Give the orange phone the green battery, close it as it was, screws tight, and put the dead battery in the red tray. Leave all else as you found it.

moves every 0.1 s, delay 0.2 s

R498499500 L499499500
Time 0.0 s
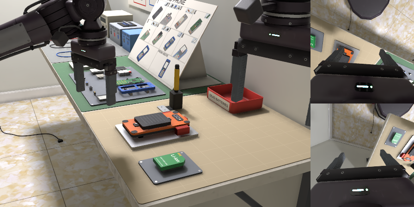C522 R545552374500600500428500570110e499454322 L466579449500600500429500570110e381557443

hold
L503497501502502498500
L510494502504506494500
L517490503507510491500
L524485502509515488500
L530480500511519486500
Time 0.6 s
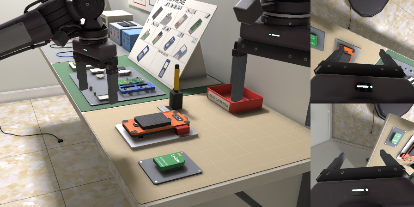C522 R545552374500600500428500570110e499454322 L468577450504600503432500573110e382557445

L535476497514522484500
L538472493516526482500
L538469487518530481500
L537468480519533481500
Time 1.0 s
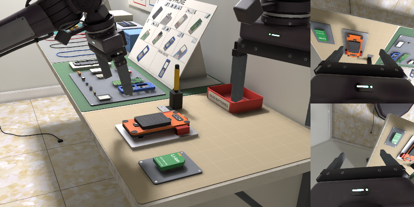C522 R545552374500600500428500570110e499454322 L482569450526595517454497589110e386555453

L533469473520535482500
L527472468521536484500
L521477466521537486500
L514484466520538488500e514475535
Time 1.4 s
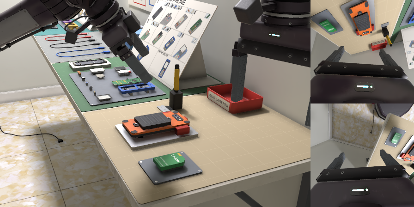C522 R545552374500600500428500570110e499454322 L499556442560577521498475597110e391550467

L507492469520537491500e514470536
L500501475520535494500e513466535
L493509482520534498500e512463533
L487516491520532501500e510460531
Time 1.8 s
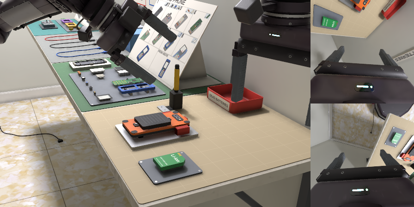C522 R545552374500600500428500570110e499454322 L506549428579561503541443572110e398538483

L482521502520530504500e508457529
L477525513519528508500e506456526
L472527524518525511500e503454524
L469526534517522514500e500453522
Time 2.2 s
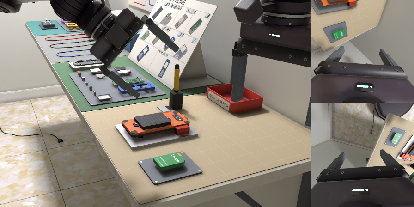C522 R545552374500600500428500570110e499454322 L501556423575564484566429525110e401521497

L466522542516519516500e498453518
L465517549515515517500e496454515
L464512552513511517500e494459511
L464506553511508517500e493460508
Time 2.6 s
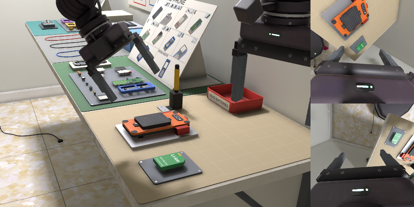C522 R545552374500600500428500570110e499454322 L488567437554582480580443482110e401500507

Re502500503 L463501552510505517500e492462506
L464496549509503516500e493465503
L466492545507501514500e491469502
L470489539505500512500e492473500
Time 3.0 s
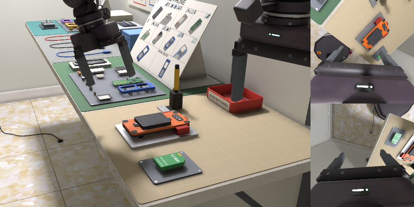C522 R545552374500600500428500570110e499453322 L472571460529595490588470463110e397483511

L472489533504499511500e492478500
L476489527503498510500e493482500
L480490521502498508500e496484498
L485491515501499506500
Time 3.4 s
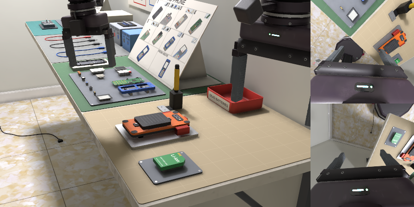C522 R545552374500600500428500570110e499453322 L458567478510599498591490461110e391471512

L489494510501499504500
L494497505
hold
L498499500
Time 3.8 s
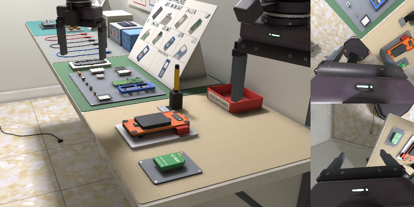C522 R545552374500600500428500570110e499453322 L452563485500600500593499463110e389466512

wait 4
L498499500
L497499500
hold
hold
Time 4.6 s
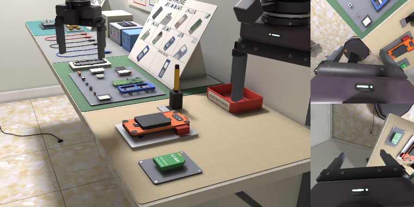C522 R545552374500600500428500570110e499453322 L451563485500600500593500463110e389465512

hold
R498499499
R498500498500499500500
R496501497500497500500
R495502496501496500500e500506496
R494503495501494500500e499508493
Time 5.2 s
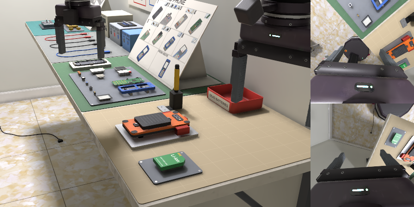C522 R545553374500600500428500569110e499453322 L451563485500600500593500463110e388465512

R492505495502492501500e499508494
R490507495502490501500e499510494
R489508496502488501500e498513491
R487510497503486502500e499515491
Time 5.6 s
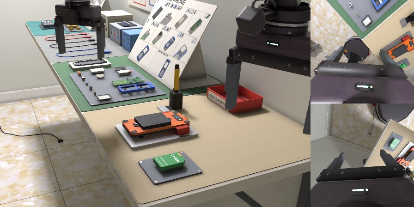C522 R543555372499600502421498561110e498456319 L451563485500600500593500463110e388465512

R485512500503484502500e499517490
R483513503504482501500e499520491
R481514506504480502500e500522491
R479515509505477502500e502524494
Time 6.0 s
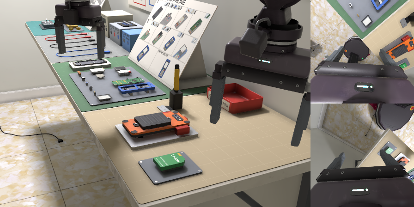C522 R537560371495600506409493541110e496461314 L451563485500600500593500463110e388465512

R477515513505475501500e503526496
R477514517506473501500e504526497
R475514521507471501500e506526501
R475513524507469500500e508524503
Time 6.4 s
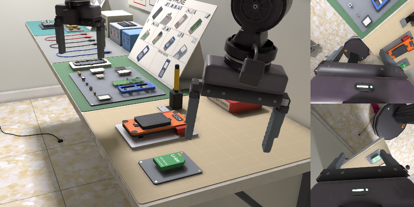C522 R528567376490599511401489505110e496470311 L451563485500600500593500463110e388465512

R475510526507467499500e510523507
R474508527507466498500e511521509
R475506527507465497500e511521512
R476504527507464496500e513520513
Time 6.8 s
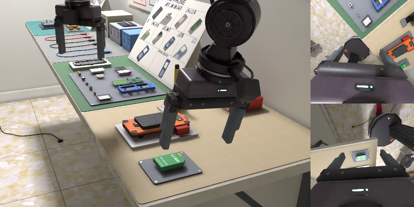C522 R517573386483597515411491456110e499480312 L451563485500600500593500463110e388465512

R477503525506463495500e514514517 Le502500499
R479501523506463495500e515509518
R480498523506458493500e516506521
R482497521505459492500e516504523
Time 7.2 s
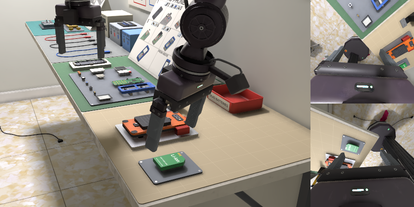C522 R508575397480597515443501418110e503487317 L451563485500600500593500463110e388465512

R485497515503464493500e514501521
R489497511502467493500e513495520
R492496508502469493500e511494519
R494496506501471493500e510494518
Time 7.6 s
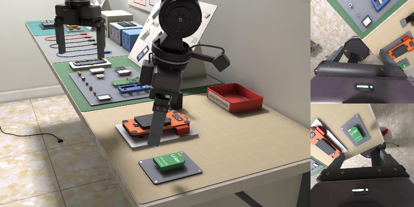C522 R501574405483598510501510401110e509489326 L451563485500600500593500463110e388465512

R496496504500474493500e509493517
R498495503499476494500e508491515
R499496501499479495500e507491513
R500496500499482495500e505491512 Le502500499
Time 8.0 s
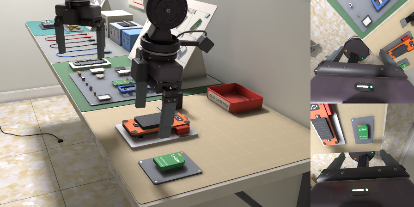C522 R499573407491599505544509410110e513486333 L451563485500600500593500463110e388465512

R501496500498485495500e505492512
R501497499498488496500e504494509
R500497499499491497500
R500498499499494498500
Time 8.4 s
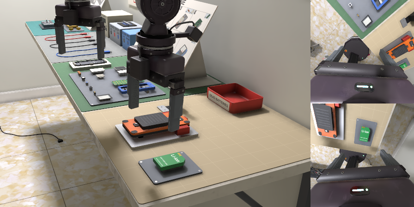C522 R500571407497600501566503425110e515482338 L451563485500600500593500463110e388465512

hold
R499499500
hold
hold
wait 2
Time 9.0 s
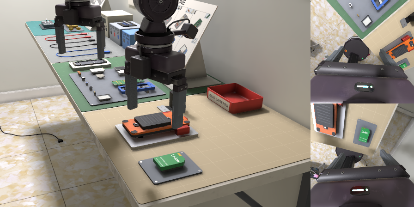C522 R500571407499600500572500430110e515481339 L451563485500600500593500463110e388465512

R497499500
R497498500
hold
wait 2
B501500499
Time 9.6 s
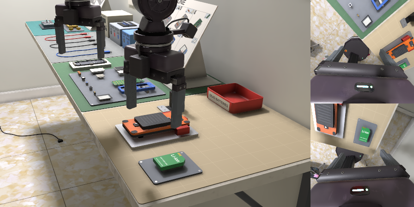C522 R500571407499600500572500430110e515481339 L451563485500600500593500463110e388465512

B507501493
B515503484
R500500501500499500500 B524505476
B532507468
B538507462
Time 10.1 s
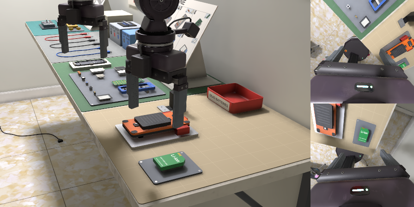C522 R501570406499600500570500429110e516481339 L454562486500600500592500461110e393465515

L499500500 B542508457
R496499499 B546508454
B546508454
B545508455
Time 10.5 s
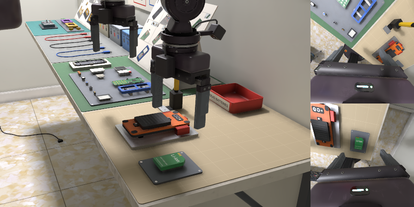C522 R513571408499600500562501422110e519481339 L476563492500600500587500451110e416465527

B542508457
B538507461
B532505467
B525504474
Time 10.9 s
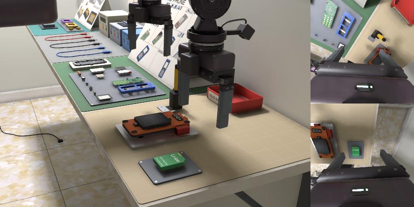C522 R525571408499600500551500414110e521481337 L500563497500600500579500439110e447465539

B516504483
B507502492
hold
hold
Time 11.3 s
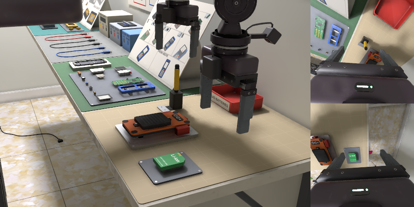C522 R534571406499600500543501410110e523481337 L516563496500600500574500433110e466465543

hold
hold
hold
hold
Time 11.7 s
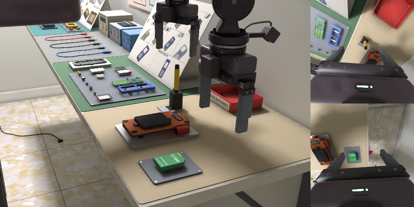C522 R532570405500600500543501410110e523481336 L515562496500600500574500432110e466465543

hold
hold
hold
L499509492500500500460
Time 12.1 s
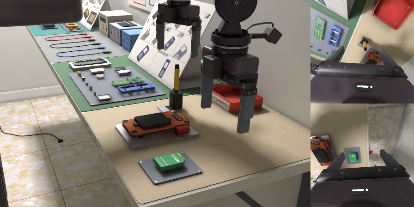C522 R533571406499600500543500410110e524481337 L516563496500600500574500432110e466465543

L500520485500500500460
L499530487500501500460
L498535494
L497535500500500499460
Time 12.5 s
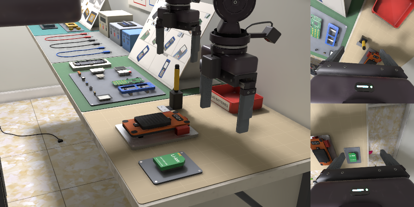C522 R533571406499600500543500410110e524481337 L516567493500600500574500432110e470468541

L497531501500500499460
L498525501500501500460
L499518501
L500509500
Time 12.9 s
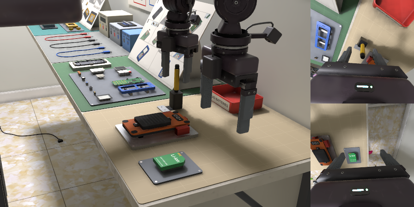C522 R533571406499600500543500410110e524481337 L515582491500600500573500432057e473476540

L499502500
hold
hold
hold
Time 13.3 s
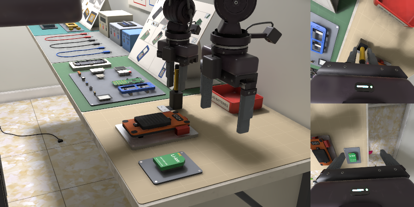C522 R533571405499600500543500410110e523481337 L515588491499600500573501431032e475479539

L499500500500500499468
hold
hold
L499499501
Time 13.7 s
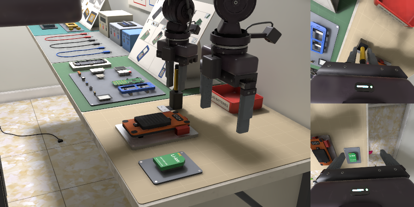C522 R533571405499600500543500410110e524481337 L515588491500600500573500431032e474479539

Le501497499
hold
hold
hold
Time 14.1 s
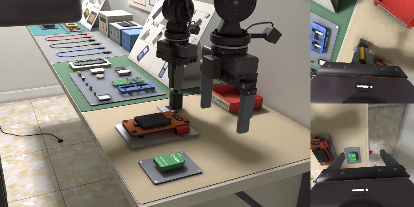C522 R533571405499600500543500410110e524481337 L515588491500600500573500431013e474479539

hold
hold
L498485501
L498471501
L498467502
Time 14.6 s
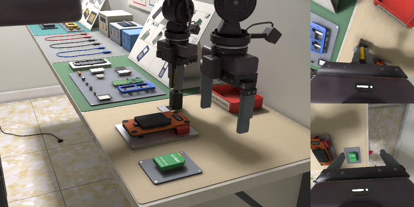C522 R533571405499600500543500410110e524481337 L515587491500600500573500431013e474479539

L497472502
L497483502
L498494501
hold
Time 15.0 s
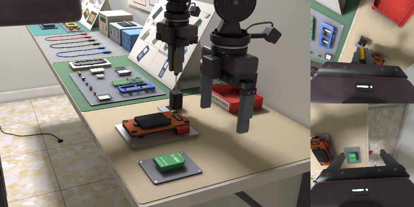C522 R533571405499600500543500410110e524481337 L515574492501600500573500431013e471472541

hold
L497499486499505500500
L495499472499510500500
L492500462500514500500e520499476
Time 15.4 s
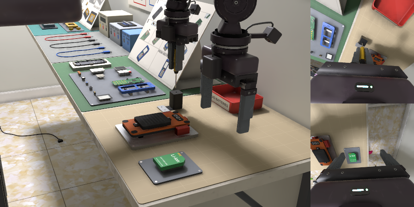C522 R533571406499600500543500410110e524481337 L515574491500600500572500431013e471471541

L490502457500516500500e521498473
L491503455500517500500
L492503457500517500500
L492503461500517500500
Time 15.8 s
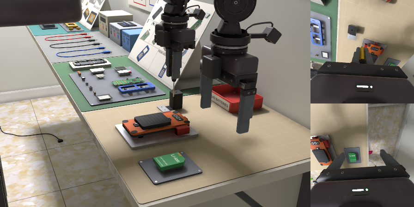C522 R533571405499600500543500410110e524481337 L512574474500600500555500416013e479471532

L493503468499516499500
L494504478499516499500
L495506487500519500500
L496505495500530500500
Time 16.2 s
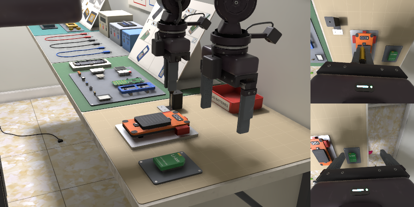C522 R533571405499600500543500410110e524481337 L510576458500600500532500405013e487472520

L498502500500541500500e501487492
L499500502500546500500
L499499501500547500500
L499500500499547500500
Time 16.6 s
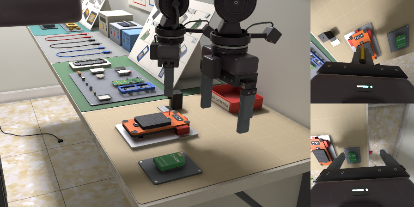C522 R533571406499600500543500410110e524481337 L510578456500600500481500402013e488470515

L500500501499547500500
L499499501500547500500e499484488
L499500502500547500500
L499500501500548500500
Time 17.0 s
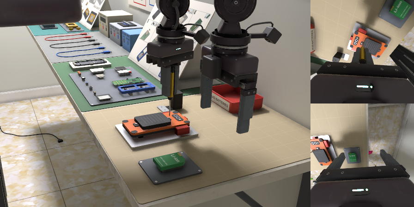C522 R533571405499600500543500410110e524481337 L510578456499600500421499439013e488464511

L499500500500547500500
L500500500500547500500
L500500501499547500500e499494494
L500500501499547500500e500500501
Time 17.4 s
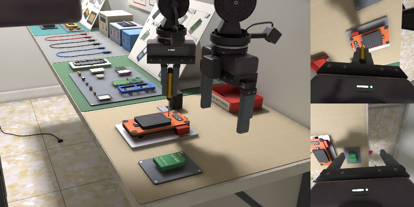C522 R533571405499600500543500410110e524481337 L511579455499600501400499507013e488458505

L499500501500544499500e501502501
L499500501500527499500
L499499500500509500500
L499499500
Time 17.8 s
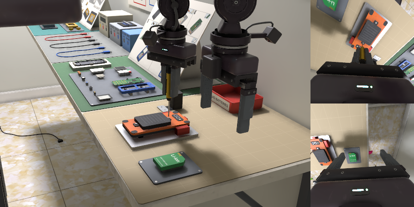C522 R533571406499600500543500410110e524481337 L511579455500600500426500567013e488456504

hold
L499500501
L499504502
L498507503
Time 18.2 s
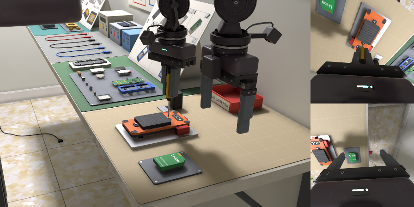C522 R533571405499600500543501410110e524481337 L511579455500600500428500570013e488456504

L498505502
hold
hold
hold
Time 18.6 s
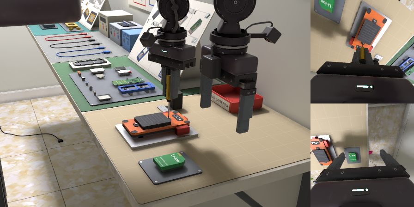C522 R533571405499600500543500410110e524481337 L511580455500600500428500570013e488457504

L498500502
L498497502
L498497502
hold
L498502501
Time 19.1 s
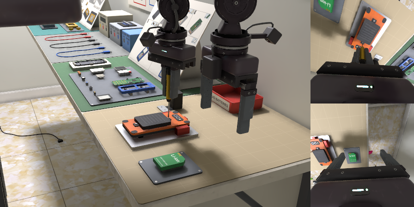C522 R533571405499600500543500410110e524481337 L511580456500600500428500570013e488456504

L498505500
L498504500
hold
hold
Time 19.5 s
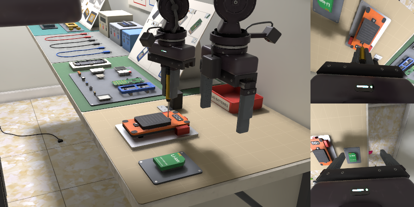C522 R533571405499600500543500410110e524481337 L511580456500600500428500570013e488457504

L499500500
L499497500
L498497500
hold
L498502501
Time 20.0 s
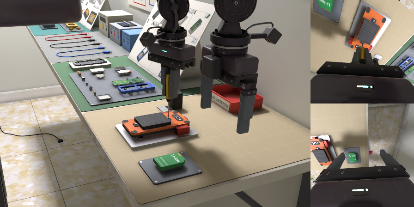C522 R533571405499600500543500410110e524481337 L511580456500600500428500570013e488456504

L498505501
hold
L498504501
hold
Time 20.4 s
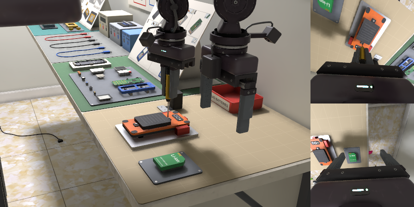C522 R533571405499600500543500410110e524481337 L511580456500600500428500570013e488457504

hold
L498500501
L499498501
L499497501
L499498501
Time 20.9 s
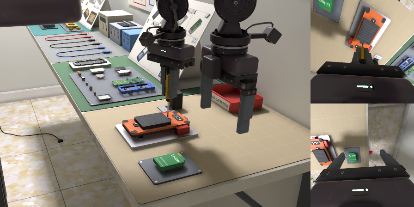C522 R533571405499600500543500410110e524481337 L511580456500600500428500570013e488456504

L498502500
L498504500
L499503501
hold
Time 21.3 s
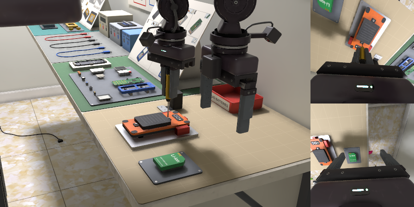C522 R533571405499600500543500410110e524481337 L511580456500600500428500570013e488456504

hold
L499499500
L500496500
L500495500
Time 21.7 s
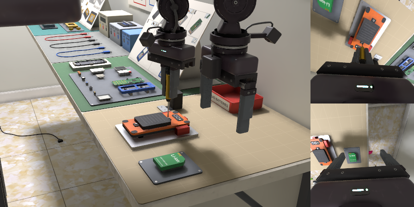C522 R533571405499600500543500410110e524481337 L511580456500600500428500570013e488457504

hold
hold
hold
L498504500
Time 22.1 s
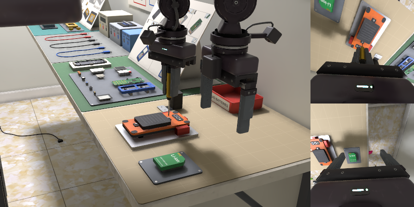C522 R533571405499600500543500410110e524481337 L511579456500600500428500570013e487456505

L497507500
L497505500
hold
hold
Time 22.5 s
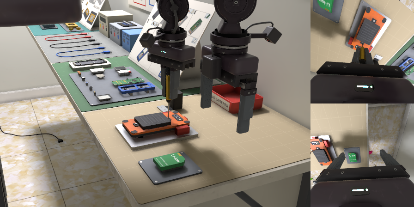C522 R533571405499600500543500410110e524481337 L511580456500600500428500570013e488457504

L498502501500479500500
L497502501500457500500
L497502501500449500500
L497503501499448501500
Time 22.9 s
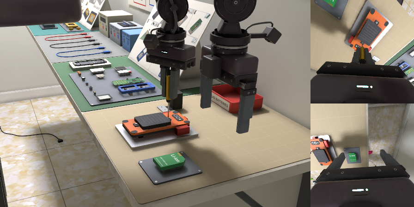C522 R533571405499600500543500410110e524481337 L511580456500600501415500552013e488458505

L497503501499448500500
L497503501500448500500
L497502501500448500500
L498502501500448500500
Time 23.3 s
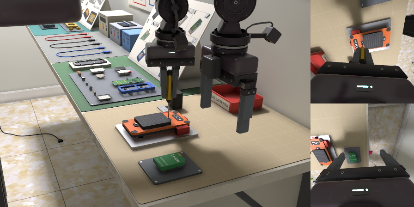C522 R533571406499600500543500410110e524481337 L510580457500600500403500476013e488465512

L498503500500448500500e500517509
L498503500500448500500
L498503500500448500500
L499502500500448500500
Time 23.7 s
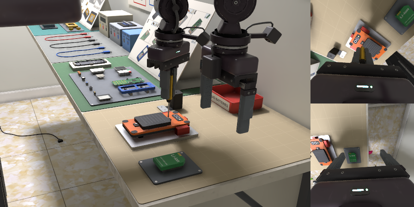C522 R533571405499600500543500410110e524481337 L509580457500600500448500415013e488473516

L499502500500448500500e499516506
L499502500500448500500
L499502500500448499500
L500502500500448499500e501507501
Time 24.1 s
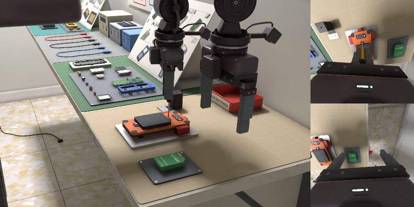C522 R533571405499600500543500410110e524481337 L509580456499600500524500403013e488480519

Re501499502 L500502501500448500500e501501498
L501502501500448500500e501503499
L500502501501448500500e501501498
L500502501500448500500
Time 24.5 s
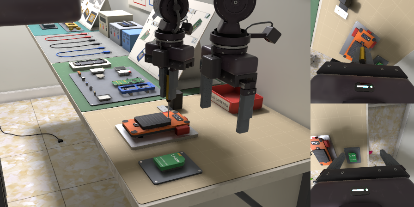C522 R533571405499600500543500410110e524480337 L509580455500600499586500448013e488483520

Re501500502 L500502502500448500500e501500498
L501502502500448500500
L501502502501448500500e501500498
L501501502501452500500e502498497
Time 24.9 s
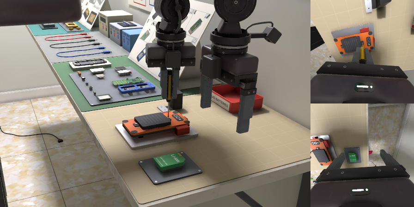C522 R533571405499600500543500410110e524481337 L509580455500600499597500524013e488484520

L500498502500476499500
L500495501500503499500
L499495501500527499500
L497498500500544500500e502484494
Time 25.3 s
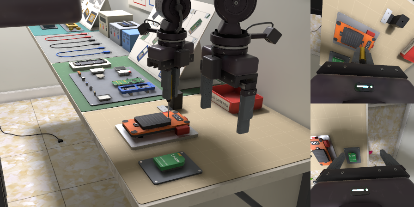C522 R533571405499600500543501410110e524481337 L510580455500600499574500567013e488483520

L496499499500550500500
L497499500500551500500
L497499501500551500500
L498499501500551499500
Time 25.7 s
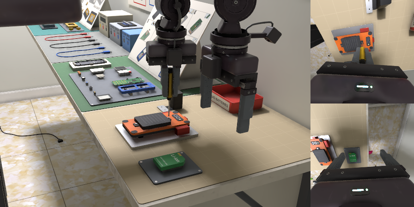C522 R533571405499600500543500410110e524481337 L509579455500600500600500509013e488478518

L498500501500551500500
L498499501500551500500
L498499501500552500500
L497500501500552500500
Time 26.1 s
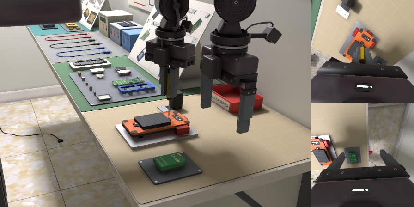C522 R533571405499600500543500410110e524481337 L509579456500600500576500436013e488472515

L498499501499551500500
L498499502499551500500e499484489
L498499502500551499500
L499499501500551499500
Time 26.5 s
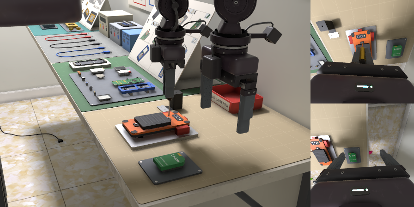C522 R533571405499600500543500410110e524481337 L509579456499600500508500400013e488466512

L500499501500551500500
L500500502500551500500e498485485
L500499502500551500500e499492492
L500499501500552500500e500498497
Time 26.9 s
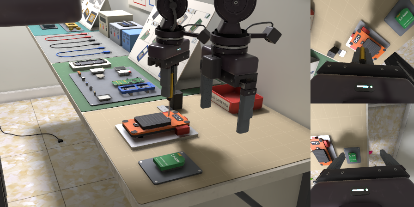C522 R533571405499600500543500410110e524481337 L510579456500600500435500424013e488459507

L500499501499552500500e500500499
L500499502500551500500e500501500
L500499501500551500500e500500498
L499500500500551500500e501500497
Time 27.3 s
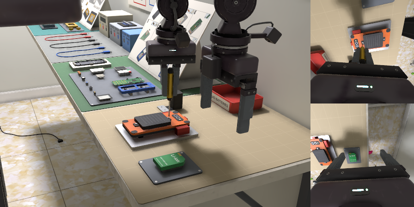C522 R533571405499600500543500410110e524481337 L511579456500600500400500493013e487456505

L500500500500552500500e501502499
L500500500500548500500
L499503500500529500500
L498505500500510500500
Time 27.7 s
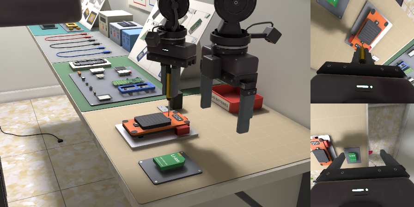C522 R533571405499600500543500410110e524481337 L511579456500600500424500565013e487456504

L497504500
hold
L498504500
hold
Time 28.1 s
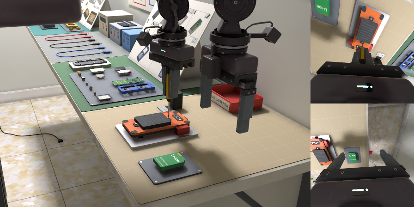C522 R533571405499600500543500410110e524481337 L511580456500600501437500578013e487455502

hold
L497502499500493500500
L497502499500489500500
L497502499499498500500
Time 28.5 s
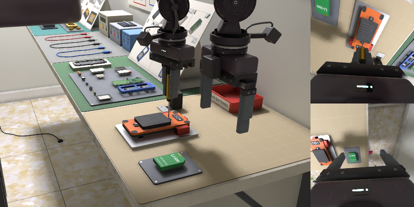C522 R533571405499600500543500410110e524481337 L511580456500600501436500577013e487455502

L498501500499509500500
L498502500500508500500
L498502501500502500500
hold
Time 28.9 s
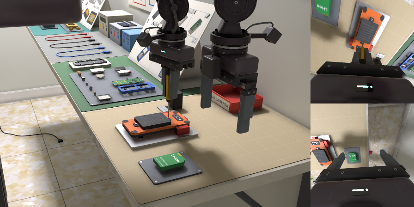C522 R533571406499600500543500410110e524481337 L511580456500600500437500578013e488455502

hold
hold
L498502501500477500500
L498503501500454500500
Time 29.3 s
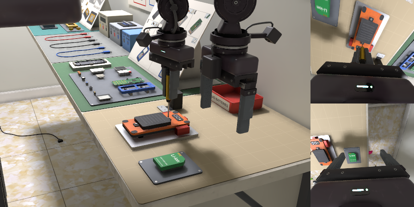C522 R533571405499600500543500410110e524481337 L511580456500600500437500578013e487455502

L498503501500447500500
L498502501500447500500
L498502501499446500500
L497502501499446499500
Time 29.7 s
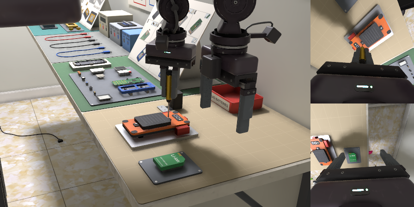C522 R533571405499600500543500410110e524481337 L511580456500600501403499525013e488460507

L497502500500446499500
L498502500500447500500
L498502500500447500500
L498502499500446500500
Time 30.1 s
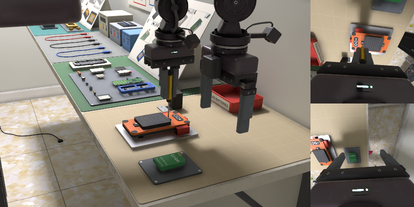C522 R533571405499600500543500410110e524481337 L510580457500600500415500448013e488468513

L498502499500446500500e500517507
L499502499499446499500
L499502499499446499500
L499502499500446500500
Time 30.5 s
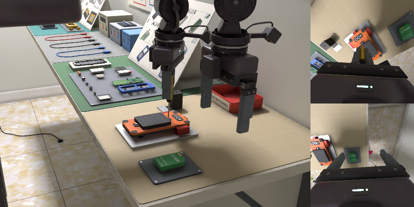C522 R533571405499600500543500410110e524481337 L509580456499600500479500402013e488475517

L500501500500446500500
L500501500500446500500e499510503
L500502500500446499500e500501500
L500502500500447499500
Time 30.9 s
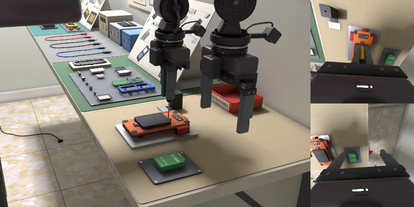C522 R533571405499600500543500410110e524481337 L509580456499600500556500417013e488483519

L501502500500447500500e501501499
L501502501500446500500
L500502501500446499500e501502500
L500502502500446499500e501500500
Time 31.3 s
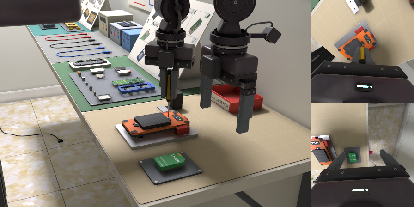C522 R533571405499600500543500410110e524481337 L509580455499600500599501483013e488483519

L500502502500447500500e501497500
L500501502500451500500e501499500
L499498502
L498496501500502500500
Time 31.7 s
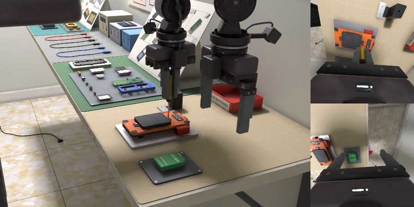C522 R533571405499600500543500410110e524481337 L510580455500600500581500559013e488483519

L498496501500527500500
L498497500500544500500e502485494
L497498500500550499500
L497499500500551499500
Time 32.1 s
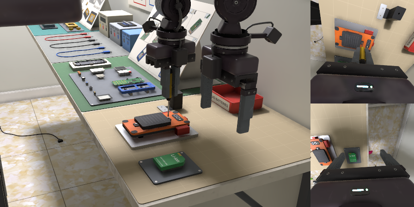C522 R533571406499600500543500410110e524481337 L510579455500600500589501546013e488481519

L497499501500551500500
L498499501500551500500
L498499501500552500500
L498499501500552500500
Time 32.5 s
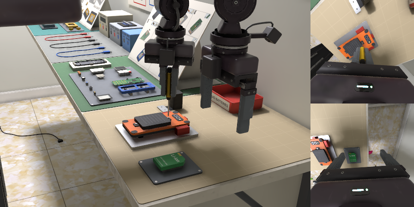C522 R533571405499600500543500410110e524481337 L509579455500600500595500470013e488475517

L498499501500551500500
L498500501500551500500e500484491
L498500501499551500500
L498499502499551500500
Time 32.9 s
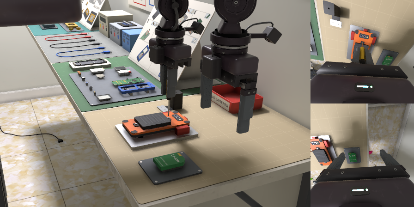C522 R533571405499600500543500410110e524481337 L509579456500600500546500411013e488469514

L499499502500551499500e498482489
L499499502500551499500
L499499501500552500500
L499499501500552500500
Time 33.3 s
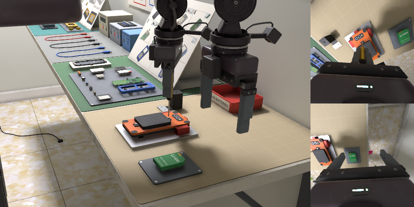C522 R533571406499600500543500410110e524481337 L509579457500600500469500405013e488461509

L500500501500551500500e499492492
L500500501500551500500e501501499
L500499501500551500500e501501499
L500499501500551500500e501502500
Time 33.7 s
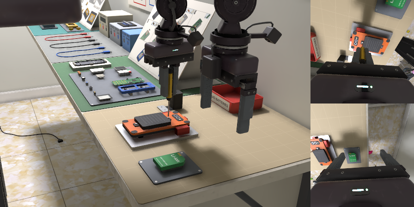C522 R533571405499600500543501410110e524481337 L510579456500600500411500455013e487456504

L500499500500551500500e500501498
L500499500500551500500e501503498
L499499500500552500500e501501498
L500500499500548500500
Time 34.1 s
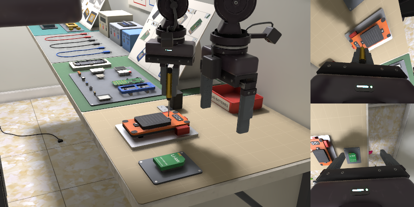C522 R533571405499600500543500410110e524481337 L511579456500600500405500531013e487456504

L499504500500530500500
L499506500
L498505500
hold
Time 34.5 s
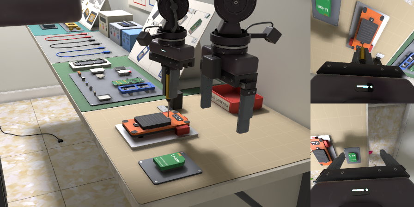C522 R533571405499600500543500410110e524481337 L511580456500600501437500577013e487455502

hold
hold
L498503500499478500500
L497502500499455500500
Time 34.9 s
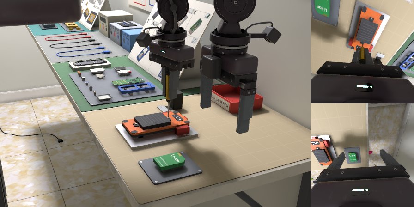C522 R533571405499600500543500410110e524481337 L511580456500600501437500577013e488455502

L497502501499447500500
L497502501499446500500
L497502500499446500500
L497502500500447500500
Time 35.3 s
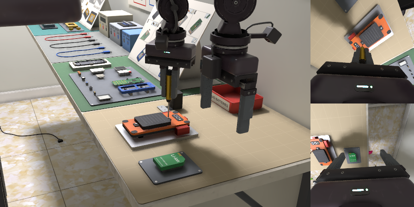C522 R533571405499600500543500410110e524481337 L511580456500600501403500525013e488460507

L497502500499447500500
L498502500499446500500e500518511
L498502500499446500500
L498502500500446500500
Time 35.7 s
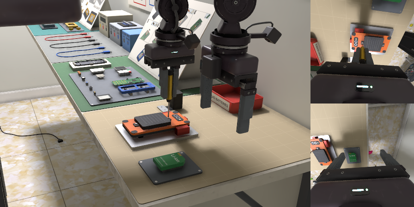C522 R533571405499600500543500410110e524481337 L510580457500600500415500448013e489468513

L498502499500446500500
L499502499500446500500
L499502499500446499500
L499502500500446499500e499515505
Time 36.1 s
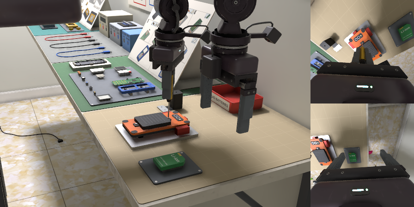C522 R533571405499600500543500410110e524481337 L509580456499600500479500402013e488475517

L499502500499447499500
L500502500499446500500
L500502500500446500500e501507500
L500502499500446500500e501501498
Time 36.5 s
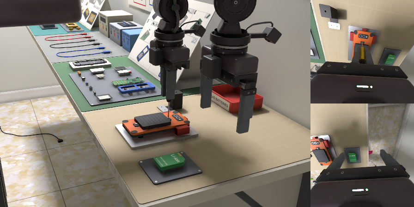C522 R533571405499600500543500410110e524481337 L509580456500600500556500417013e488481519

L500502500500446500500e501500499
L500502500500446500500e500502500
Re501501502 L500502501500447500500e500500499
L500502501500447499500e501502500
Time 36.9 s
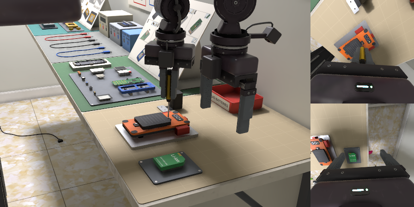C522 R533571405499600500543500410110e524481337 L509580455500600500599500483013e488483519

L500502502500446499500e500505501
L500501502500450500500
L500498502500474500500e500493499
L499495501500502500500
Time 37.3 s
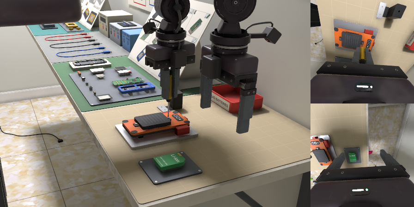C522 R533571405499600500543501410110e524481337 L510580455500600500581500559013e488483519

L498495500500527500500
L497497500500544499500
L497499500500550499500e501484495
L497499500500551500500
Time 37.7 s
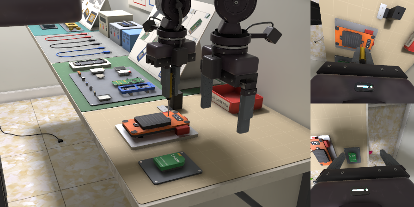C522 R533571405499600500543501410110e524481337 L510579455500600500589500546013e488480519

L497499500500551500500
L497499501500551500500
L497500501500551500500
L498500501500552500500
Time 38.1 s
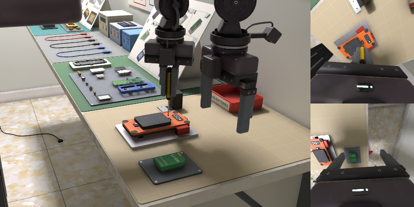C522 R533571405499600500543500410110e524481337 L509579455500600500595500470013e488474516

L498499501500552500500
L498499502500551500500
L498500502500551500500
L499500502499551500500
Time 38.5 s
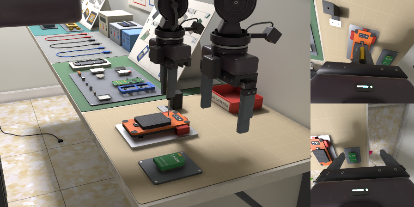C522 R533571405499600500543500410110e524481337 L509579456500600500545500411013e488468513

L499499502499551500500e498483489
L500499502499551499500
L499499501500551499500
L499499501500551500500
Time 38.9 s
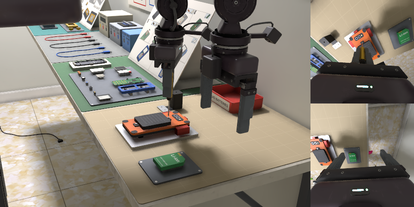C522 R533571405499600500543500410110e524481337 L509579456500600500469500405013e488461509

L499499501500552500500e500495493
L500500501500552500500e501500499
L500500501500551500500e500499498
L499499501500551500500e500501499
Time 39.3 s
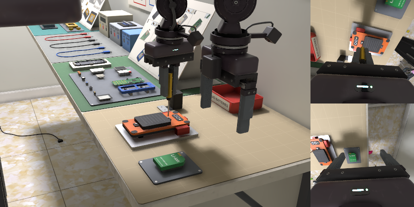C522 R533571405499600500543501410110e524481337 L510579456500600500410500456013e487456505

L499498500500551500500e500500500
L499499500500551500500e501502500
L500500500500551500500e501500497
L500500500500548500500
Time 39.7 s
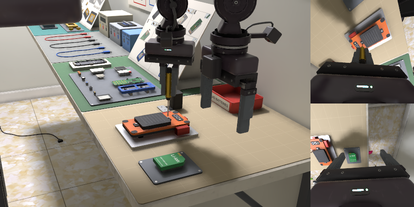C522 R533571405499600500543500410110e524481337 L510579456500600500405500532013e487455504

L500503500500530500500
L499505500
L499504500
hold
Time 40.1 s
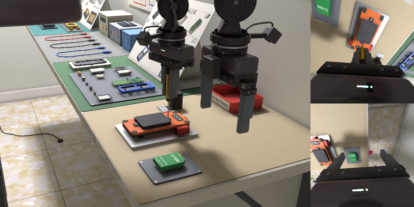C522 R533571405499600500543500410110e524481337 L511580455500600501437499577013e487454501

hold
hold
hold
hold
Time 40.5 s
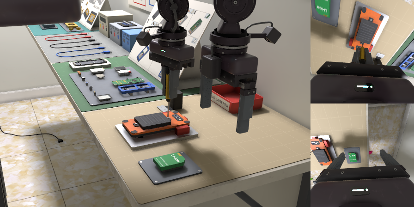C522 R533571405499600500543500410110e524481337 L511580455500600501437499578013e487454501

L499500500
L499497500
L499496500
L498498501
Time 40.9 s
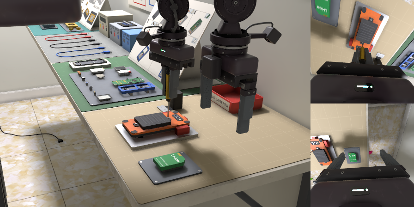C522 R533571405499600500543500410110e524481337 L511580455500600501437499577013e487454501

L498502501
L498504501
hold
hold
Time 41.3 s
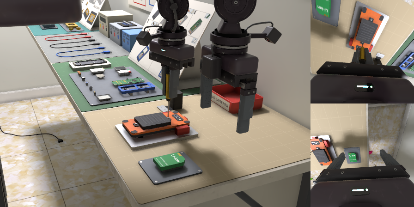C522 R533571405499600500543500410110e524481337 L511580455500600500436500577013e487454501

hold
L499501502500494500500
L500500503500489500500
L500501502500498500500
L500501501500510499500
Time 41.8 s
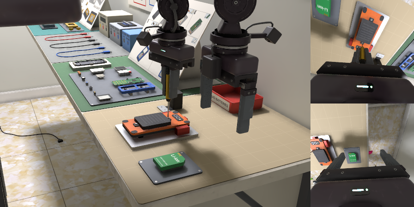C522 R533571405499600500543500410110e524481337 L511580456500600500434500575013e487454502

L499502501
hold
L499501501
hold
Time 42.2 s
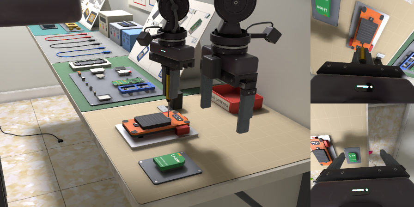C522 R533571405499600500543500410110e524481337 L511580456500600500437500578013e487454502

hold
L499501501500477500500
L498501502500455500500
L498501502500448500500
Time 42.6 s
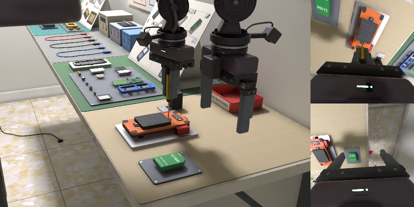C522 R533571405499600500543500410110e524481337 L511580456500600500437500578013e487454502

L497501502500447500500
L498502501500446500500
L498502500501446500500
L498502500501446500500
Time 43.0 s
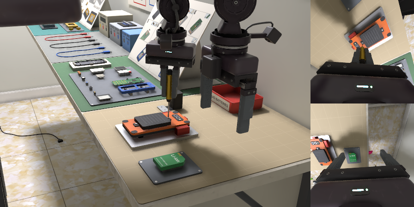C522 R533571405499600500543500410110e524481337 L511580456499600500401500516013e488461509

L498502499500447499500
L498501499500447499500e500516510
L498501499499446499500
L499501499499446499500
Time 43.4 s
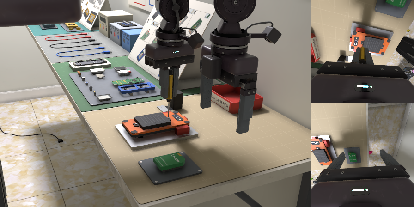C522 R533571405499600500543500410110e524481337 L510580457499600501420500440013e489469514

L499501499500446500500
L500501499500447500500
L500501499500447499500e499516506
Re501498501 L500501499500446499500
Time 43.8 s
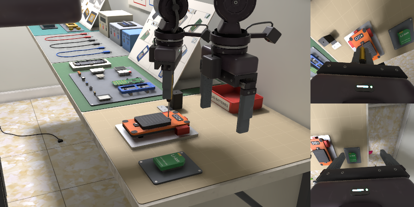C522 R533571406499600500543500410110e524481337 L509580456499600500489500401013e488476517

L500501500500446499500
Re501500502 L501501500499447499500e499508502
L501502500500447499500e501502500
Re501501502 L501501500500447500500e501499498
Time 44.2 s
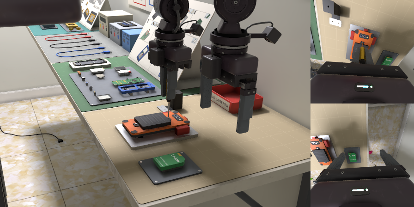C522 R533571405499600500543500410110e524481337 L509580456500600500564500423013e488483519

L501501500500447500500e501500499
L500501500500446499500e501504500
Re500501501 L500501501500447499500e500501499
L500502501500447499500e501501500
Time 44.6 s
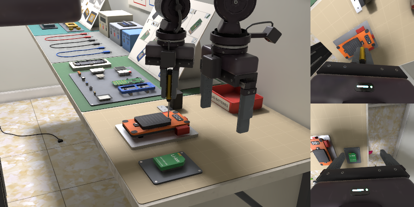C522 R533571405499600500543500410110e524481337 L509580455499600500600501493013e488483519

Re501498502 L500501502500451500500e501498499
L500499502500475500500
L499496501500503500500
L498495501500527499500
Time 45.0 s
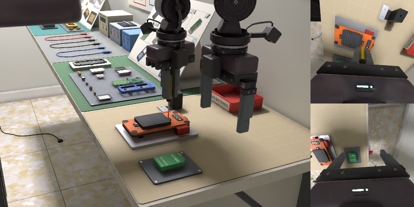C522 R533571405499600500543500410110e524481337 L510580455500600500575500566013e488482519

L497497500500544499500e501484495
L497498499500550500500
L497498499500551500500
L498498500500552500500
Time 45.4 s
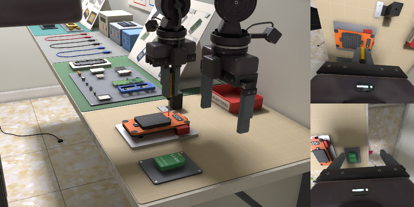C522 R533571406499600500543500410110e524481337 L510579455500600500593500537013e488478518

L498499501500551500500
L498499501500551500500
L497500502500551499500
L497500502499551499500
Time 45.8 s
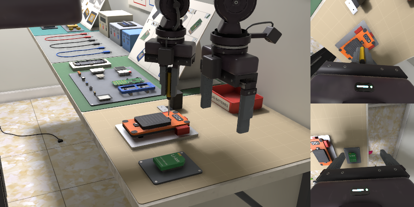C522 R533571405499600500543500410110e524481337 L509579455500600500592500461013e488472515

L497500502499552500500
L499499502500551500500e500483488
L499499502500551500500
L499499501500551500500
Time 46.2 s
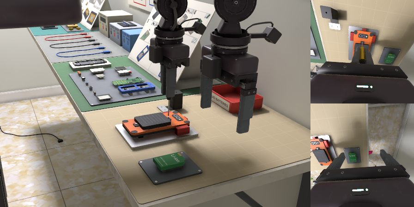C522 R533571405499600500543500410110e524481337 L509579456500600499536500407013e488466513

L499500501500551500500
L499500502500552500500e498484485
L500499502499551500500e498488490
L500498501499551500500e499495495
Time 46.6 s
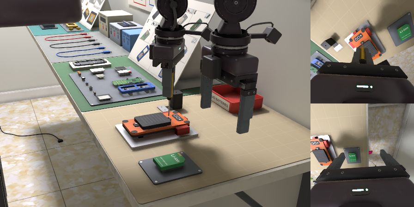C522 R533571405499600500543500410110e524481337 L509579456499600500460500408013e488459507

L500499501500551499500e501501499
L500499501500552499500e501501498
L500499500500552500500e501501498
L500499500500551500500e500500497
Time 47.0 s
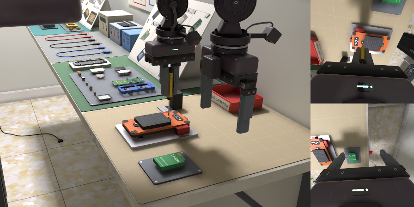C522 R533571405499600500543500410110e524481337 L510579457500600500407500464013e487455505

L500500500500551500500e501503500
L499499500500551500500
L499500500500548500500e499493491
L499503500500530500500
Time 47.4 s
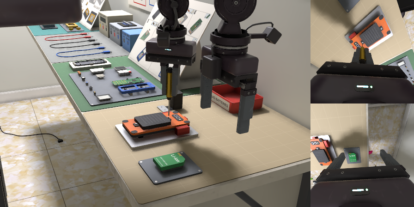C522 R533571405499600500543500410110e524481337 L511579456500600500409500541013e487455504

L498506500500510500500e503508501
L498504501e503509504
hold
hold
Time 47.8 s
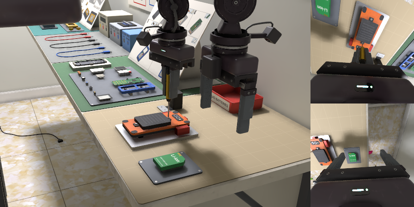C522 R533571405499600500543500410110e524481337 L511580456500600501437500578013e487455502

hold
L498502501500477500500
L498502501500455500500
L498501501500447500500
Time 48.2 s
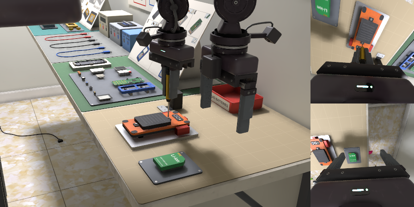C522 R533571405499600500543500410110e524481337 L511580456500600500437500578013e488455503

L498501501499446500500
L498501501499446500500
L498501500500446500500
L498501500500447499500
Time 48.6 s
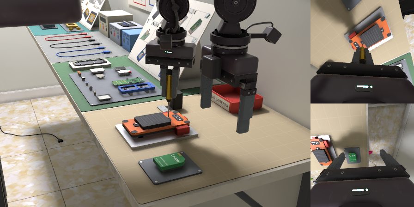C522 R533571405499600500543500410110e524481337 L511580456500600500401499515013e488462509

L498501500500447499500e500515511
L498501500500446500500
L499502500500446500500
L499502500500446499500
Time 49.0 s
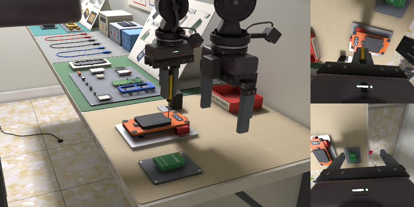C522 R533571405499600500543500410110e524481337 L510580457500600500420500439013e488469514

L499502500500446499500
L499502500500446499500
L499502500500447499500e499515505
L500502500500446500500
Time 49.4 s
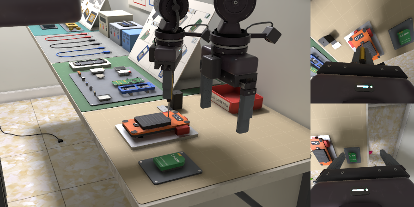C522 R533571405499600500543500410110e524481337 L509580456499600500489500401013e488477518

L500502499500446500500e500512502
Re501501502 L500502500500446499500e500503499
L500501500500446499500
Re501500502 L500501500500446500500e501501498
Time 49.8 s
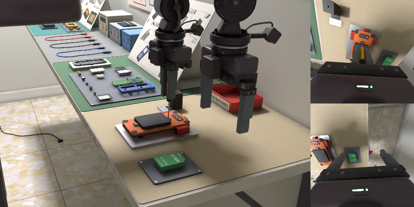C522 R533571405499600500543500410110e524481337 L509580456499600500564500423013e488483519

L501501500500447500500e501499498
Re500501501 L501501501500447500500e501498498
L500501501500447499500e501502500
Re501498502 L500500501500447499500e500501500
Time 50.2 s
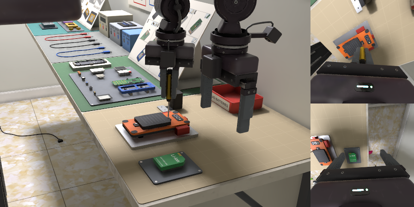C522 R533571405499600500543500410110e524481337 L509580455500600500600500493013e488483519

Re501498501 L500500501500451500500e500499499
L499497501500475500500
L499494500500503499500
L498494500500528500500
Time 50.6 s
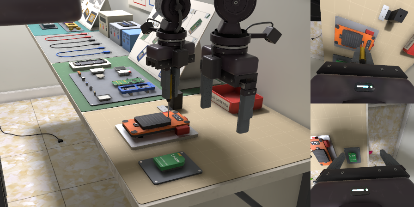C522 R533571405499600500543500410110e524480337 L510580455500600500575500566013e488482519

L497497500500544500500
L497499500500550500500e501483495
L497500500500551500500
L497500500500551500500
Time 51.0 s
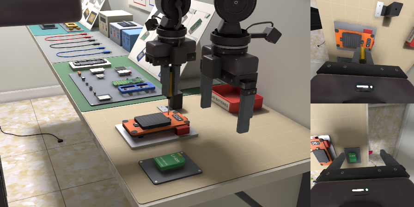C522 R533571405499600500543500410110e524480337 L510578455500600500593500537013e488479518

L497500501500551500500
L498499501499551499500
L498499501499551500500
L498499502500551500500
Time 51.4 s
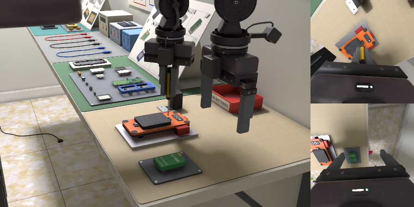C522 R533571405499600500543500410110e524481337 L509579455500600500592500461013e488472515

L498500502500551499500
L498500501500552500500
L499499502500552500500
L499499502500551500500e499483488
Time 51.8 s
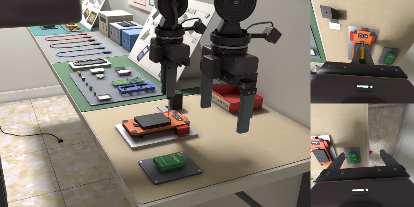C522 R533571405499600500543500410110e524481337 L509579456500600500537500407013e488467513

L499499502499551500500
L499499501499552500500
L500500501500551499500
L500500502500551499500e499491490
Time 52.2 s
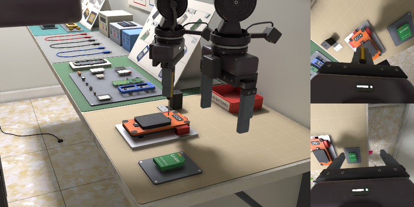C522 R533571405499600500543500410110e524481337 L509579456499600500460500408013e488459508

L500499501500551500500e500496495
L500499501500551500500e501501498
L500499501500551500500e501502500
L500499501500552500500e500501500
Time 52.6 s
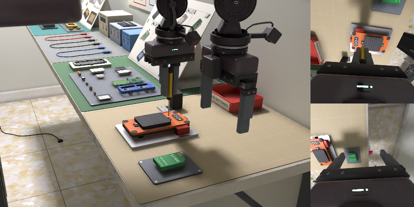C522 R533571405499600500543501410110e524480337 L510579456500600500407500464013e487455504

L500499501500552500500e500500498
L499499500500551500500e501501499
L499500499500548500500
L499503500500530500500
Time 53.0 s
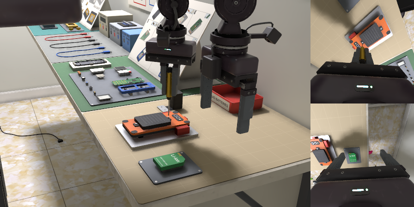C522 R533571405499600500543500410110e524481337 L511579456500600500409500541013e487455504

L499506500
L499504500500501500500
hold
hold
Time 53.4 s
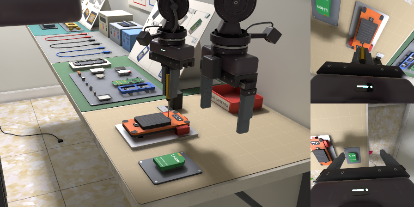C522 R533571405499600500543501410110e524480337 L511580456500600500436500577013e488455502

L498501501500477500500
L498502502500455500500
L497502502499447499500
L497502501499446499500
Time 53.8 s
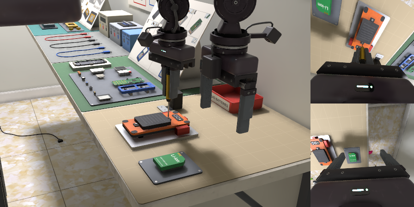C522 R533571405499600500543500410110e524480337 L511580456500600501427499568013e488456503

L497502501500446500500
L497502500500446500500
L497501500500446500500
L497501500499446500500
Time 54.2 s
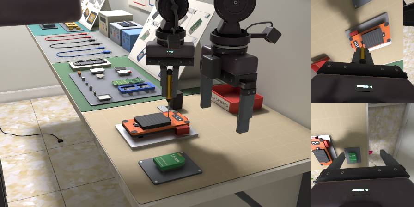C522 R533571406499600500543500410110e524480337 L510580456500600500400500495013e488463510

L497501500499446500500
L497501500500447500500e500516507
L497501499500446500500
L498501499500446500500
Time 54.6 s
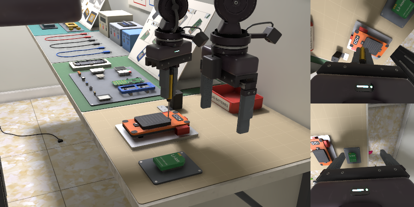C522 R533571405499600500543500410110e524480337 L510580457500600500435500424013e488471516

L499501500500446500500
L499501500500446500500
L499501500500446500500e499515504
L500501500500446500500
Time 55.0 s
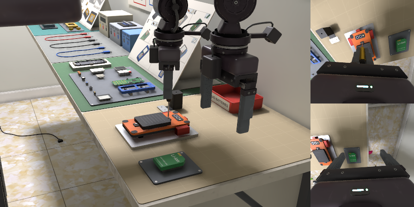C522 R533571405499600500543501410110e524480337 L509580456500600500510500401013e488478518

L500502500500446500500e501506500
L501502499500446500500e501501498
Re501501502 L501502500500447500500e501498497
L501501500500449500500e501502500
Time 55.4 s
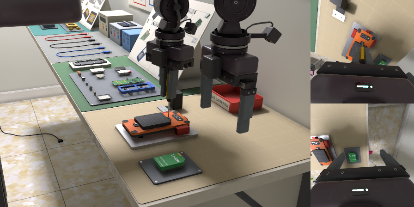C522 R533571405499600500543500410110e524480337 L509580455500600500579500439013e488483520

L501501501500457499500
L501501501500467499500e501502500
L501501501500472499500e501494498
L501501502500475499500
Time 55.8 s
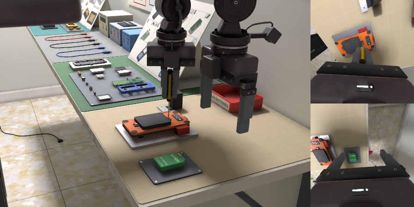C522 R533571405499600500543500410110e524480337 L509580455499600500600501508013e488484519

L501501502500484499500
hold
L500501501
hold
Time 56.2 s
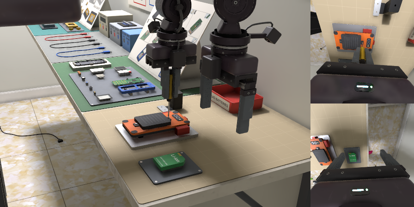C522 R533571405499600500543500410110e524480337 L510580455499600500591501541013e488483519

L499500501
L495492499500504499500
L488484495500510499500e501480496
Re501502500 L474487490500514500500e502476491
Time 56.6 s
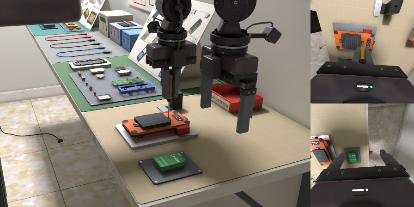C522 R533571405499600500543500410110e524480337 L510580455500600500591500542013e488483519

L463495487500516500500e502487491
L463499487500517500500
L468499489500517500500
L477503492500517500500
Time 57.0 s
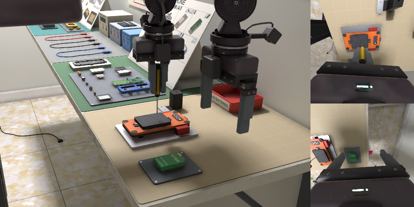C522 R533571405499600500543500410110e524481337 L500576451500600500597500523013e488476517

L485506495500520501500
L492504498500531501500
L496501499500543500500
L497500500499549500500
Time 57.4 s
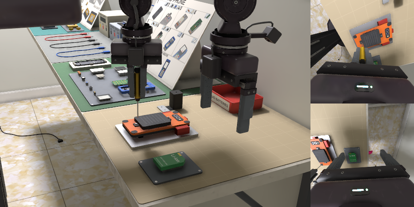C522 R533571405499600500543500410110e524481337 L490577447500600500600500495013e490476513

L497500501499550500500
L498500501500549499500
L499500501500550499500
L499500501500550500500
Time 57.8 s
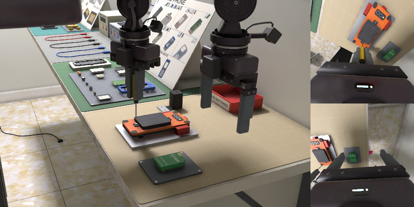C522 R533571405499600500543500410110e524481337 L489577447499600500572500431013e490472511

L499500501500550500500
L499500502500550500500e499484492
L498500502499550500500
L499500502499550500500
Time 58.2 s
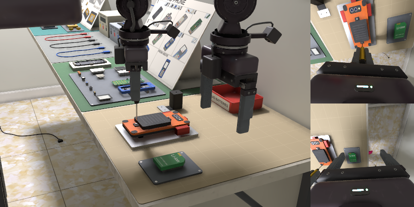C522 R533571405499600500543500410110e524481337 L490578447500600500504500400013e490467508

L499500501500550500500
L499500501500550500500e497484486
L500500501500550500500
L500500501500550500500
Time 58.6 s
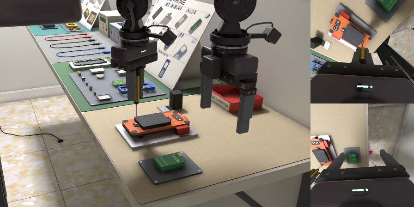C522 R533571405499600500543500410110e524481337 L490578448500600500433500426013e489460504

L500500501500550500500e498492493
L499500501499550500500e500501501
L499500500499550500500e501504503
L500500500500550500500e502504501
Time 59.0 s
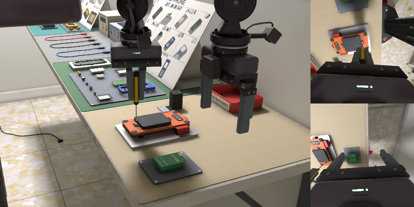C522 R533571405499600500543501410110e524481337 L491578447500600501400500493013e488454498

L500500499500547500500
L499500499500529500500
L499500500
hold
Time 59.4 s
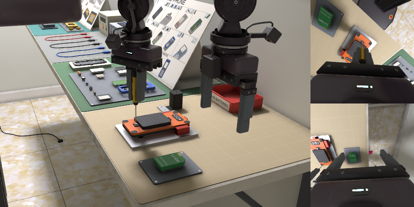C522 R533571406499600500543500410110e524480337 L491579447499600500422500563013e488455498

L499499502500500500500
hold
L498500501
L498505500e503509503
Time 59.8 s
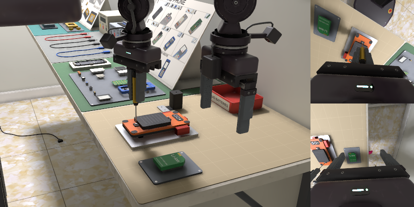C522 R533571405499600500543500410110e524481337 L491579447499600500428499569013e488454498

L499509501e505515504
hold
L500504502500500499500
hold
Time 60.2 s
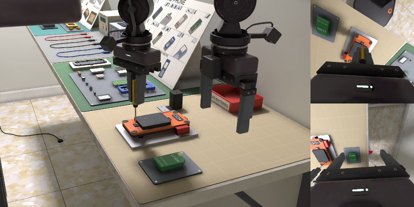C522 R533571405499600500543500410110e524481337 L491580447499600500428499569014e489457499

hold
L500500502
L500497502
hold
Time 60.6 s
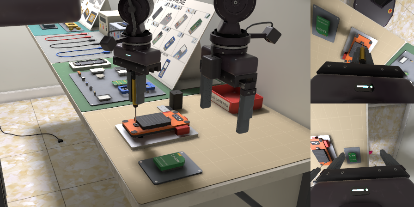C522 R533571405499600500543500410110e524481337 L491580447499600500428499569013e489457499

hold
L498501500
L499504500
hold
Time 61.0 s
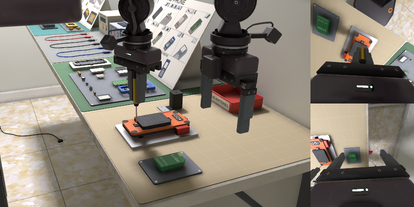C522 R533571405499600500543500410110e524481337 L491580447500600500428500569013e489456499

hold
L498502500499493500500
L498501499499489500500
L497501498500499500500
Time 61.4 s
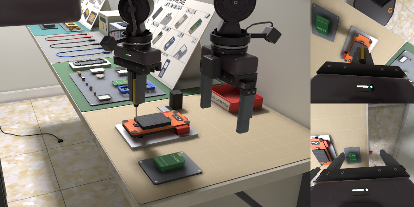C522 R533571405499600500543500410110e524481337 L491580447500600501427499568013e489457499

L498502499500510500500
L498503500
L499502501
hold
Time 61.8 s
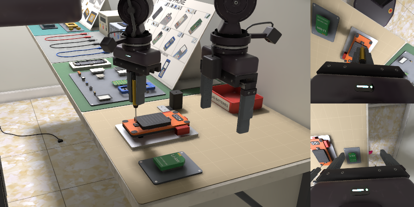C522 R533571405499600500543500410110e524481337 L491580447500600501428499569013e489457499

hold
hold
hold
L498503501500478500500
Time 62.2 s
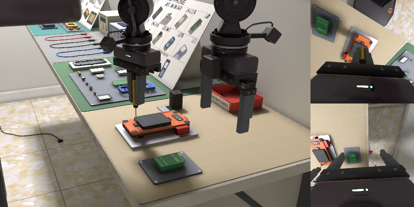C522 R533571405499600500543500410110e524481337 L491580447500600500428500570013e489457499

L498503501500456499500
L498503501500449500500
L498503501499448500500
L498503501499447500500
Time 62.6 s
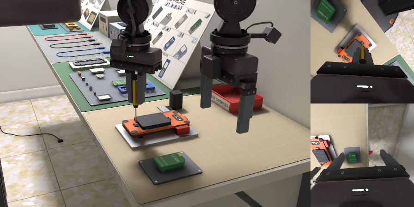C522 R533571405499600500543500410110e524481337 L491580447500600501406500535013e490460501

L498503500500447500500
L499503500500448500500e501516508
L499503500500448499500
L499502500500448499500
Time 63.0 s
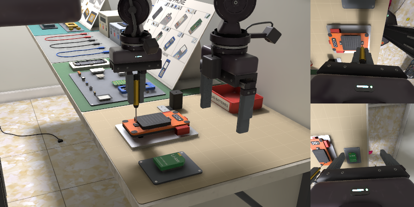C522 R533571406499600500543500410110e524481337 L490580448499600500410499457013e490468507

L500502500500448499500
L500502500500447500500
L500502500500447499500
L500502500500448499500
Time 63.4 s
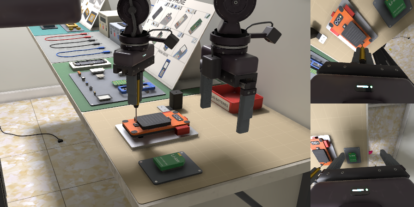C522 R533571405499600500543500410110e524481337 L490580447499600500466500406013e490474511

L500502500500448499500e499515505
L500502500500448499500
L501502500500448499500e501506500
L501502500500447500500e501501498
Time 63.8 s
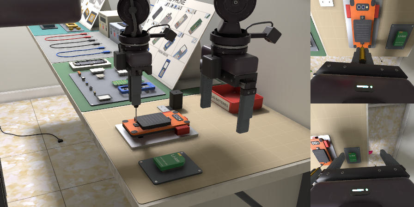C522 R533571405499600500543500410110e524481337 L489580447500600500543500409013e490481514

L501502501500447500500e501502499
Re500502500 L501502501500448499500e500499499
L501502501500448499500
L501502501500448499500e501502499
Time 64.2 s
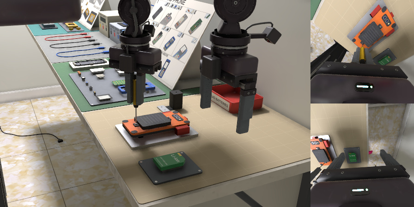C522 R533571405499600500543500410110e524480337 L489580446499600500594500467013e490483514

Re501497502 L501502501500448500500e501497498
L501502501500448500500e501501499
Re500504500 L500501501500452499500e500499500
L499498501500475499500
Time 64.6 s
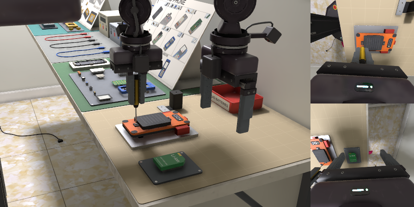C522 R533571405499600500543500410110e524480337 L490580446499600500590501543013e490482513

L499495501500503500500e500491499
L498495501500527500500e500487498
L498498500500544500500e501485494
L498499500500550500500
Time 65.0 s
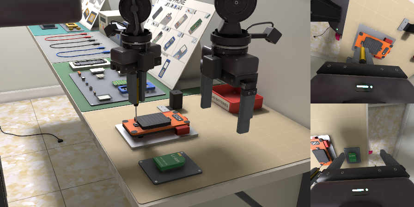C522 R533571405499600500543500410110e524481337 L490579446500600500579500561013e490480513

L498499500500551500500e500492498
L497500500500551500500
L497499501500551500500
L497499501499551500500
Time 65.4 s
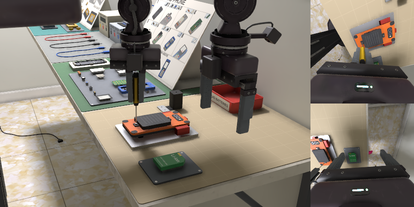C522 R533571405499600500543500410110e524481337 L489579446500600500599500489013e491475511

L497500501499551500500e499483493
L498500501500551499500
L499500502500551499500
L498500502500551500500
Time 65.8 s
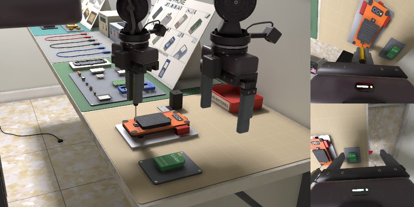C522 R533571405499600500543500410110e524481337 L489579447500600500563500422013e490469508

L498499502500552500500e498483491
L498499502500552500500
L499499501500551500500
L499499501500551500500e496483488
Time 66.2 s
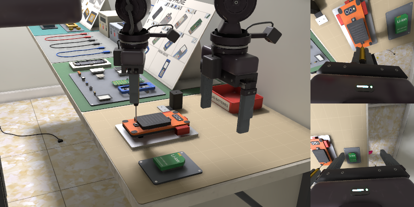C522 R533571405499600500543500410110e524481337 L489579447500600500488500401013e490462504

L500499501499551500500
L500499502499551500500e498495499
L500499501500551500500e501503504
L500500501500551500500e501503501
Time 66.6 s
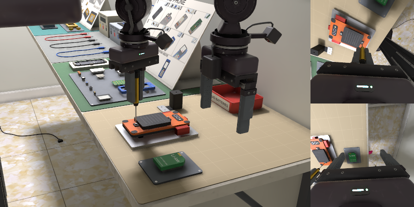C522 R533571405499600500543500410110e524481337 L490579448500600500421500438013e488455499

L501500501500552500500e501502500
L501499500500552500500e500500499
L500498499500551500500e499497497
L499499500500551500500e501503502
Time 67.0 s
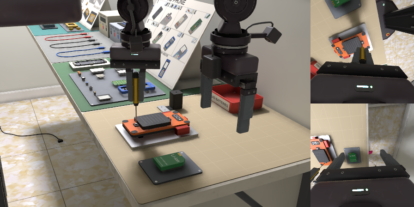C522 R533571406499600500543500410110e524481337 L491579447500600500401500512013e488456499

L499500500500548500500e501502501
L500503501500530500500e502504500
L500505501
L499504501e502507503
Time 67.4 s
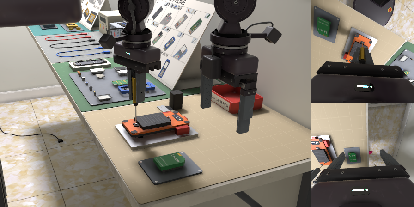C522 R533571405499600500543500410110e524481337 L491579447500600500434499575013e488456499

L498502500500500499500
hold
hold
L498501500499493500500
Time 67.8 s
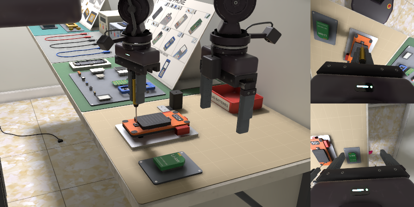C522 R533571405499600500543500410110e524481337 L491580447500600501436500577013e489458500

L497500500499489500500
L498501499500498500500
L498502499500509500500
L499502500500508500500
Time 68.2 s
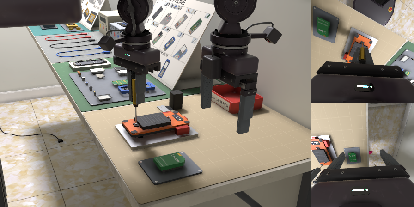C522 R533571405499600500543500410110e524481337 L491580447500600500430500572013e489458501

L499502501
hold
L499501501499499500500
hold
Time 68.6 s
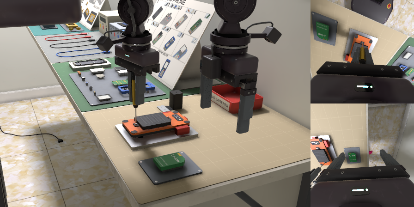C522 R533571405499600500543500410110e524481337 L491580447500600501437499578013e489458499

hold
L498501500500477500500
L498501500500455500500
L498501500500448500500
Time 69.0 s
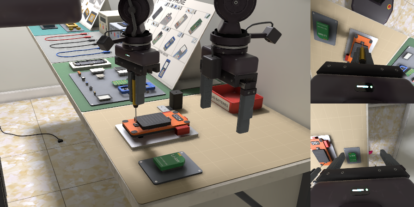C522 R533571405499600500543500410110e524481337 L491580447500600500433500574013e489458500

L498501500500447500500
L498501500499446499500
L497501499499446499500
L497501499499446500500
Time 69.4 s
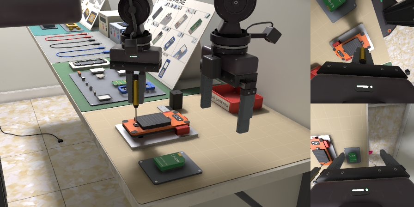C522 R533571406499600500543500410110e524481337 L491580447499600501400499505013e490465505

L498501499499447500500e500516510
L498501499499447500500
L498501499500446500500
L498501499500446500500
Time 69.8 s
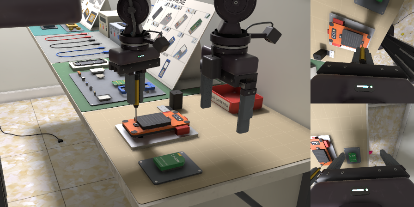C522 R533571406499600500543500410110e524481337 L490580448500600500427500431013e491472509

L499501500499447499500
L499502500499447499500
L499502499500446500500e500515505
Re501497501 L500501499500446500500e500504500
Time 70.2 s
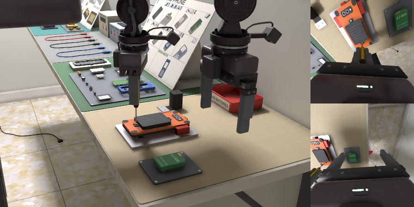C522 R533571405499600500543501410110e524481337 L489580447500600500499500400013e490479513

Re501498501 L500501499500446500500e500499499
Re501500502 L500501499500447500500e500502501
Re501499501 L500501500500447499500e500499499
L500501500500446499500
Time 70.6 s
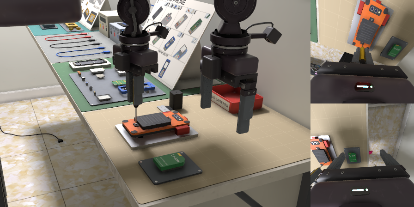C522 R533571405499600500543501410110e524480337 L489580447499600500572500431013e490482513

Re501500502 L500501500500446500500e500498500
L500501501499447500500e499498501
L499501501500447499500e500504502
Re500503500 L499501501500446500500e500500499
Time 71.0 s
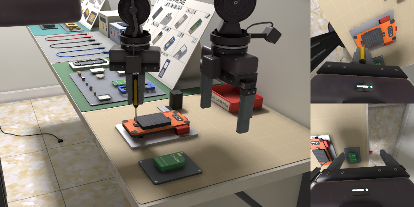C522 R533571406499600500543500410110e524480337 L489580446500600500600500504013e490482513

L499501501500451500500
L498498501
L498495501500502500500
L498495500499527501500e500487499
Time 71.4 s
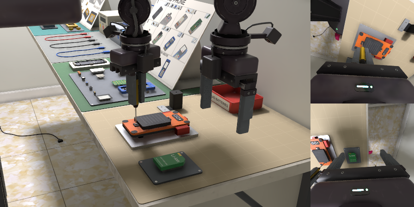C522 R533571405499600500543500410110e524481337 L490580446501600501573499569013e490483513

L498497500500544500500
L498498501500550500500
L498499500500551500500
L498500500500551500500
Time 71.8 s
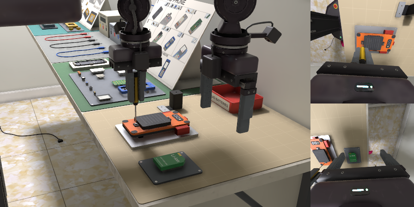C522 R533571405499600500543500410110e524480337 L489579446500600500596500528013e490479512

L498500500500551500500
L498500501499552500500
L498499502499552500500
L498499502500551499500
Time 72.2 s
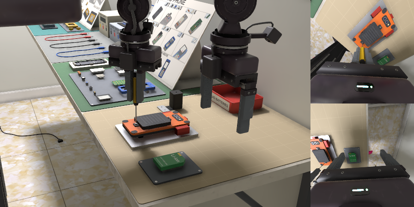C522 R533571405499600500543500410110e524480337 L489579446500600500588500452013e491474510

L498500502500551499500
L499499501500551500500
L499499502500551500500e498483491
L498500502500551500500
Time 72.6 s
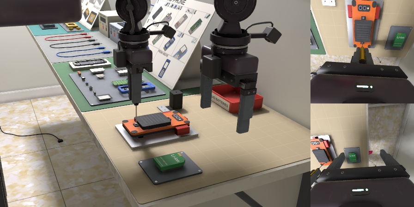C522 R533571405499600500543500410110e524480337 L489579447500600500528500404013e490468508

L498500501499552500500
L499499501499552500500
L500498501500551500500e496483487
L500499500500551500500
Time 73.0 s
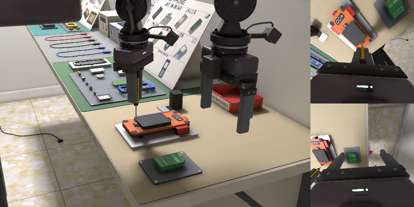C522 R533571405499600500543500410110e524480337 L490579447500600500451500413013e490461503

L500499501500551500500e499496496
L500499501500551500500e500500500
L501500501500551500500e500500500
L500500501500552500500e501503502
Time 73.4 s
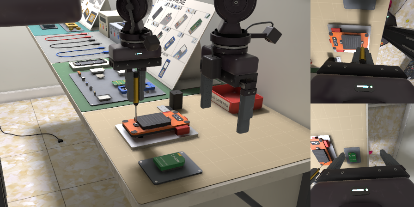C522 R533571405499600500543501410110e524480337 L490579447500600500404500473013e488456499

L499500500500552500500e501502502
L500500500500551500500e500499498
L500500500500548500500e500500499
L499503500500530500500e502506502
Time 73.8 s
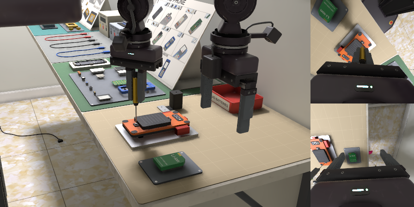C522 R533571406499600500543500410110e524480337 L491579447500600500413500549013e488456499

L499505500
L499504501e503507503
hold
hold
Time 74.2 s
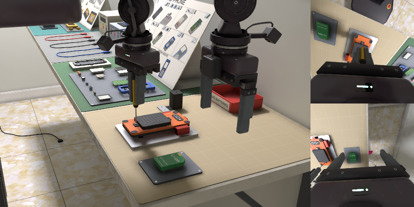C522 R533571405499600500543500410110e524481337 L491580447499600501436499577013e489457499

hold
hold
L498501501500478499500
L498501501500455499500
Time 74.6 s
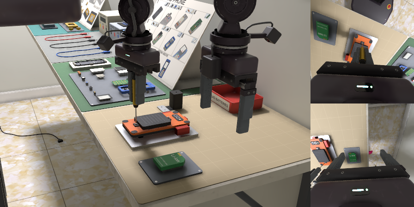C522 R533571405499600500543500410110e524480337 L491580447500600500436499577013e489458500

L498501501500447500500
L498501500499447500500
L498501500499446499500
L498501500500446499500
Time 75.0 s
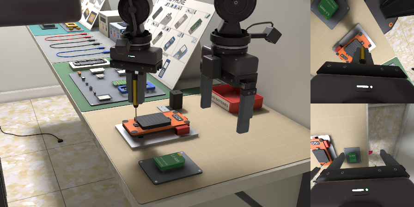C522 R533571405499600500543500410110e524480337 L491580447499600501403499525013e490463504

L498501500500446500500
L498501500499446500500
L498501499499447499500e500515507
L498501499500447499500
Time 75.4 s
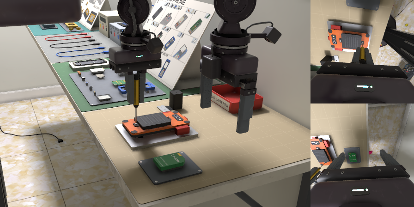C522 R533571405499600500543501410110e524480337 L490580448499600501415500447013e491471509

L499501499500446500500
L499501499500446500500
L499502499500446499500
L499502499499446499500e499515505
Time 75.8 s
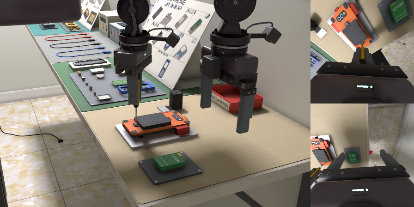C522 R533571405499600500543500410110e524480337 L489580447499600500479500402013e490478512

Re501500502 L500502500499447499500e499502502
Re501500502 L500502500500447500500e500500500
L500502500500446500500e500505500
Re500503500 L500501500500446500500e500502500
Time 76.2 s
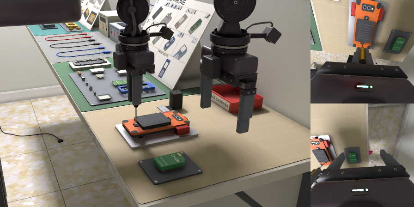C522 R533571406499600500543500410110e524480337 L489580447500600500556500417013e490482514

Re500505500 L500501500500446500500e500502500
Re500504500 L500501501500446499500e500498499
L500501501500446499500e500500499
Re501498502 L500501501500447500500e500499499
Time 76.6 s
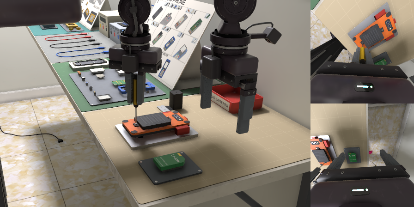C522 R533571405499600500543500410110e524481337 L489580446500600500599500484013e490483514

Re501498501 L499501501500446500500e500499499
L499500501500451500500
L499498501500475500500
L498495500500503500500
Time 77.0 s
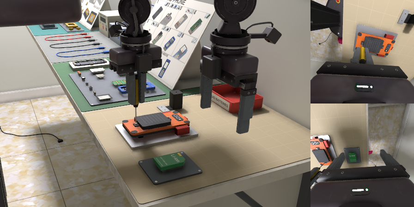C522 R533571405499600500543500410110e524481337 L490580446500600500580500560013e490482513

L498495500500528500500e501487496
L498498499500544500500
L498499500500550500500
L498499501500551500500
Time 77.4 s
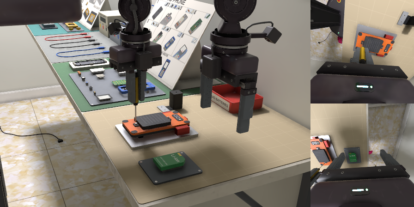C522 R533571406499600500543500410110e524480337 L490579446500600500589500546013e490481513

L499499501500551500500
L498499501499551500500
L497499501499552500500
L498500501500552499500
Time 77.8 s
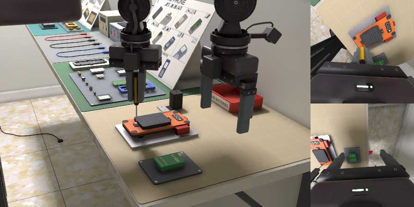C522 R533571405499600500543500410110e524480337 L490579446500600500596500470013e491475511

L498500501500551499500
L498499502500551500500
L498499501500551500500
L498500501500551500500e498484490
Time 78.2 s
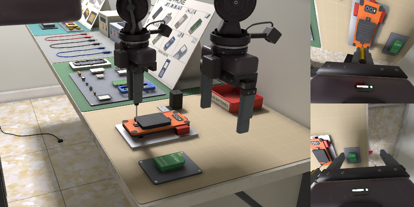C522 R533571405499600500543500410110e524480337 L489579447500600500546500411013e491469508

L499500502500551500500
L499499502499552500500
L499499501499552500500e497484491
L499499502500551500500
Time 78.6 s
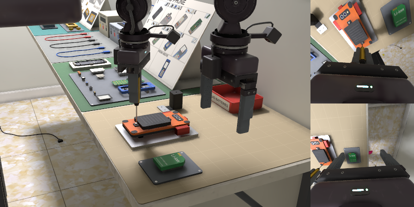C522 R533571405499600500543500410110e524481337 L490579447500600500469500405013e490463504

L499499501500551500500
L499500501500551500500e499496496
L500500501500551500500e500499499
L501499501500551500500e500501501
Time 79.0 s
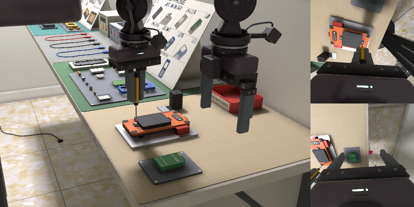C522 R533571405499600500543500410110e524480337 L490579447500600500411500455013e488456499

L500499500500552500500e500500499
L500499500500552500500e500500500
L500500500500551500500e500500499
L499501500499547500500e500501500
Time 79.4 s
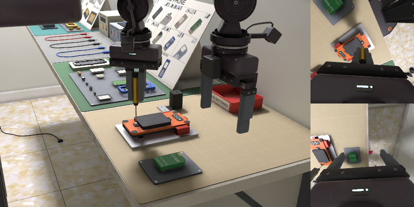C522 R533571406499600500543500410110e524481337 L491579447500600500405500532013e488456499

L499503500500529500500e503508503
L499505500500510500500
L499503500500502500500
hold
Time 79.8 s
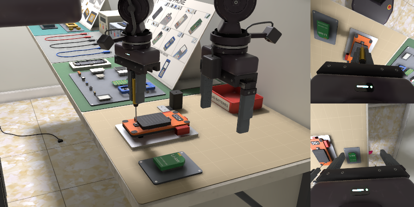C522 R533571405499600500543500410110e524481337 L491580447500600500436499577013e489457500

hold
L498501501500477499500
L498501501500455499500
L498501501499447500500
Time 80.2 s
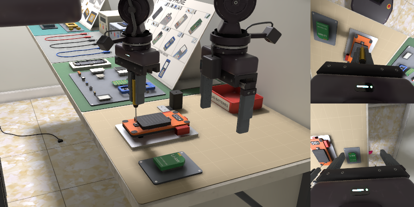C522 R533571405499600500543500410110e524481337 L491580447500600501433499574013e489458499

L498502501499446500500
L498502501500446500500
L498502501500446500500
L498502500500446499500
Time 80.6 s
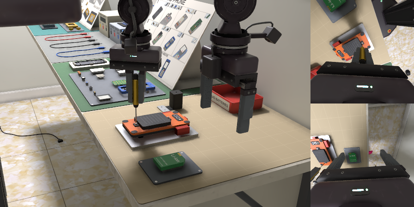C522 R533571406499600500543500410110e524481337 L491580447500600500400500505013e490465505

L498502500500447499500
L498502500500446500500
L498502499499446500500
L499502499500447499500
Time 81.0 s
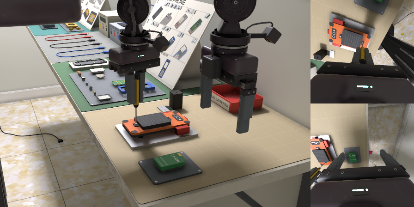C522 R533571405499600500543500410110e524481337 L490580448499600500427500431013e491472510

L499502499500446499500e500514504
L499502499500446500500
L499502499499446500500
L499502499500446499500
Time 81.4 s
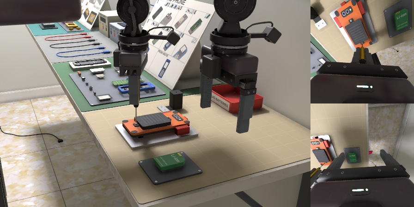C522 R533571405499600500543501410110e524480337 L489580447500600500499500400013e490479513

L500502500500446499500e501501499
Re500501501 L500501500499447500500e501490497
L500501500500446500500e500494499
Re500503499 L500501500500446499500
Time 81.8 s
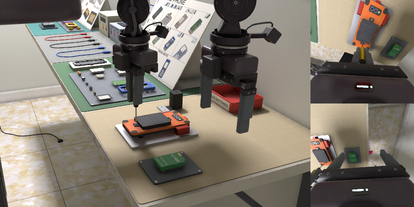C522 R533571406499600500543500410110e524480337 L489580447500600500572500430013e490483514

Re500504499 L500502501500447499500e500501500
L500502501500447500500e501500499
Re501498502 L500502501500446500500e500499499
L499501501500447500500e500498499
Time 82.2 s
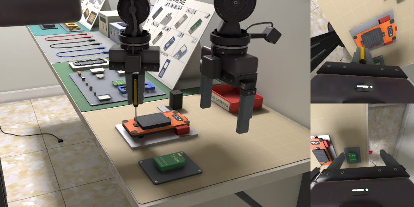C522 R533571405499600500543500410110e524481337 L489580446500600500600500504013e490482513

L499500501500452500500
L498497501
L498494501500503500500
L498494501500528500500
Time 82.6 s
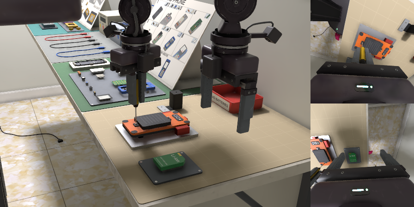C522 R533571405499600500543501410110e524480337 L490580446500600500572500569013e490483513

L498497500500544500500e501485495
L498500500500550500500
L498500500500551500500
L498500500499551500500
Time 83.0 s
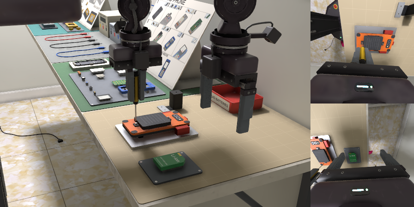C522 R533571405499600500543500410110e524480337 L489578446500600500596500528013e490479513

L497500501499551500500
L497499501500551500500
L498499501500551499500
L499499500500552499500
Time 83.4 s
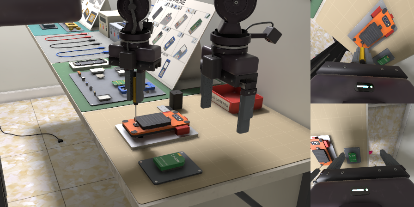C522 R533571405499600500543500410110e524480337 L489579447500600500588500452013e490474511

L499499501500552500500
L499499501500551500500
L499500501499551500500
L498500502500551500500e497482490
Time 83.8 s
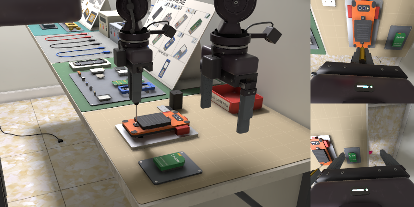C522 R533571405499600500543500410110e524480337 L489579447500600500528500404013e490468508

L498500502500551500500
L499500501500552500500
L500499501500551500500
L500499502500551500500
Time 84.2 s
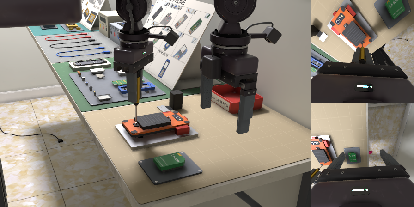C522 R533571405499600500543500410110e524481337 L490579447500600500451500413013e489461503

L500499502499551500500e498493496
L500500502499551500500e499496497
L500500501500552500500e501502500
L500499500500552500500
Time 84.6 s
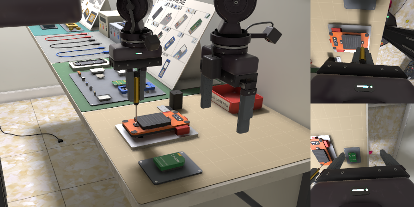C522 R533571405499600500543501410110e524480337 L491579447500600500404500473013e488456500

L499499500500551500500e500500500
L499499500500551500500e500501500
L499500500500548500500e500500498
L499504501500530499500e502504499
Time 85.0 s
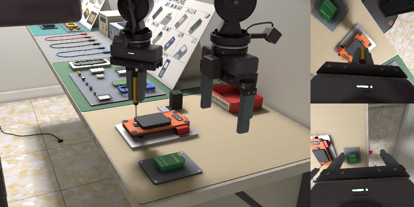C522 R533571405499600500543500410110e524480337 L491579447499600500413499549013e488455499

L498507500e504510502
L498505500500501500500
hold
hold
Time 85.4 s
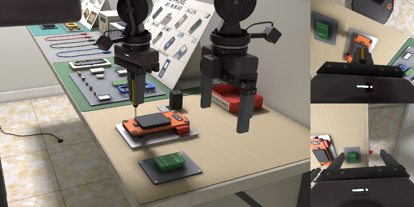C522 R533571405499600500543500410110e524480337 L491580447500600501436500577013e489457499

L498502501500478500500
L497502501500455500500
L497501501499447500500
L497501501499446500500
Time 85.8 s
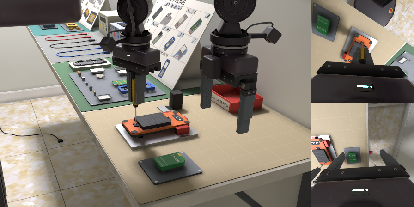C522 R533571405499600500543501410110e524480337 L491580447500600501421500561013e489458500

L497501500499446500500
L498501500500447500500
L498501500500446500500
L498501500499446500500e500516511
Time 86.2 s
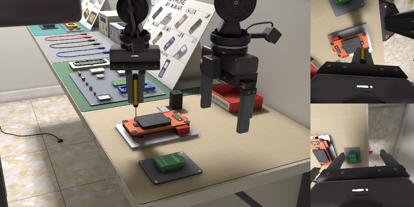C522 R533571406499600500543500410110e524480337 L490580447500600500401500485013e490466506

L498501500499446500500
L499501500500446500500
L499501500500446500500
L499502500500446500500
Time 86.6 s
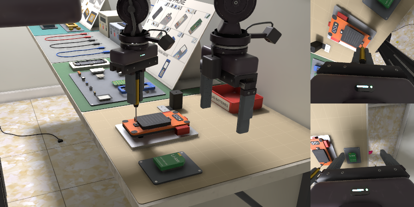C522 R533571405499600500543500410110e524480337 L490580448500600500443500418013e490473510

L499502500500446499500
L499502500500447499500e499514504
Re501500502 L500502500500447500500e500509502
Re501499501 L500501500500446500500e500501499
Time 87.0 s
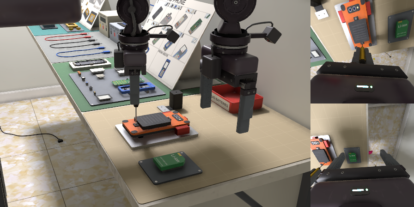C522 R533571405499600500543500410110e524480337 L489580447500600500519500402013e490480513

L500501500500446500500
Re501500502 L500501500500446500500e500501499
Re500500501 L500501501500446500500e501498498
L500501501500446500500e500502499
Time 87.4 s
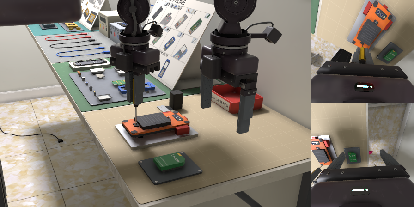C522 R533571405499600500543501410110e524480337 L489580446500600500584500446013e490483514

Re500503500 L500501501501446500500e501499499
L500501501500447500500
Re500503500 L500501502500447499500e500498499
L499500502500451500500e500496498
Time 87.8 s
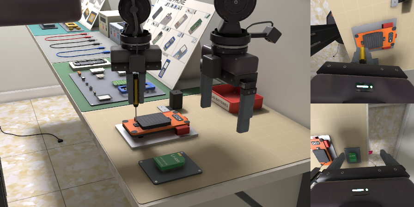C522 R533571405499600500543500410110e524480337 L490580446500600500597500524013e490482513

L499498502500475500500
L498495501501503500500
L498495501501527500500
L498498500500544500500e501485494
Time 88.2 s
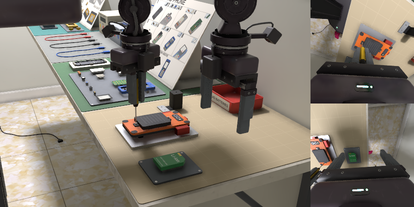C522 R533571405499600500543500410110e524481337 L490580446500600499573500568013e490482514

L497499499500551500500
L498499500500551500500e500492498
L498500500500551500500
L498499500499551500500
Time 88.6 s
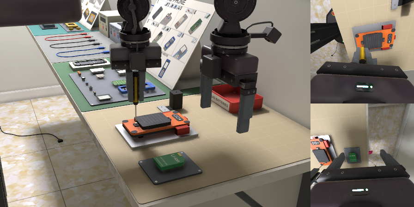C522 R533571405499600500543500410110e524481337 L489579446500600500600500509013e491476511

L498499501500551500500
L498500501500552500500e500484492
L498499501500551500500
L498499501499551500500
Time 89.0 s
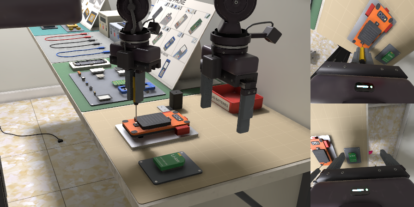C522 R533571406499600500543500410110e524481337 L489579447500600500577500436013e490472510

L498499501499551500500e498484492
L499499502500551500500
L499499502500552499500
L499499502500552500500
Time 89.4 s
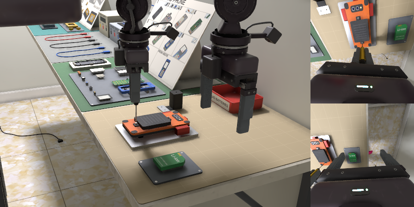C522 R533571405499600500543500410110e524481337 L489579447500600500509500400013e490465506

L499499501500551500500e496483488
L499500501499551500500
L499499501499551500500e497491494
L500499501500551500500e500498498
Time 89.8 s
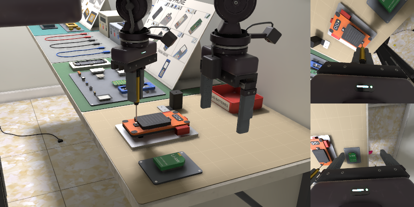C522 R533571405499600500543500410110e524481337 L490579447500600500435500424013e489458501

L500499501500551500500e501502501
L500500501500551500500e500500499
L500500501500552500500e500501500
L500499500500552500500e500500499
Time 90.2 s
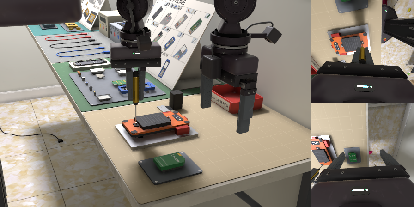C522 R533571405499600500543500410110e524481337 L491579447499600500400499492013e488455499

L500499500500551500500e500498498
L500500500500547500500e501502501
L499503500500529500500e503508504
L498505501500510500500
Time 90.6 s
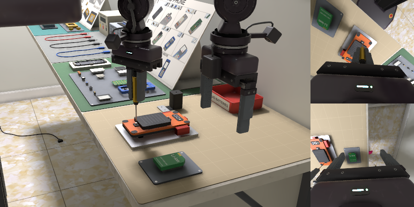C522 R533571405499600500543500410110e524481337 L491579447500600501424499565013e488455498

L498504501
hold
hold
hold
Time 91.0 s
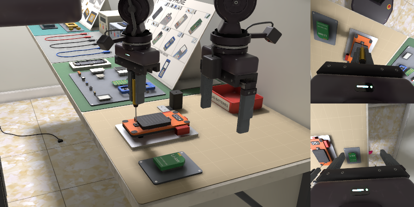C522 R533571405499600500543500410110e524481337 L491580447500600500436499577013e489457499

L498501501500478500500
L498501501500455500500
L497501500500447500500
L497501500500446500500
L497501500500446500500
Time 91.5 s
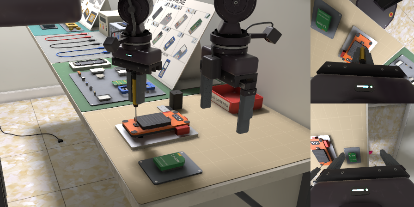C522 R533571405499600500543500410110e524481337 L491580447500600501415499552013e490460502

L498501500499446499500
L498501500499446499500
L498501500499446500500
L498501500500446500500e500515508
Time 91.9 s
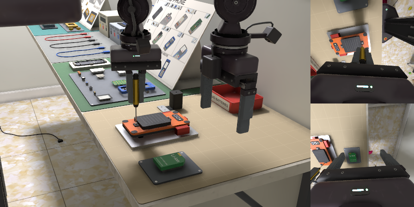C522 R533571405499600500543500410110e524481337 L490580447500600501403500474013e490468507

L498501499500446500500
L499501499500447500500
L499501500500446500500
L499501500500446499500
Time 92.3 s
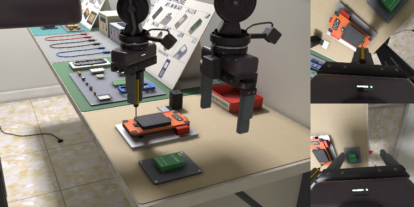C522 R533571405499600500543500410110e524481337 L490580447500600500452500412013e490475511

L499501499500446499500e500514503
Re501495502 L500501499500446500500e500509503
L500501500500446500500e500500500
Re500503499 L500501501500447499500
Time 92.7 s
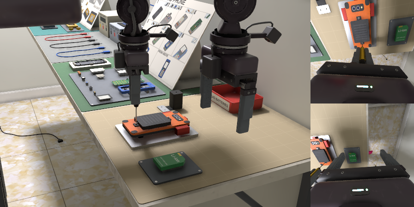C522 R533571405499600500543500410110e524481337 L489580447500600500530500405013e490482513

Re500503499 L500501501500447499500e500498500
Re500502499 L500501501500447500500e500499500
L501501502500447500500e500504501
Re501499502 L501501502500447500500e500499500
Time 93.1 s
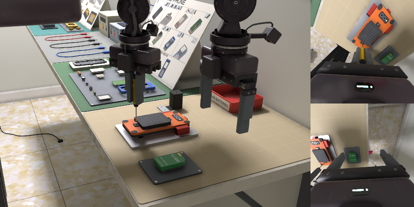C522 R533571405499600500543501410110e524480337 L489580446500600500590500457013e490482514

L500501502500451500500
L500501502501470499500
L499501502501490499500
hold
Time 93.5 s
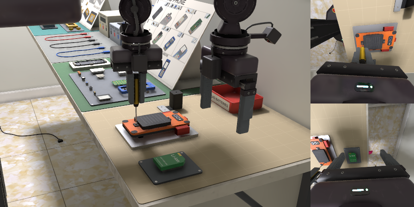C522 R533571405499600500543500410110e524480337 L490580446500600499594501534013e490483514

hold
L500489505e500479498
R498500503500500500462e501502501 L500480511e497469503
R492503511500501500500 L496484523500502500500e490478519
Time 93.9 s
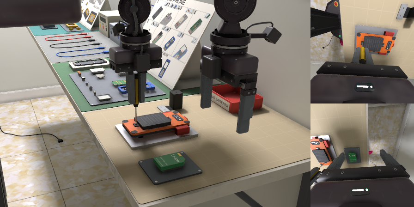C522 R533571405499600500543500410110e524480337 L490580446500600499590500543013e490484515

R485507521500502500500 L493493536
R481508531 L493497547500502500500
R479510535 L492499552500502500500
R478510538 L492499552500502500500
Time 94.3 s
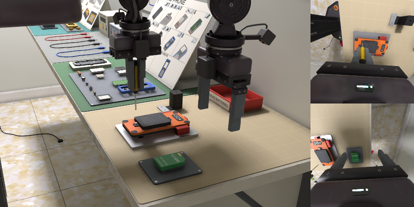C522 R530572410499600501541501409089e527481341 L489574455500600500591500541013e485474523

R476511539e522504549 L492499550501502500500e463492540
R476511539e520497555 L490500549501502500500e459492537
R478510539e515499555 L490500548500502500500e455495534
R480510539e511505552 L491500545500502500500
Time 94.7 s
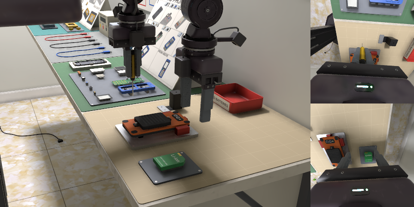C522 R521578426499600500541500409072e537483360 L485574479500600500592500538013e470471542

R480511537 L493500539
R481510532 L496499530501501500500
R482510526 L497499522501502500500
R485508519 L498499511e487505506
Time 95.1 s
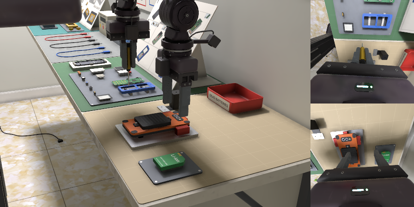C522 R511583443499600500541500409072e542485383 L482574498500600499593500536013e450470555

R489505514
R494503508
hold
hold
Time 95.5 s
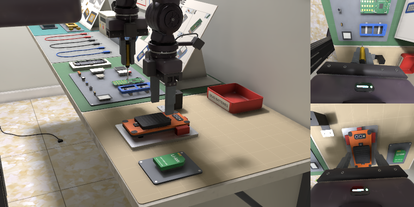C522 R505586453499600500541500409072e541489396 L481574505500600500594500534013e443471558

hold
L499499499
R499499499
R499499498
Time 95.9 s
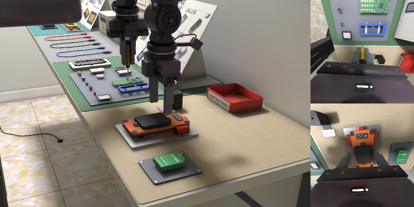C522 R504587454499600500541501409072e541489397 L481574504500600500594500534013e443471558

R500499498
hold
R500500498
hold
hold
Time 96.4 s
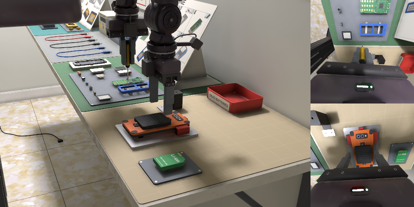C522 R504586454499600500541501409072e541489397 L481574504500600500594500534013e443471558

R498508497
R497516496
R498516496
R500513498
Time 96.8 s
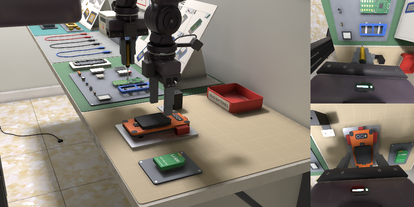C522 R504588453499600500541501409072e541490396 L481574505500600500594500534013e443471558

R500509498
R499505498
R499501499
hold
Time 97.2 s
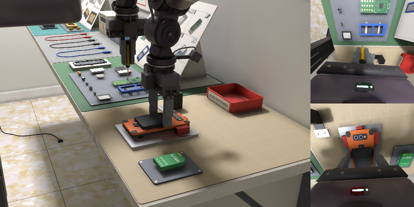C522 R504594452499600500541501409072e540494396 L481574504500600500594500534013e443471558

R499499499500500500493
hold
hold
R500500499500500500493
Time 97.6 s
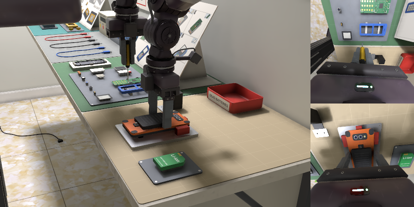C522 R504595452499600500541501409072e540494397 L481574504500600500594500534013e443471558

R500500499500500500493
R500499499500500499493
hold
R500500498
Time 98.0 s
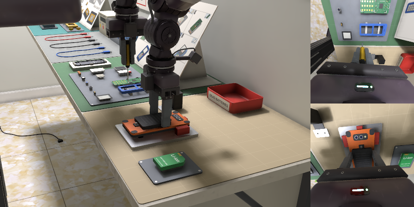C522 R504595453499600500541501409060e540494397 L481574505500600500594500534013e443471558

R500500498500500500493
R500500498500500500504
hold
hold
hold
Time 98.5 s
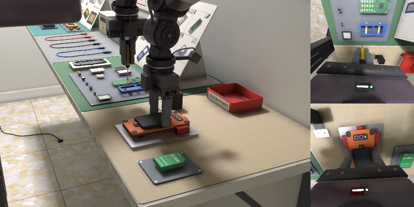C522 R504594453499600500541501409060e540494397 L481574505500600500594500534013e443471558

hold
hold
R499496497
R499493497
R500494498
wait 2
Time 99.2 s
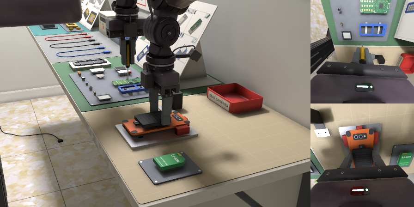C522 R504593452500600500541500409060e540493396 L481574505500600500594500534013e443471558

hold
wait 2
R503490497
R509481494
R518485488
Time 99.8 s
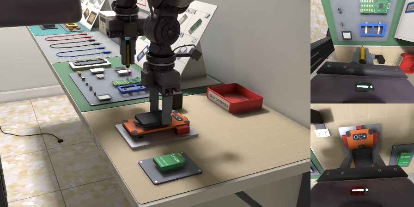C522 R504592452499600500541500409060e540493396 L481574505500600500594500534013e443471558

R527494482
R534499477e501490467
R538500476e499489468
R537502477
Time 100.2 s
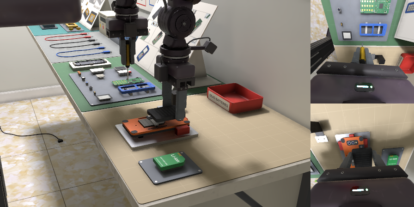C522 R514587447499600500541500409060e541488388 L481574505500600500594500534013e443471558

R534504480
R527508484
R521512488
R511516493
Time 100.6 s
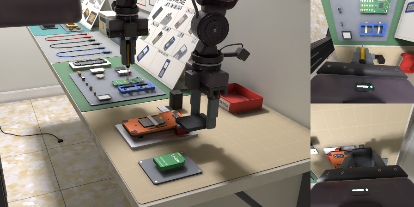C522 R530589438499600500541501409060e541485374 L481574504500600500594500534013e443471558

R502516497
R498510500
hold
hold
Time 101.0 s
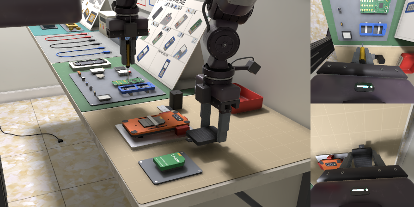C522 R534596435499600500541500409060e540488372 L481574504500600500594500534013e443471558

hold
R502505500
R503510500
R501511500
R500509499
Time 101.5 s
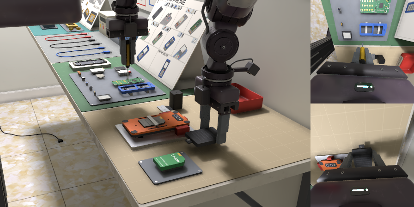C522 R535597436500600500541500409060e540489373 L481574504500600500594500534013e443471558

R498506498
R498504499
L499499499
hold
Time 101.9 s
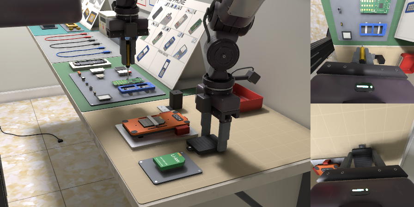C522 R535601436499600500541500409060e540491374 L481574504500600500594500534013e443471558

hold
R499499499500500500514
R499499499500500500510
hold
hold
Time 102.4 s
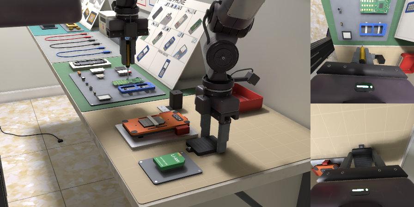C522 R535602436499600500541500409060e540492374 L481574504500600500594500534013e443471558

hold
hold
R499494499500502500500
R499483499500504500500
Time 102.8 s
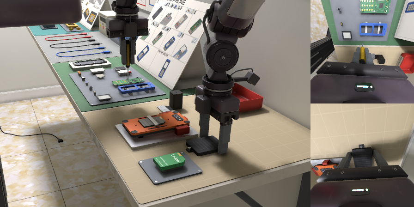C522 R535602436499600500541500409070e540492374 L481574504500600500594500534013e443471558

R499476499500508500500
R499477500500514500500
R498480500500517500493
R496482501500517500500e500493499
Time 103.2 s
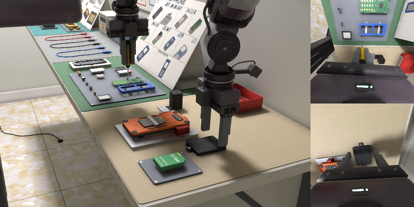C522 R535595435499600500535501406070e540489372 L481574504500600500594500534013e443471558

R492486503500518500500e501493503
R488490506500518500504e501500507
R484494508500517500504e501505509
R481499508500517500504e502505510
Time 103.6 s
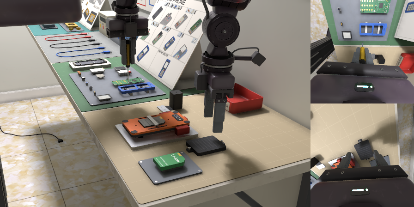C522 R533588436500600501509501400066e540486370 L481574504500600500594500534013e443471558

R480501508500518500500
R479501507500518500504
R477499508500518500493
R476499509500518500500
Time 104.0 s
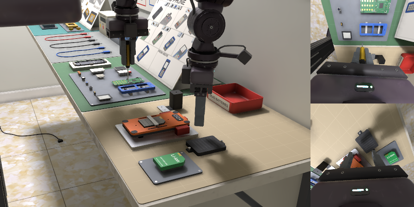C522 R526587440500600501481501402057e541488374 L481574504500600500594500534013e443471558

R476500510500517500500e502504517
R476500511500517500500e502497523
R478499510500518500500e501498522
R480498508500518500493e500499519
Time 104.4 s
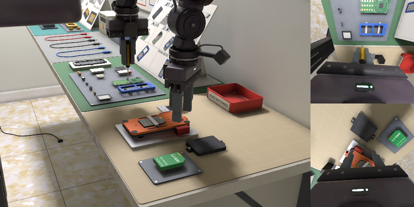C522 R516587444500600501455501411058e541491381 L481574504500600500594500534013e443471558

R482498507500518501500e500495518
R485499505500518500493e500495516
R486500504500518500500
R486500504500518500493
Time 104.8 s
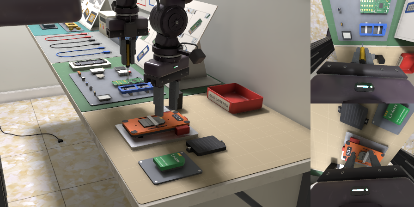C522 R507586449500600501433500426042e541489390 L481574504500600500594500534013e443471558

R488500503500518500500e499504509
R490500502500517500496e499496511
R493499501500513500500e500493508
R496499500500506500500e501496502
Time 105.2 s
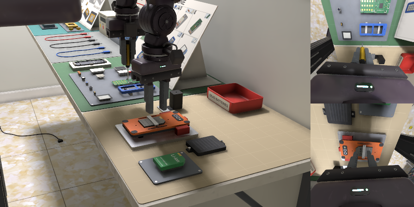C522 R501587451500600500415500448028e541491395 L481574504500600500594500534013e443471558

Re501499499
hold
hold
hold
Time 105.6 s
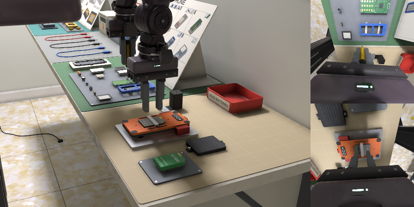C522 R499587451500600500409500458024e540489397 L481574504500600500594500534013e443471558

R500507500
R501515501
R500515500
R500512498
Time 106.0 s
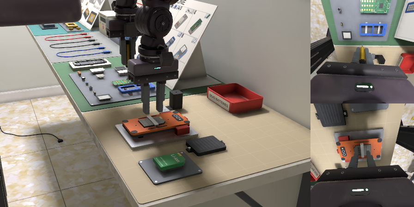C522 R500589452500600500409500458024e540490398 L481574504500600500594500534013e443471558

R499508498
R499505499
hold
R499500499
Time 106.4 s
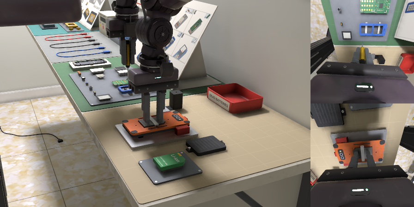C522 R500594451500600500409500458024e540493398 L481574504500600500594500534013e443471558

R499499499501500500492
hold
hold
hold
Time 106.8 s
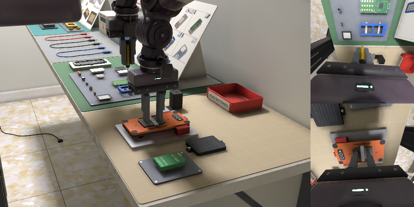C522 R500594452500600501409500458024e540493398 L481574504500600500594500534013e443471558

R500500499500500500493
hold
R500500499500501500496
hold
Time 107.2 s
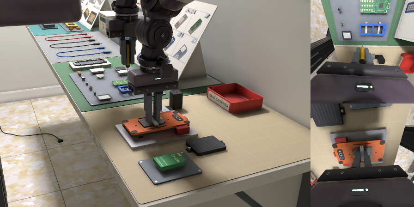C522 R500594451500600501409500458010e540493398 L481574504500600500594500534013e443471558

R500500499500500500496
hold
hold
R503487500
R509476501
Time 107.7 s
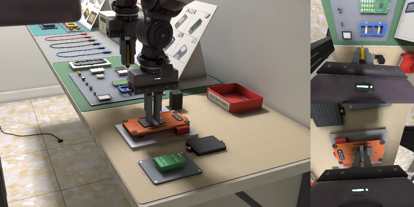C522 R500594451500600501409500458009e540494397 L481574504500600500594500534013e443471558

R520480504e502482494
R530491508
R539497513
R543500515
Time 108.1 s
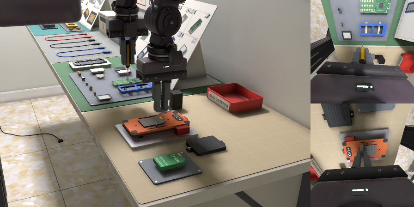C522 R506587453500600501409500458009e541488396 L481574504500600500594500534013e443471558

R544501515
R541502512
R533507510e499500510
R524513507
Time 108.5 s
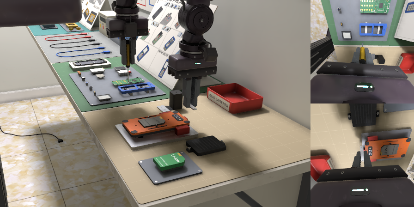C522 R525587460499600500409500458009e541486395 L481574504500600500594500534013e443471558

R513518503
R504519498
R500512498
hold
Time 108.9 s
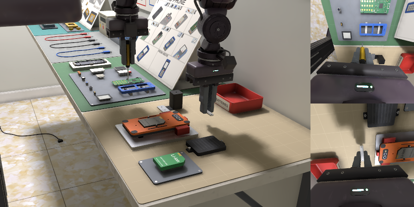C522 R535594463499600500409500458009e540488398 L481574505500600500594500534013e443471558

hold
hold
R498506499
R498512499
R498512498
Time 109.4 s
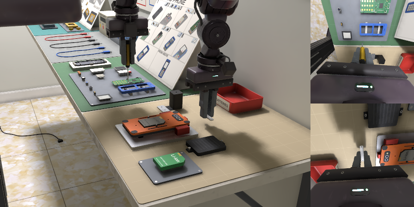C522 R535596463500600501409500458009e540490398 L481574504500600500594500534013e443471558

R499510498
R499507499
R499504500
hold
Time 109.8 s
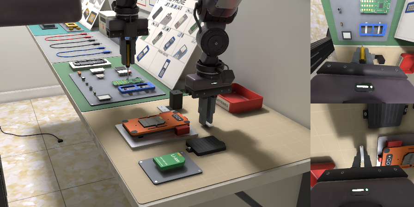C522 R534601463500600501409500458009e540493399 L481574504500600500594500534013e443471558

R499500499
hold
hold
R499500499500500500514
R499500499500500500513
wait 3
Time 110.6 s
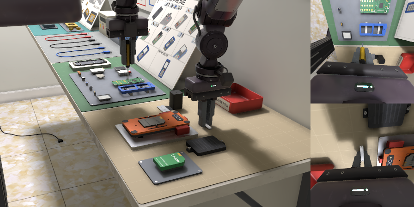C522 R534602463500600501409500458009e540494400 L481574504500600500594500534013e443471558

hold
R500492499500500500540
R499479500500500500540
R496470499500500500540e502483497
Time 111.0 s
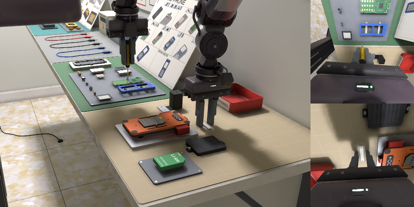C522 R534602463500600501409500458022e539494400 L481574504500600500594500534013e443471558

R492468496500500500540e502482495
R482474493500500500534e502486493 Le500502500
R469487490e501496495
R460496487e500503498
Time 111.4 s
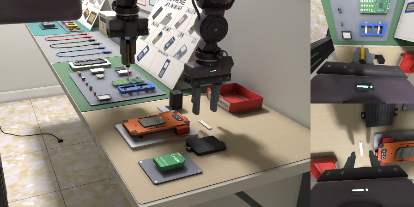C522 R533591463500600501409500458049e540487397 L481574504500600500594500534013e444470558

R457499486e500502500
R457501485e500504501
R459500486
R464500488
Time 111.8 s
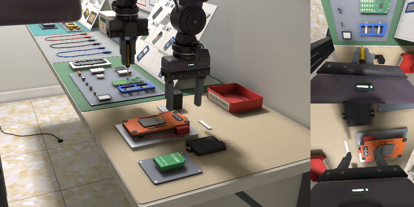C522 R517588457500600501409500458068e541487395 L481574504500600500594500534013e443471558

R472500491
R483500494
R492500497
hold
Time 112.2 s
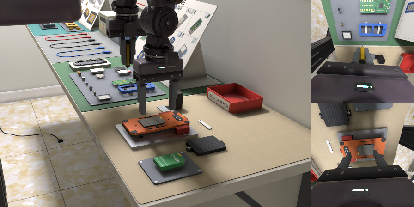C522 R501588452500600501409500458068e540489397 L481574504500600500594500534013e443471558

hold
hold
R500507498
R500514497
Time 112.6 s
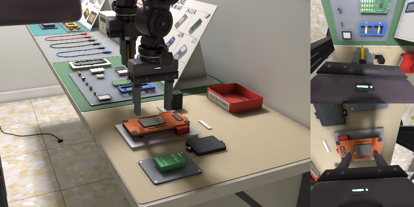C522 R500588452500600500409500458068e540490398 L481574504500600500594500534013e443471558

R499514497
R499511498
R499508499
R499504499
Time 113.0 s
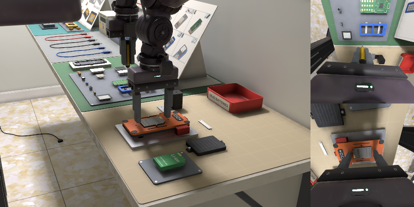C522 R500593451500600500409500458068e540493398 L481574504500600500594500534013e443471558

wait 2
R499500499500500500460
R499500499500500500460
R499500499500500500460
hold
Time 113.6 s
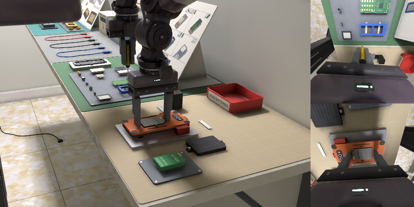C522 R500595451500600500409500458068e540494398 L481574504500600500594500534013e443471558

R499500498500500500490
R499500498500500500490
R499500498500500500490
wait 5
R501487500
R505476503
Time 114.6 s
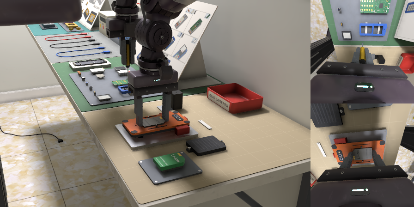C522 R500595451500600500409500458059e540494398 L481574504500600500594500534013e443471558

R517479509e502484498
R528489515500499500500e501488500
R536495522e500492504
R539498525e499494509
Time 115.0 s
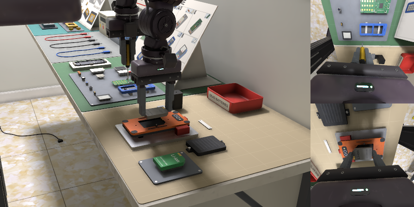C522 R503588453500600500409500458059e540489397 L481574504500600500594500534013e443471558

R540499526e498496513
R540499527e497499516
R540499528501499499500e496500521
R540500528e494498524
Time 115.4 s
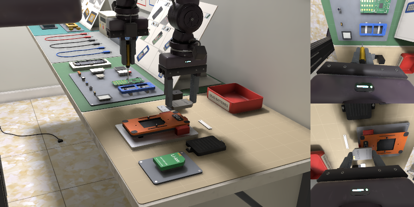C522 R520587464499600500409499458059e540487401 L481574504500600500594500534013e443471558

R540500527
R540500526
R539500526
R538499526500499499500
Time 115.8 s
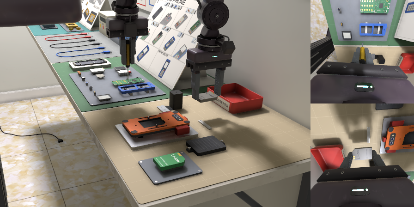C522 R538587478500600500410500457059e537486410 L481574504500600500594500534013e443471558

R534499523
R529500519
R524499513
R518497509
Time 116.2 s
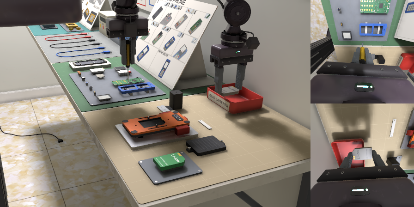C522 R554588490500600500410500456059e530489426 L481574505500600500594500534013e443471558

R510497505501499499500
hold
hold
hold
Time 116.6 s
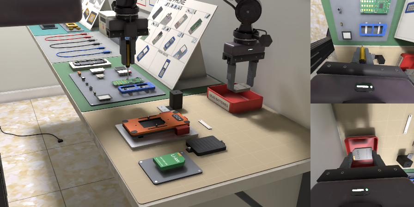C522 R563587496500600500411500455059e520494438 L481574505500600500594500534013e443471558

hold
hold
R497498496
R496498495
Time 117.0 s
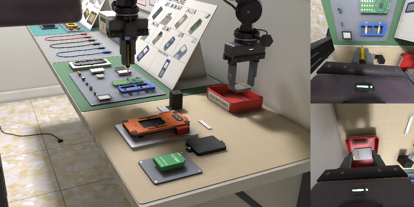C522 R563588496501600501411501455059e519494438 L481574504500600500594500534013e443471558

hold
R498499495
hold
hold
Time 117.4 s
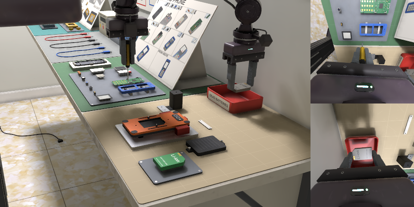C522 R563587495501600501411501455059e521493436 L481574505500600500594500534013e443471558

hold
Re499498502
Re501493501
Re501491500
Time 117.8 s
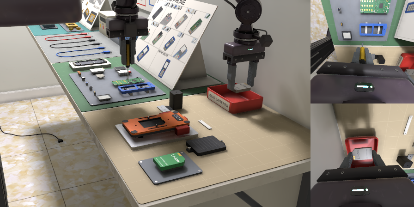C522 R563587495501600501411501455059e521493436 L481574505500600500594500534013e443471558

R498501497e500495502
R498508497500502501500e495505505
R498515497e492514507
R498518497500502500500e490520507
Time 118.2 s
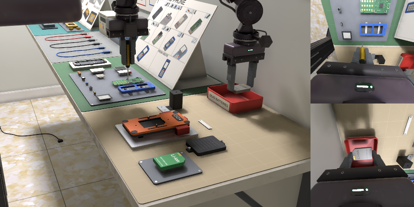C522 R562588495500600500411501455059e522489435 L481574504500600500594500534013e443471558

R500518498501503499500
R499516498
R499512498500501499500
R498507499
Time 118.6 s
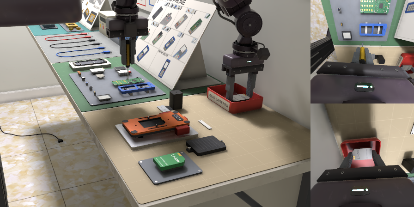C522 R563597495500600501409500459059e519496437 L481574505500600500594500534013e443471558

R498503499
hold
hold
R498499496
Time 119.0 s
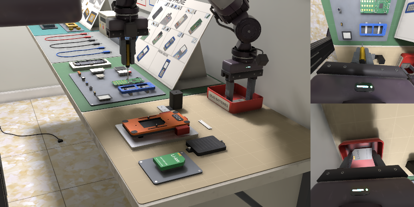C522 R563600495500600500409501459059e516501440 L481574505500600500594500534013e443471558

hold
hold
R498499497500500500514
R498499497500500500507
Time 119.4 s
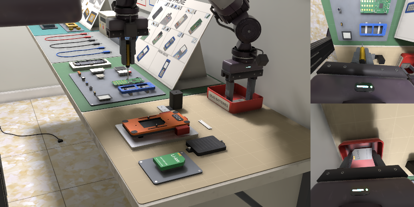C522 R563600495500600501409501459059e516501439 L481574504500600500594500534013e443471558

hold
hold
R498494497500500500496
R498481497
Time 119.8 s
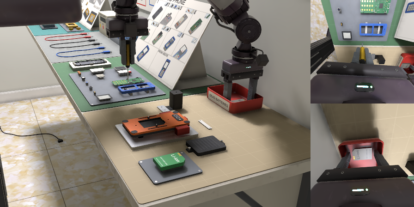C522 R563600495500600500409500459066e515501440 L481574504500600500594500534013e443471558

R497471494
R492471487
R486476478
R479486467e531484455
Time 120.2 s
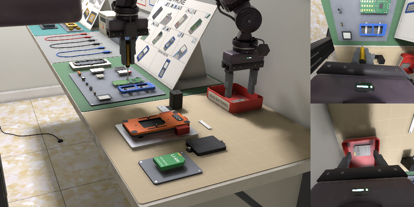C522 R562592494500600500409501459068e520494437 L481574505500600500594500534013e443471558

R474494459e528493449
R471497457500499501500e522495452
R469497457e516494455
R468500456e512494458
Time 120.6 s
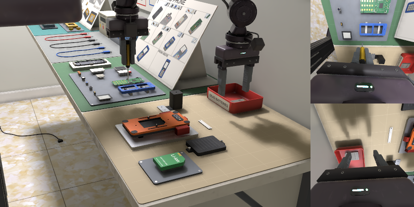C522 R554586480501600501409501459068e535485417 L481574504500600500594500534013e443471558

R468503455
R470504455
R470505454
R470503454500499501500
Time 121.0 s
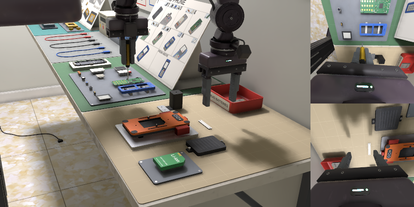C522 R541587460501600501409501459068e541482397 L481574504500600500594500534013e443471558

R469501454e498498463
R470500454e496497465
R471499456
R472499457
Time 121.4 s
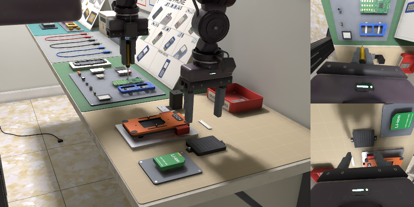C522 R528588440500600501409500458068e541482378 L481574504500600500594500534013e443471558

R474498458499499500500
R475498462
R478499467e484508464
R483499473500500500500e484509468 Le501502500
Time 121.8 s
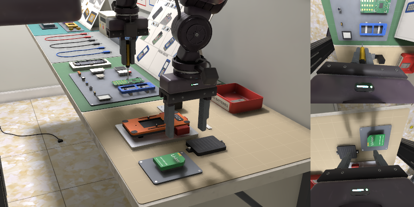C522 R517587421500600501410500457068e538482361 L481574504500600500594500534013e443471558

R487500479e489503479
R492500489
hold
hold
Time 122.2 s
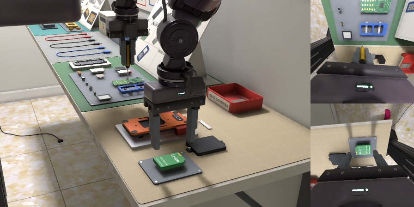C522 R510587410500600501410501457068e531485348 L481574504500600500594500534013e443472558

hold
hold
hold
R500500500
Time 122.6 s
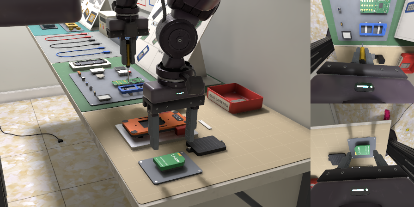C522 R510587410500600501410500457068e531485347 L481574504500600500594500534013e443472558

R501500502
hold
hold
hold
hold
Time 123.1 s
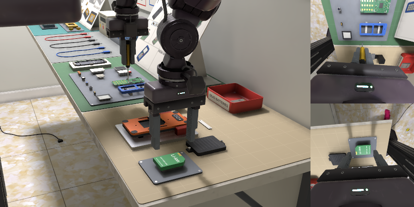C522 R510587411500600501410500457068e531485348 L481574504500600500594500534013e443472558

R497511502
R495522504500501500500e505516509
R495522503500502500500e502520504
R498518501
R499512499
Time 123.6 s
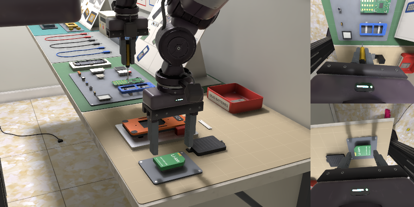C522 R509592412500600500409500458068e532488350 L481574504500600500594500534013e443472558

R499505500
hold
R499500500
R499500500500500500460
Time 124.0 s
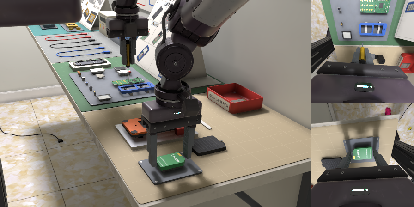C522 R509598412500600501409500459068e532492351 L481574504500600500594500534013e443472558

R499500499500500500460
R499499499500500500460
hold
R499499500500500500460
R499499500500500500490
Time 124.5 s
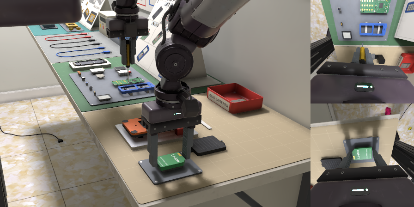C522 R509598412500600501409500459060e532492350 L481574504500600500594500534013e443472558

R499500500500500500490
R499500500500500500490
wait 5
R499484500
R498471503
R495473514
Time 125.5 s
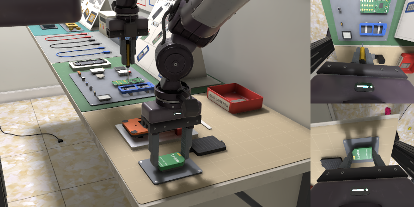C522 R509598412500600501409500459059e532492351 L481574504500600500594500534013e443472558

R492482527
R491492539
R490499547e519503561
R487502551
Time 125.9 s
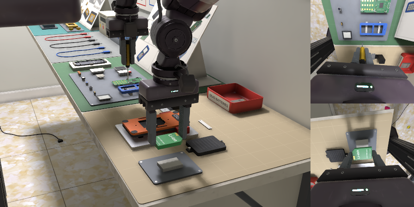C522 R507588418500600501409500459059e536489356 L481574504500600500594500534013e443472558

R487501551
R487502546
R489503539e498502546
R493509525e498494534
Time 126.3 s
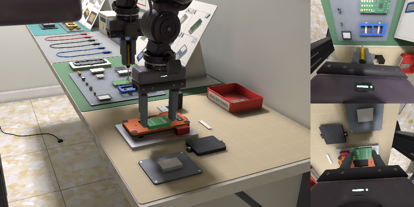C522 R502588440500600500409500459059e541492384 L481574505500600500594500534013e443472558

R497513511e498497518
R499510503e499503505
R500503499501499500500
hold
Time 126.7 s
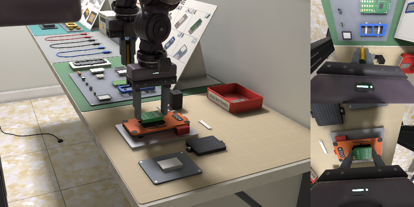C522 R499592452500600500409500459059e540492399 L481574505500600500594500534013e443472558

hold
R502504496
R503507494
R503508493
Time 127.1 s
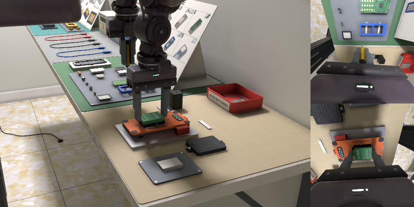C522 R499592453500600501409500458059e540492399 L481574504500600500594500534013e443472558

R502508494
R501504498
hold
hold
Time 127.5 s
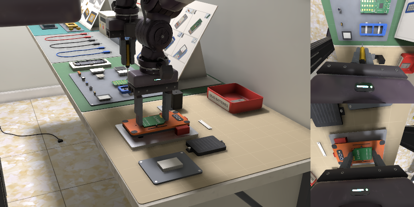C522 R500595451500600501409500458059e540493398 L481574504500600500594500534013e443472558

hold
R500503498
R500504497500500500514
R500504497500500500508
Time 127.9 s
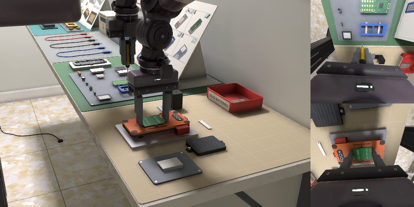C522 R500595451500600500409500458059e540493398 L481574504500600500594500534013e443472558

hold
hold
hold
hold
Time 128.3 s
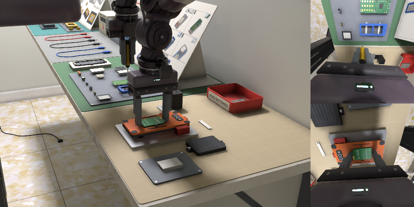C522 R499595451500600500409500458069e540494398 L480574504501600500594500534013e443472558

R502500498
R504490498
R506479499
R514479502
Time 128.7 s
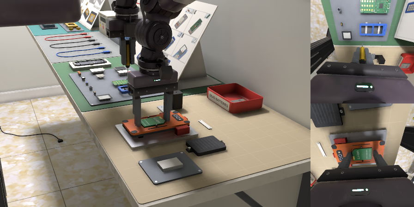C522 R500595451500600500409500458067e540494398 L481574505500600500594500534013e443472558

R524488506500500500460
R535495510500500500460
R543497513500500500460e501492496
R545497513e500492500
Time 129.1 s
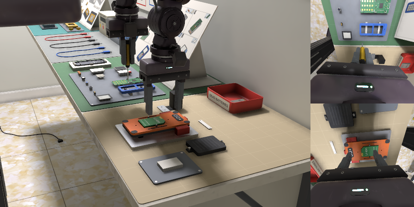C522 R508588453500600500409500458067e541489395 L481574504500600500594500534013e443472558

R543498511501500499469e500494502
R537501510e500497505
R530504508
R518509505
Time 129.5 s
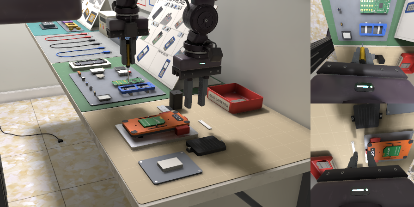C522 R528587460500600500409500458027e541485394 L481574504500600500594500534013e443471558

R507515502
R501511500
hold
hold
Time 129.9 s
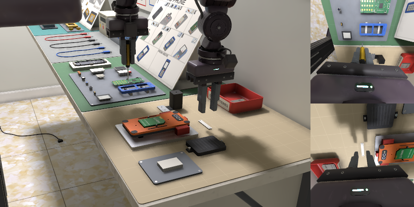C522 R535592462500600501409500458024e541487396 L481574504500600500594500534013e443472558

R497510500
R496521502500501500500
R497522501
R499517500
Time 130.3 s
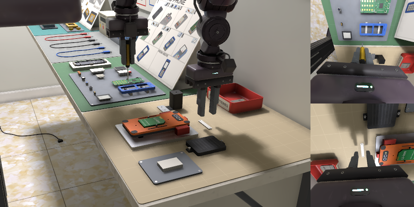C522 R534596463500600501409500458024e540489397 L481574504500600500594500534013e443472558

R499510500
R500505499
hold
hold
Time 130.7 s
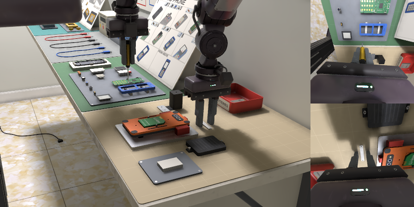C522 R534602463500600500409500459024e540494400 L481574504500600500594500534013e443472558

R500501499500500500492
hold
R500501499500500500492
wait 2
R499501499500500500493
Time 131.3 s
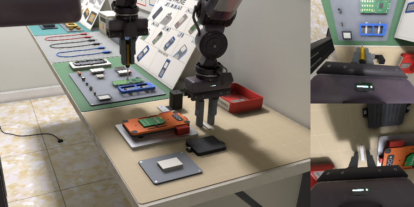C522 R534602463500600501409500459023e539494400 L481574504500600500594500534013e443472558

hold
R499500499500500500496
hold
hold
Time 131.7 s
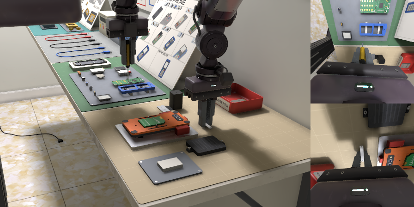C522 R534602463500600500409500459010e539494400 L481574504500600500594500534013e443472558

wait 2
R500486498
R500471497e503481495
R495466497
R485470496
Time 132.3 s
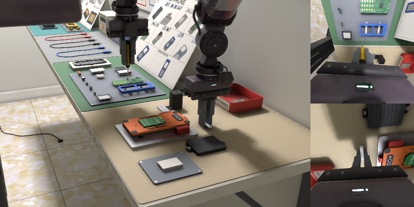C522 R534600463500600500409500459009e540493399 L481574504500600500594500534013e443472558

R472481491
R461493486
R453499483
R450500482e500504500
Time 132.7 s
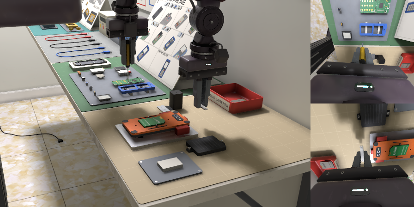C522 R528588461500600501409500459009e541486396 L481574504500600500594500534013e443472558

R453501484
R459504487
R472510491
R486513495
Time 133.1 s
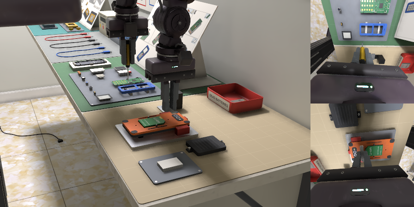C522 R508588454500600501409501459009e541488395 L481574504500600500594500534013e443472558

R494509497
hold
R499500499
hold
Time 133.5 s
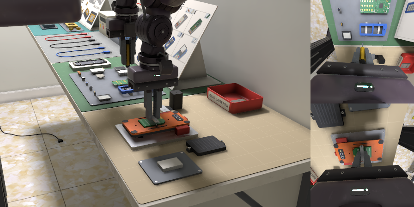C522 R500592451500600500409500459009e540493398 L481574504500600500594500534013e443472558

hold
R500501500
R500503501500499500500
R499504500
R499504499
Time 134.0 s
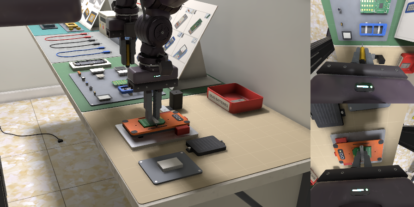C522 R500593451500600500409500459009e540493398 L481574504500600500594500534013e443472558

hold
hold
R500501499500500500515
R500501499500500500513
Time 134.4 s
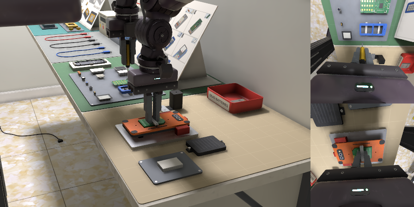C522 R500594452500600500409500458009e540494398 L481574504500600500594500534013e443472558

hold
hold
hold
hold
R502499500500500500540
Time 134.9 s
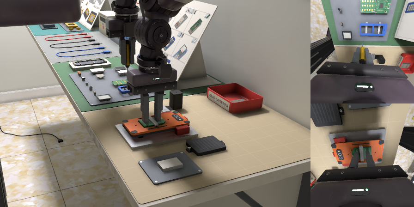C522 R499594451500600500409500458021e540494398 L480574504500600500594500534013e443472558

R503489499500498500540
R503480497500494500540
R505482495501489499540
R509490494500484500532e502486492
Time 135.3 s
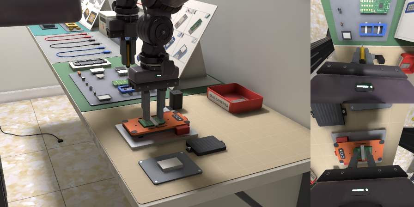C522 R500591451500600500410500456033e540493398 L481574505500600500594500534013e443472558

R512496493500482500500e502488490
R515499493500482500500e502492488
R516500492500483500500e502493487
R518499491500483500500e501490487
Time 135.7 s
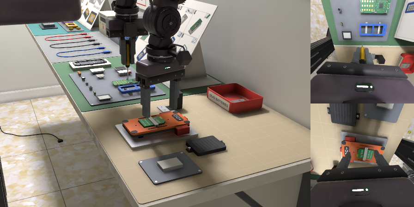C522 R505587449500600501424500435072e541487394 L481574504500600500594500534013e443471558

R518499491500482500500
R520499490500482500500
R520500490501482500500
R520499491500482500500
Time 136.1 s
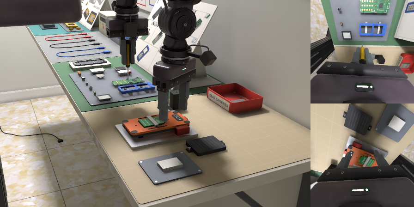C522 R513587446499600500444500417072e542483388 L481574504500600500594500534013e443472558

R519499492500482500500
R518499493500483499500
R517500492500483499500
R516499492500482500500
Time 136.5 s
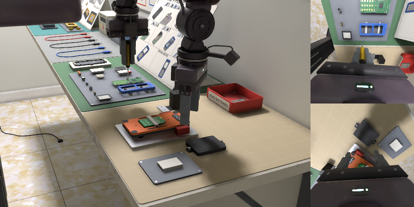C522 R522587442499600501469500405072e541480382 L481574504500600500594500534013e443472558

R515498492500482500500
R514499493500482500500
R512501494500482500500
R511502495500482500500e500503493
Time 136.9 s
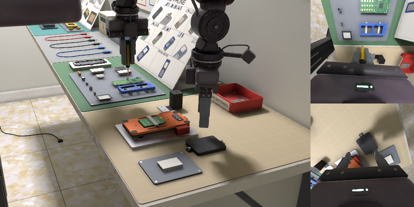C522 R529587439499600500496500400072e541478378 L481574504500600500594500534013e443472558

R508505496500483500500e500507496
R505507496500483500500e500505501
R502507497500482500500e500502502 Le502498499
R501506499501483500500e500504502
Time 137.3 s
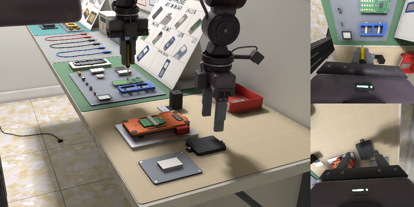C522 R534589437499600500523500403072e541478376 L481574504500600500594500534013e443472558

R499504499501490499500e501505501 Le502499499
R499500499500497499500
hold
hold
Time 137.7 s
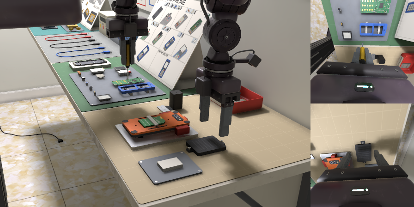C522 R535591437499600500542500409072e541480376 L481574504500600500594500534013e443472558

R501510497
R502521495e501517499
R501522495e500522496
R500517497e500516498
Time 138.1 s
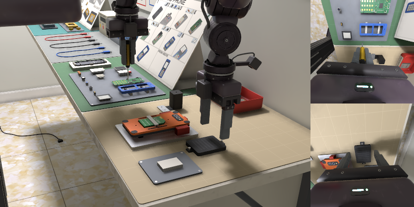C522 R535594436500600500542500409072e541480376 L481574504500600500594500534013e443471558

R499511499e500509503
R499505501e500506502
Re500503503
R499500499
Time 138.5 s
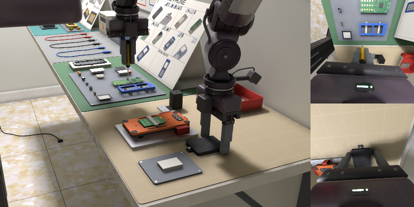C522 R536601435500600500542500409072e541487376 L481574504500600500594500534013e443471558

hold
R499499499500500500493
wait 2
R499500500500500500504
hold
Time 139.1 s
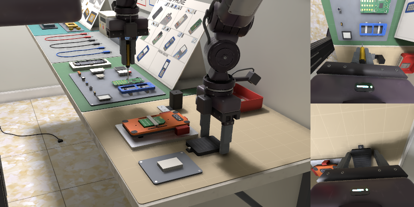C522 R536601435500600500542500409072e541488376 L481574504500600500594500534013e443471558

R499499499500500500493
hold
hold
R499500499500500500504
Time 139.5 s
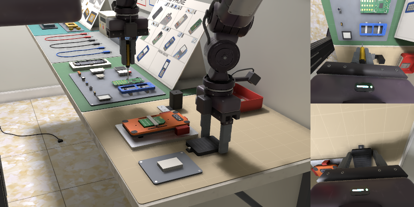C522 R536601435500600500542500409066e541488376 L481574504500600500594500534013e443471558

hold
R500500500500500500493
hold
hold
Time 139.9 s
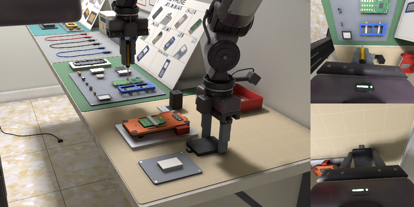C522 R536601435499600500542500409060e541488376 L481574504500600500594500534013e443471558

R499499499500500500504
hold
hold
hold
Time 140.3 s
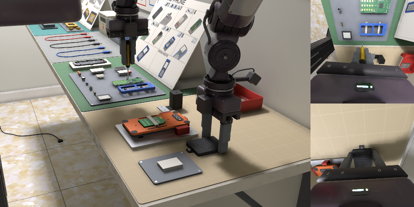C522 R536601435499600500542500409060e541488376 L481574504500600500594500534013e443471558

hold
hold
hold
R499485500
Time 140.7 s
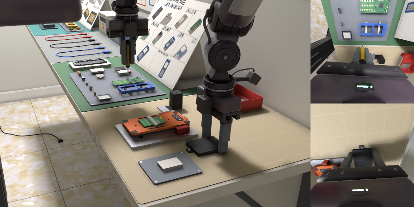C522 R536601435499600500542500409060e541488376 L481574504500600500594500534013e443471558

R498471500
R493468503
R486472506
R476483513
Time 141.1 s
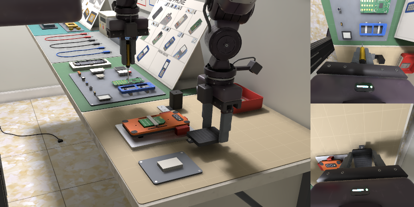C522 R535593435499600500542500409060e541485374 L481574504500600500594500534013e443471558

R467494519
R459500523e503505534
R454501525e503506538
R457500523e500509536
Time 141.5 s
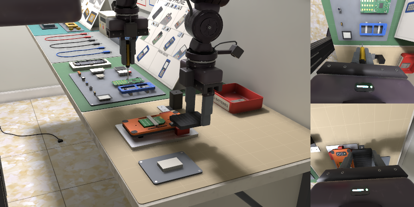C522 R524588442499600500542500409060e541483379 L481574504500600500594500534013e443471558

R464501518e499508530
R476505512
R486509507
R493506503
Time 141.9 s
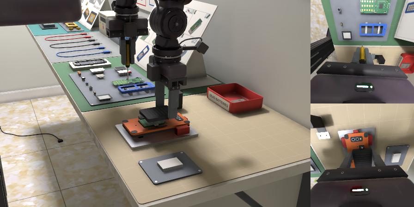C522 R506588451500600500542500409060e541486394 L481574505500600500594500534013e443471558

hold
hold
R500500499
hold
R500506500
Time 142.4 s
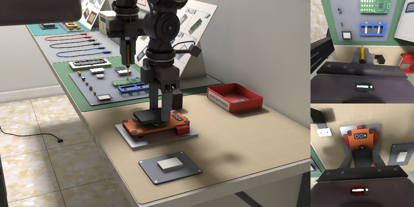C522 R504591453499600500542500409060e540488399 L481574504500600500594500534013e443471558

R500511501
R500509500
R500504498
hold
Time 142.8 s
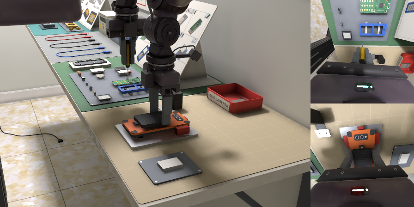C522 R504594453499600499542500409060e540490399 L481574504500600500594500534013e443471558

R499502498
hold
hold
hold
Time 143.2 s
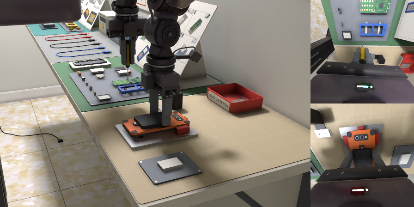C522 R504594453499600500542501409060e540490399 L481574504500600500594500534013e443471558

R500500498
R500498498
R500498498
hold
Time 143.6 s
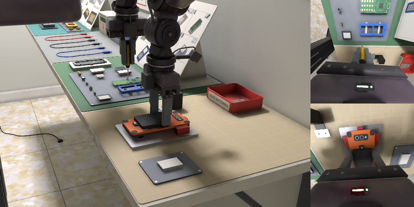C522 R504594453499600500542500409060e540490399 L481574504500600500594500534013e443471558

R500501498
R500503498
hold
hold
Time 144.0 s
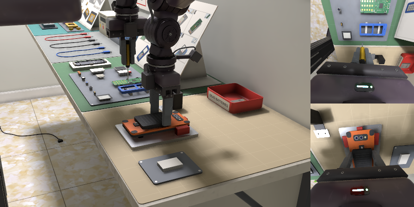C522 R504594453499600500542500409060e540490399 L481574504500600500594500534013e443471558

R500501499501500500514
R500501499501500500508
hold
hold
hold
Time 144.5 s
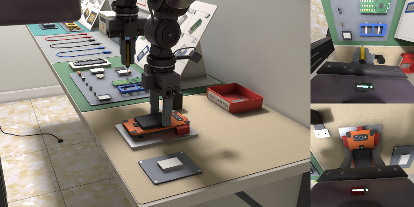C522 R504594453499600500542500409060e540490399 L481574504500600500594500534013e443471558

hold
R499498498
R499495498
R501493499
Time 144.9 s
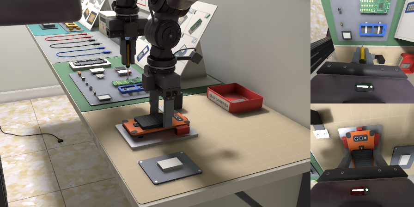C522 R505595453499600500542500409068e540491399 L481574504500600500594500534013e443471558

R504492502
R507492504
R511495504
R513499504500500500493
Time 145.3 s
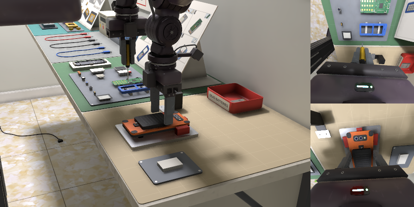C522 R505592453499600500542501409068e540489398 L481574504500600500594500534013e443471558

R510501503
R505502502
R502501501500500500504
R500500499500500500493
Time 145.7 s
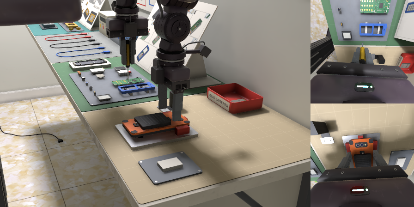C522 R510591455499600500542500409068e540488398 L481574504500600500594500534013e443471558

hold
hold
R499499499500500500504
R499499499500500500493
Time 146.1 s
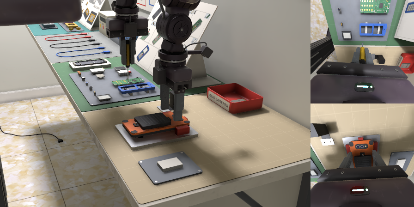C522 R511592456499600500542500409062e540488398 L481574504500600500594500534013e443471558

hold
hold
R500500499500500500493
hold
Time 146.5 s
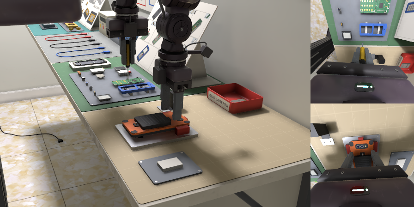C522 R511592456499600500542500409056e540488398 L481574504500600500594500534013e443471558

R499500499500500500493
hold
hold
hold
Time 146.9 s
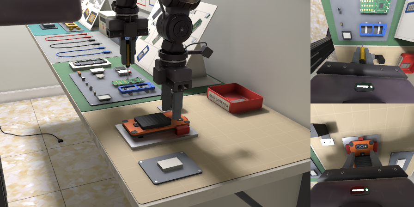C522 R511592456499600500542500409048e540488398 L481574504500600500594500534013e443471558

R499499499500500500493
hold
R500499499500500499493
hold
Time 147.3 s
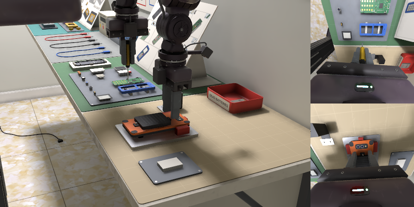C522 R511592456499600500542500409034e540488398 L481574504500600500594500534013e443471558

R499500499501500500493
hold
hold
R499501499
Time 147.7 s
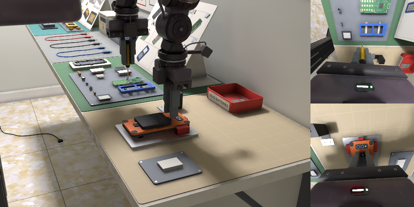C522 R511592456500600500542500409020e540488398 L481574504500600500594500534013e443471558

R498503499
R498503499
R498503499500500500503
R499503499
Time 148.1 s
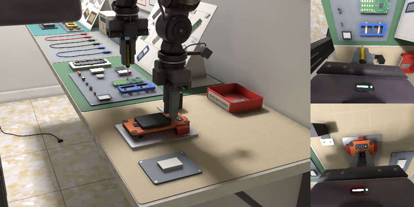C522 R511593456499600500542501409020e540489398 L481574504500600500594500534013e443471558

R499502499
R499501499
R499500499500500500497
hold
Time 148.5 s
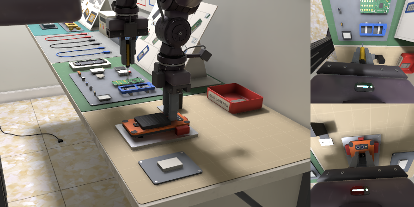C522 R510594456499600500542501409021e540490398 L481574504500600500594500534013e443471558

hold
hold
hold
hold
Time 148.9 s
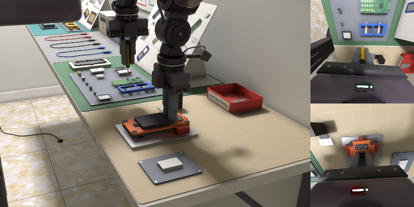C522 R510594456499600500542500409018e540490398 L481574504500600500594500534013e443471558

R500499499500500500497
hold
R500500499500500500497
R499500499
R499500499500500500497
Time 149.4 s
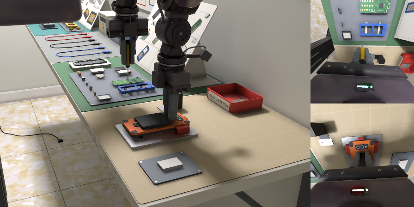C522 R511594456499600500542500409012e540490398 L481574504500600500594500534013e443471558

R499499499
hold
hold
hold
hold
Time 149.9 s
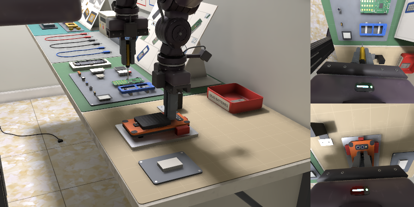C522 R510594456499600500542500409009e540490399 L481574504500600500594500534013e443471558

R499500499500500500497
hold
hold
R500499499500500500509
R500499499500500500497
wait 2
R499500498501500500509
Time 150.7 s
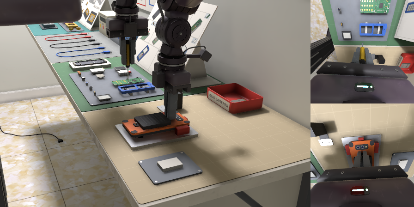C522 R511594456499600500542500409005e540490399 L481574504500600500594500534013e443471558

hold
R499499499
hold
hold
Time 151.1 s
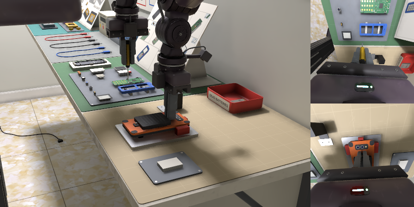C522 R510594456499600500542501409005e540490398 L481574504500600500594500534013e443471558

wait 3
R500500499
hold
R500500500
R501500500
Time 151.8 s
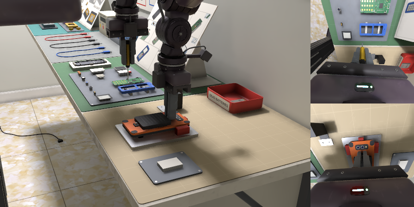C522 R511594456499600500542501409005e540490398 L481574504500600500594500534013e443471558

hold
hold
R500499500500500499517
hold
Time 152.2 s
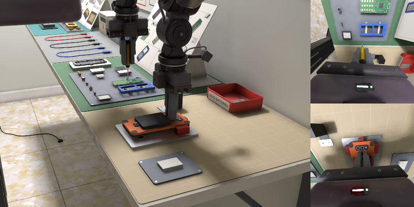C522 R511594456499600500542501409005e540490398 L481574504500600500594500534013e443471558

hold
hold
hold
hold
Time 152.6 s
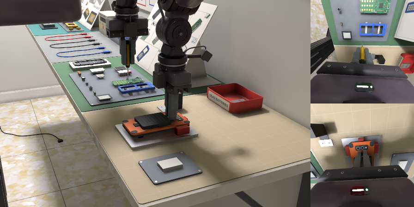C522 R511594456500600500542500409012e540490399 L481574504500600500594500534013e443471558

hold
R499497498
R500494498
R500491498
R499491498
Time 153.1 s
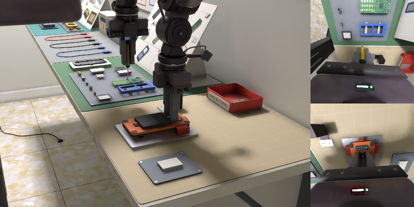C522 R511594456500600500542500409022e540489399 L481574504500600500594500534013e443471558

R500494499
hold
hold
hold
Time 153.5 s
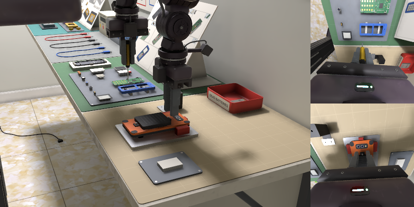C522 R511591456500600500542500409022e540488398 L481574504500600500594500534013e443471558

R499485498500500500540e501489498
R500472497500500500540e502481495 L499499497
R502470491500500500540 L500499486
R505476482500500500540 L501499472
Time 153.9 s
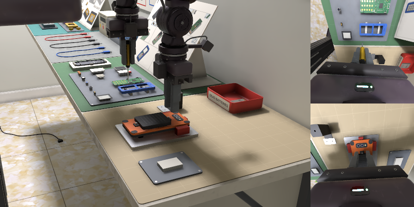C522 R511586456500600500542500409022e541486397 L481574504500600500594500534013e443471558

R511486469500500501537 L503499462
R515494458 L506499455
R515498451500500500500 L507500451
R514500449 L506501450e544504465
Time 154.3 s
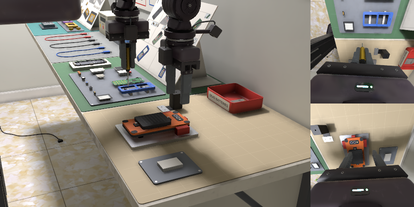C522 R515578446499600500542500409062e541479387 L482574492500600500594500534013e454471553

R513500450e486496446 L506501451e540503462
R513500451e481496448 L506500452e536505459
R513499454 L506501453e531507460
R513499457 L505502455e526508460
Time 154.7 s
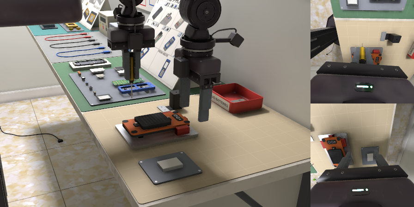C522 R522578424499600500542501409070e538478363 L486574470500600500594500534013e475473538

R512499462 L504501461e520506464
R510500469 L503501467
R505500483 L501505479
L500509490
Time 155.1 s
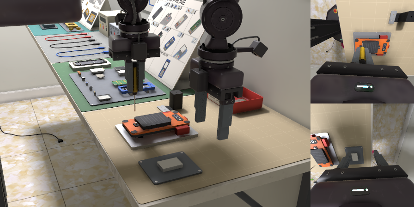C522 R529578406499600501542501409070e527478341 L489575451500600501594500534013e487476520

L499507497
hold
hold
hold
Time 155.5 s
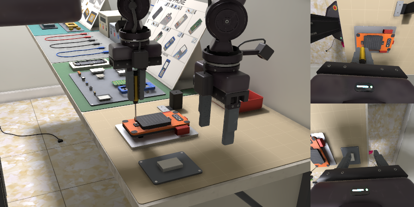C522 R530578403499600500542500409070e524478337 L489578446500600500594500534013e490479513

hold
hold
hold
R499499502
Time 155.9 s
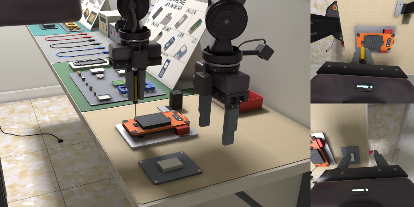C522 R530578403499600500542500409070e524478337 L489578446500600500594500534013e490479513

hold
hold
hold
L499504499
L499508499
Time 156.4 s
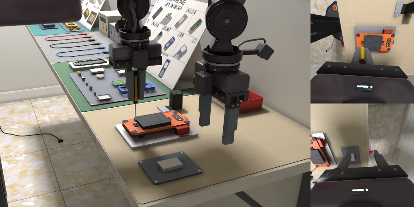C522 R530578403499600500542500409070e524478337 L489578446500600500594500534013e490479513

L499506499
hold
hold
hold
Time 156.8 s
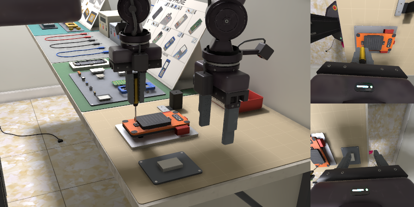C522 R530578403499600500542500409070e524478337 L489580446500600501594500534013e491480512

hold
L500501499
L501499497
L501500497
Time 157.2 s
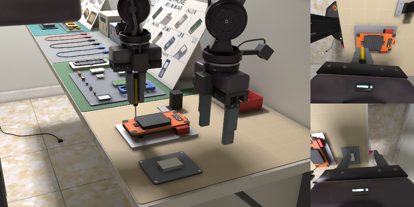C522 R530578403499600500542500409070e524478337 L489580446500600501594500534013e491480512

L499501498
L498502501
L497501503
hold
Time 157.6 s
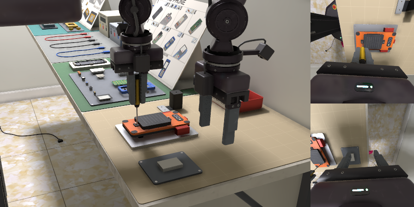C522 R530578403499600500542500409070e524478337 L490580445500600500594500534013e491480512

hold
L498500502
hold
hold
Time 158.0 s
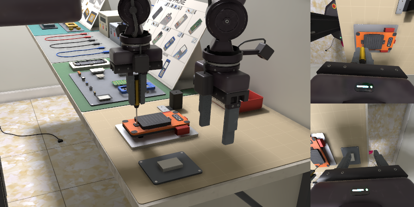C522 R530578403499600500542500409070e524478337 L490580445501600499594499534013e490481512

L498497502
L498494502
L498495502
hold
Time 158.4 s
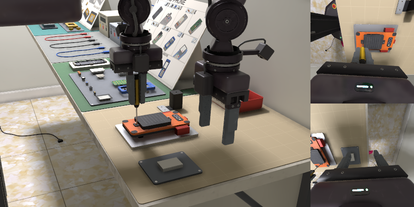C522 R530578403499600500542500409070e524478337 L490580445501600499594499534013e490480513

hold
hold
L499503501
L498505501
L498503501
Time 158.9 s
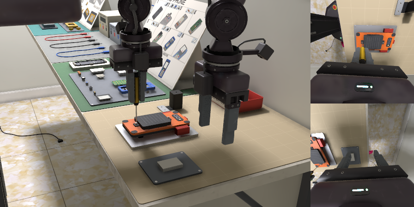C522 R530578403499600500542500409070e524478337 L490579445500600500594500534013e490480512

hold
hold
L497501501
L496500502
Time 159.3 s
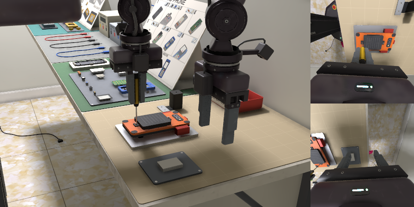C522 R530578403499600500542500409070e524478337 L490580446501600500594499534013e490480512

hold
L497502501
L498502500
L498503500
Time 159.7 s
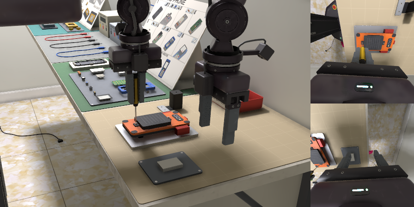C522 R530578403499600500542500409070e524478337 L489580446501600500594499534013e490480513

L499503500
hold
hold
hold
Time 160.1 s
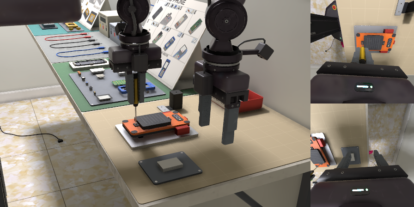C522 R530578403499600500542500409070e524478337 L489580446501600500594499534013e491480512

L498503499499522500500
L499503499499540500500e501488494
L499503499500522500500
L499502499500497500500
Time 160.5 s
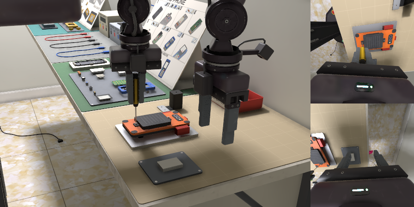C522 R530578403499600500542500409070e524478337 L489580446500600500599500513013e491479512

L499502500499492499500
hold
L499501500499499500500
hold
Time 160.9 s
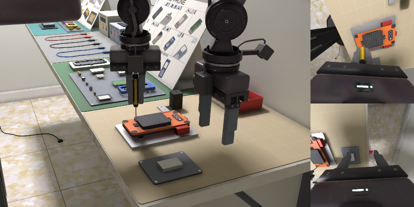C522 R530578403499600500542500409070e524478337 L489580446500600501600500508013e491477511

hold
L498502499499522500500
L498502499499544500500
L498502500499552499500
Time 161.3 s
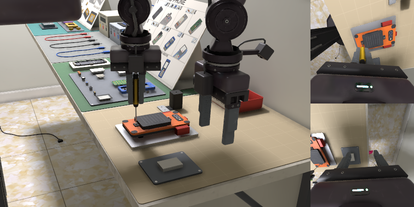C522 R530578403499600500542500409070e524478337 L489580446500600500600500504013e491478511

L498501500499553499500e499484493
L499501500499553500500
L499501500499553500500
L499501500499554499500e499484490
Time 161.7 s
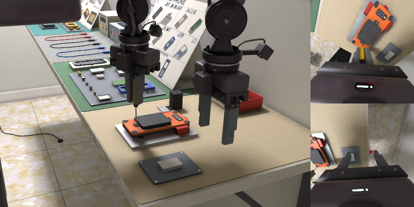C522 R530578403499600500542500409070e524479337 L489580446500600500573501432013e491472508

L499502500499554499500
L500502500499553499500
L500501501499553500500e497484489
L500501501499553500500
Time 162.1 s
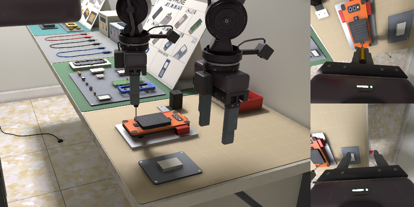C522 R530578403499600500542500409070e524479337 L489580447499600501501501400013e490465504

L500501500499553499500e498491493
L501502500499553499500e500497497
L501502499499553500500e501503502
L501502499498553500500e500502502
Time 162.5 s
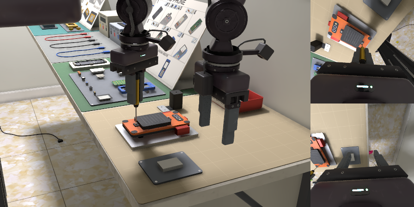C522 R530578403499600500542500409070e524479337 L490580447499600501428500430013e489458500

L501502499498553500500e501504504
L501502499499553499500e501502500
L501502498499553499500e501501499
L501502498499553500500e501504502
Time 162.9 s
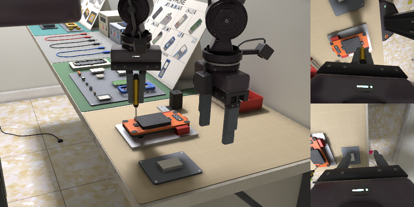C522 R530578403499600500542500409070e524479337 L491580447499600501400499504013e489459500

L500501498499549500500e501503502
L499498499
L499496500498497499500
L499495500499472499500
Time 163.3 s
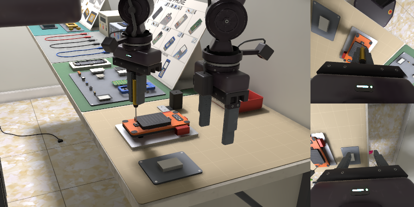C522 R530578403499600500542500409070e524479337 L491580446499600502428499569013e489459499

L498497501500456500500
L498499501500450500500
L498500501500449500500
L498500500500450499500
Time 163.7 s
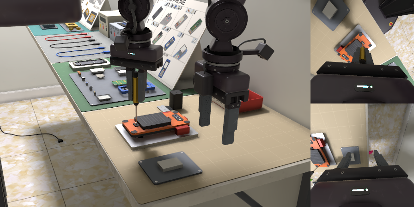C522 R530578403499600500542500409070e524479337 L491579447499600500404499528013e490461503

L498500500500449499500
L497499499500449500500
L497499499500449500500e501513505
L498499500500449500500
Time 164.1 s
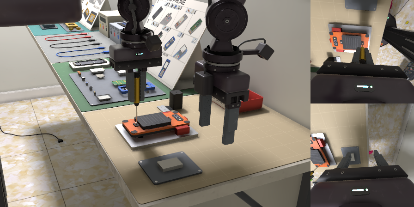C522 R530578403499600500542500409070e524479337 L491579447500600500412500452013e490469509

L498499500500449500500
L498500500500449500500e500509502
L498500500500449500500
L498500499500449500500
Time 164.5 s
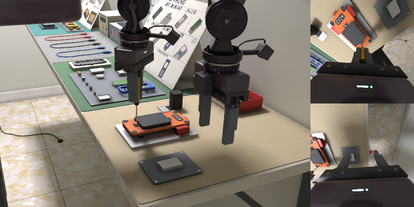C522 R530578403499600500542500409070e524478337 L490579447499600500472500404013e490475512

L499500499501449500500
Re501500502 L499500500501449500500e500511502
L499499500500449499500e500499499
L500499500500449499500e500499500
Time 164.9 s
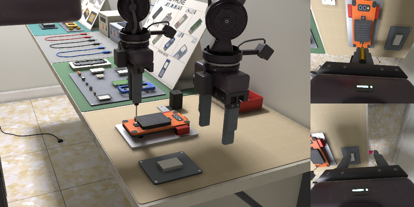C522 R530578403499600500542500409070e524478337 L489579446499600500548500412013e490480513

L500499500500449500500e500498500
L499500500500449500500e500498500
L500499501500448500500e500503501
Re501497501 L499499501500449500500e501498499
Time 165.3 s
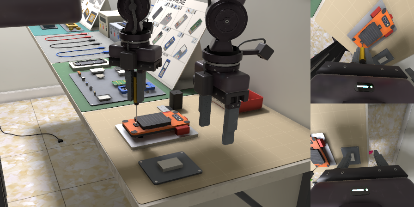C522 R530578403499600500542500409070e524478337 L490579446500600500596500471013e490481513

L499500501500449500500e500499501
L499500501500449500500e499505503
Re500501501 L499499500500452500500e501497499
L499502501500471500500
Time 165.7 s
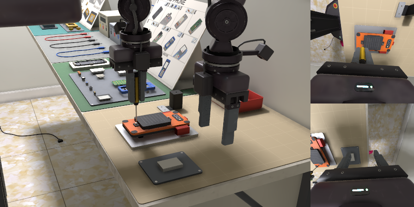C522 R530578403499600500542500409070e524479337 L490579446500600500588500548013e490481513

L499506501500490500500
L499505501
hold
hold
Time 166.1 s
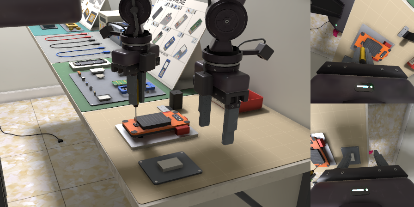C522 R530578403499600500542500409070e524479337 L490580446500600500565500576013e490481513

hold
hold
hold
hold
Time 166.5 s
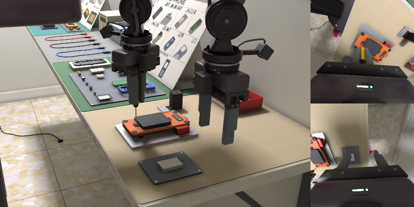C522 R530578403499600500542500409070e524479337 L490580446500600500565500576013e490481513

L499501500499523499500e500492498
L499501499499545499500
L499500499500552499500
L499500499500553499500e501484491
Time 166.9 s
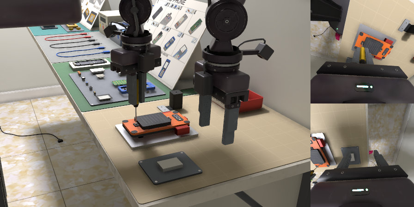C522 R530578403499600500542500409070e524479337 L490580446500600500581500559013e490480512

L499501499500553499500
L499501499499553499500
L499501500499552499500e499483492
L499501500499553499500
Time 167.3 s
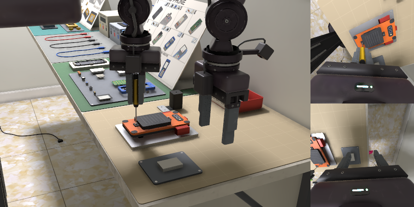C522 R530578403499600500542500409070e524479337 L489580446499600501598501483013e491473509

L499501500499553499500
L499501500499553499500
L499501500499553499500e498483488
L500501500499552499500
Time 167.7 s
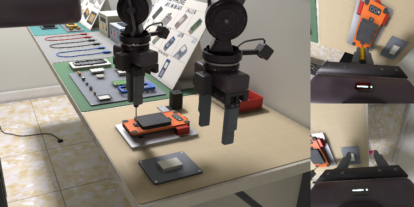C522 R530578403499600500542500409070e524479337 L489580447499600500556501417013e490466505

L500501500499553499500
L500501500499553499500e499496497
L500501500499553499500e500500500
L501502500499553500500e501503502
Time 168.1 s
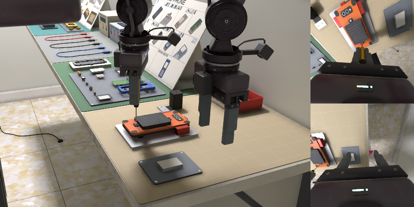C522 R530578403499600500542500409070e524479337 L490580447499600501479501402013e489459499

L501502500498553500500e501505505
L500501500498552499500e500501502
L500501499499552499500e500500500
L500501499499553499500e500501499
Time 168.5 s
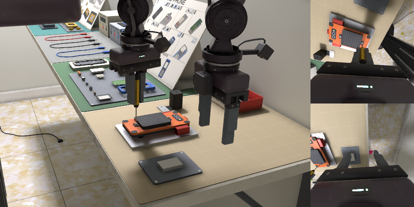C522 R530578403499600500542500409070e524479337 L490580447499600501415499447013e489459500

L500501499499553500500e501504503
L500501499499553500500
L500501499499553500500e500501501
L500500499499548500500
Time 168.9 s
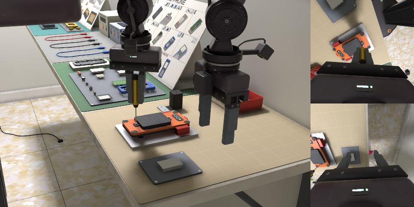C522 R530578403499600500542500409070e524479337 L491580447499600501403499525013e489459500

L500497499
L499494500499497499500
L498495500499472499500
L497499502500456500500
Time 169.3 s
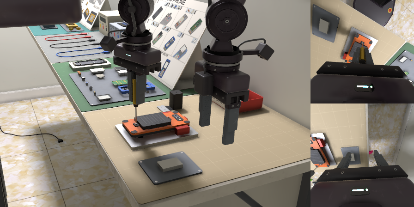C522 R530578403499600500542500409070e524479337 L491580446500600501427499568013e489457499

L498500502500450500500
L498500500500449500500
L497500500500449500500
L497500500500449500500
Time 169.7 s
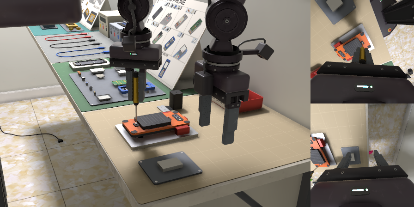C522 R530578403499600500542500409070e524479337 L491579447500600500400500509013e490462504

L498499500500449499500
L498499500500449500500
L498499499500449500500
L498500499501449500500
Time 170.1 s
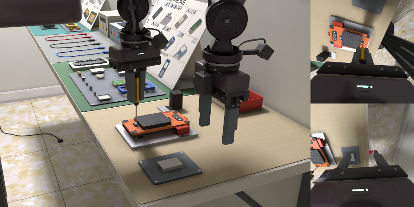C522 R530578403499600500542500409070e524479337 L490579447500600500423500436013e490469509

L499500499501449500500e501510503
L499500500500449500500e500505502
L498499499500449499500
L498499499500449499500
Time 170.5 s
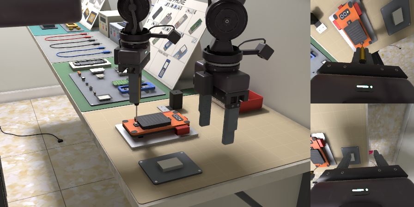C522 R530578403499600500542500409070e524479337 L490579447499600500491500400013e490476511

L499500500500449500500
L500500500500449500500e500503500
L500500500500449500500e500498499
Re501499501 L500499499500449500500
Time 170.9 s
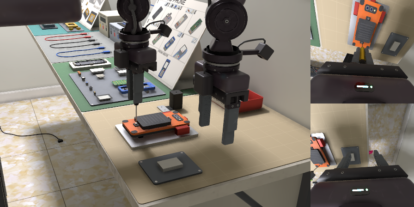C522 R530578403499600500542500409070e524479337 L489579446500600500564500423013e490481513

L499498499500449500500e500500500
Re502498502 L499499501500449500500e500497498
L499500501500448500500e500499500
L500500501500448500500e500499501
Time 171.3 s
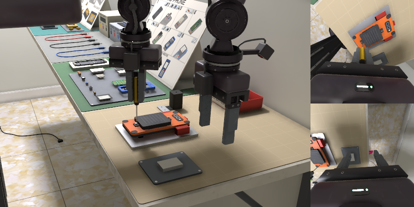C522 R530578403499600500542500409070e524479337 L490579446500600500600500491013e490481513

L499501501500449500500
L500500501500453500500e500502501
L499503501500471500500e500496498
Re500502501 L499506500500490500500e502495495
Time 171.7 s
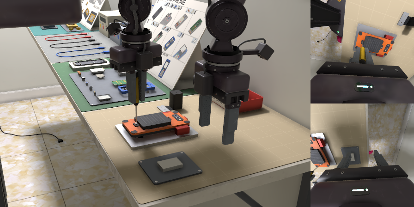C522 R530578403499600500542500409070e524479337 L490579445500600500577500564013e490482513

L498504500
hold
hold
hold
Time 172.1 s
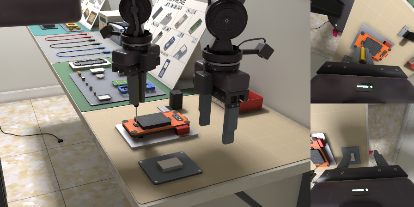C522 R530578403499600500542500409070e524479337 L490580445500600501565499576013e491480512

L498500500
L498497500
L498497501
L497499501
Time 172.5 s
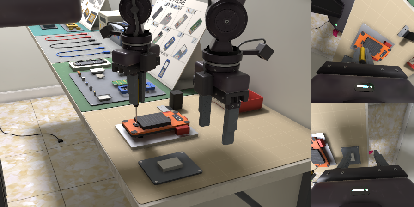C522 R530578403499600500542500409070e524479337 L490580445500600500565500576013e491480512

L498502501
L499504501
L499503501
hold
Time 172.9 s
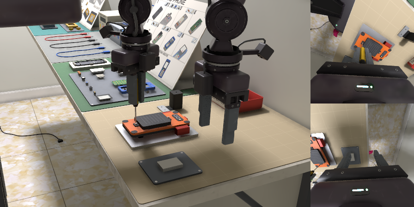C522 R530578403499600500542500409070e524479337 L490580445500600500565500576013e490480512

hold
L500502502500493499500
L501501503500488499500
L501501503500498500500
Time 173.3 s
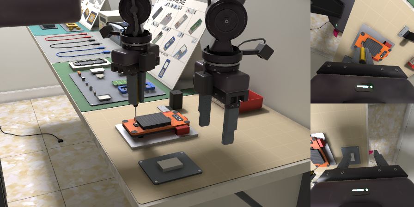C522 R530578403499600500542500409070e524479337 L490580445500600500564500577013e490480512

L500502502500510500500
L499502502501509499500
L499502501501502499500
hold
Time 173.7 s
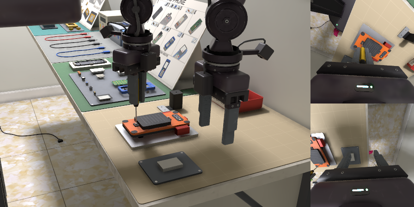C522 R530578403499600500542500409070e524479337 L490580446499600499565501576013e490480513

hold
L499502501500500499500
L498502501500512499500
L498502501500533499500e501489495
L498502500500548499500
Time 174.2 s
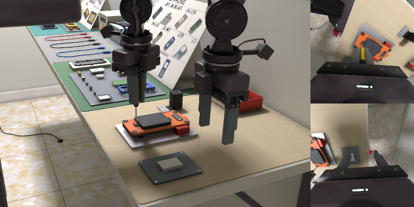C522 R530578403499600500542500409070e524479337 L490580446500600500565500576013e490480513

L498502500500553500500
L498502500500553500500e501485490
L498501500500553499500
L498501501500553499500
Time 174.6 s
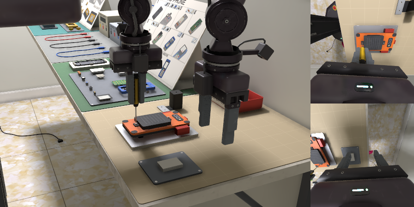C522 R530578403499600500542500409070e524479337 L490580446500600500597500523013e491475511

L498501501500553499500e499484490
L498501501500553500500
L498501500500553500500
L498501501499553500500e498484488
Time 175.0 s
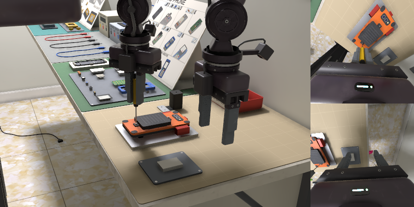C522 R530578403499600500542500409070e524479337 L489580446500600500584500446013e491468506

L498501501499553500500
L499501501499553499500
L499501501499553499500e499496497
L499501500500553500500
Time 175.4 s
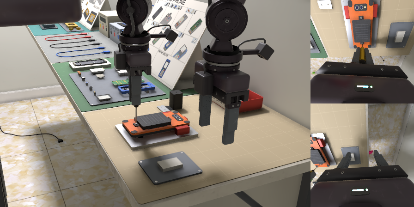C522 R530578403499600500542500409070e524479337 L489580447499600500519500402013e490460501

L500501500500552500500e500500498
L500501500499552500500e501505505
L500501501499552500500e501504504
L500501500499552500500e500500500
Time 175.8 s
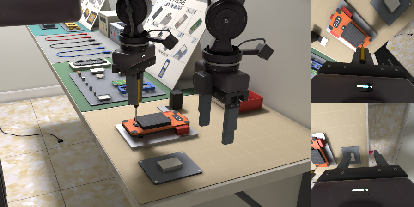C522 R530578403499600500542500409070e524479337 L490580447499600501442500418013e489458499

L500501500499553500500e500500500
L500501500499552499500e500501500
L500501500499552499500e500501500
L500500499499553500500e501504502
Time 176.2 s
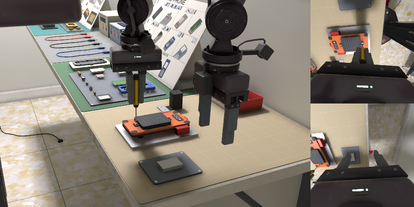C522 R530578403499600500542500409070e524479337 L491580447499600501401499485013e489458500

L500500499500552500500e501503500
L500498499500537500500e501505504
L500495499499510500500e500506510
L499494499499484500500e501509512
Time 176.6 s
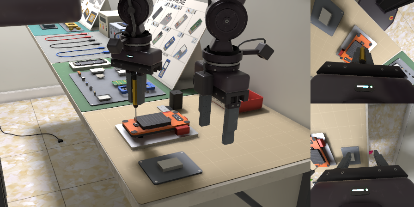C522 R530578403499600500542500409070e524479337 L491580447500600501421499561013e489458499

L498497501500463499500e502512511
L498499501500452499500
L498500501500449500500
L497500501500449500500
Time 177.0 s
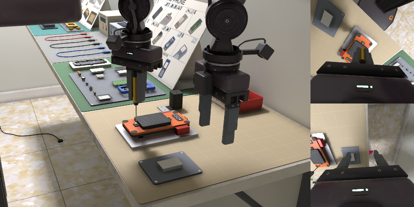C522 R530578403499600500542500409070e524479337 L491579446500600500412500547013e490462504

L497500501500449500500
L497500500500449500500
L498500500501449500500
L497500500501449500500
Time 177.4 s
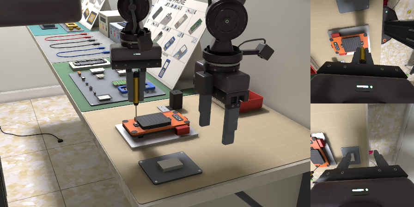C522 R530578403499600500542500409070e524479337 L490579447500600500404500471013e490470509

L498499499500449499500e500508504
L498499500500449499500e500504502
L498499500500449500500
L499499499500449500500
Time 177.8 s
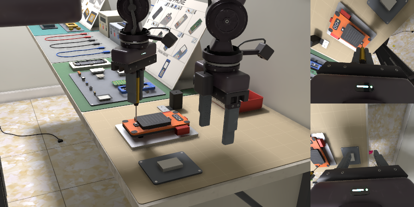C522 R530578403499600500542500409070e524479337 L490579447500600500453500412013e490476511

L499500500500449500500
Re501500502 L499500500500449500500e500507502
L499500499500448500500e500499498
Re500500500 L499500499500448500500e501500498
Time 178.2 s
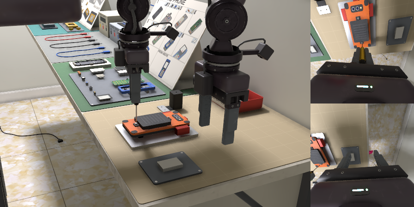C522 R530578403499600500542500409070e524479337 L489579447500600500529500404013e490481514

L498500499500449500500e501496497
L499500500500449500500
Re501500502 L500501501500449500500e500504500
L501500501500449500500e500498499
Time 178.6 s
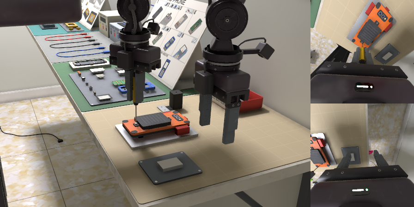C522 R530577403499600500542501409070e524478337 L489579446500600500589500454013e490480513

L500499501500449500500
Re501499502 L500498500500449500500e500499500
L499499501500449500500e500496499
Re500504500 L499501501500460500500
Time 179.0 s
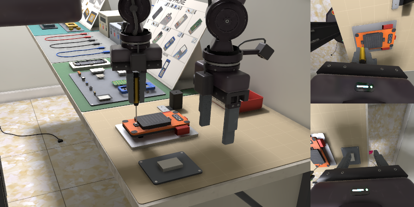C522 R530578403499600500542500409070e524478338 L490579445500600500595500530013e490482513

L498504500500481500500
L498505501
hold
hold
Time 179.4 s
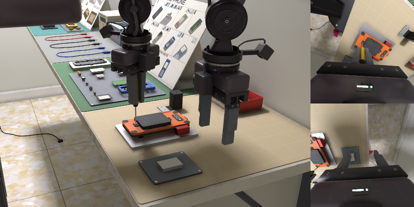C522 R530578403499600500542500409070e524479337 L490580445500600500565500576013e490482513

hold
L499501503500494500500
L500500504500489500500
L500501504500499500500
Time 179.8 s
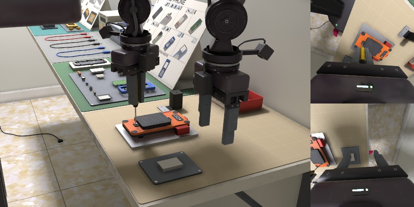C522 R530578403499600500542500409070e524479337 L490580445500600500565500576013e490482513

L499502502500510500500
L498502501501509499500
L498502500501503499500
L498502500
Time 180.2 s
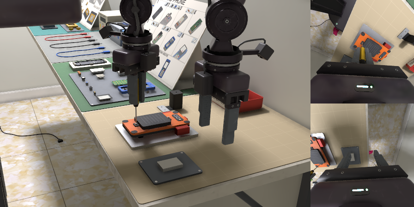C522 R530578403499600500542500409070e524479337 L490580446500600499564501577013e490483515

hold
hold
hold
L498501500500522500500e501493497
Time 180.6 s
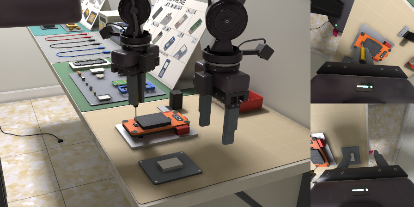C522 R530578403499600500542500409070e524479337 L490580446500600500565500576013e490483513

L498501500500544500500
L498501500500552500500
L498501500500553500500e501484494
L498501500500554500500
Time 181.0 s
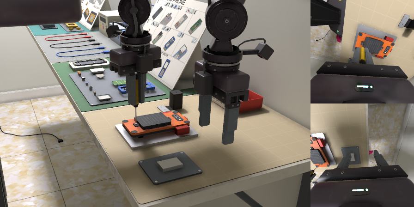C522 R530578403499600500542500409070e524478337 L490580446500600500586500551013e490480512

L498500500500554500500
L498500501499553499500e499483492
L498500501499553499500
L498501501500553499500
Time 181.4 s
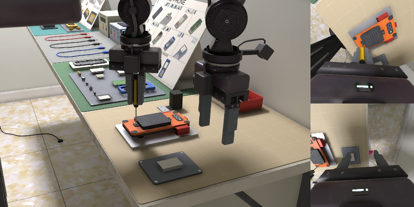C522 R530578403499600500542500409070e524479337 L489580446499600500596501473013e491473509

L498501501500552499500
L499501501500552500500e499483489
L500501501500552500500
L500500501500553500500
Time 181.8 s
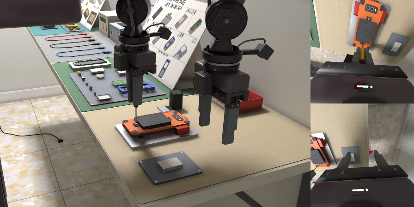C522 R530578403499600500542500409070e524479337 L489580447500600500547500412013e490466506

L500500501499553499500
L499500501499552499500e498493494
L499501501499552499500e499497497
L500500501500552500500e501502501
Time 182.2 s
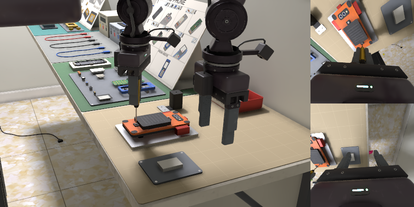C522 R530578403499600500542500409070e524478337 L490580447499600500469500405013e489459500

L500500500500552500500
L500501500499553500500e500501500
L500501500499553499500e501505504
L500501500499552499500e501503502
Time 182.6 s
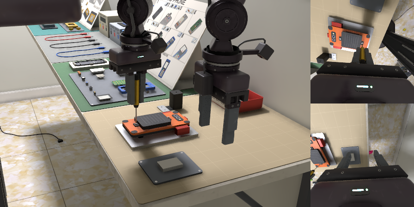C522 R530578403499600500542500409070e524478337 L490580447499600501410499456013e489458499

L500500499499552500500e500501500
L500501499500552500500e500500498
L500500499500548500500e501504503
L499497500
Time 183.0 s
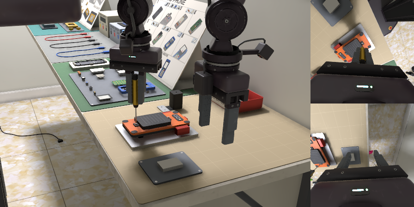C522 R530578403499600500542500409070e524478337 L491581447500600500406499535013e489458500

L499495500499496500500
L499495500499472499500
L498498501500456500500
L497499501500450500500
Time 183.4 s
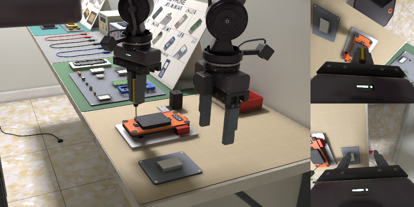C522 R530578403499600500542500409070e524479337 L491580446500600500425499566013e489459501

L497499500500449500500
L497499500500449500500
L498499501501449499500
L498500500501449499500
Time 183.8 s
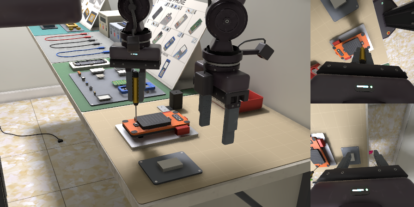C522 R530578403499600500542500409070e524479337 L491579447499600500400499500013e490466507

L499500499500449500500
L499500500500449500500
L498499500500449500500e500509504
L498499500500449499500
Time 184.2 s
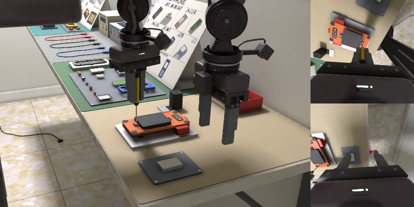C522 R530578403499600500542500409070e524479337 L490579447499600500430500429013e490473511

L499499500500449499500e500509503
L499500500500449500500
L499500500500449500500
Re500500501 L498500500500449500500e500506501
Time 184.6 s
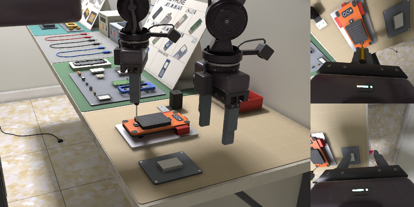C522 R530578403499600500542500409070e524478337 L490579447500600500500500400013e490477513

L499499499500449500500e500499500
L499498499500448500500e500501501
Re501502500 L499498500500449500500e500496499
L499500500500449500500
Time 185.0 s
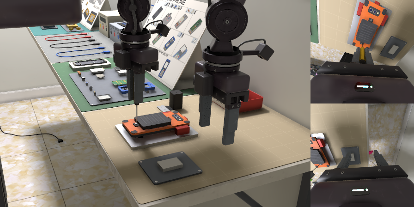C522 R530578403499600500542500409070e524478337 L490579447500600500571500430013e490481513

L499501500500449500500e500502500
L500500501500449500500e500497499
L500499501500449500500
L499500500500449500500e500500500
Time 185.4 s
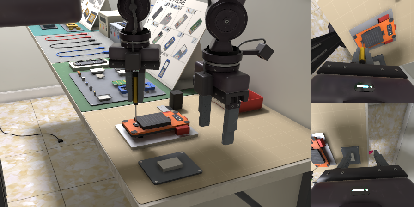C522 R530578403499600500542500409070e524479337 L489579446500600500600500501013e490481513

Re501497501 L499501501500452500500e501497497
L499502501500470500500
L498505501
hold
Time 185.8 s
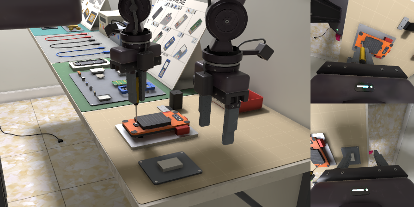C522 R530578403499600500542500409070e524479337 L490579446500600500572500570013e490481513

L499501501500500500500
hold
hold
L499500500500522499500
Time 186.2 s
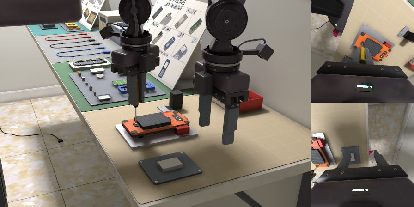C522 R530578403499600500542500409070e524478337 L490581446500600500565500576013e490482513

L499501500500545500500e501488495
L498501500500552500500
L498501500500552499500e501484493
L498501500500553499500
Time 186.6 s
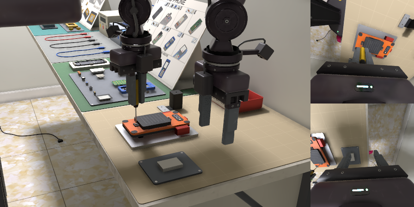C522 R530578403499600500542500409070e524479337 L490581446499600500586501550013e490479512

L499501500500553500500
L499501501499553500500e500484492
L499501501499552499500
L498501501499552499500
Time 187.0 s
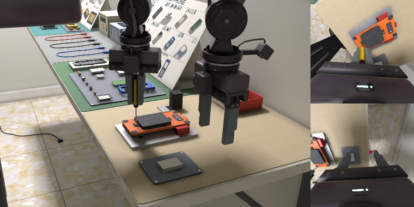C522 R530578403499600500542500409070e524479337 L489581446499600500596501473013e491473509

L499501501500552499500
L499501501500552499500e498483488
L499501501500553499500
L499501501499553499500
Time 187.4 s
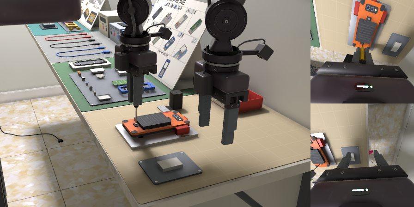C522 R530578403499600500542500409070e524478338 L489581447499600500547500412013e491466505

L499501501499552499500e498491493
L500501501500552499500e499495495
L500501501500553500500e500500499
L500501501500552500500e500499499
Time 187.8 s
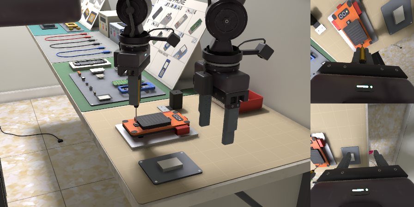C522 R530578403499600500542500409070e524478337 L490581447499600500469500405013e489459500

L499501501499552499500e501503502
L499501501499553499500e500500500
L500501500500552500500e501502501
L500501500500552500500e501503500
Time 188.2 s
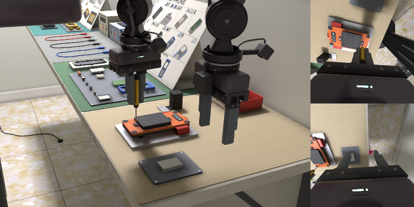C522 R530578403499600500542500409070e524478337 L490581447500600500410500456013e489458500

L499501500500552500500e501503501
L499501500500553500500e500500498
L499500500500548500500e501502501
L498498500
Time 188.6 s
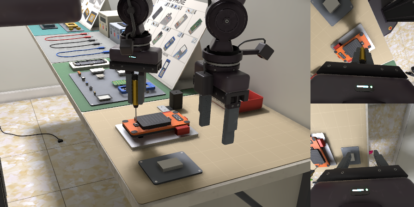C522 R530578403499600500542500409070e524478337 L491581447500600500406500534013e489459500

L498496500500497500500
L498495500500472500500
L498497500500456500500
L499499501500450500500
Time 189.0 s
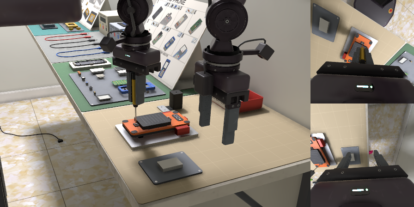C522 R530578403499600500542500409070e524478337 L491580447500600501425500566013e489459501

L498500501500449500500
L498500500500449499500
L499500499500449499500
L498499499500449500500
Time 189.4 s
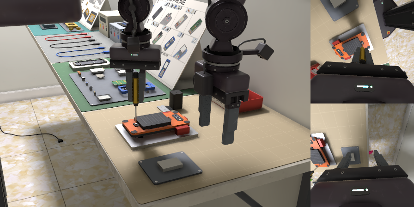C522 R530578403499600500542500409070e524478337 L491579447499600500400499500013e490465506

L498499500500449500500
L498499500500449499500
L498500500500449499500e500512505
L497499500500449500500e500506501
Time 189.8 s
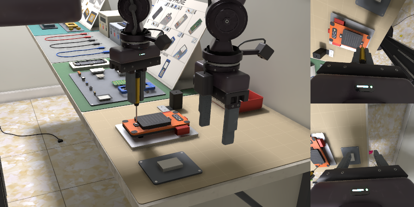C522 R530578403499600500542500409070e524478337 L490579447499600500430500429013e490473510

L498499500500449500500
L499499499500449500500
L499500500500449500500e499514505
L499500500500449500500e500508501
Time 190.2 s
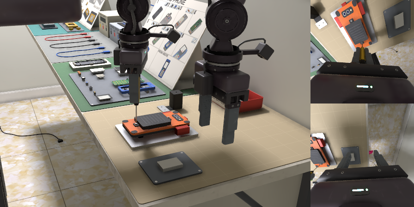C522 R530578403499600500542500409070e524478337 L490579447500600500500500400013e490477512

Re500501501 L499499500500449500500e501498498
L500500500500449500500
L499500500500449500500e500501499
L500499500500448500500e500497499
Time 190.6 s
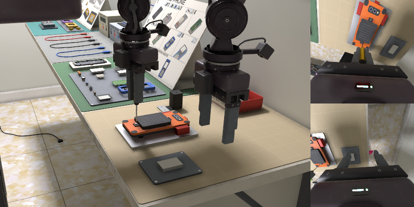C522 R530578404499600500542500409070e524478338 L489579447500600500571500430013e490480513

L500500501500448500500
Re500501500 L499500501500449500500e500500500
L500499501500449500500e500497498
L499499500500449500500e500498499
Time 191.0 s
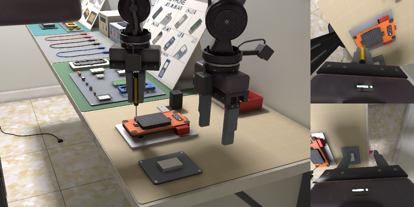C522 R530578403499600500542500409070e524478337 L490579446500600500600500501013e490482514

L499500500500452500500e500498499
L499503501500471500500
L498506500500490500500
hold
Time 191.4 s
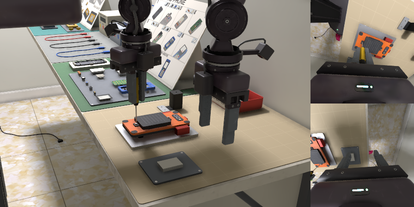C522 R530578403499600500542500409070e524479337 L490579446500600500572500570013e490480513

hold
hold
L499499501
L500496501
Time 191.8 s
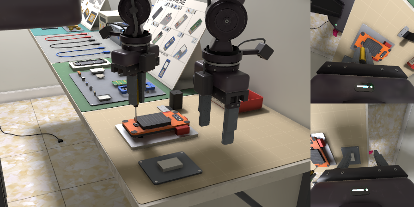C522 R530578403499600500542500409070e524479337 L490580446500600500565500576013e490481513

L499496501
L498499501
L498503501
L499505501
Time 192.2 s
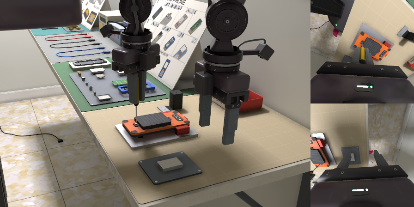C522 R530578403499600500542500409070e524479337 L490579446500600500565500576013e490481513

L499504500
hold
hold
L499499500
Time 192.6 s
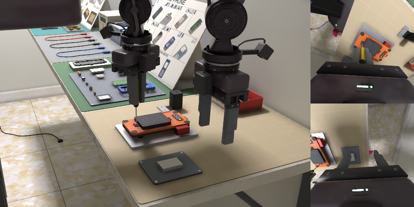C522 R530578403499600500542500409070e524479337 L490580446500600500565500576013e490481513

L499496499
L498497499
L498500501
L498503502
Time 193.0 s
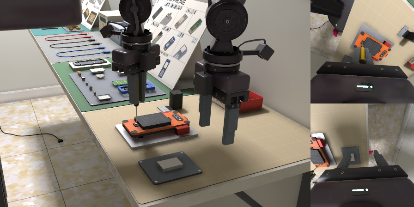C522 R530578403499600500542500409070e524479337 L490580445500600500565500576013e490481513

L498505502
hold
hold
hold
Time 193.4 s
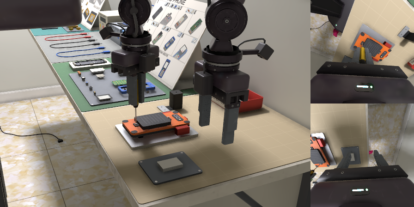C522 R530578403499600500542500409070e524479337 L490581446500600500565500576013e490482513

L498502500500519500500
L498502500500538500500
L498502500500544500500e501487494
L498502500500545500500
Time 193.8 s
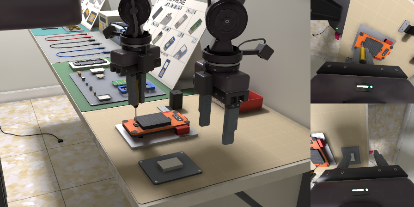C522 R530578403499600500542500409070e524479337 L490581446500600500579500561013e490481513

L498502500500545499500
L498501500500545499500e501488493
L498501501500546500500
L498501501500546500500e500486492
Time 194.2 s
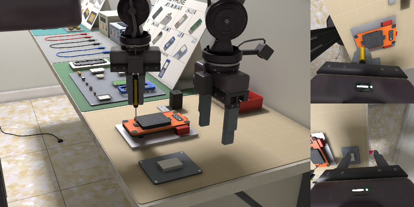C522 R530578403499600500542500409070e524480337 L489581446500600500600500498013e491476510

L498501501500545500500
L499501501500542499500
L499501501500526499500
hold
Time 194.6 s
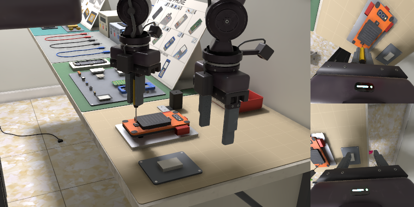C522 R530578403499600500542500409070e524479337 L489581447500600500576500435013e491470507

hold
hold
L500501500500508500500e500497497
L500501501500514500500
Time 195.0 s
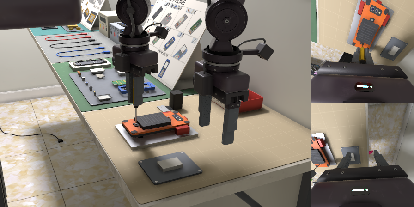C522 R530578403499600500542500409070e524479337 L489581447500600500566500425013e490468506

L500501501499510499500
hold
hold
L500501500
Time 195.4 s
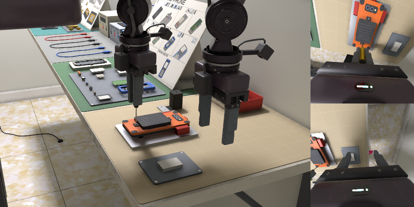C522 R530578403499600500542500409070e524479337 L489581447499600500555500416013e490466506

L500501500500503499500
L500501500500510499500
L500501500500513499500
L500501500500508499500
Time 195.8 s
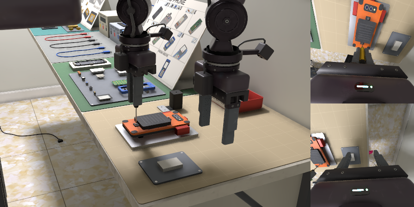C522 R530578403499600500542500409070e524479337 L489581447499600500551500414013e490466505

hold
hold
L500501500500501500500
L499501500500507500500
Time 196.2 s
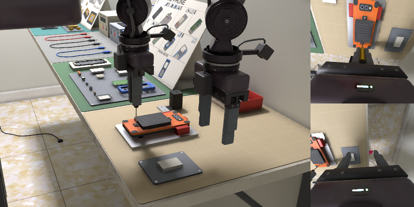C522 R530578403499600500542500409070e524479337 L489581447500600500542500409013e490465504

L499501500499513499500e499495496
L499501500499510499500
hold
hold
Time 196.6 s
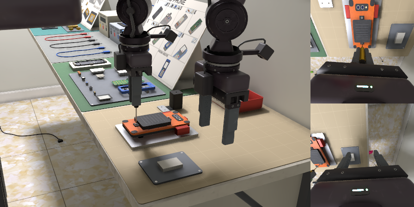C522 R530578403499600500542500409070e524479337 L489581447499600500530500405013e490464503

L499501500499508500500
L499501500499514500500
L499501500500510499500
hold
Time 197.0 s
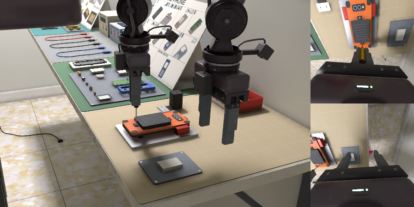C522 R530578403499600500542500409070e524479337 L489581447499600500521500402013e490463503

hold
hold
L499501500499507500500
L499501501499514500500
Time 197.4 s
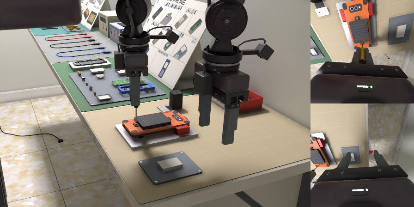C522 R530578403499600500542500409070e524479337 L489581447500600501515501401013e490462502

L499501501499510499500
L499501500500503499500
hold
hold
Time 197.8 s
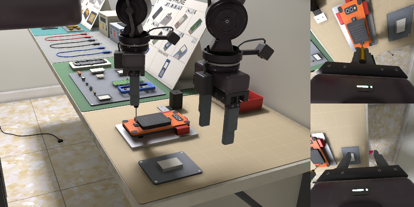C522 R530578403499600500542500409070e524479337 L489581447500600500502500400013e489461502

L499501501499508500500
L499501501499514500500
L499501500500510500500
hold
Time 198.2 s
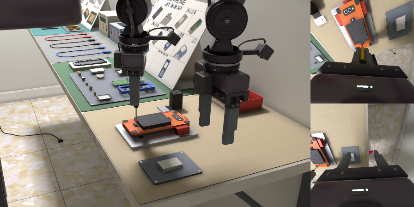C522 R530578403499600500542500409070e524479337 L489581447499600500494500400013e489461502

L499501500500501499500
hold
hold
L499501500499507500500
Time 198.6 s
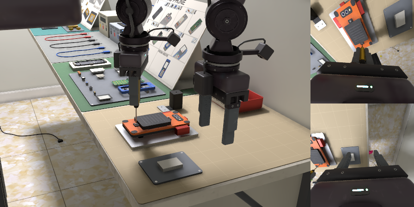C522 R530578403499600500542500409070e524479337 L489581447500600500488500401013e489460501

L499501500500514500500e499495495
L499501500500510500500
hold
hold
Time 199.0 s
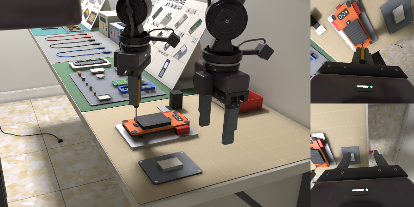C522 R530578403499600500542500409070e524479337 L490581447499600500475500403013e489459500

hold
L499500500499508499500
L499500500499515499500
L499500500500510500500
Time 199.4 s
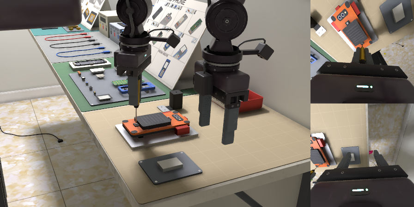C522 R530578403499600500542500409070e524479337 L490581447499600500473500404013e489459499

L499500500500503500500
hold
hold
L499500500499508499500e501504503
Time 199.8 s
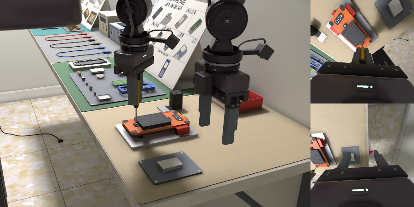C522 R530578403499600500542500409070e524479337 L490581447499600500461500408013e489457499

L499500500499514499500e502508507
L499500500500510500500
hold
hold
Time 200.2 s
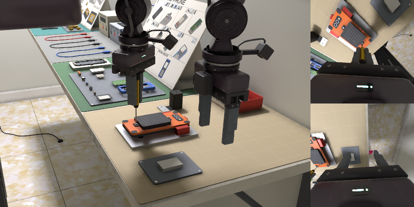C522 R530578403499600500542500409070e524479337 L490581447500600500449500414013e489459500

L499500500499507500500
L499500501499514500500
L499500500499510499500
L499500500500503499500
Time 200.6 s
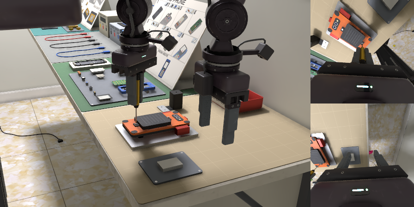C522 R530578403499600500542500409070e524479337 L490581447499600500442500419013e489459500

hold
hold
L499500500499508500500
L499500500499515500500
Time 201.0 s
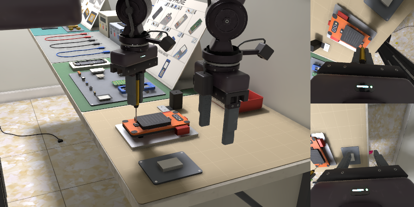C522 R530578403499600500542500409070e524479337 L490581447500600500437500422013e489458499

L499500500500510500500
hold
hold
L499500500499500499500
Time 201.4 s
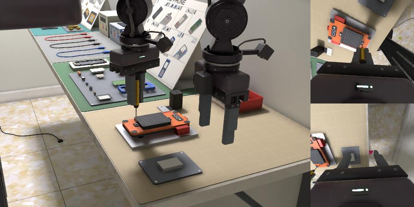C522 R530578403499600500542500409070e524479337 L490581447499600501427500432013e489457498

hold
hold
L499500500500508500500e501504503
L499500499500514500500e502507506
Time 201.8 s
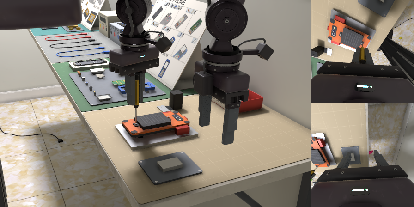C522 R530578403499600500542500409070e524479337 L490581447500600500427500432013e488457498

L499500500499510500500
hold
hold
hold
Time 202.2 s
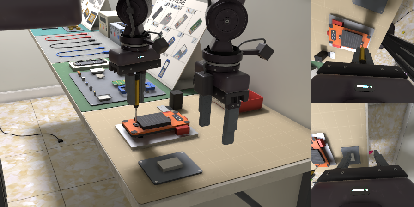C522 R530578403499600500542500409070e524479337 L490581447499600500418500442013e489459500

L499499499500508500500
L499499499500515500500
L499499500499510499500
L499499500499503499500
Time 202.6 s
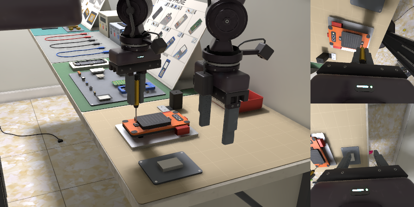C522 R530578403499600500542500409070e524479337 L490581447499600501414500449013e489458499

hold
hold
L499500499499508500500
L500500499499514500500e501503504
L499500499499510500500
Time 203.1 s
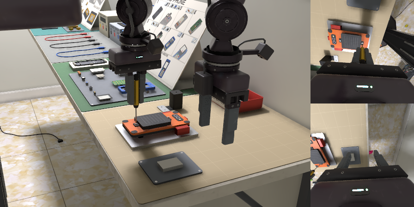C522 R530578403499600500542500409070e524479337 L490581447500600501411500455013e489457498

hold
L499500499499501499500
hold
hold
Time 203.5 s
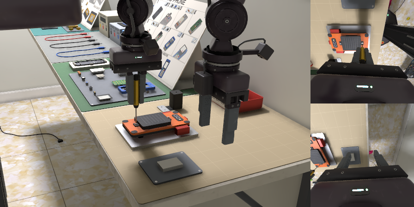C522 R530578403499600500542500409070e524479337 L490581447499600501406499467013e489458499

L500500500499508500500
L500500500499514500500e500502504
L500500500499510499500
hold
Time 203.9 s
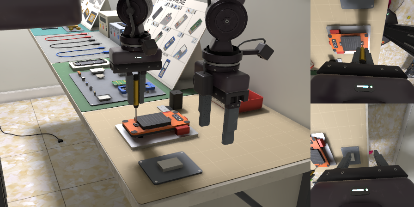C522 R530578403499600500542500409070e524479337 L490581447499600501404499472013e489457498

hold
hold
L499500500499508499500
L499501500499515499500
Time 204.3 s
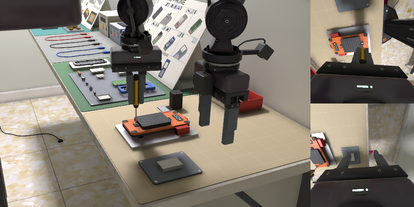C522 R530578403499600500542500409070e524479337 L491581447499600501402499481013e489458499

L499501500500511500500
hold
hold
L499501500499500499500
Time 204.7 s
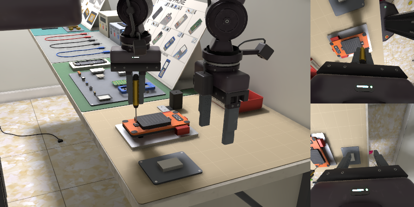C522 R530578403499600500542500409070e524479337 L491581447499600501400499494013e488457498

hold
hold
L499500500499508500500e501504505
L500500500500514500500e503510508
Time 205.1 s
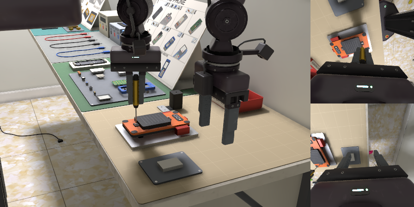C522 R530578403499600500542500409070e524479337 L491581447500600501400500495013e488457498

L500500500500510499500
L499500501499504499500
L499500501
hold
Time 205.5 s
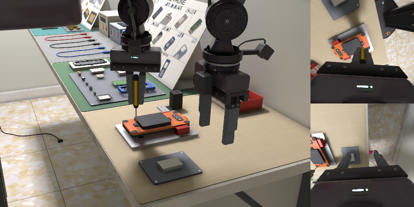C522 R530578403499600500542500409070e524479337 L491581447499600501400499507013e489459500

hold
hold
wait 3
L499500501500490500500
L500499501500480500500
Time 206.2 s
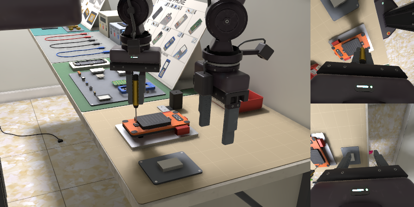C522 R530578403499600500542500409070e524479337 L491581447500600500400500508013e489459501

L503490503500481499500
L510481506501485499500
L520485509500486500500
L530495511500484500500
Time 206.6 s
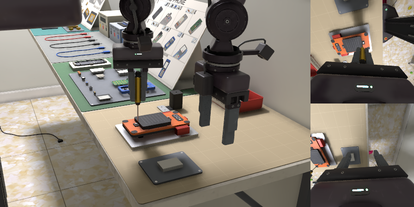C522 R530578403499600500542500409070e524479337 L492578448500600500401500484013e489460503

L533499512500483500500
L530500512500483500500
L522503510500484499500
L513506506500481499500
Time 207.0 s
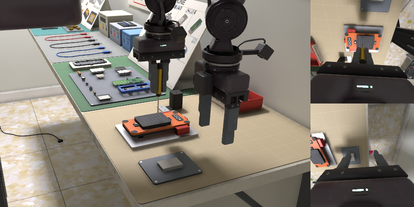C522 R530578403499600500542500409070e524479337 L505575453499600500408499460013e487459508

L505504503500470499500
L500501501500459500500e502513505
L498500501500454500500
L498500500500454500500
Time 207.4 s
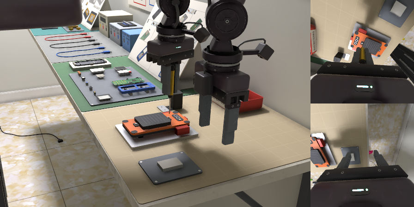C522 R530578403499600500542500409070e524479337 L511577456500600500431500428013e488464511

L498500500500454500500
L499500500500453500500
L499501501500453500500e501515504
L498501501501453500500
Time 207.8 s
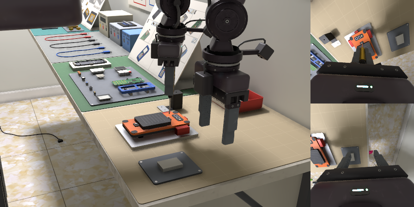C522 R530578403499600500542500409070e524479337 L510578456500600500495500400013e488470515

L498500501500453500500
L498500501500453499500
L499500501500453500500e500511502
L499500500500453500500
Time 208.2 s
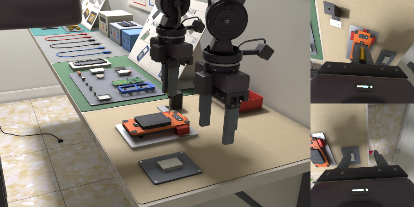C522 R530578403499600500542500409070e524479337 L510578456500600499563500422013e488477518

L498500500500453500500e500506500
L498500500500453500500e500502500
L498500500500453500500
L499500500500456500500e501499497
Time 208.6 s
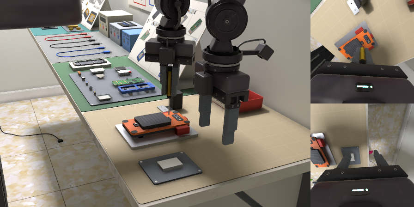C522 R530578403499600500542500409070e524479337 L509578456500600500599500483013e487481520

L499500501500473500500
L499499501500491500500e501494497
hold
hold
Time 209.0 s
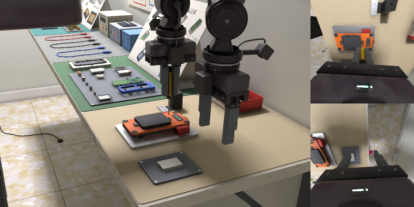C522 R530578403499600500542500409070e524479337 L509579455500600500594500534013e488481519

L498504501
L498507501
hold
L498503500
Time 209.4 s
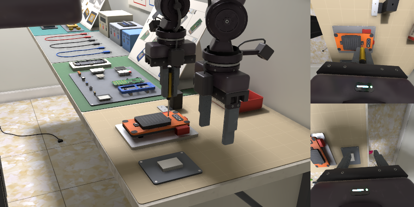C522 R530578403499600500542500409070e524479337 L509580455500600500594500534013e488480519

hold
hold
L498499500
L498496500
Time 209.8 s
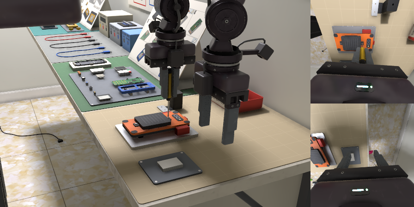C522 R530578403499600500542500409070e524479337 L509580455500600500594500534013e488480519

hold
L499499500
L498503500
L498505500
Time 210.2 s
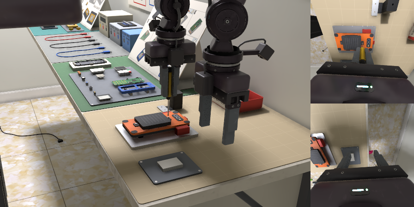C522 R530578403499600500542500409070e524479337 L509579455500600500594500534013e488480519

L499504500
hold
hold
hold
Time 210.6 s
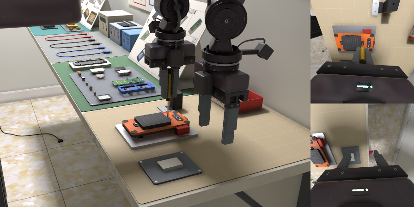C522 R530578403499600500542500409070e524479337 L509580455500600500594500534013e488481519

L500502501
L501501502
hold
L500501501
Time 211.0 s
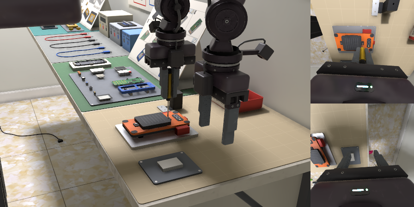C522 R530578403499600500542500409070e524479337 L509580455499600500594501534013e488481519

L499502500
L498503500
hold
hold
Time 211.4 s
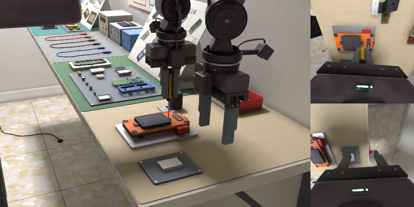C522 R530578403499600500542500409070e524479337 L509580455500600500594500534013e488481519

L498503500500522500500
L498502500500539500500
L498502500499522500500
L499502500499497500500
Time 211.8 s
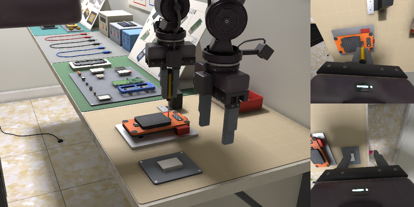C522 R530578403499600500542500409070e524479337 L509580455500600500599500513013e488480518

L499501500500492500500
hold
hold
L499501500499522499500e500492497
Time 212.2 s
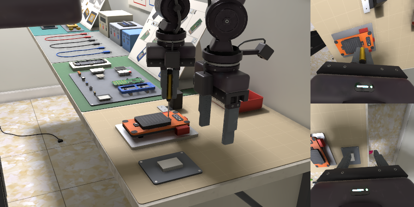C522 R530578403499600500542500409070e524479337 L509580455500600500600500508013e488479518

L499501500499545500500
L499502500500552500500
L499502500500553499500e501484491
L499502500499553499500
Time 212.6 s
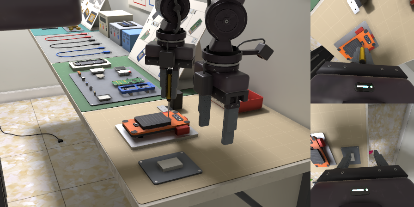C522 R530578403499600500542500409070e524480337 L509580455499600500594501466013e488476517

L499502500499553499500
L499502500499553499500e500484489
L500502500499554500500
L500502500500554500500
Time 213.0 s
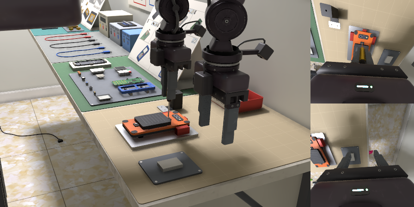C522 R530578403499600500542500409070e524479337 L509580456499600500541500409013e488469513

L500501501499554499500
L500501501499553499500e498484487
L500502500499553499500
L499501500499553499500e499493492
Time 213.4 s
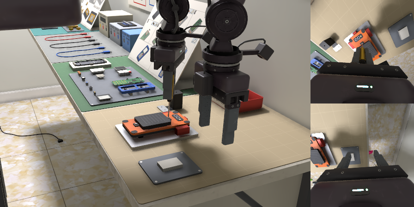C522 R530578403499600500542500409070e524479337 L510580456499600500461500408013e488462508

L499501500499554499500e500501500
L499501500499554499500e501503501
L499501500499553500500e501503501
L499501500500553500500e501503501
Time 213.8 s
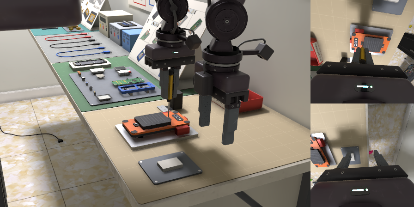C522 R530578403499600500542500409070e524479337 L510580456499600500406500465013e487458504

L499501500500553500500e501501498
L499501500500553500500e501501499
L499500499499549500500
L498497500
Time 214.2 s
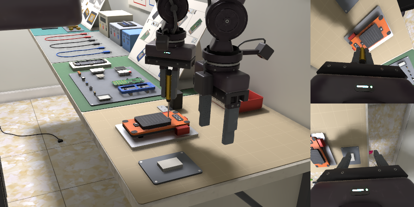C522 R530578403499600500542500409070e524479337 L510580455500600501410499543013e488458504

L498494500500498500500
L498495500500472500500
L498498500500456500500
L499499501500450500500
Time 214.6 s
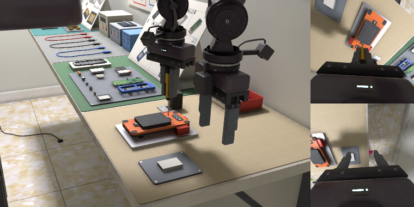C522 R530578403499600500542500409070e524479337 L510579455500600500421500561013e487456504

L499499502500449500500
L499500501500449499500
L499500500501449499500
L499500500500449500500
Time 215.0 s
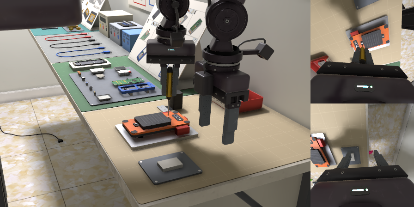C522 R530578403499600500542500409070e524479337 L510579456499600500401499490013e488463510

L498500500500449500500
L499500500500449500500
L499499500500449500500e501513503
L499499500500449500500e500508503
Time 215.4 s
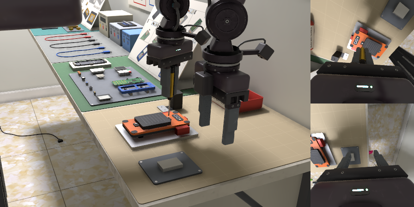C522 R530578403499600500542500409070e524479337 L510579456500600500437500422013e488470515

L498500500500449500500
L498500500500449500500
L498499500501449500500
L498499500501449500500e500512504
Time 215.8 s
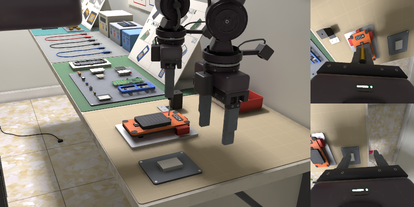C522 R530578403499600500542500409070e524480337 L510579456500600499510500401013e488476518

L499499500500449499500
L499499500500449500500e500503501
L499500500500449500500e501499498
L499500500500449500500e501498497
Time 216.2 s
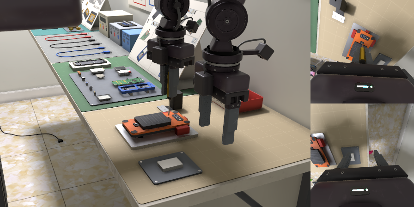C522 R530578403499600500542500409070e524480337 L509579456500600500578500437013e487482520

L498500500500449500500e500501500
L499499501500449500500e500502499
L499499501500449500500e500500500
L499498501500449500500e500500500
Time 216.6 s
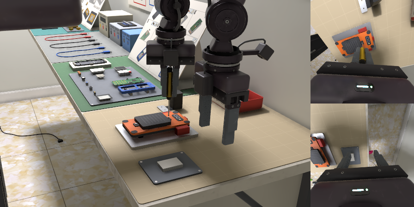C522 R530578403499600500542500409070e524480337 L509579455500600500599500510013e488482519

L498500501500452500500e501496497
L499503501500470500500
L499506501
L498505501
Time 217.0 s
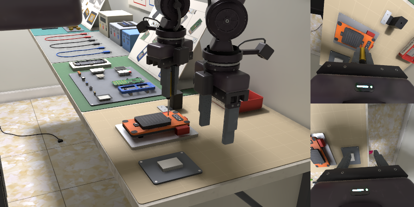C522 R530578403499600500542500409070e524479337 L510579455500600500568500574013e488481519

hold
hold
L499501501500522500500
L499501500500544500500e502488493
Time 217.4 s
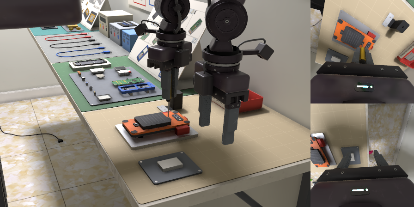C522 R530578403499600500542500409070e524479337 L510580455500600500565500576013e488481519

L498501501500552499500
L498501501500553499500
L499501501500554500500e501484491
L499501500500554500500
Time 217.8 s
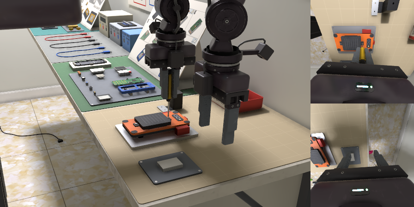C522 R530578403499600500542500409070e524479337 L509580455500600500597500523013e488477517

L499501500500553499500
L499501500500553499500e501484487
L499501501500554499500
L499501501499553499500
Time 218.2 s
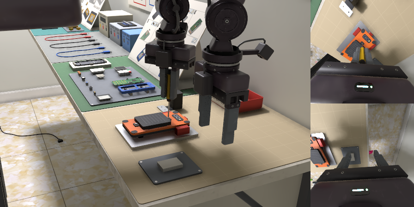C522 R530578403499600500542500409070e524480337 L509580456499600500584500446013e488470514

L499501500500553500500e499483488
L499501500500554500500
L498501500500554499500
L498501500499553499500
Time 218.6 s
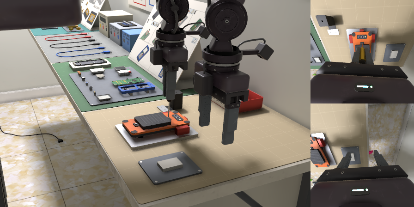C522 R530578403499600500542500409070e524479337 L510580456499600500520500402013e488463509

L499501500499553500500e500496493
L499501500499554500500e501502500
L499501500499554500500e500500499
L499501500499553500500e500501499
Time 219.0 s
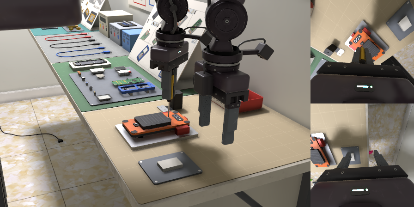C522 R530578403499600500542500409070e524479337 L510580456499600501443500418013e488458504

L499501500499553500500e501505503
L499501500499554500500e501503501
L499501500499554500500e501501499
L499501499500553499500e501502500
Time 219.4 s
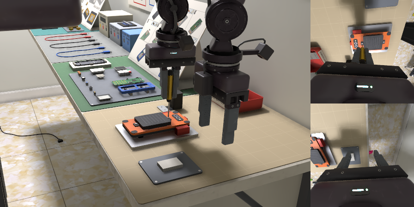C522 R530578403499600500542500409070e524480337 L510580456499600500401499484013e488458504

L499501499500553499500e501501498
L499500500499549500500e501503500
L499497500e500504506
L499495500499497500500e500504508
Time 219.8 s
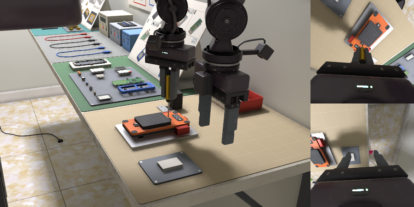C522 R530578403499600500542500409070e524479337 L510580455500600501420500559013e488457503

L498495500500473500500e501508509
L498498501500457500500e502514511
L498499501500450500500
L499499501500449500500
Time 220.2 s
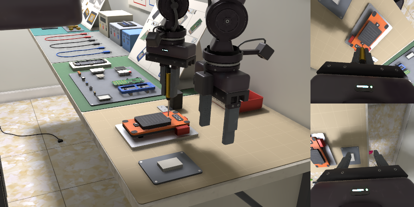C522 R530578403499600500542500409070e524479337 L510579455500600500412500547013e488459507

L499499500500449500500
L498500500500449500500
L497500500501449500500
L498500501501449500500
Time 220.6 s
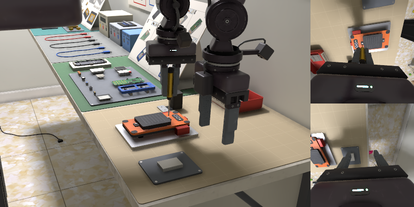C522 R530578403499600500542500409070e524479337 L511579456499600500404499471013e488466513

L499499500500449499500e500512506
L500499500500449499500e500507503
L499500500500449500500
L499500500500448500500
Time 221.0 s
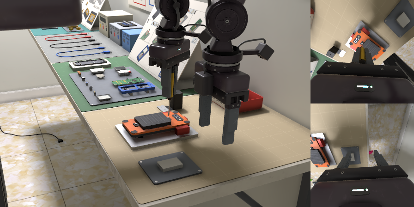C522 R530578403499600500542500409070e524479337 L510579456500600500453500412013e488473516

L499499501500449500500
L499499501500449500500e499513505
L499499500500449500500
L498499499500449500500e501502498
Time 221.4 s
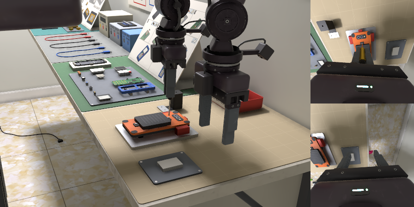C522 R530578403499600500542500409070e524479337 L510579456500600500529500404013e488479519

L498499500500449500500
L499500500500449500500e500500500
L499501501500449500500e501498497
Re501499501 L499499501501449500500e501500498
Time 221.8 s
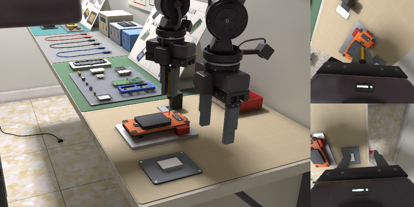C522 R530578403499600500542500409070e524479337 L509579456500600499588500453013e487482520

L499499500500449500500e501499497
L498500500500449500500
L499498500500449500500e500500500
L498500501500452500500e500500500
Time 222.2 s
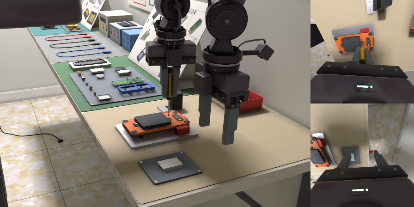C522 R530578403499600500542500409070e524479337 L510579455500600500596500529013e488481519

L499502501500470500500
L499505500
L499504500
hold
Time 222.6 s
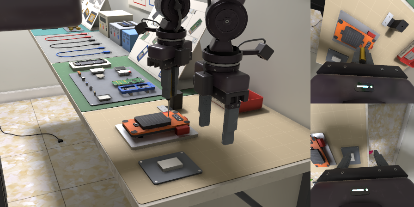C522 R530578403499600500542500409070e523480337 L510580455500600500565500576013e488483520

hold
L499501500500522499500e501492498
L499501500499544500500
L499501500499552500500
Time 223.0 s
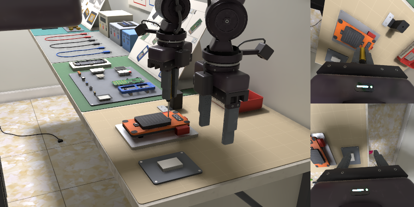C522 R530578403499600500542500409070e524480337 L510580455500600500569500573013e488483519

L499501501500553499500e501484494
L498501501500553499500
L498501501500553499500
L498501501500553499500e501485490
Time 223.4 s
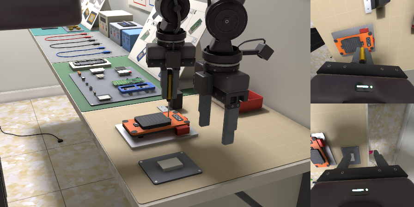C522 R530578403499600500542500409070e524479337 L509580455500600500600500503013e488477517

L498501501500553500500
L499501501500553500500
L499501501500553500500e500484488
L499501501500553499500
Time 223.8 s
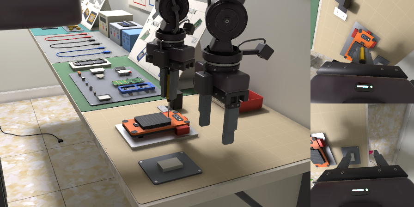C522 R530578403499600500542500409070e524479337 L509580456499600500572500430013e488470514

L499501500500553499500
L499501501500553499500e499484485
L499501501499553500500
L499501500499553500500e499491490
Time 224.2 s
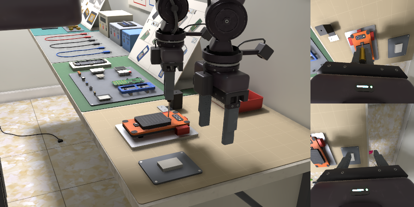C522 R530578403499600500542500409070e524479337 L510580456499600500499500400013e488463509

L499501500500553499500e500498495
L499501500500553499500e501502499
L499500500499553500500e501503500
L500500500499553500500e500500499
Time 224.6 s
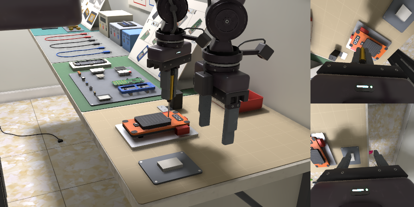C522 R530578403499600500542500409070e524479337 L510580456500600501427500431013e488458504

L500500500499553500500e500501500
L499500500499552500500e501504502
L499500500499552499500e501502499
L499500499499553499500e501502500
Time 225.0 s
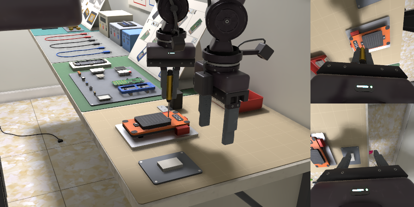C522 R530578403499600500542500409070e524480337 L510580456499600500400499505013e488458504

L499500499500548500500
L499497499500524500500
L498494500499497500500
L498495500499472500500
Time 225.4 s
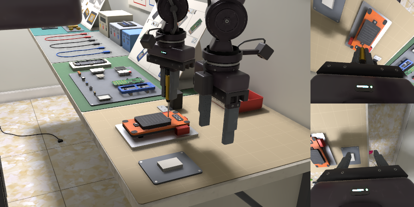C522 R530578404499600500542500409070e524479337 L510580455500600501428499570013e488457503

L498498502500456500500
L498500502500450500500
L498500501500449500500
L499499501501449500500
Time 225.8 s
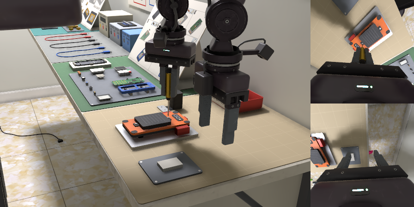C522 R530578403499600500542500409070e524479337 L510579455500600500404500529013e487459507

L499499500501449500500
L499500500500449499500
L498500500500449500500
L498500501500449500500
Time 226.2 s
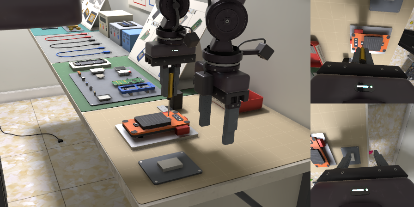C522 R530578403499600500542500409070e524479337 L510579456499600500412500453013e488467513

L498500501500449500500e500510504
L499499500500449500500
L499499499500449500500
L499499500501449500500e500513505
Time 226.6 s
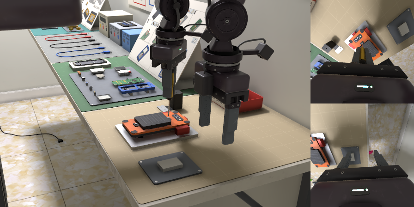C522 R530578403499600500542500409070e524479337 L510579456500600500471500404013e488473516

L499499501501449500500
L499499500500449500500
L499500500500449499500
L498500500500449500500e500502500
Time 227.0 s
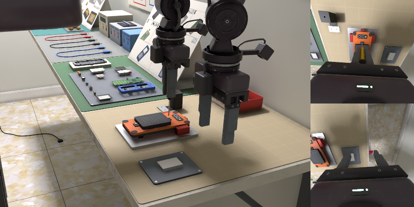C522 R530578403499600500542500409070e523480337 L510579456500600500548500412013e488479519

Re501500501 L499500500500449500500e501498499
L499499500500449500500e501498497
Re502496503 L499500501500449500500e501500499
L499501501500449500500e500500500
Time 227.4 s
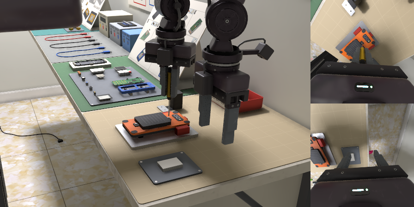C522 R530578403499600500542500409070e523480337 L509579455500600500596500471013e487482520

L499499501500449500500e500500500
L498498500500449500500e500502500
L498499500500452500500e501499497
L498503500500470500500
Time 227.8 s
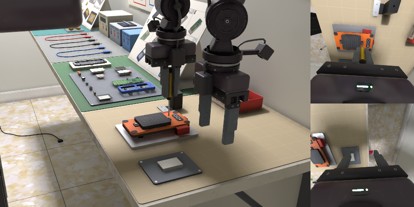C522 R530578403499600500542500409070e523480337 L510579455500600500588500548013e488482520

L498507500
hold
L498504501500500500500
hold
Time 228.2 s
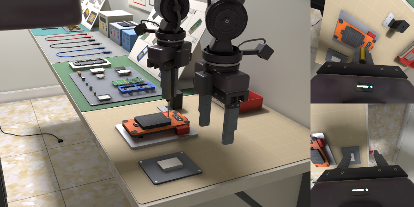C522 R530578403499600500542500409070e524479337 L509580455500600500565500576013e488482519

hold
L499502502500494500500e500499501
L500501503500489500500
L500502504500499500500
L499502503500511500500
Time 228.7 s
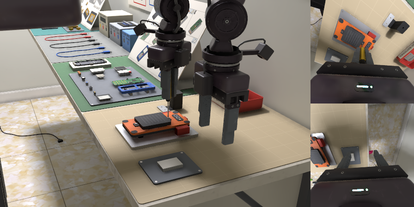C522 R530578403499600500542500409070e524479337 L509580455500600500562500579013e488482519

L499501502
L498502500
hold
L498502500500500500500
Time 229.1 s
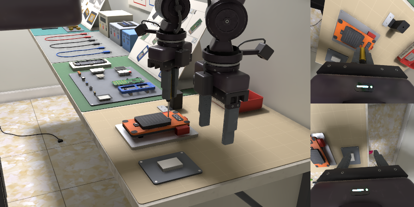C522 R530578403499600500542500409070e524479337 L510581455500600499565501576013e488482520

hold
hold
hold
L499502501500523500500
L499501501500545500500e501488496
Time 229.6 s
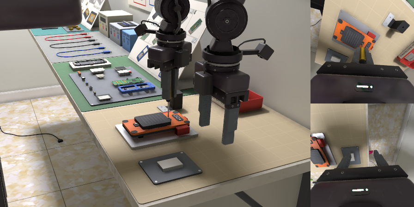C522 R530578403499600500542500409070e524479337 L510581455500600500565500576013e488482519

L498501501500552500500
L499501501500553499500e501484493
L499501501500554499500
L499501501500553499500
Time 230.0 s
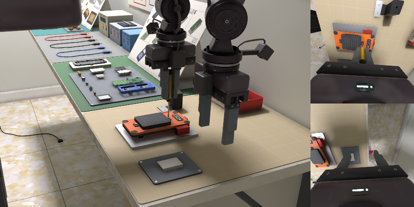C522 R530578403499600500542500409070e524479337 L509581455500600500594500533013e488478518

L499501501500553499500e501482489
L499501501500554499500
L500501500500553499500
L500501500500553499500
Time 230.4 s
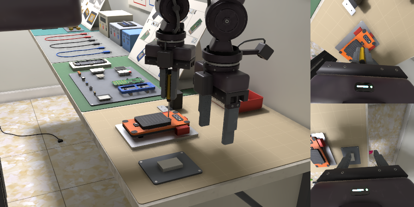C522 R530578403499600500542500409070e524479337 L509581456500600499589500455013e488470514

L500501500500554499500e500484484
L500501500500554499500
L500501500500553499500
L500500501499553499500e498489491
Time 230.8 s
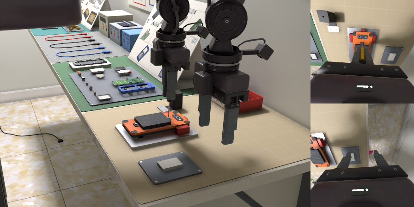C522 R530578403499600500542500409070e524479337 L510581456499600500529500404013e488463509

L500500501499553499500e499494494
L500501500499553499500e500499500
L500500500499554499500e500500499
L500500500499553499500e500500499
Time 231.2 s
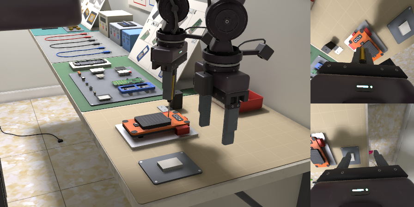C522 R530578403499600500542500409070e524479337 L510581456499600500452500413013e488458504

L500500500499553499500e501503502
L499500500499553499500e501502501
L499500500499552499500e500500499
L499500499500553499500e501502499
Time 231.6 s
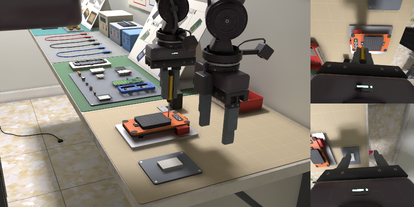C522 R530578403499600500542500409070e524479337 L510581456499600500403499475013e488458504

L499500499500553500500e501500497
L499499500499548500500
L499497500499524500500
L498494500500496500500
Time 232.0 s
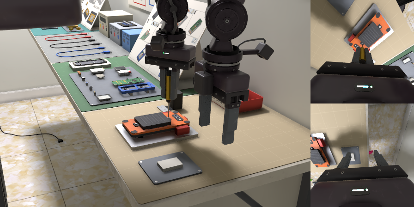C522 R530578403499600500542500409070e524479337 L510581455500600501415499553013e488458503

L498495500500472500500
L498498501500456500500
L499500502500450500500
L500500501500449499500
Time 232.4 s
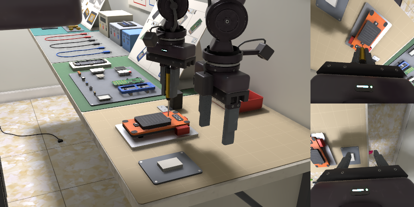C522 R530578403499600500542500409070e524479337 L510579455500600500416500555013e487457504

L499500500500449499500
L498500500500449500500
L498500501500449500500
L498500501500449500500e501515506
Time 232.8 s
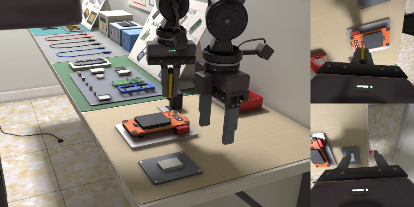C522 R530578403499600500542500409070e524479337 L511579456500600500402500480013e488464511

L499499500500449500500
L499499500500449500500
L498499500500449500500e500511505
L498499500500449500500
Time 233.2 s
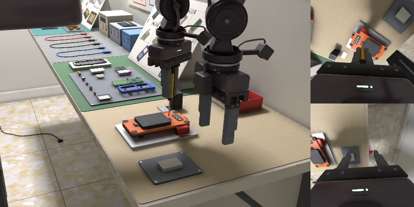C522 R530578403499600500542500409070e524479337 L510579456500600500445500417013e488471515

L498499500501449500500
L498500500501449500500e500512505
L499500500500449500500
L499500501500449500500
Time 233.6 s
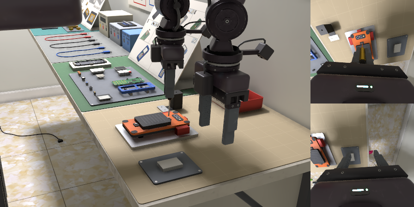C522 R530578403499600500542500409070e524479337 L510579456500600500520500402013e488477518

L499499500500448500500e499512504
L498499500500449500500e501501499
Re501499500 L499499500500449500500
L499500500500449499500e500498499
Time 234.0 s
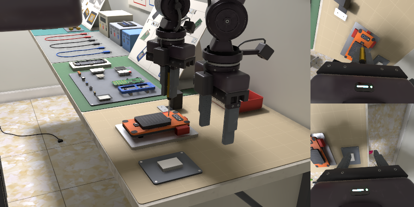C522 R530578403499600500542500409070e523480337 L509579456500600500584500445013e487482520

Re500502501 L498501501500449500500e502499497
L499498501500449500500e500498499
Re502497502 L499499501500448500500e501498498
L498500501500452500500e501500497
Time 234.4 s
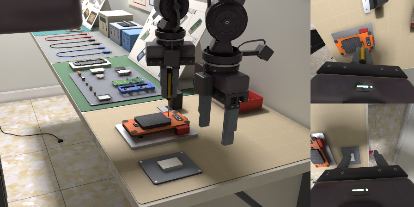C522 R530578403499600500542501409070e523480337 L509579455500600500598500520013e487482520

L500502500500471500500e501498498
Re501502501 L498507500500490500500e501499497
Le501499498
L499501500
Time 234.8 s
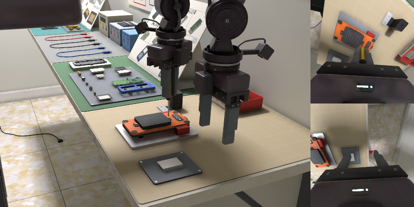C522 R530578403499600500542500409070e524480337 L510580455500600500566500575013e488481519

hold
hold
L499501501499523500500
L499501501499545500500e501487494
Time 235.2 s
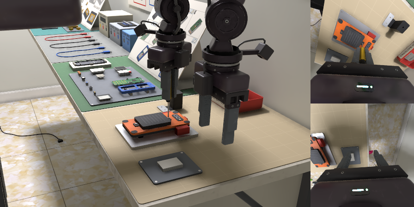C522 R530578403499600500542500409070e524480337 L510581455500600501565499576013e488481518

L499501501500552500500
L499501501500553499500
L499501501500554499500e501485490
L499501501500554499500
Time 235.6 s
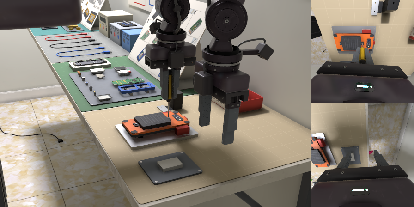C522 R530578403499600500542500409070e524479337 L509581455500600500597501523013e488476517

L499501501500553499500
L500501501500553499500e500483488
L500501501500553500500
L500500501500553499500
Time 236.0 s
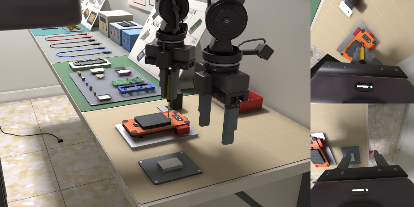C522 R530578403499600500542500409070e524480337 L509581456500600500584500446013e488470514

L499500501500553499500
L499500501500554499500e499483484
L499500501500553499500
L499500501500553499500e499493493
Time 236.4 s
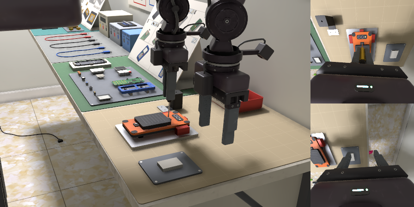C522 R530578403499600500542500409070e524480337 L510581456499600500519500402013e488462508

L500500501499553499500e500501500
L500499501499552500500e500500499
L500499501500552500500e501501499
L499500500500552499500e501503501
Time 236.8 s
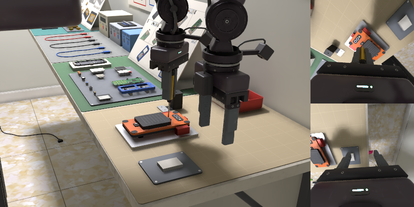C522 R530578403499600500542500409070e524480337 L510581456499600500442499419013e488458505

L499500500499552499500e500500500
L499499500499553499500e500501500
L499499500500553500500e501501499
L499499500500552500500e501501497
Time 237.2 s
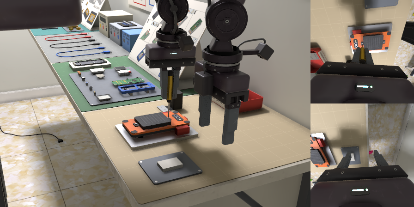C522 R530578403499600500542500409070e524480337 L510581456499600500401499485013e488458504

L498500500499552500500e500500499
L498499500499548500500e500500499
L499497500500524500500
L499494500500496500500
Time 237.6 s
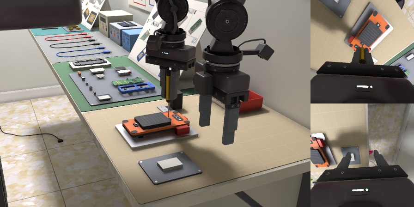C522 R530578403499600500542500409070e524480337 L510581455500600500420500560013e488458504

L498495500500472500500
L498498501500456500500
L499500501500450500500
L499500501500450500500
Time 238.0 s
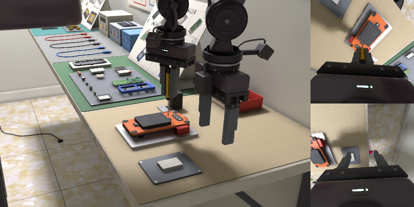C522 R530578403499600500542500409070e524479337 L510579455500600500411499547013e487458506

L499500500500449499500
L498500500500449499500
L498500500500449500500
L498500500500449500500
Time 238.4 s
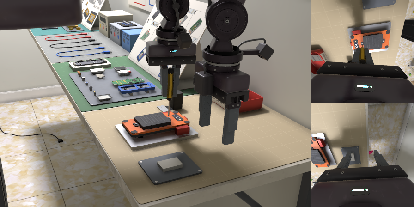C522 R530578403499600500542500409070e524479337 L511579456500600500404500471013e488466512

L498499501501449500500
L499499501501449500500e500507504
L499499500500449500500
L498499500500449500500
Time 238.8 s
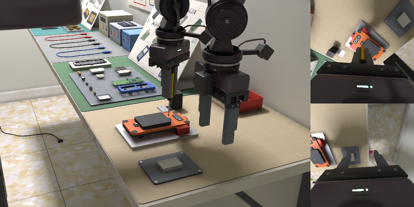C522 R530578403499600500542500409070e524479337 L510579456500600500453500412013e488473516

L499499501500449500500e499513507
L499500501500449499500
L499500501500449500500
L499499500500449500500e500509501
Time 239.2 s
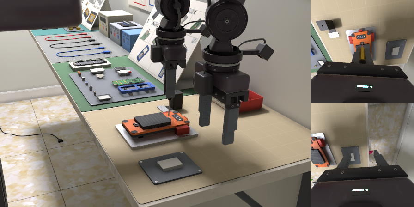C522 R530578403499600500542500409070e523480337 L510579456500600500529500404013e488478519

L499499500500449500500e501499497
L498499499500449500500
L498500500500449500500e500501499
L499500501500449500500e500501500
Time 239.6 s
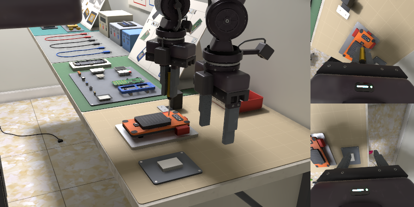C522 R530578403499600500542500409070e524479337 L509579456500600500588500453013e487481520

L499499501500449500500e500499500
L499499501500448500500e500499499
Re501498501 L499499500500449500500e501500498
L499500500500453500500e501499498
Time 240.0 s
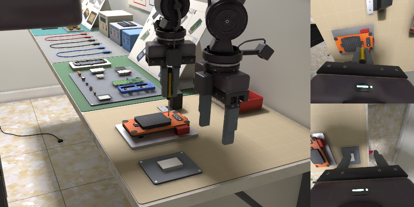C522 R530578403499600500542500409070e524480337 L509579455500600500596500530013e487482520

L499504501500471500500
L498507501500490500500
L498504501500498500500
hold
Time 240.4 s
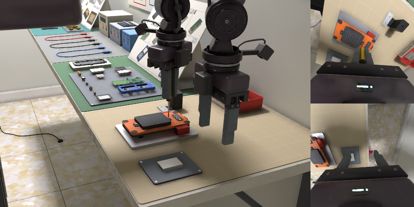C522 R530578403499600500542500409070e524479337 L510580455500600500566500575013e488482519

hold
L498502501500493500500
L498500502500488500500
L498500502500498500500
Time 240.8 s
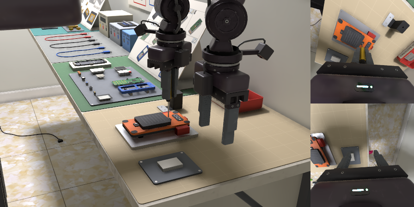C522 R530578403499600500542500409070e524479337 L510580455500600500564500577013e488483519

L498500501500511500500e501494497
L498500501501517500500
L498501501501516500500
L499502501500503500500
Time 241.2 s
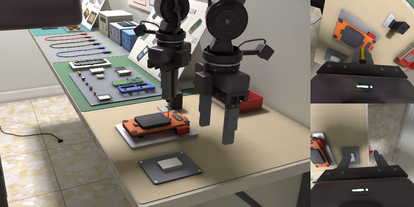C522 R530578403499600500542500409070e524479337 L510581455500600499566500575013e487482520

L499502501500490500500
L499502501500490500500
hold
hold
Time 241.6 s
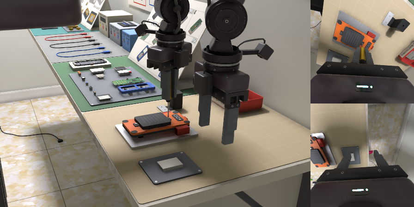C522 R530578403499600500542500409070e524479337 L510581455500600500566500575013e488482519

hold
L499502501501519500500
L499502501500538500500
L499502501500544500500e502486493
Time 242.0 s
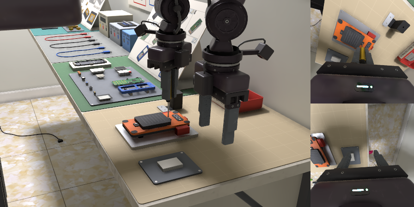C522 R530578403499600500542500409070e524479337 L510581455500600500568500573013e488482520

L499501501500545499500
L499501501500545499500
L499501501500545499500
L499501501501545499500e502487489
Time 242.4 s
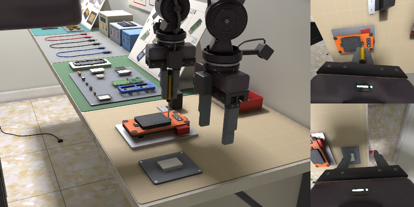C522 R530578403499600500542500409070e524479337 L509581455500600499599501515013e488477517

L499500501501545499500
L500500501500545499500
L500500501500542499500e500486490
L500500501500526499500
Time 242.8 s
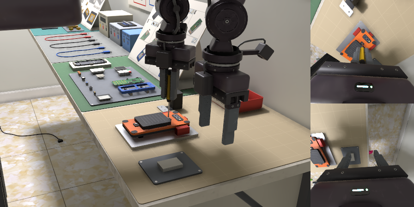C522 R530578403499600500542500409070e524479337 L509581456499600500586500449013e488471514

L500500501500509499500
hold
hold
L500500501501508499500
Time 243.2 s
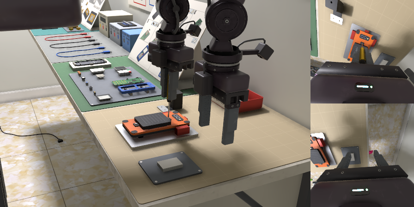C522 R530578403499600500542500409070e524479337 L509581456499600499565500424013e488467512

L499500500501514499500
L499500500500510499500
hold
hold
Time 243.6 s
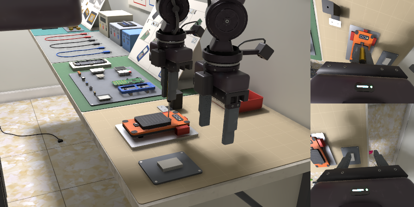C522 R530578403499600500542500409070e524479337 L509581456499600500555500417013e488466511

hold
L499500501500507499500
L499500501500514499500
L499500501500510500500
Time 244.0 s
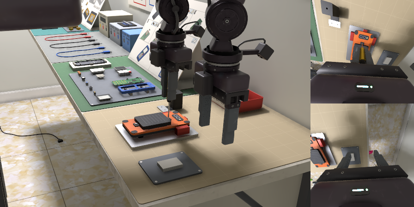C522 R530578403499600500542500409070e524479337 L509581456499600500553500415013e488466511

hold
L499500501500501499500
hold
hold
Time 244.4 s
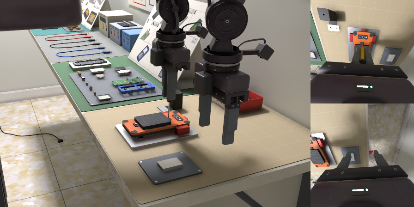C522 R530578403499600500542500409070e524479337 L509581456499600500542500409013e488465511

hold
L500500500500507500500
L500500500500514500500
L499500500500510499500
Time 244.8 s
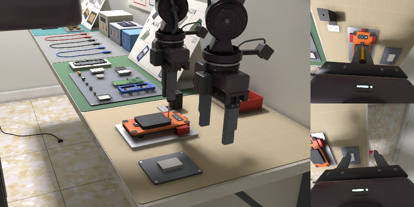C522 R530578403499600500542500409070e524479337 L509581456500600499540500409013e488465511

hold
L499500500500501499500
hold
L500500500500501500500
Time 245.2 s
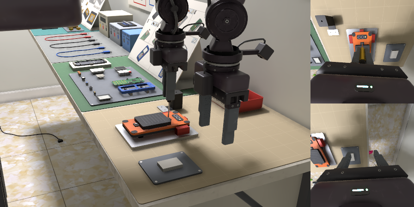C522 R530578403499600500542500409070e524479337 L509581456500600500529500404013e488464510

L500500501500508500500
L500500501500514499500e500494494
L499500501500510499500
hold
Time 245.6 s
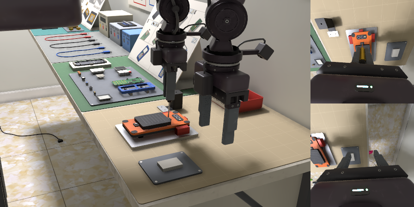C522 R530578403499600500542500409070e524479337 L510581456499600500521500402013e488464509

hold
L499500501500508499500
L499500501500514499500
L499500501500510499500
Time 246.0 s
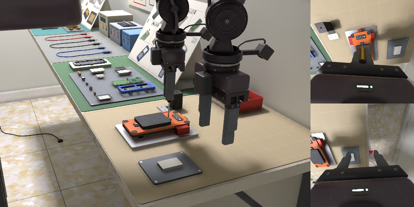C522 R530578403499600500542500409070e524479337 L510581456499600500514500401013e488462508

hold
hold
hold
L499500501500508500500
L500500501500514500500
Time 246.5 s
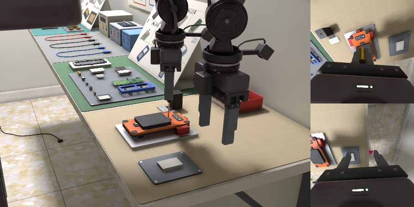C522 R530578403499600500542500409070e524479337 L510581456500600500502500400013e488461507

L500500500500510499500
hold
L499500500500501499500
hold
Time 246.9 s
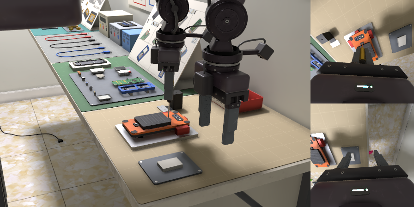C522 R530578403499600500542500409070e524479337 L510581456499600500488499401013e488460507

L500500500500501499500
L500500500500508499500
L500500500500513499500
L499500500500510499500
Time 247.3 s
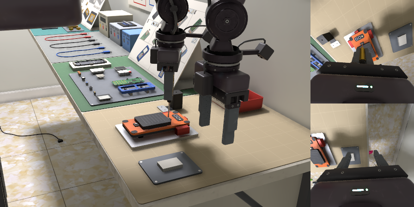C522 R530578403499600500542500409070e524479337 L510581456499600500485500401013e488460506

hold
hold
L500500500500504500500
L500500500500507500500
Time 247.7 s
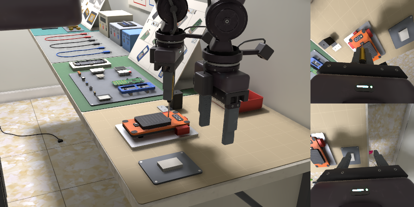C522 R530578403499600500542500409070e524479337 L510581456500600500474500403013e488459505

L500500500499506499500
hold
hold
hold
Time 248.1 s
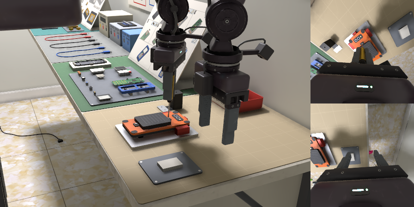C522 R530578403499600500542500409070e524479337 L510581456499600500468500405013e488458505

hold
L500500500500489499500e501502500
L500498499500478499500
L499488499500479499500
L499477501499483500500
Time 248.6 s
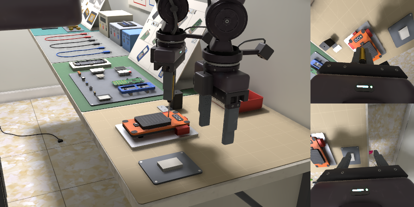C522 R530578403499600500542500409070e524479337 L510581456499600500474500403013e488459505

L499478510500484500500
L500485519500483500500
L502492528500482500500
L505497535500482500500
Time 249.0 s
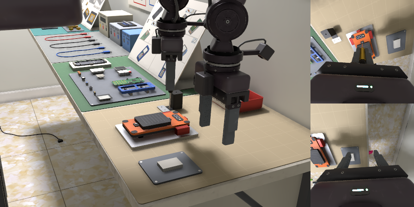C522 R530578403499600500542500409070e524479337 L510574457500600500503500400013e485456510

L507500539500482500500e489501523
L507500539500482500500e488500523
L505499537500482500500e487501523
L504499533501482500500
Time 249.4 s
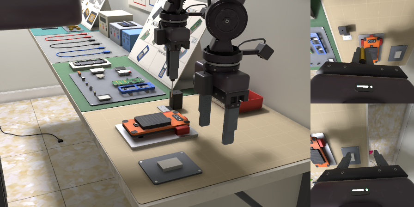C522 R530578404499600500542500409070e524479337 L512572472500600500530500405013e480456521

L504500529501482500500
L505502523500482500500e493511517
L503506516500482500500e496519517
L501509510500484500500
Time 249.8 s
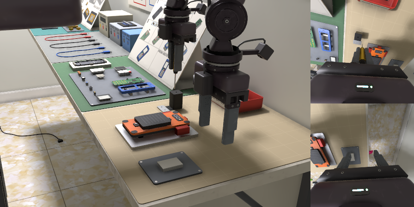C522 R530578403499600500542500409070e523479337 L515572487500600500556500417013e475456530

L500506505500490500500
hold
hold
hold
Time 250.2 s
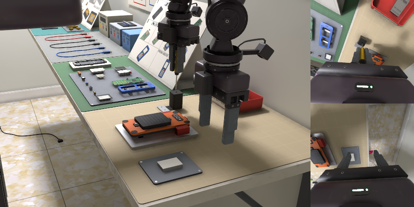C522 R530578404499600500542500409070e523479337 L516575492499600499573500431013e473462535

L499502501
L500504503
L500506502
L499506501
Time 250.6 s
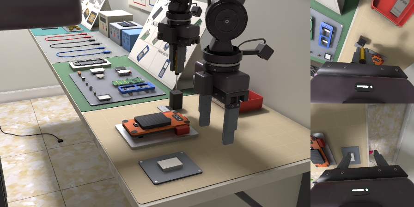C522 R530578403499600500542500409070e523479337 L516575491500600500573500432013e473463535

L498504500
hold
hold
hold
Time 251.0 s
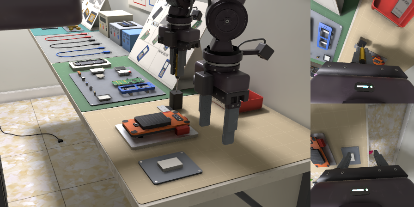C522 R530578403499600500542500409070e523479337 L516578492500600500573500432013e474464535

L499511501
L499523501
L498524501
L498517500
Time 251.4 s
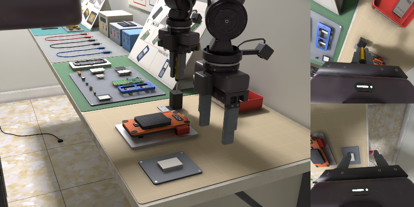C522 R530578403499600500542500409070e523479337 L516581492499600500573500432013e475466535

L499509501
hold
L499500501
hold
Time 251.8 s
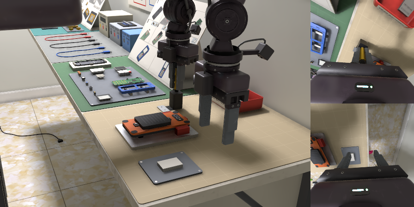C522 R530578403499600500542500409070e524479337 L516588492500600500573500432013e477471534

L499500501500500500523
hold
hold
hold
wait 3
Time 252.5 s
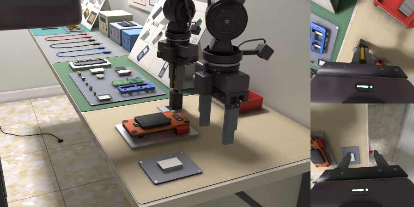C522 R530578403499600500542500409070e524479337 L516588492500600500573500432013e477471534

hold
L498497500
L499485500
L500472500e494481501
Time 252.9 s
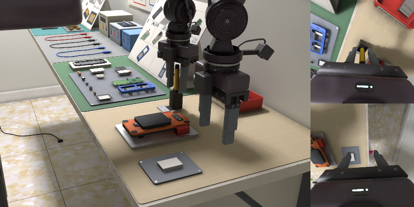C522 R530578403499600500542500409070e524479337 L516588492500600500573500432036e477471534

L500462500e491476501
L498458499e489475501
L495460500
L491465503
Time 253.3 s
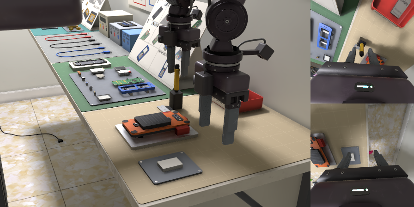C522 R530578403499600500542500409070e523479337 L516575492500600500573500432036e474464535

L480479509
L470492513
L468499513
L472500511
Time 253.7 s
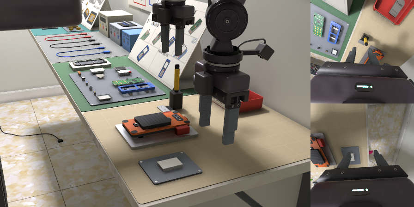C522 R530578403499600500542500409070e523479337 L510563494500600500573500432036e466455539

L483500506
hold
hold
L499500500
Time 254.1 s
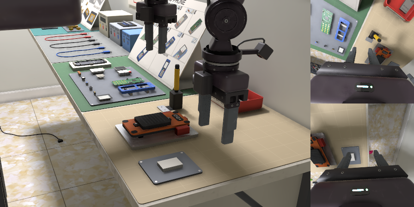C522 R530578404499600500542500409070e523479337 L501563497500600500573500432036e458455545

hold
hold
hold
hold
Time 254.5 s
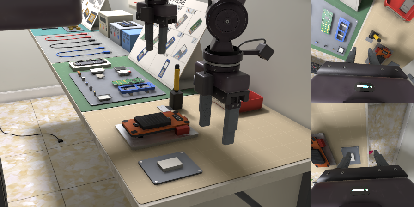C522 R530578403499600500542500409070e523479337 L501563497500600500573500432036e458455545

hold
hold
hold
hold
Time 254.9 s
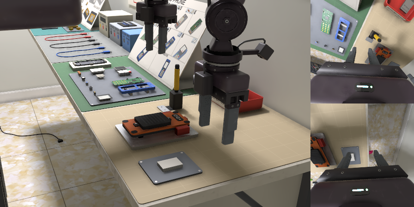C522 R530578403499600500542500409070e523479337 L501563497500600500573500432036e458455545

hold
hold
hold
hold
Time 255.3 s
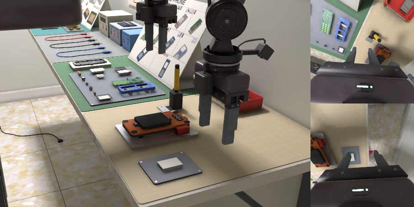C522 R530578403499600500542500409070e523479337 L501563497500600500573500432036e458455545

done
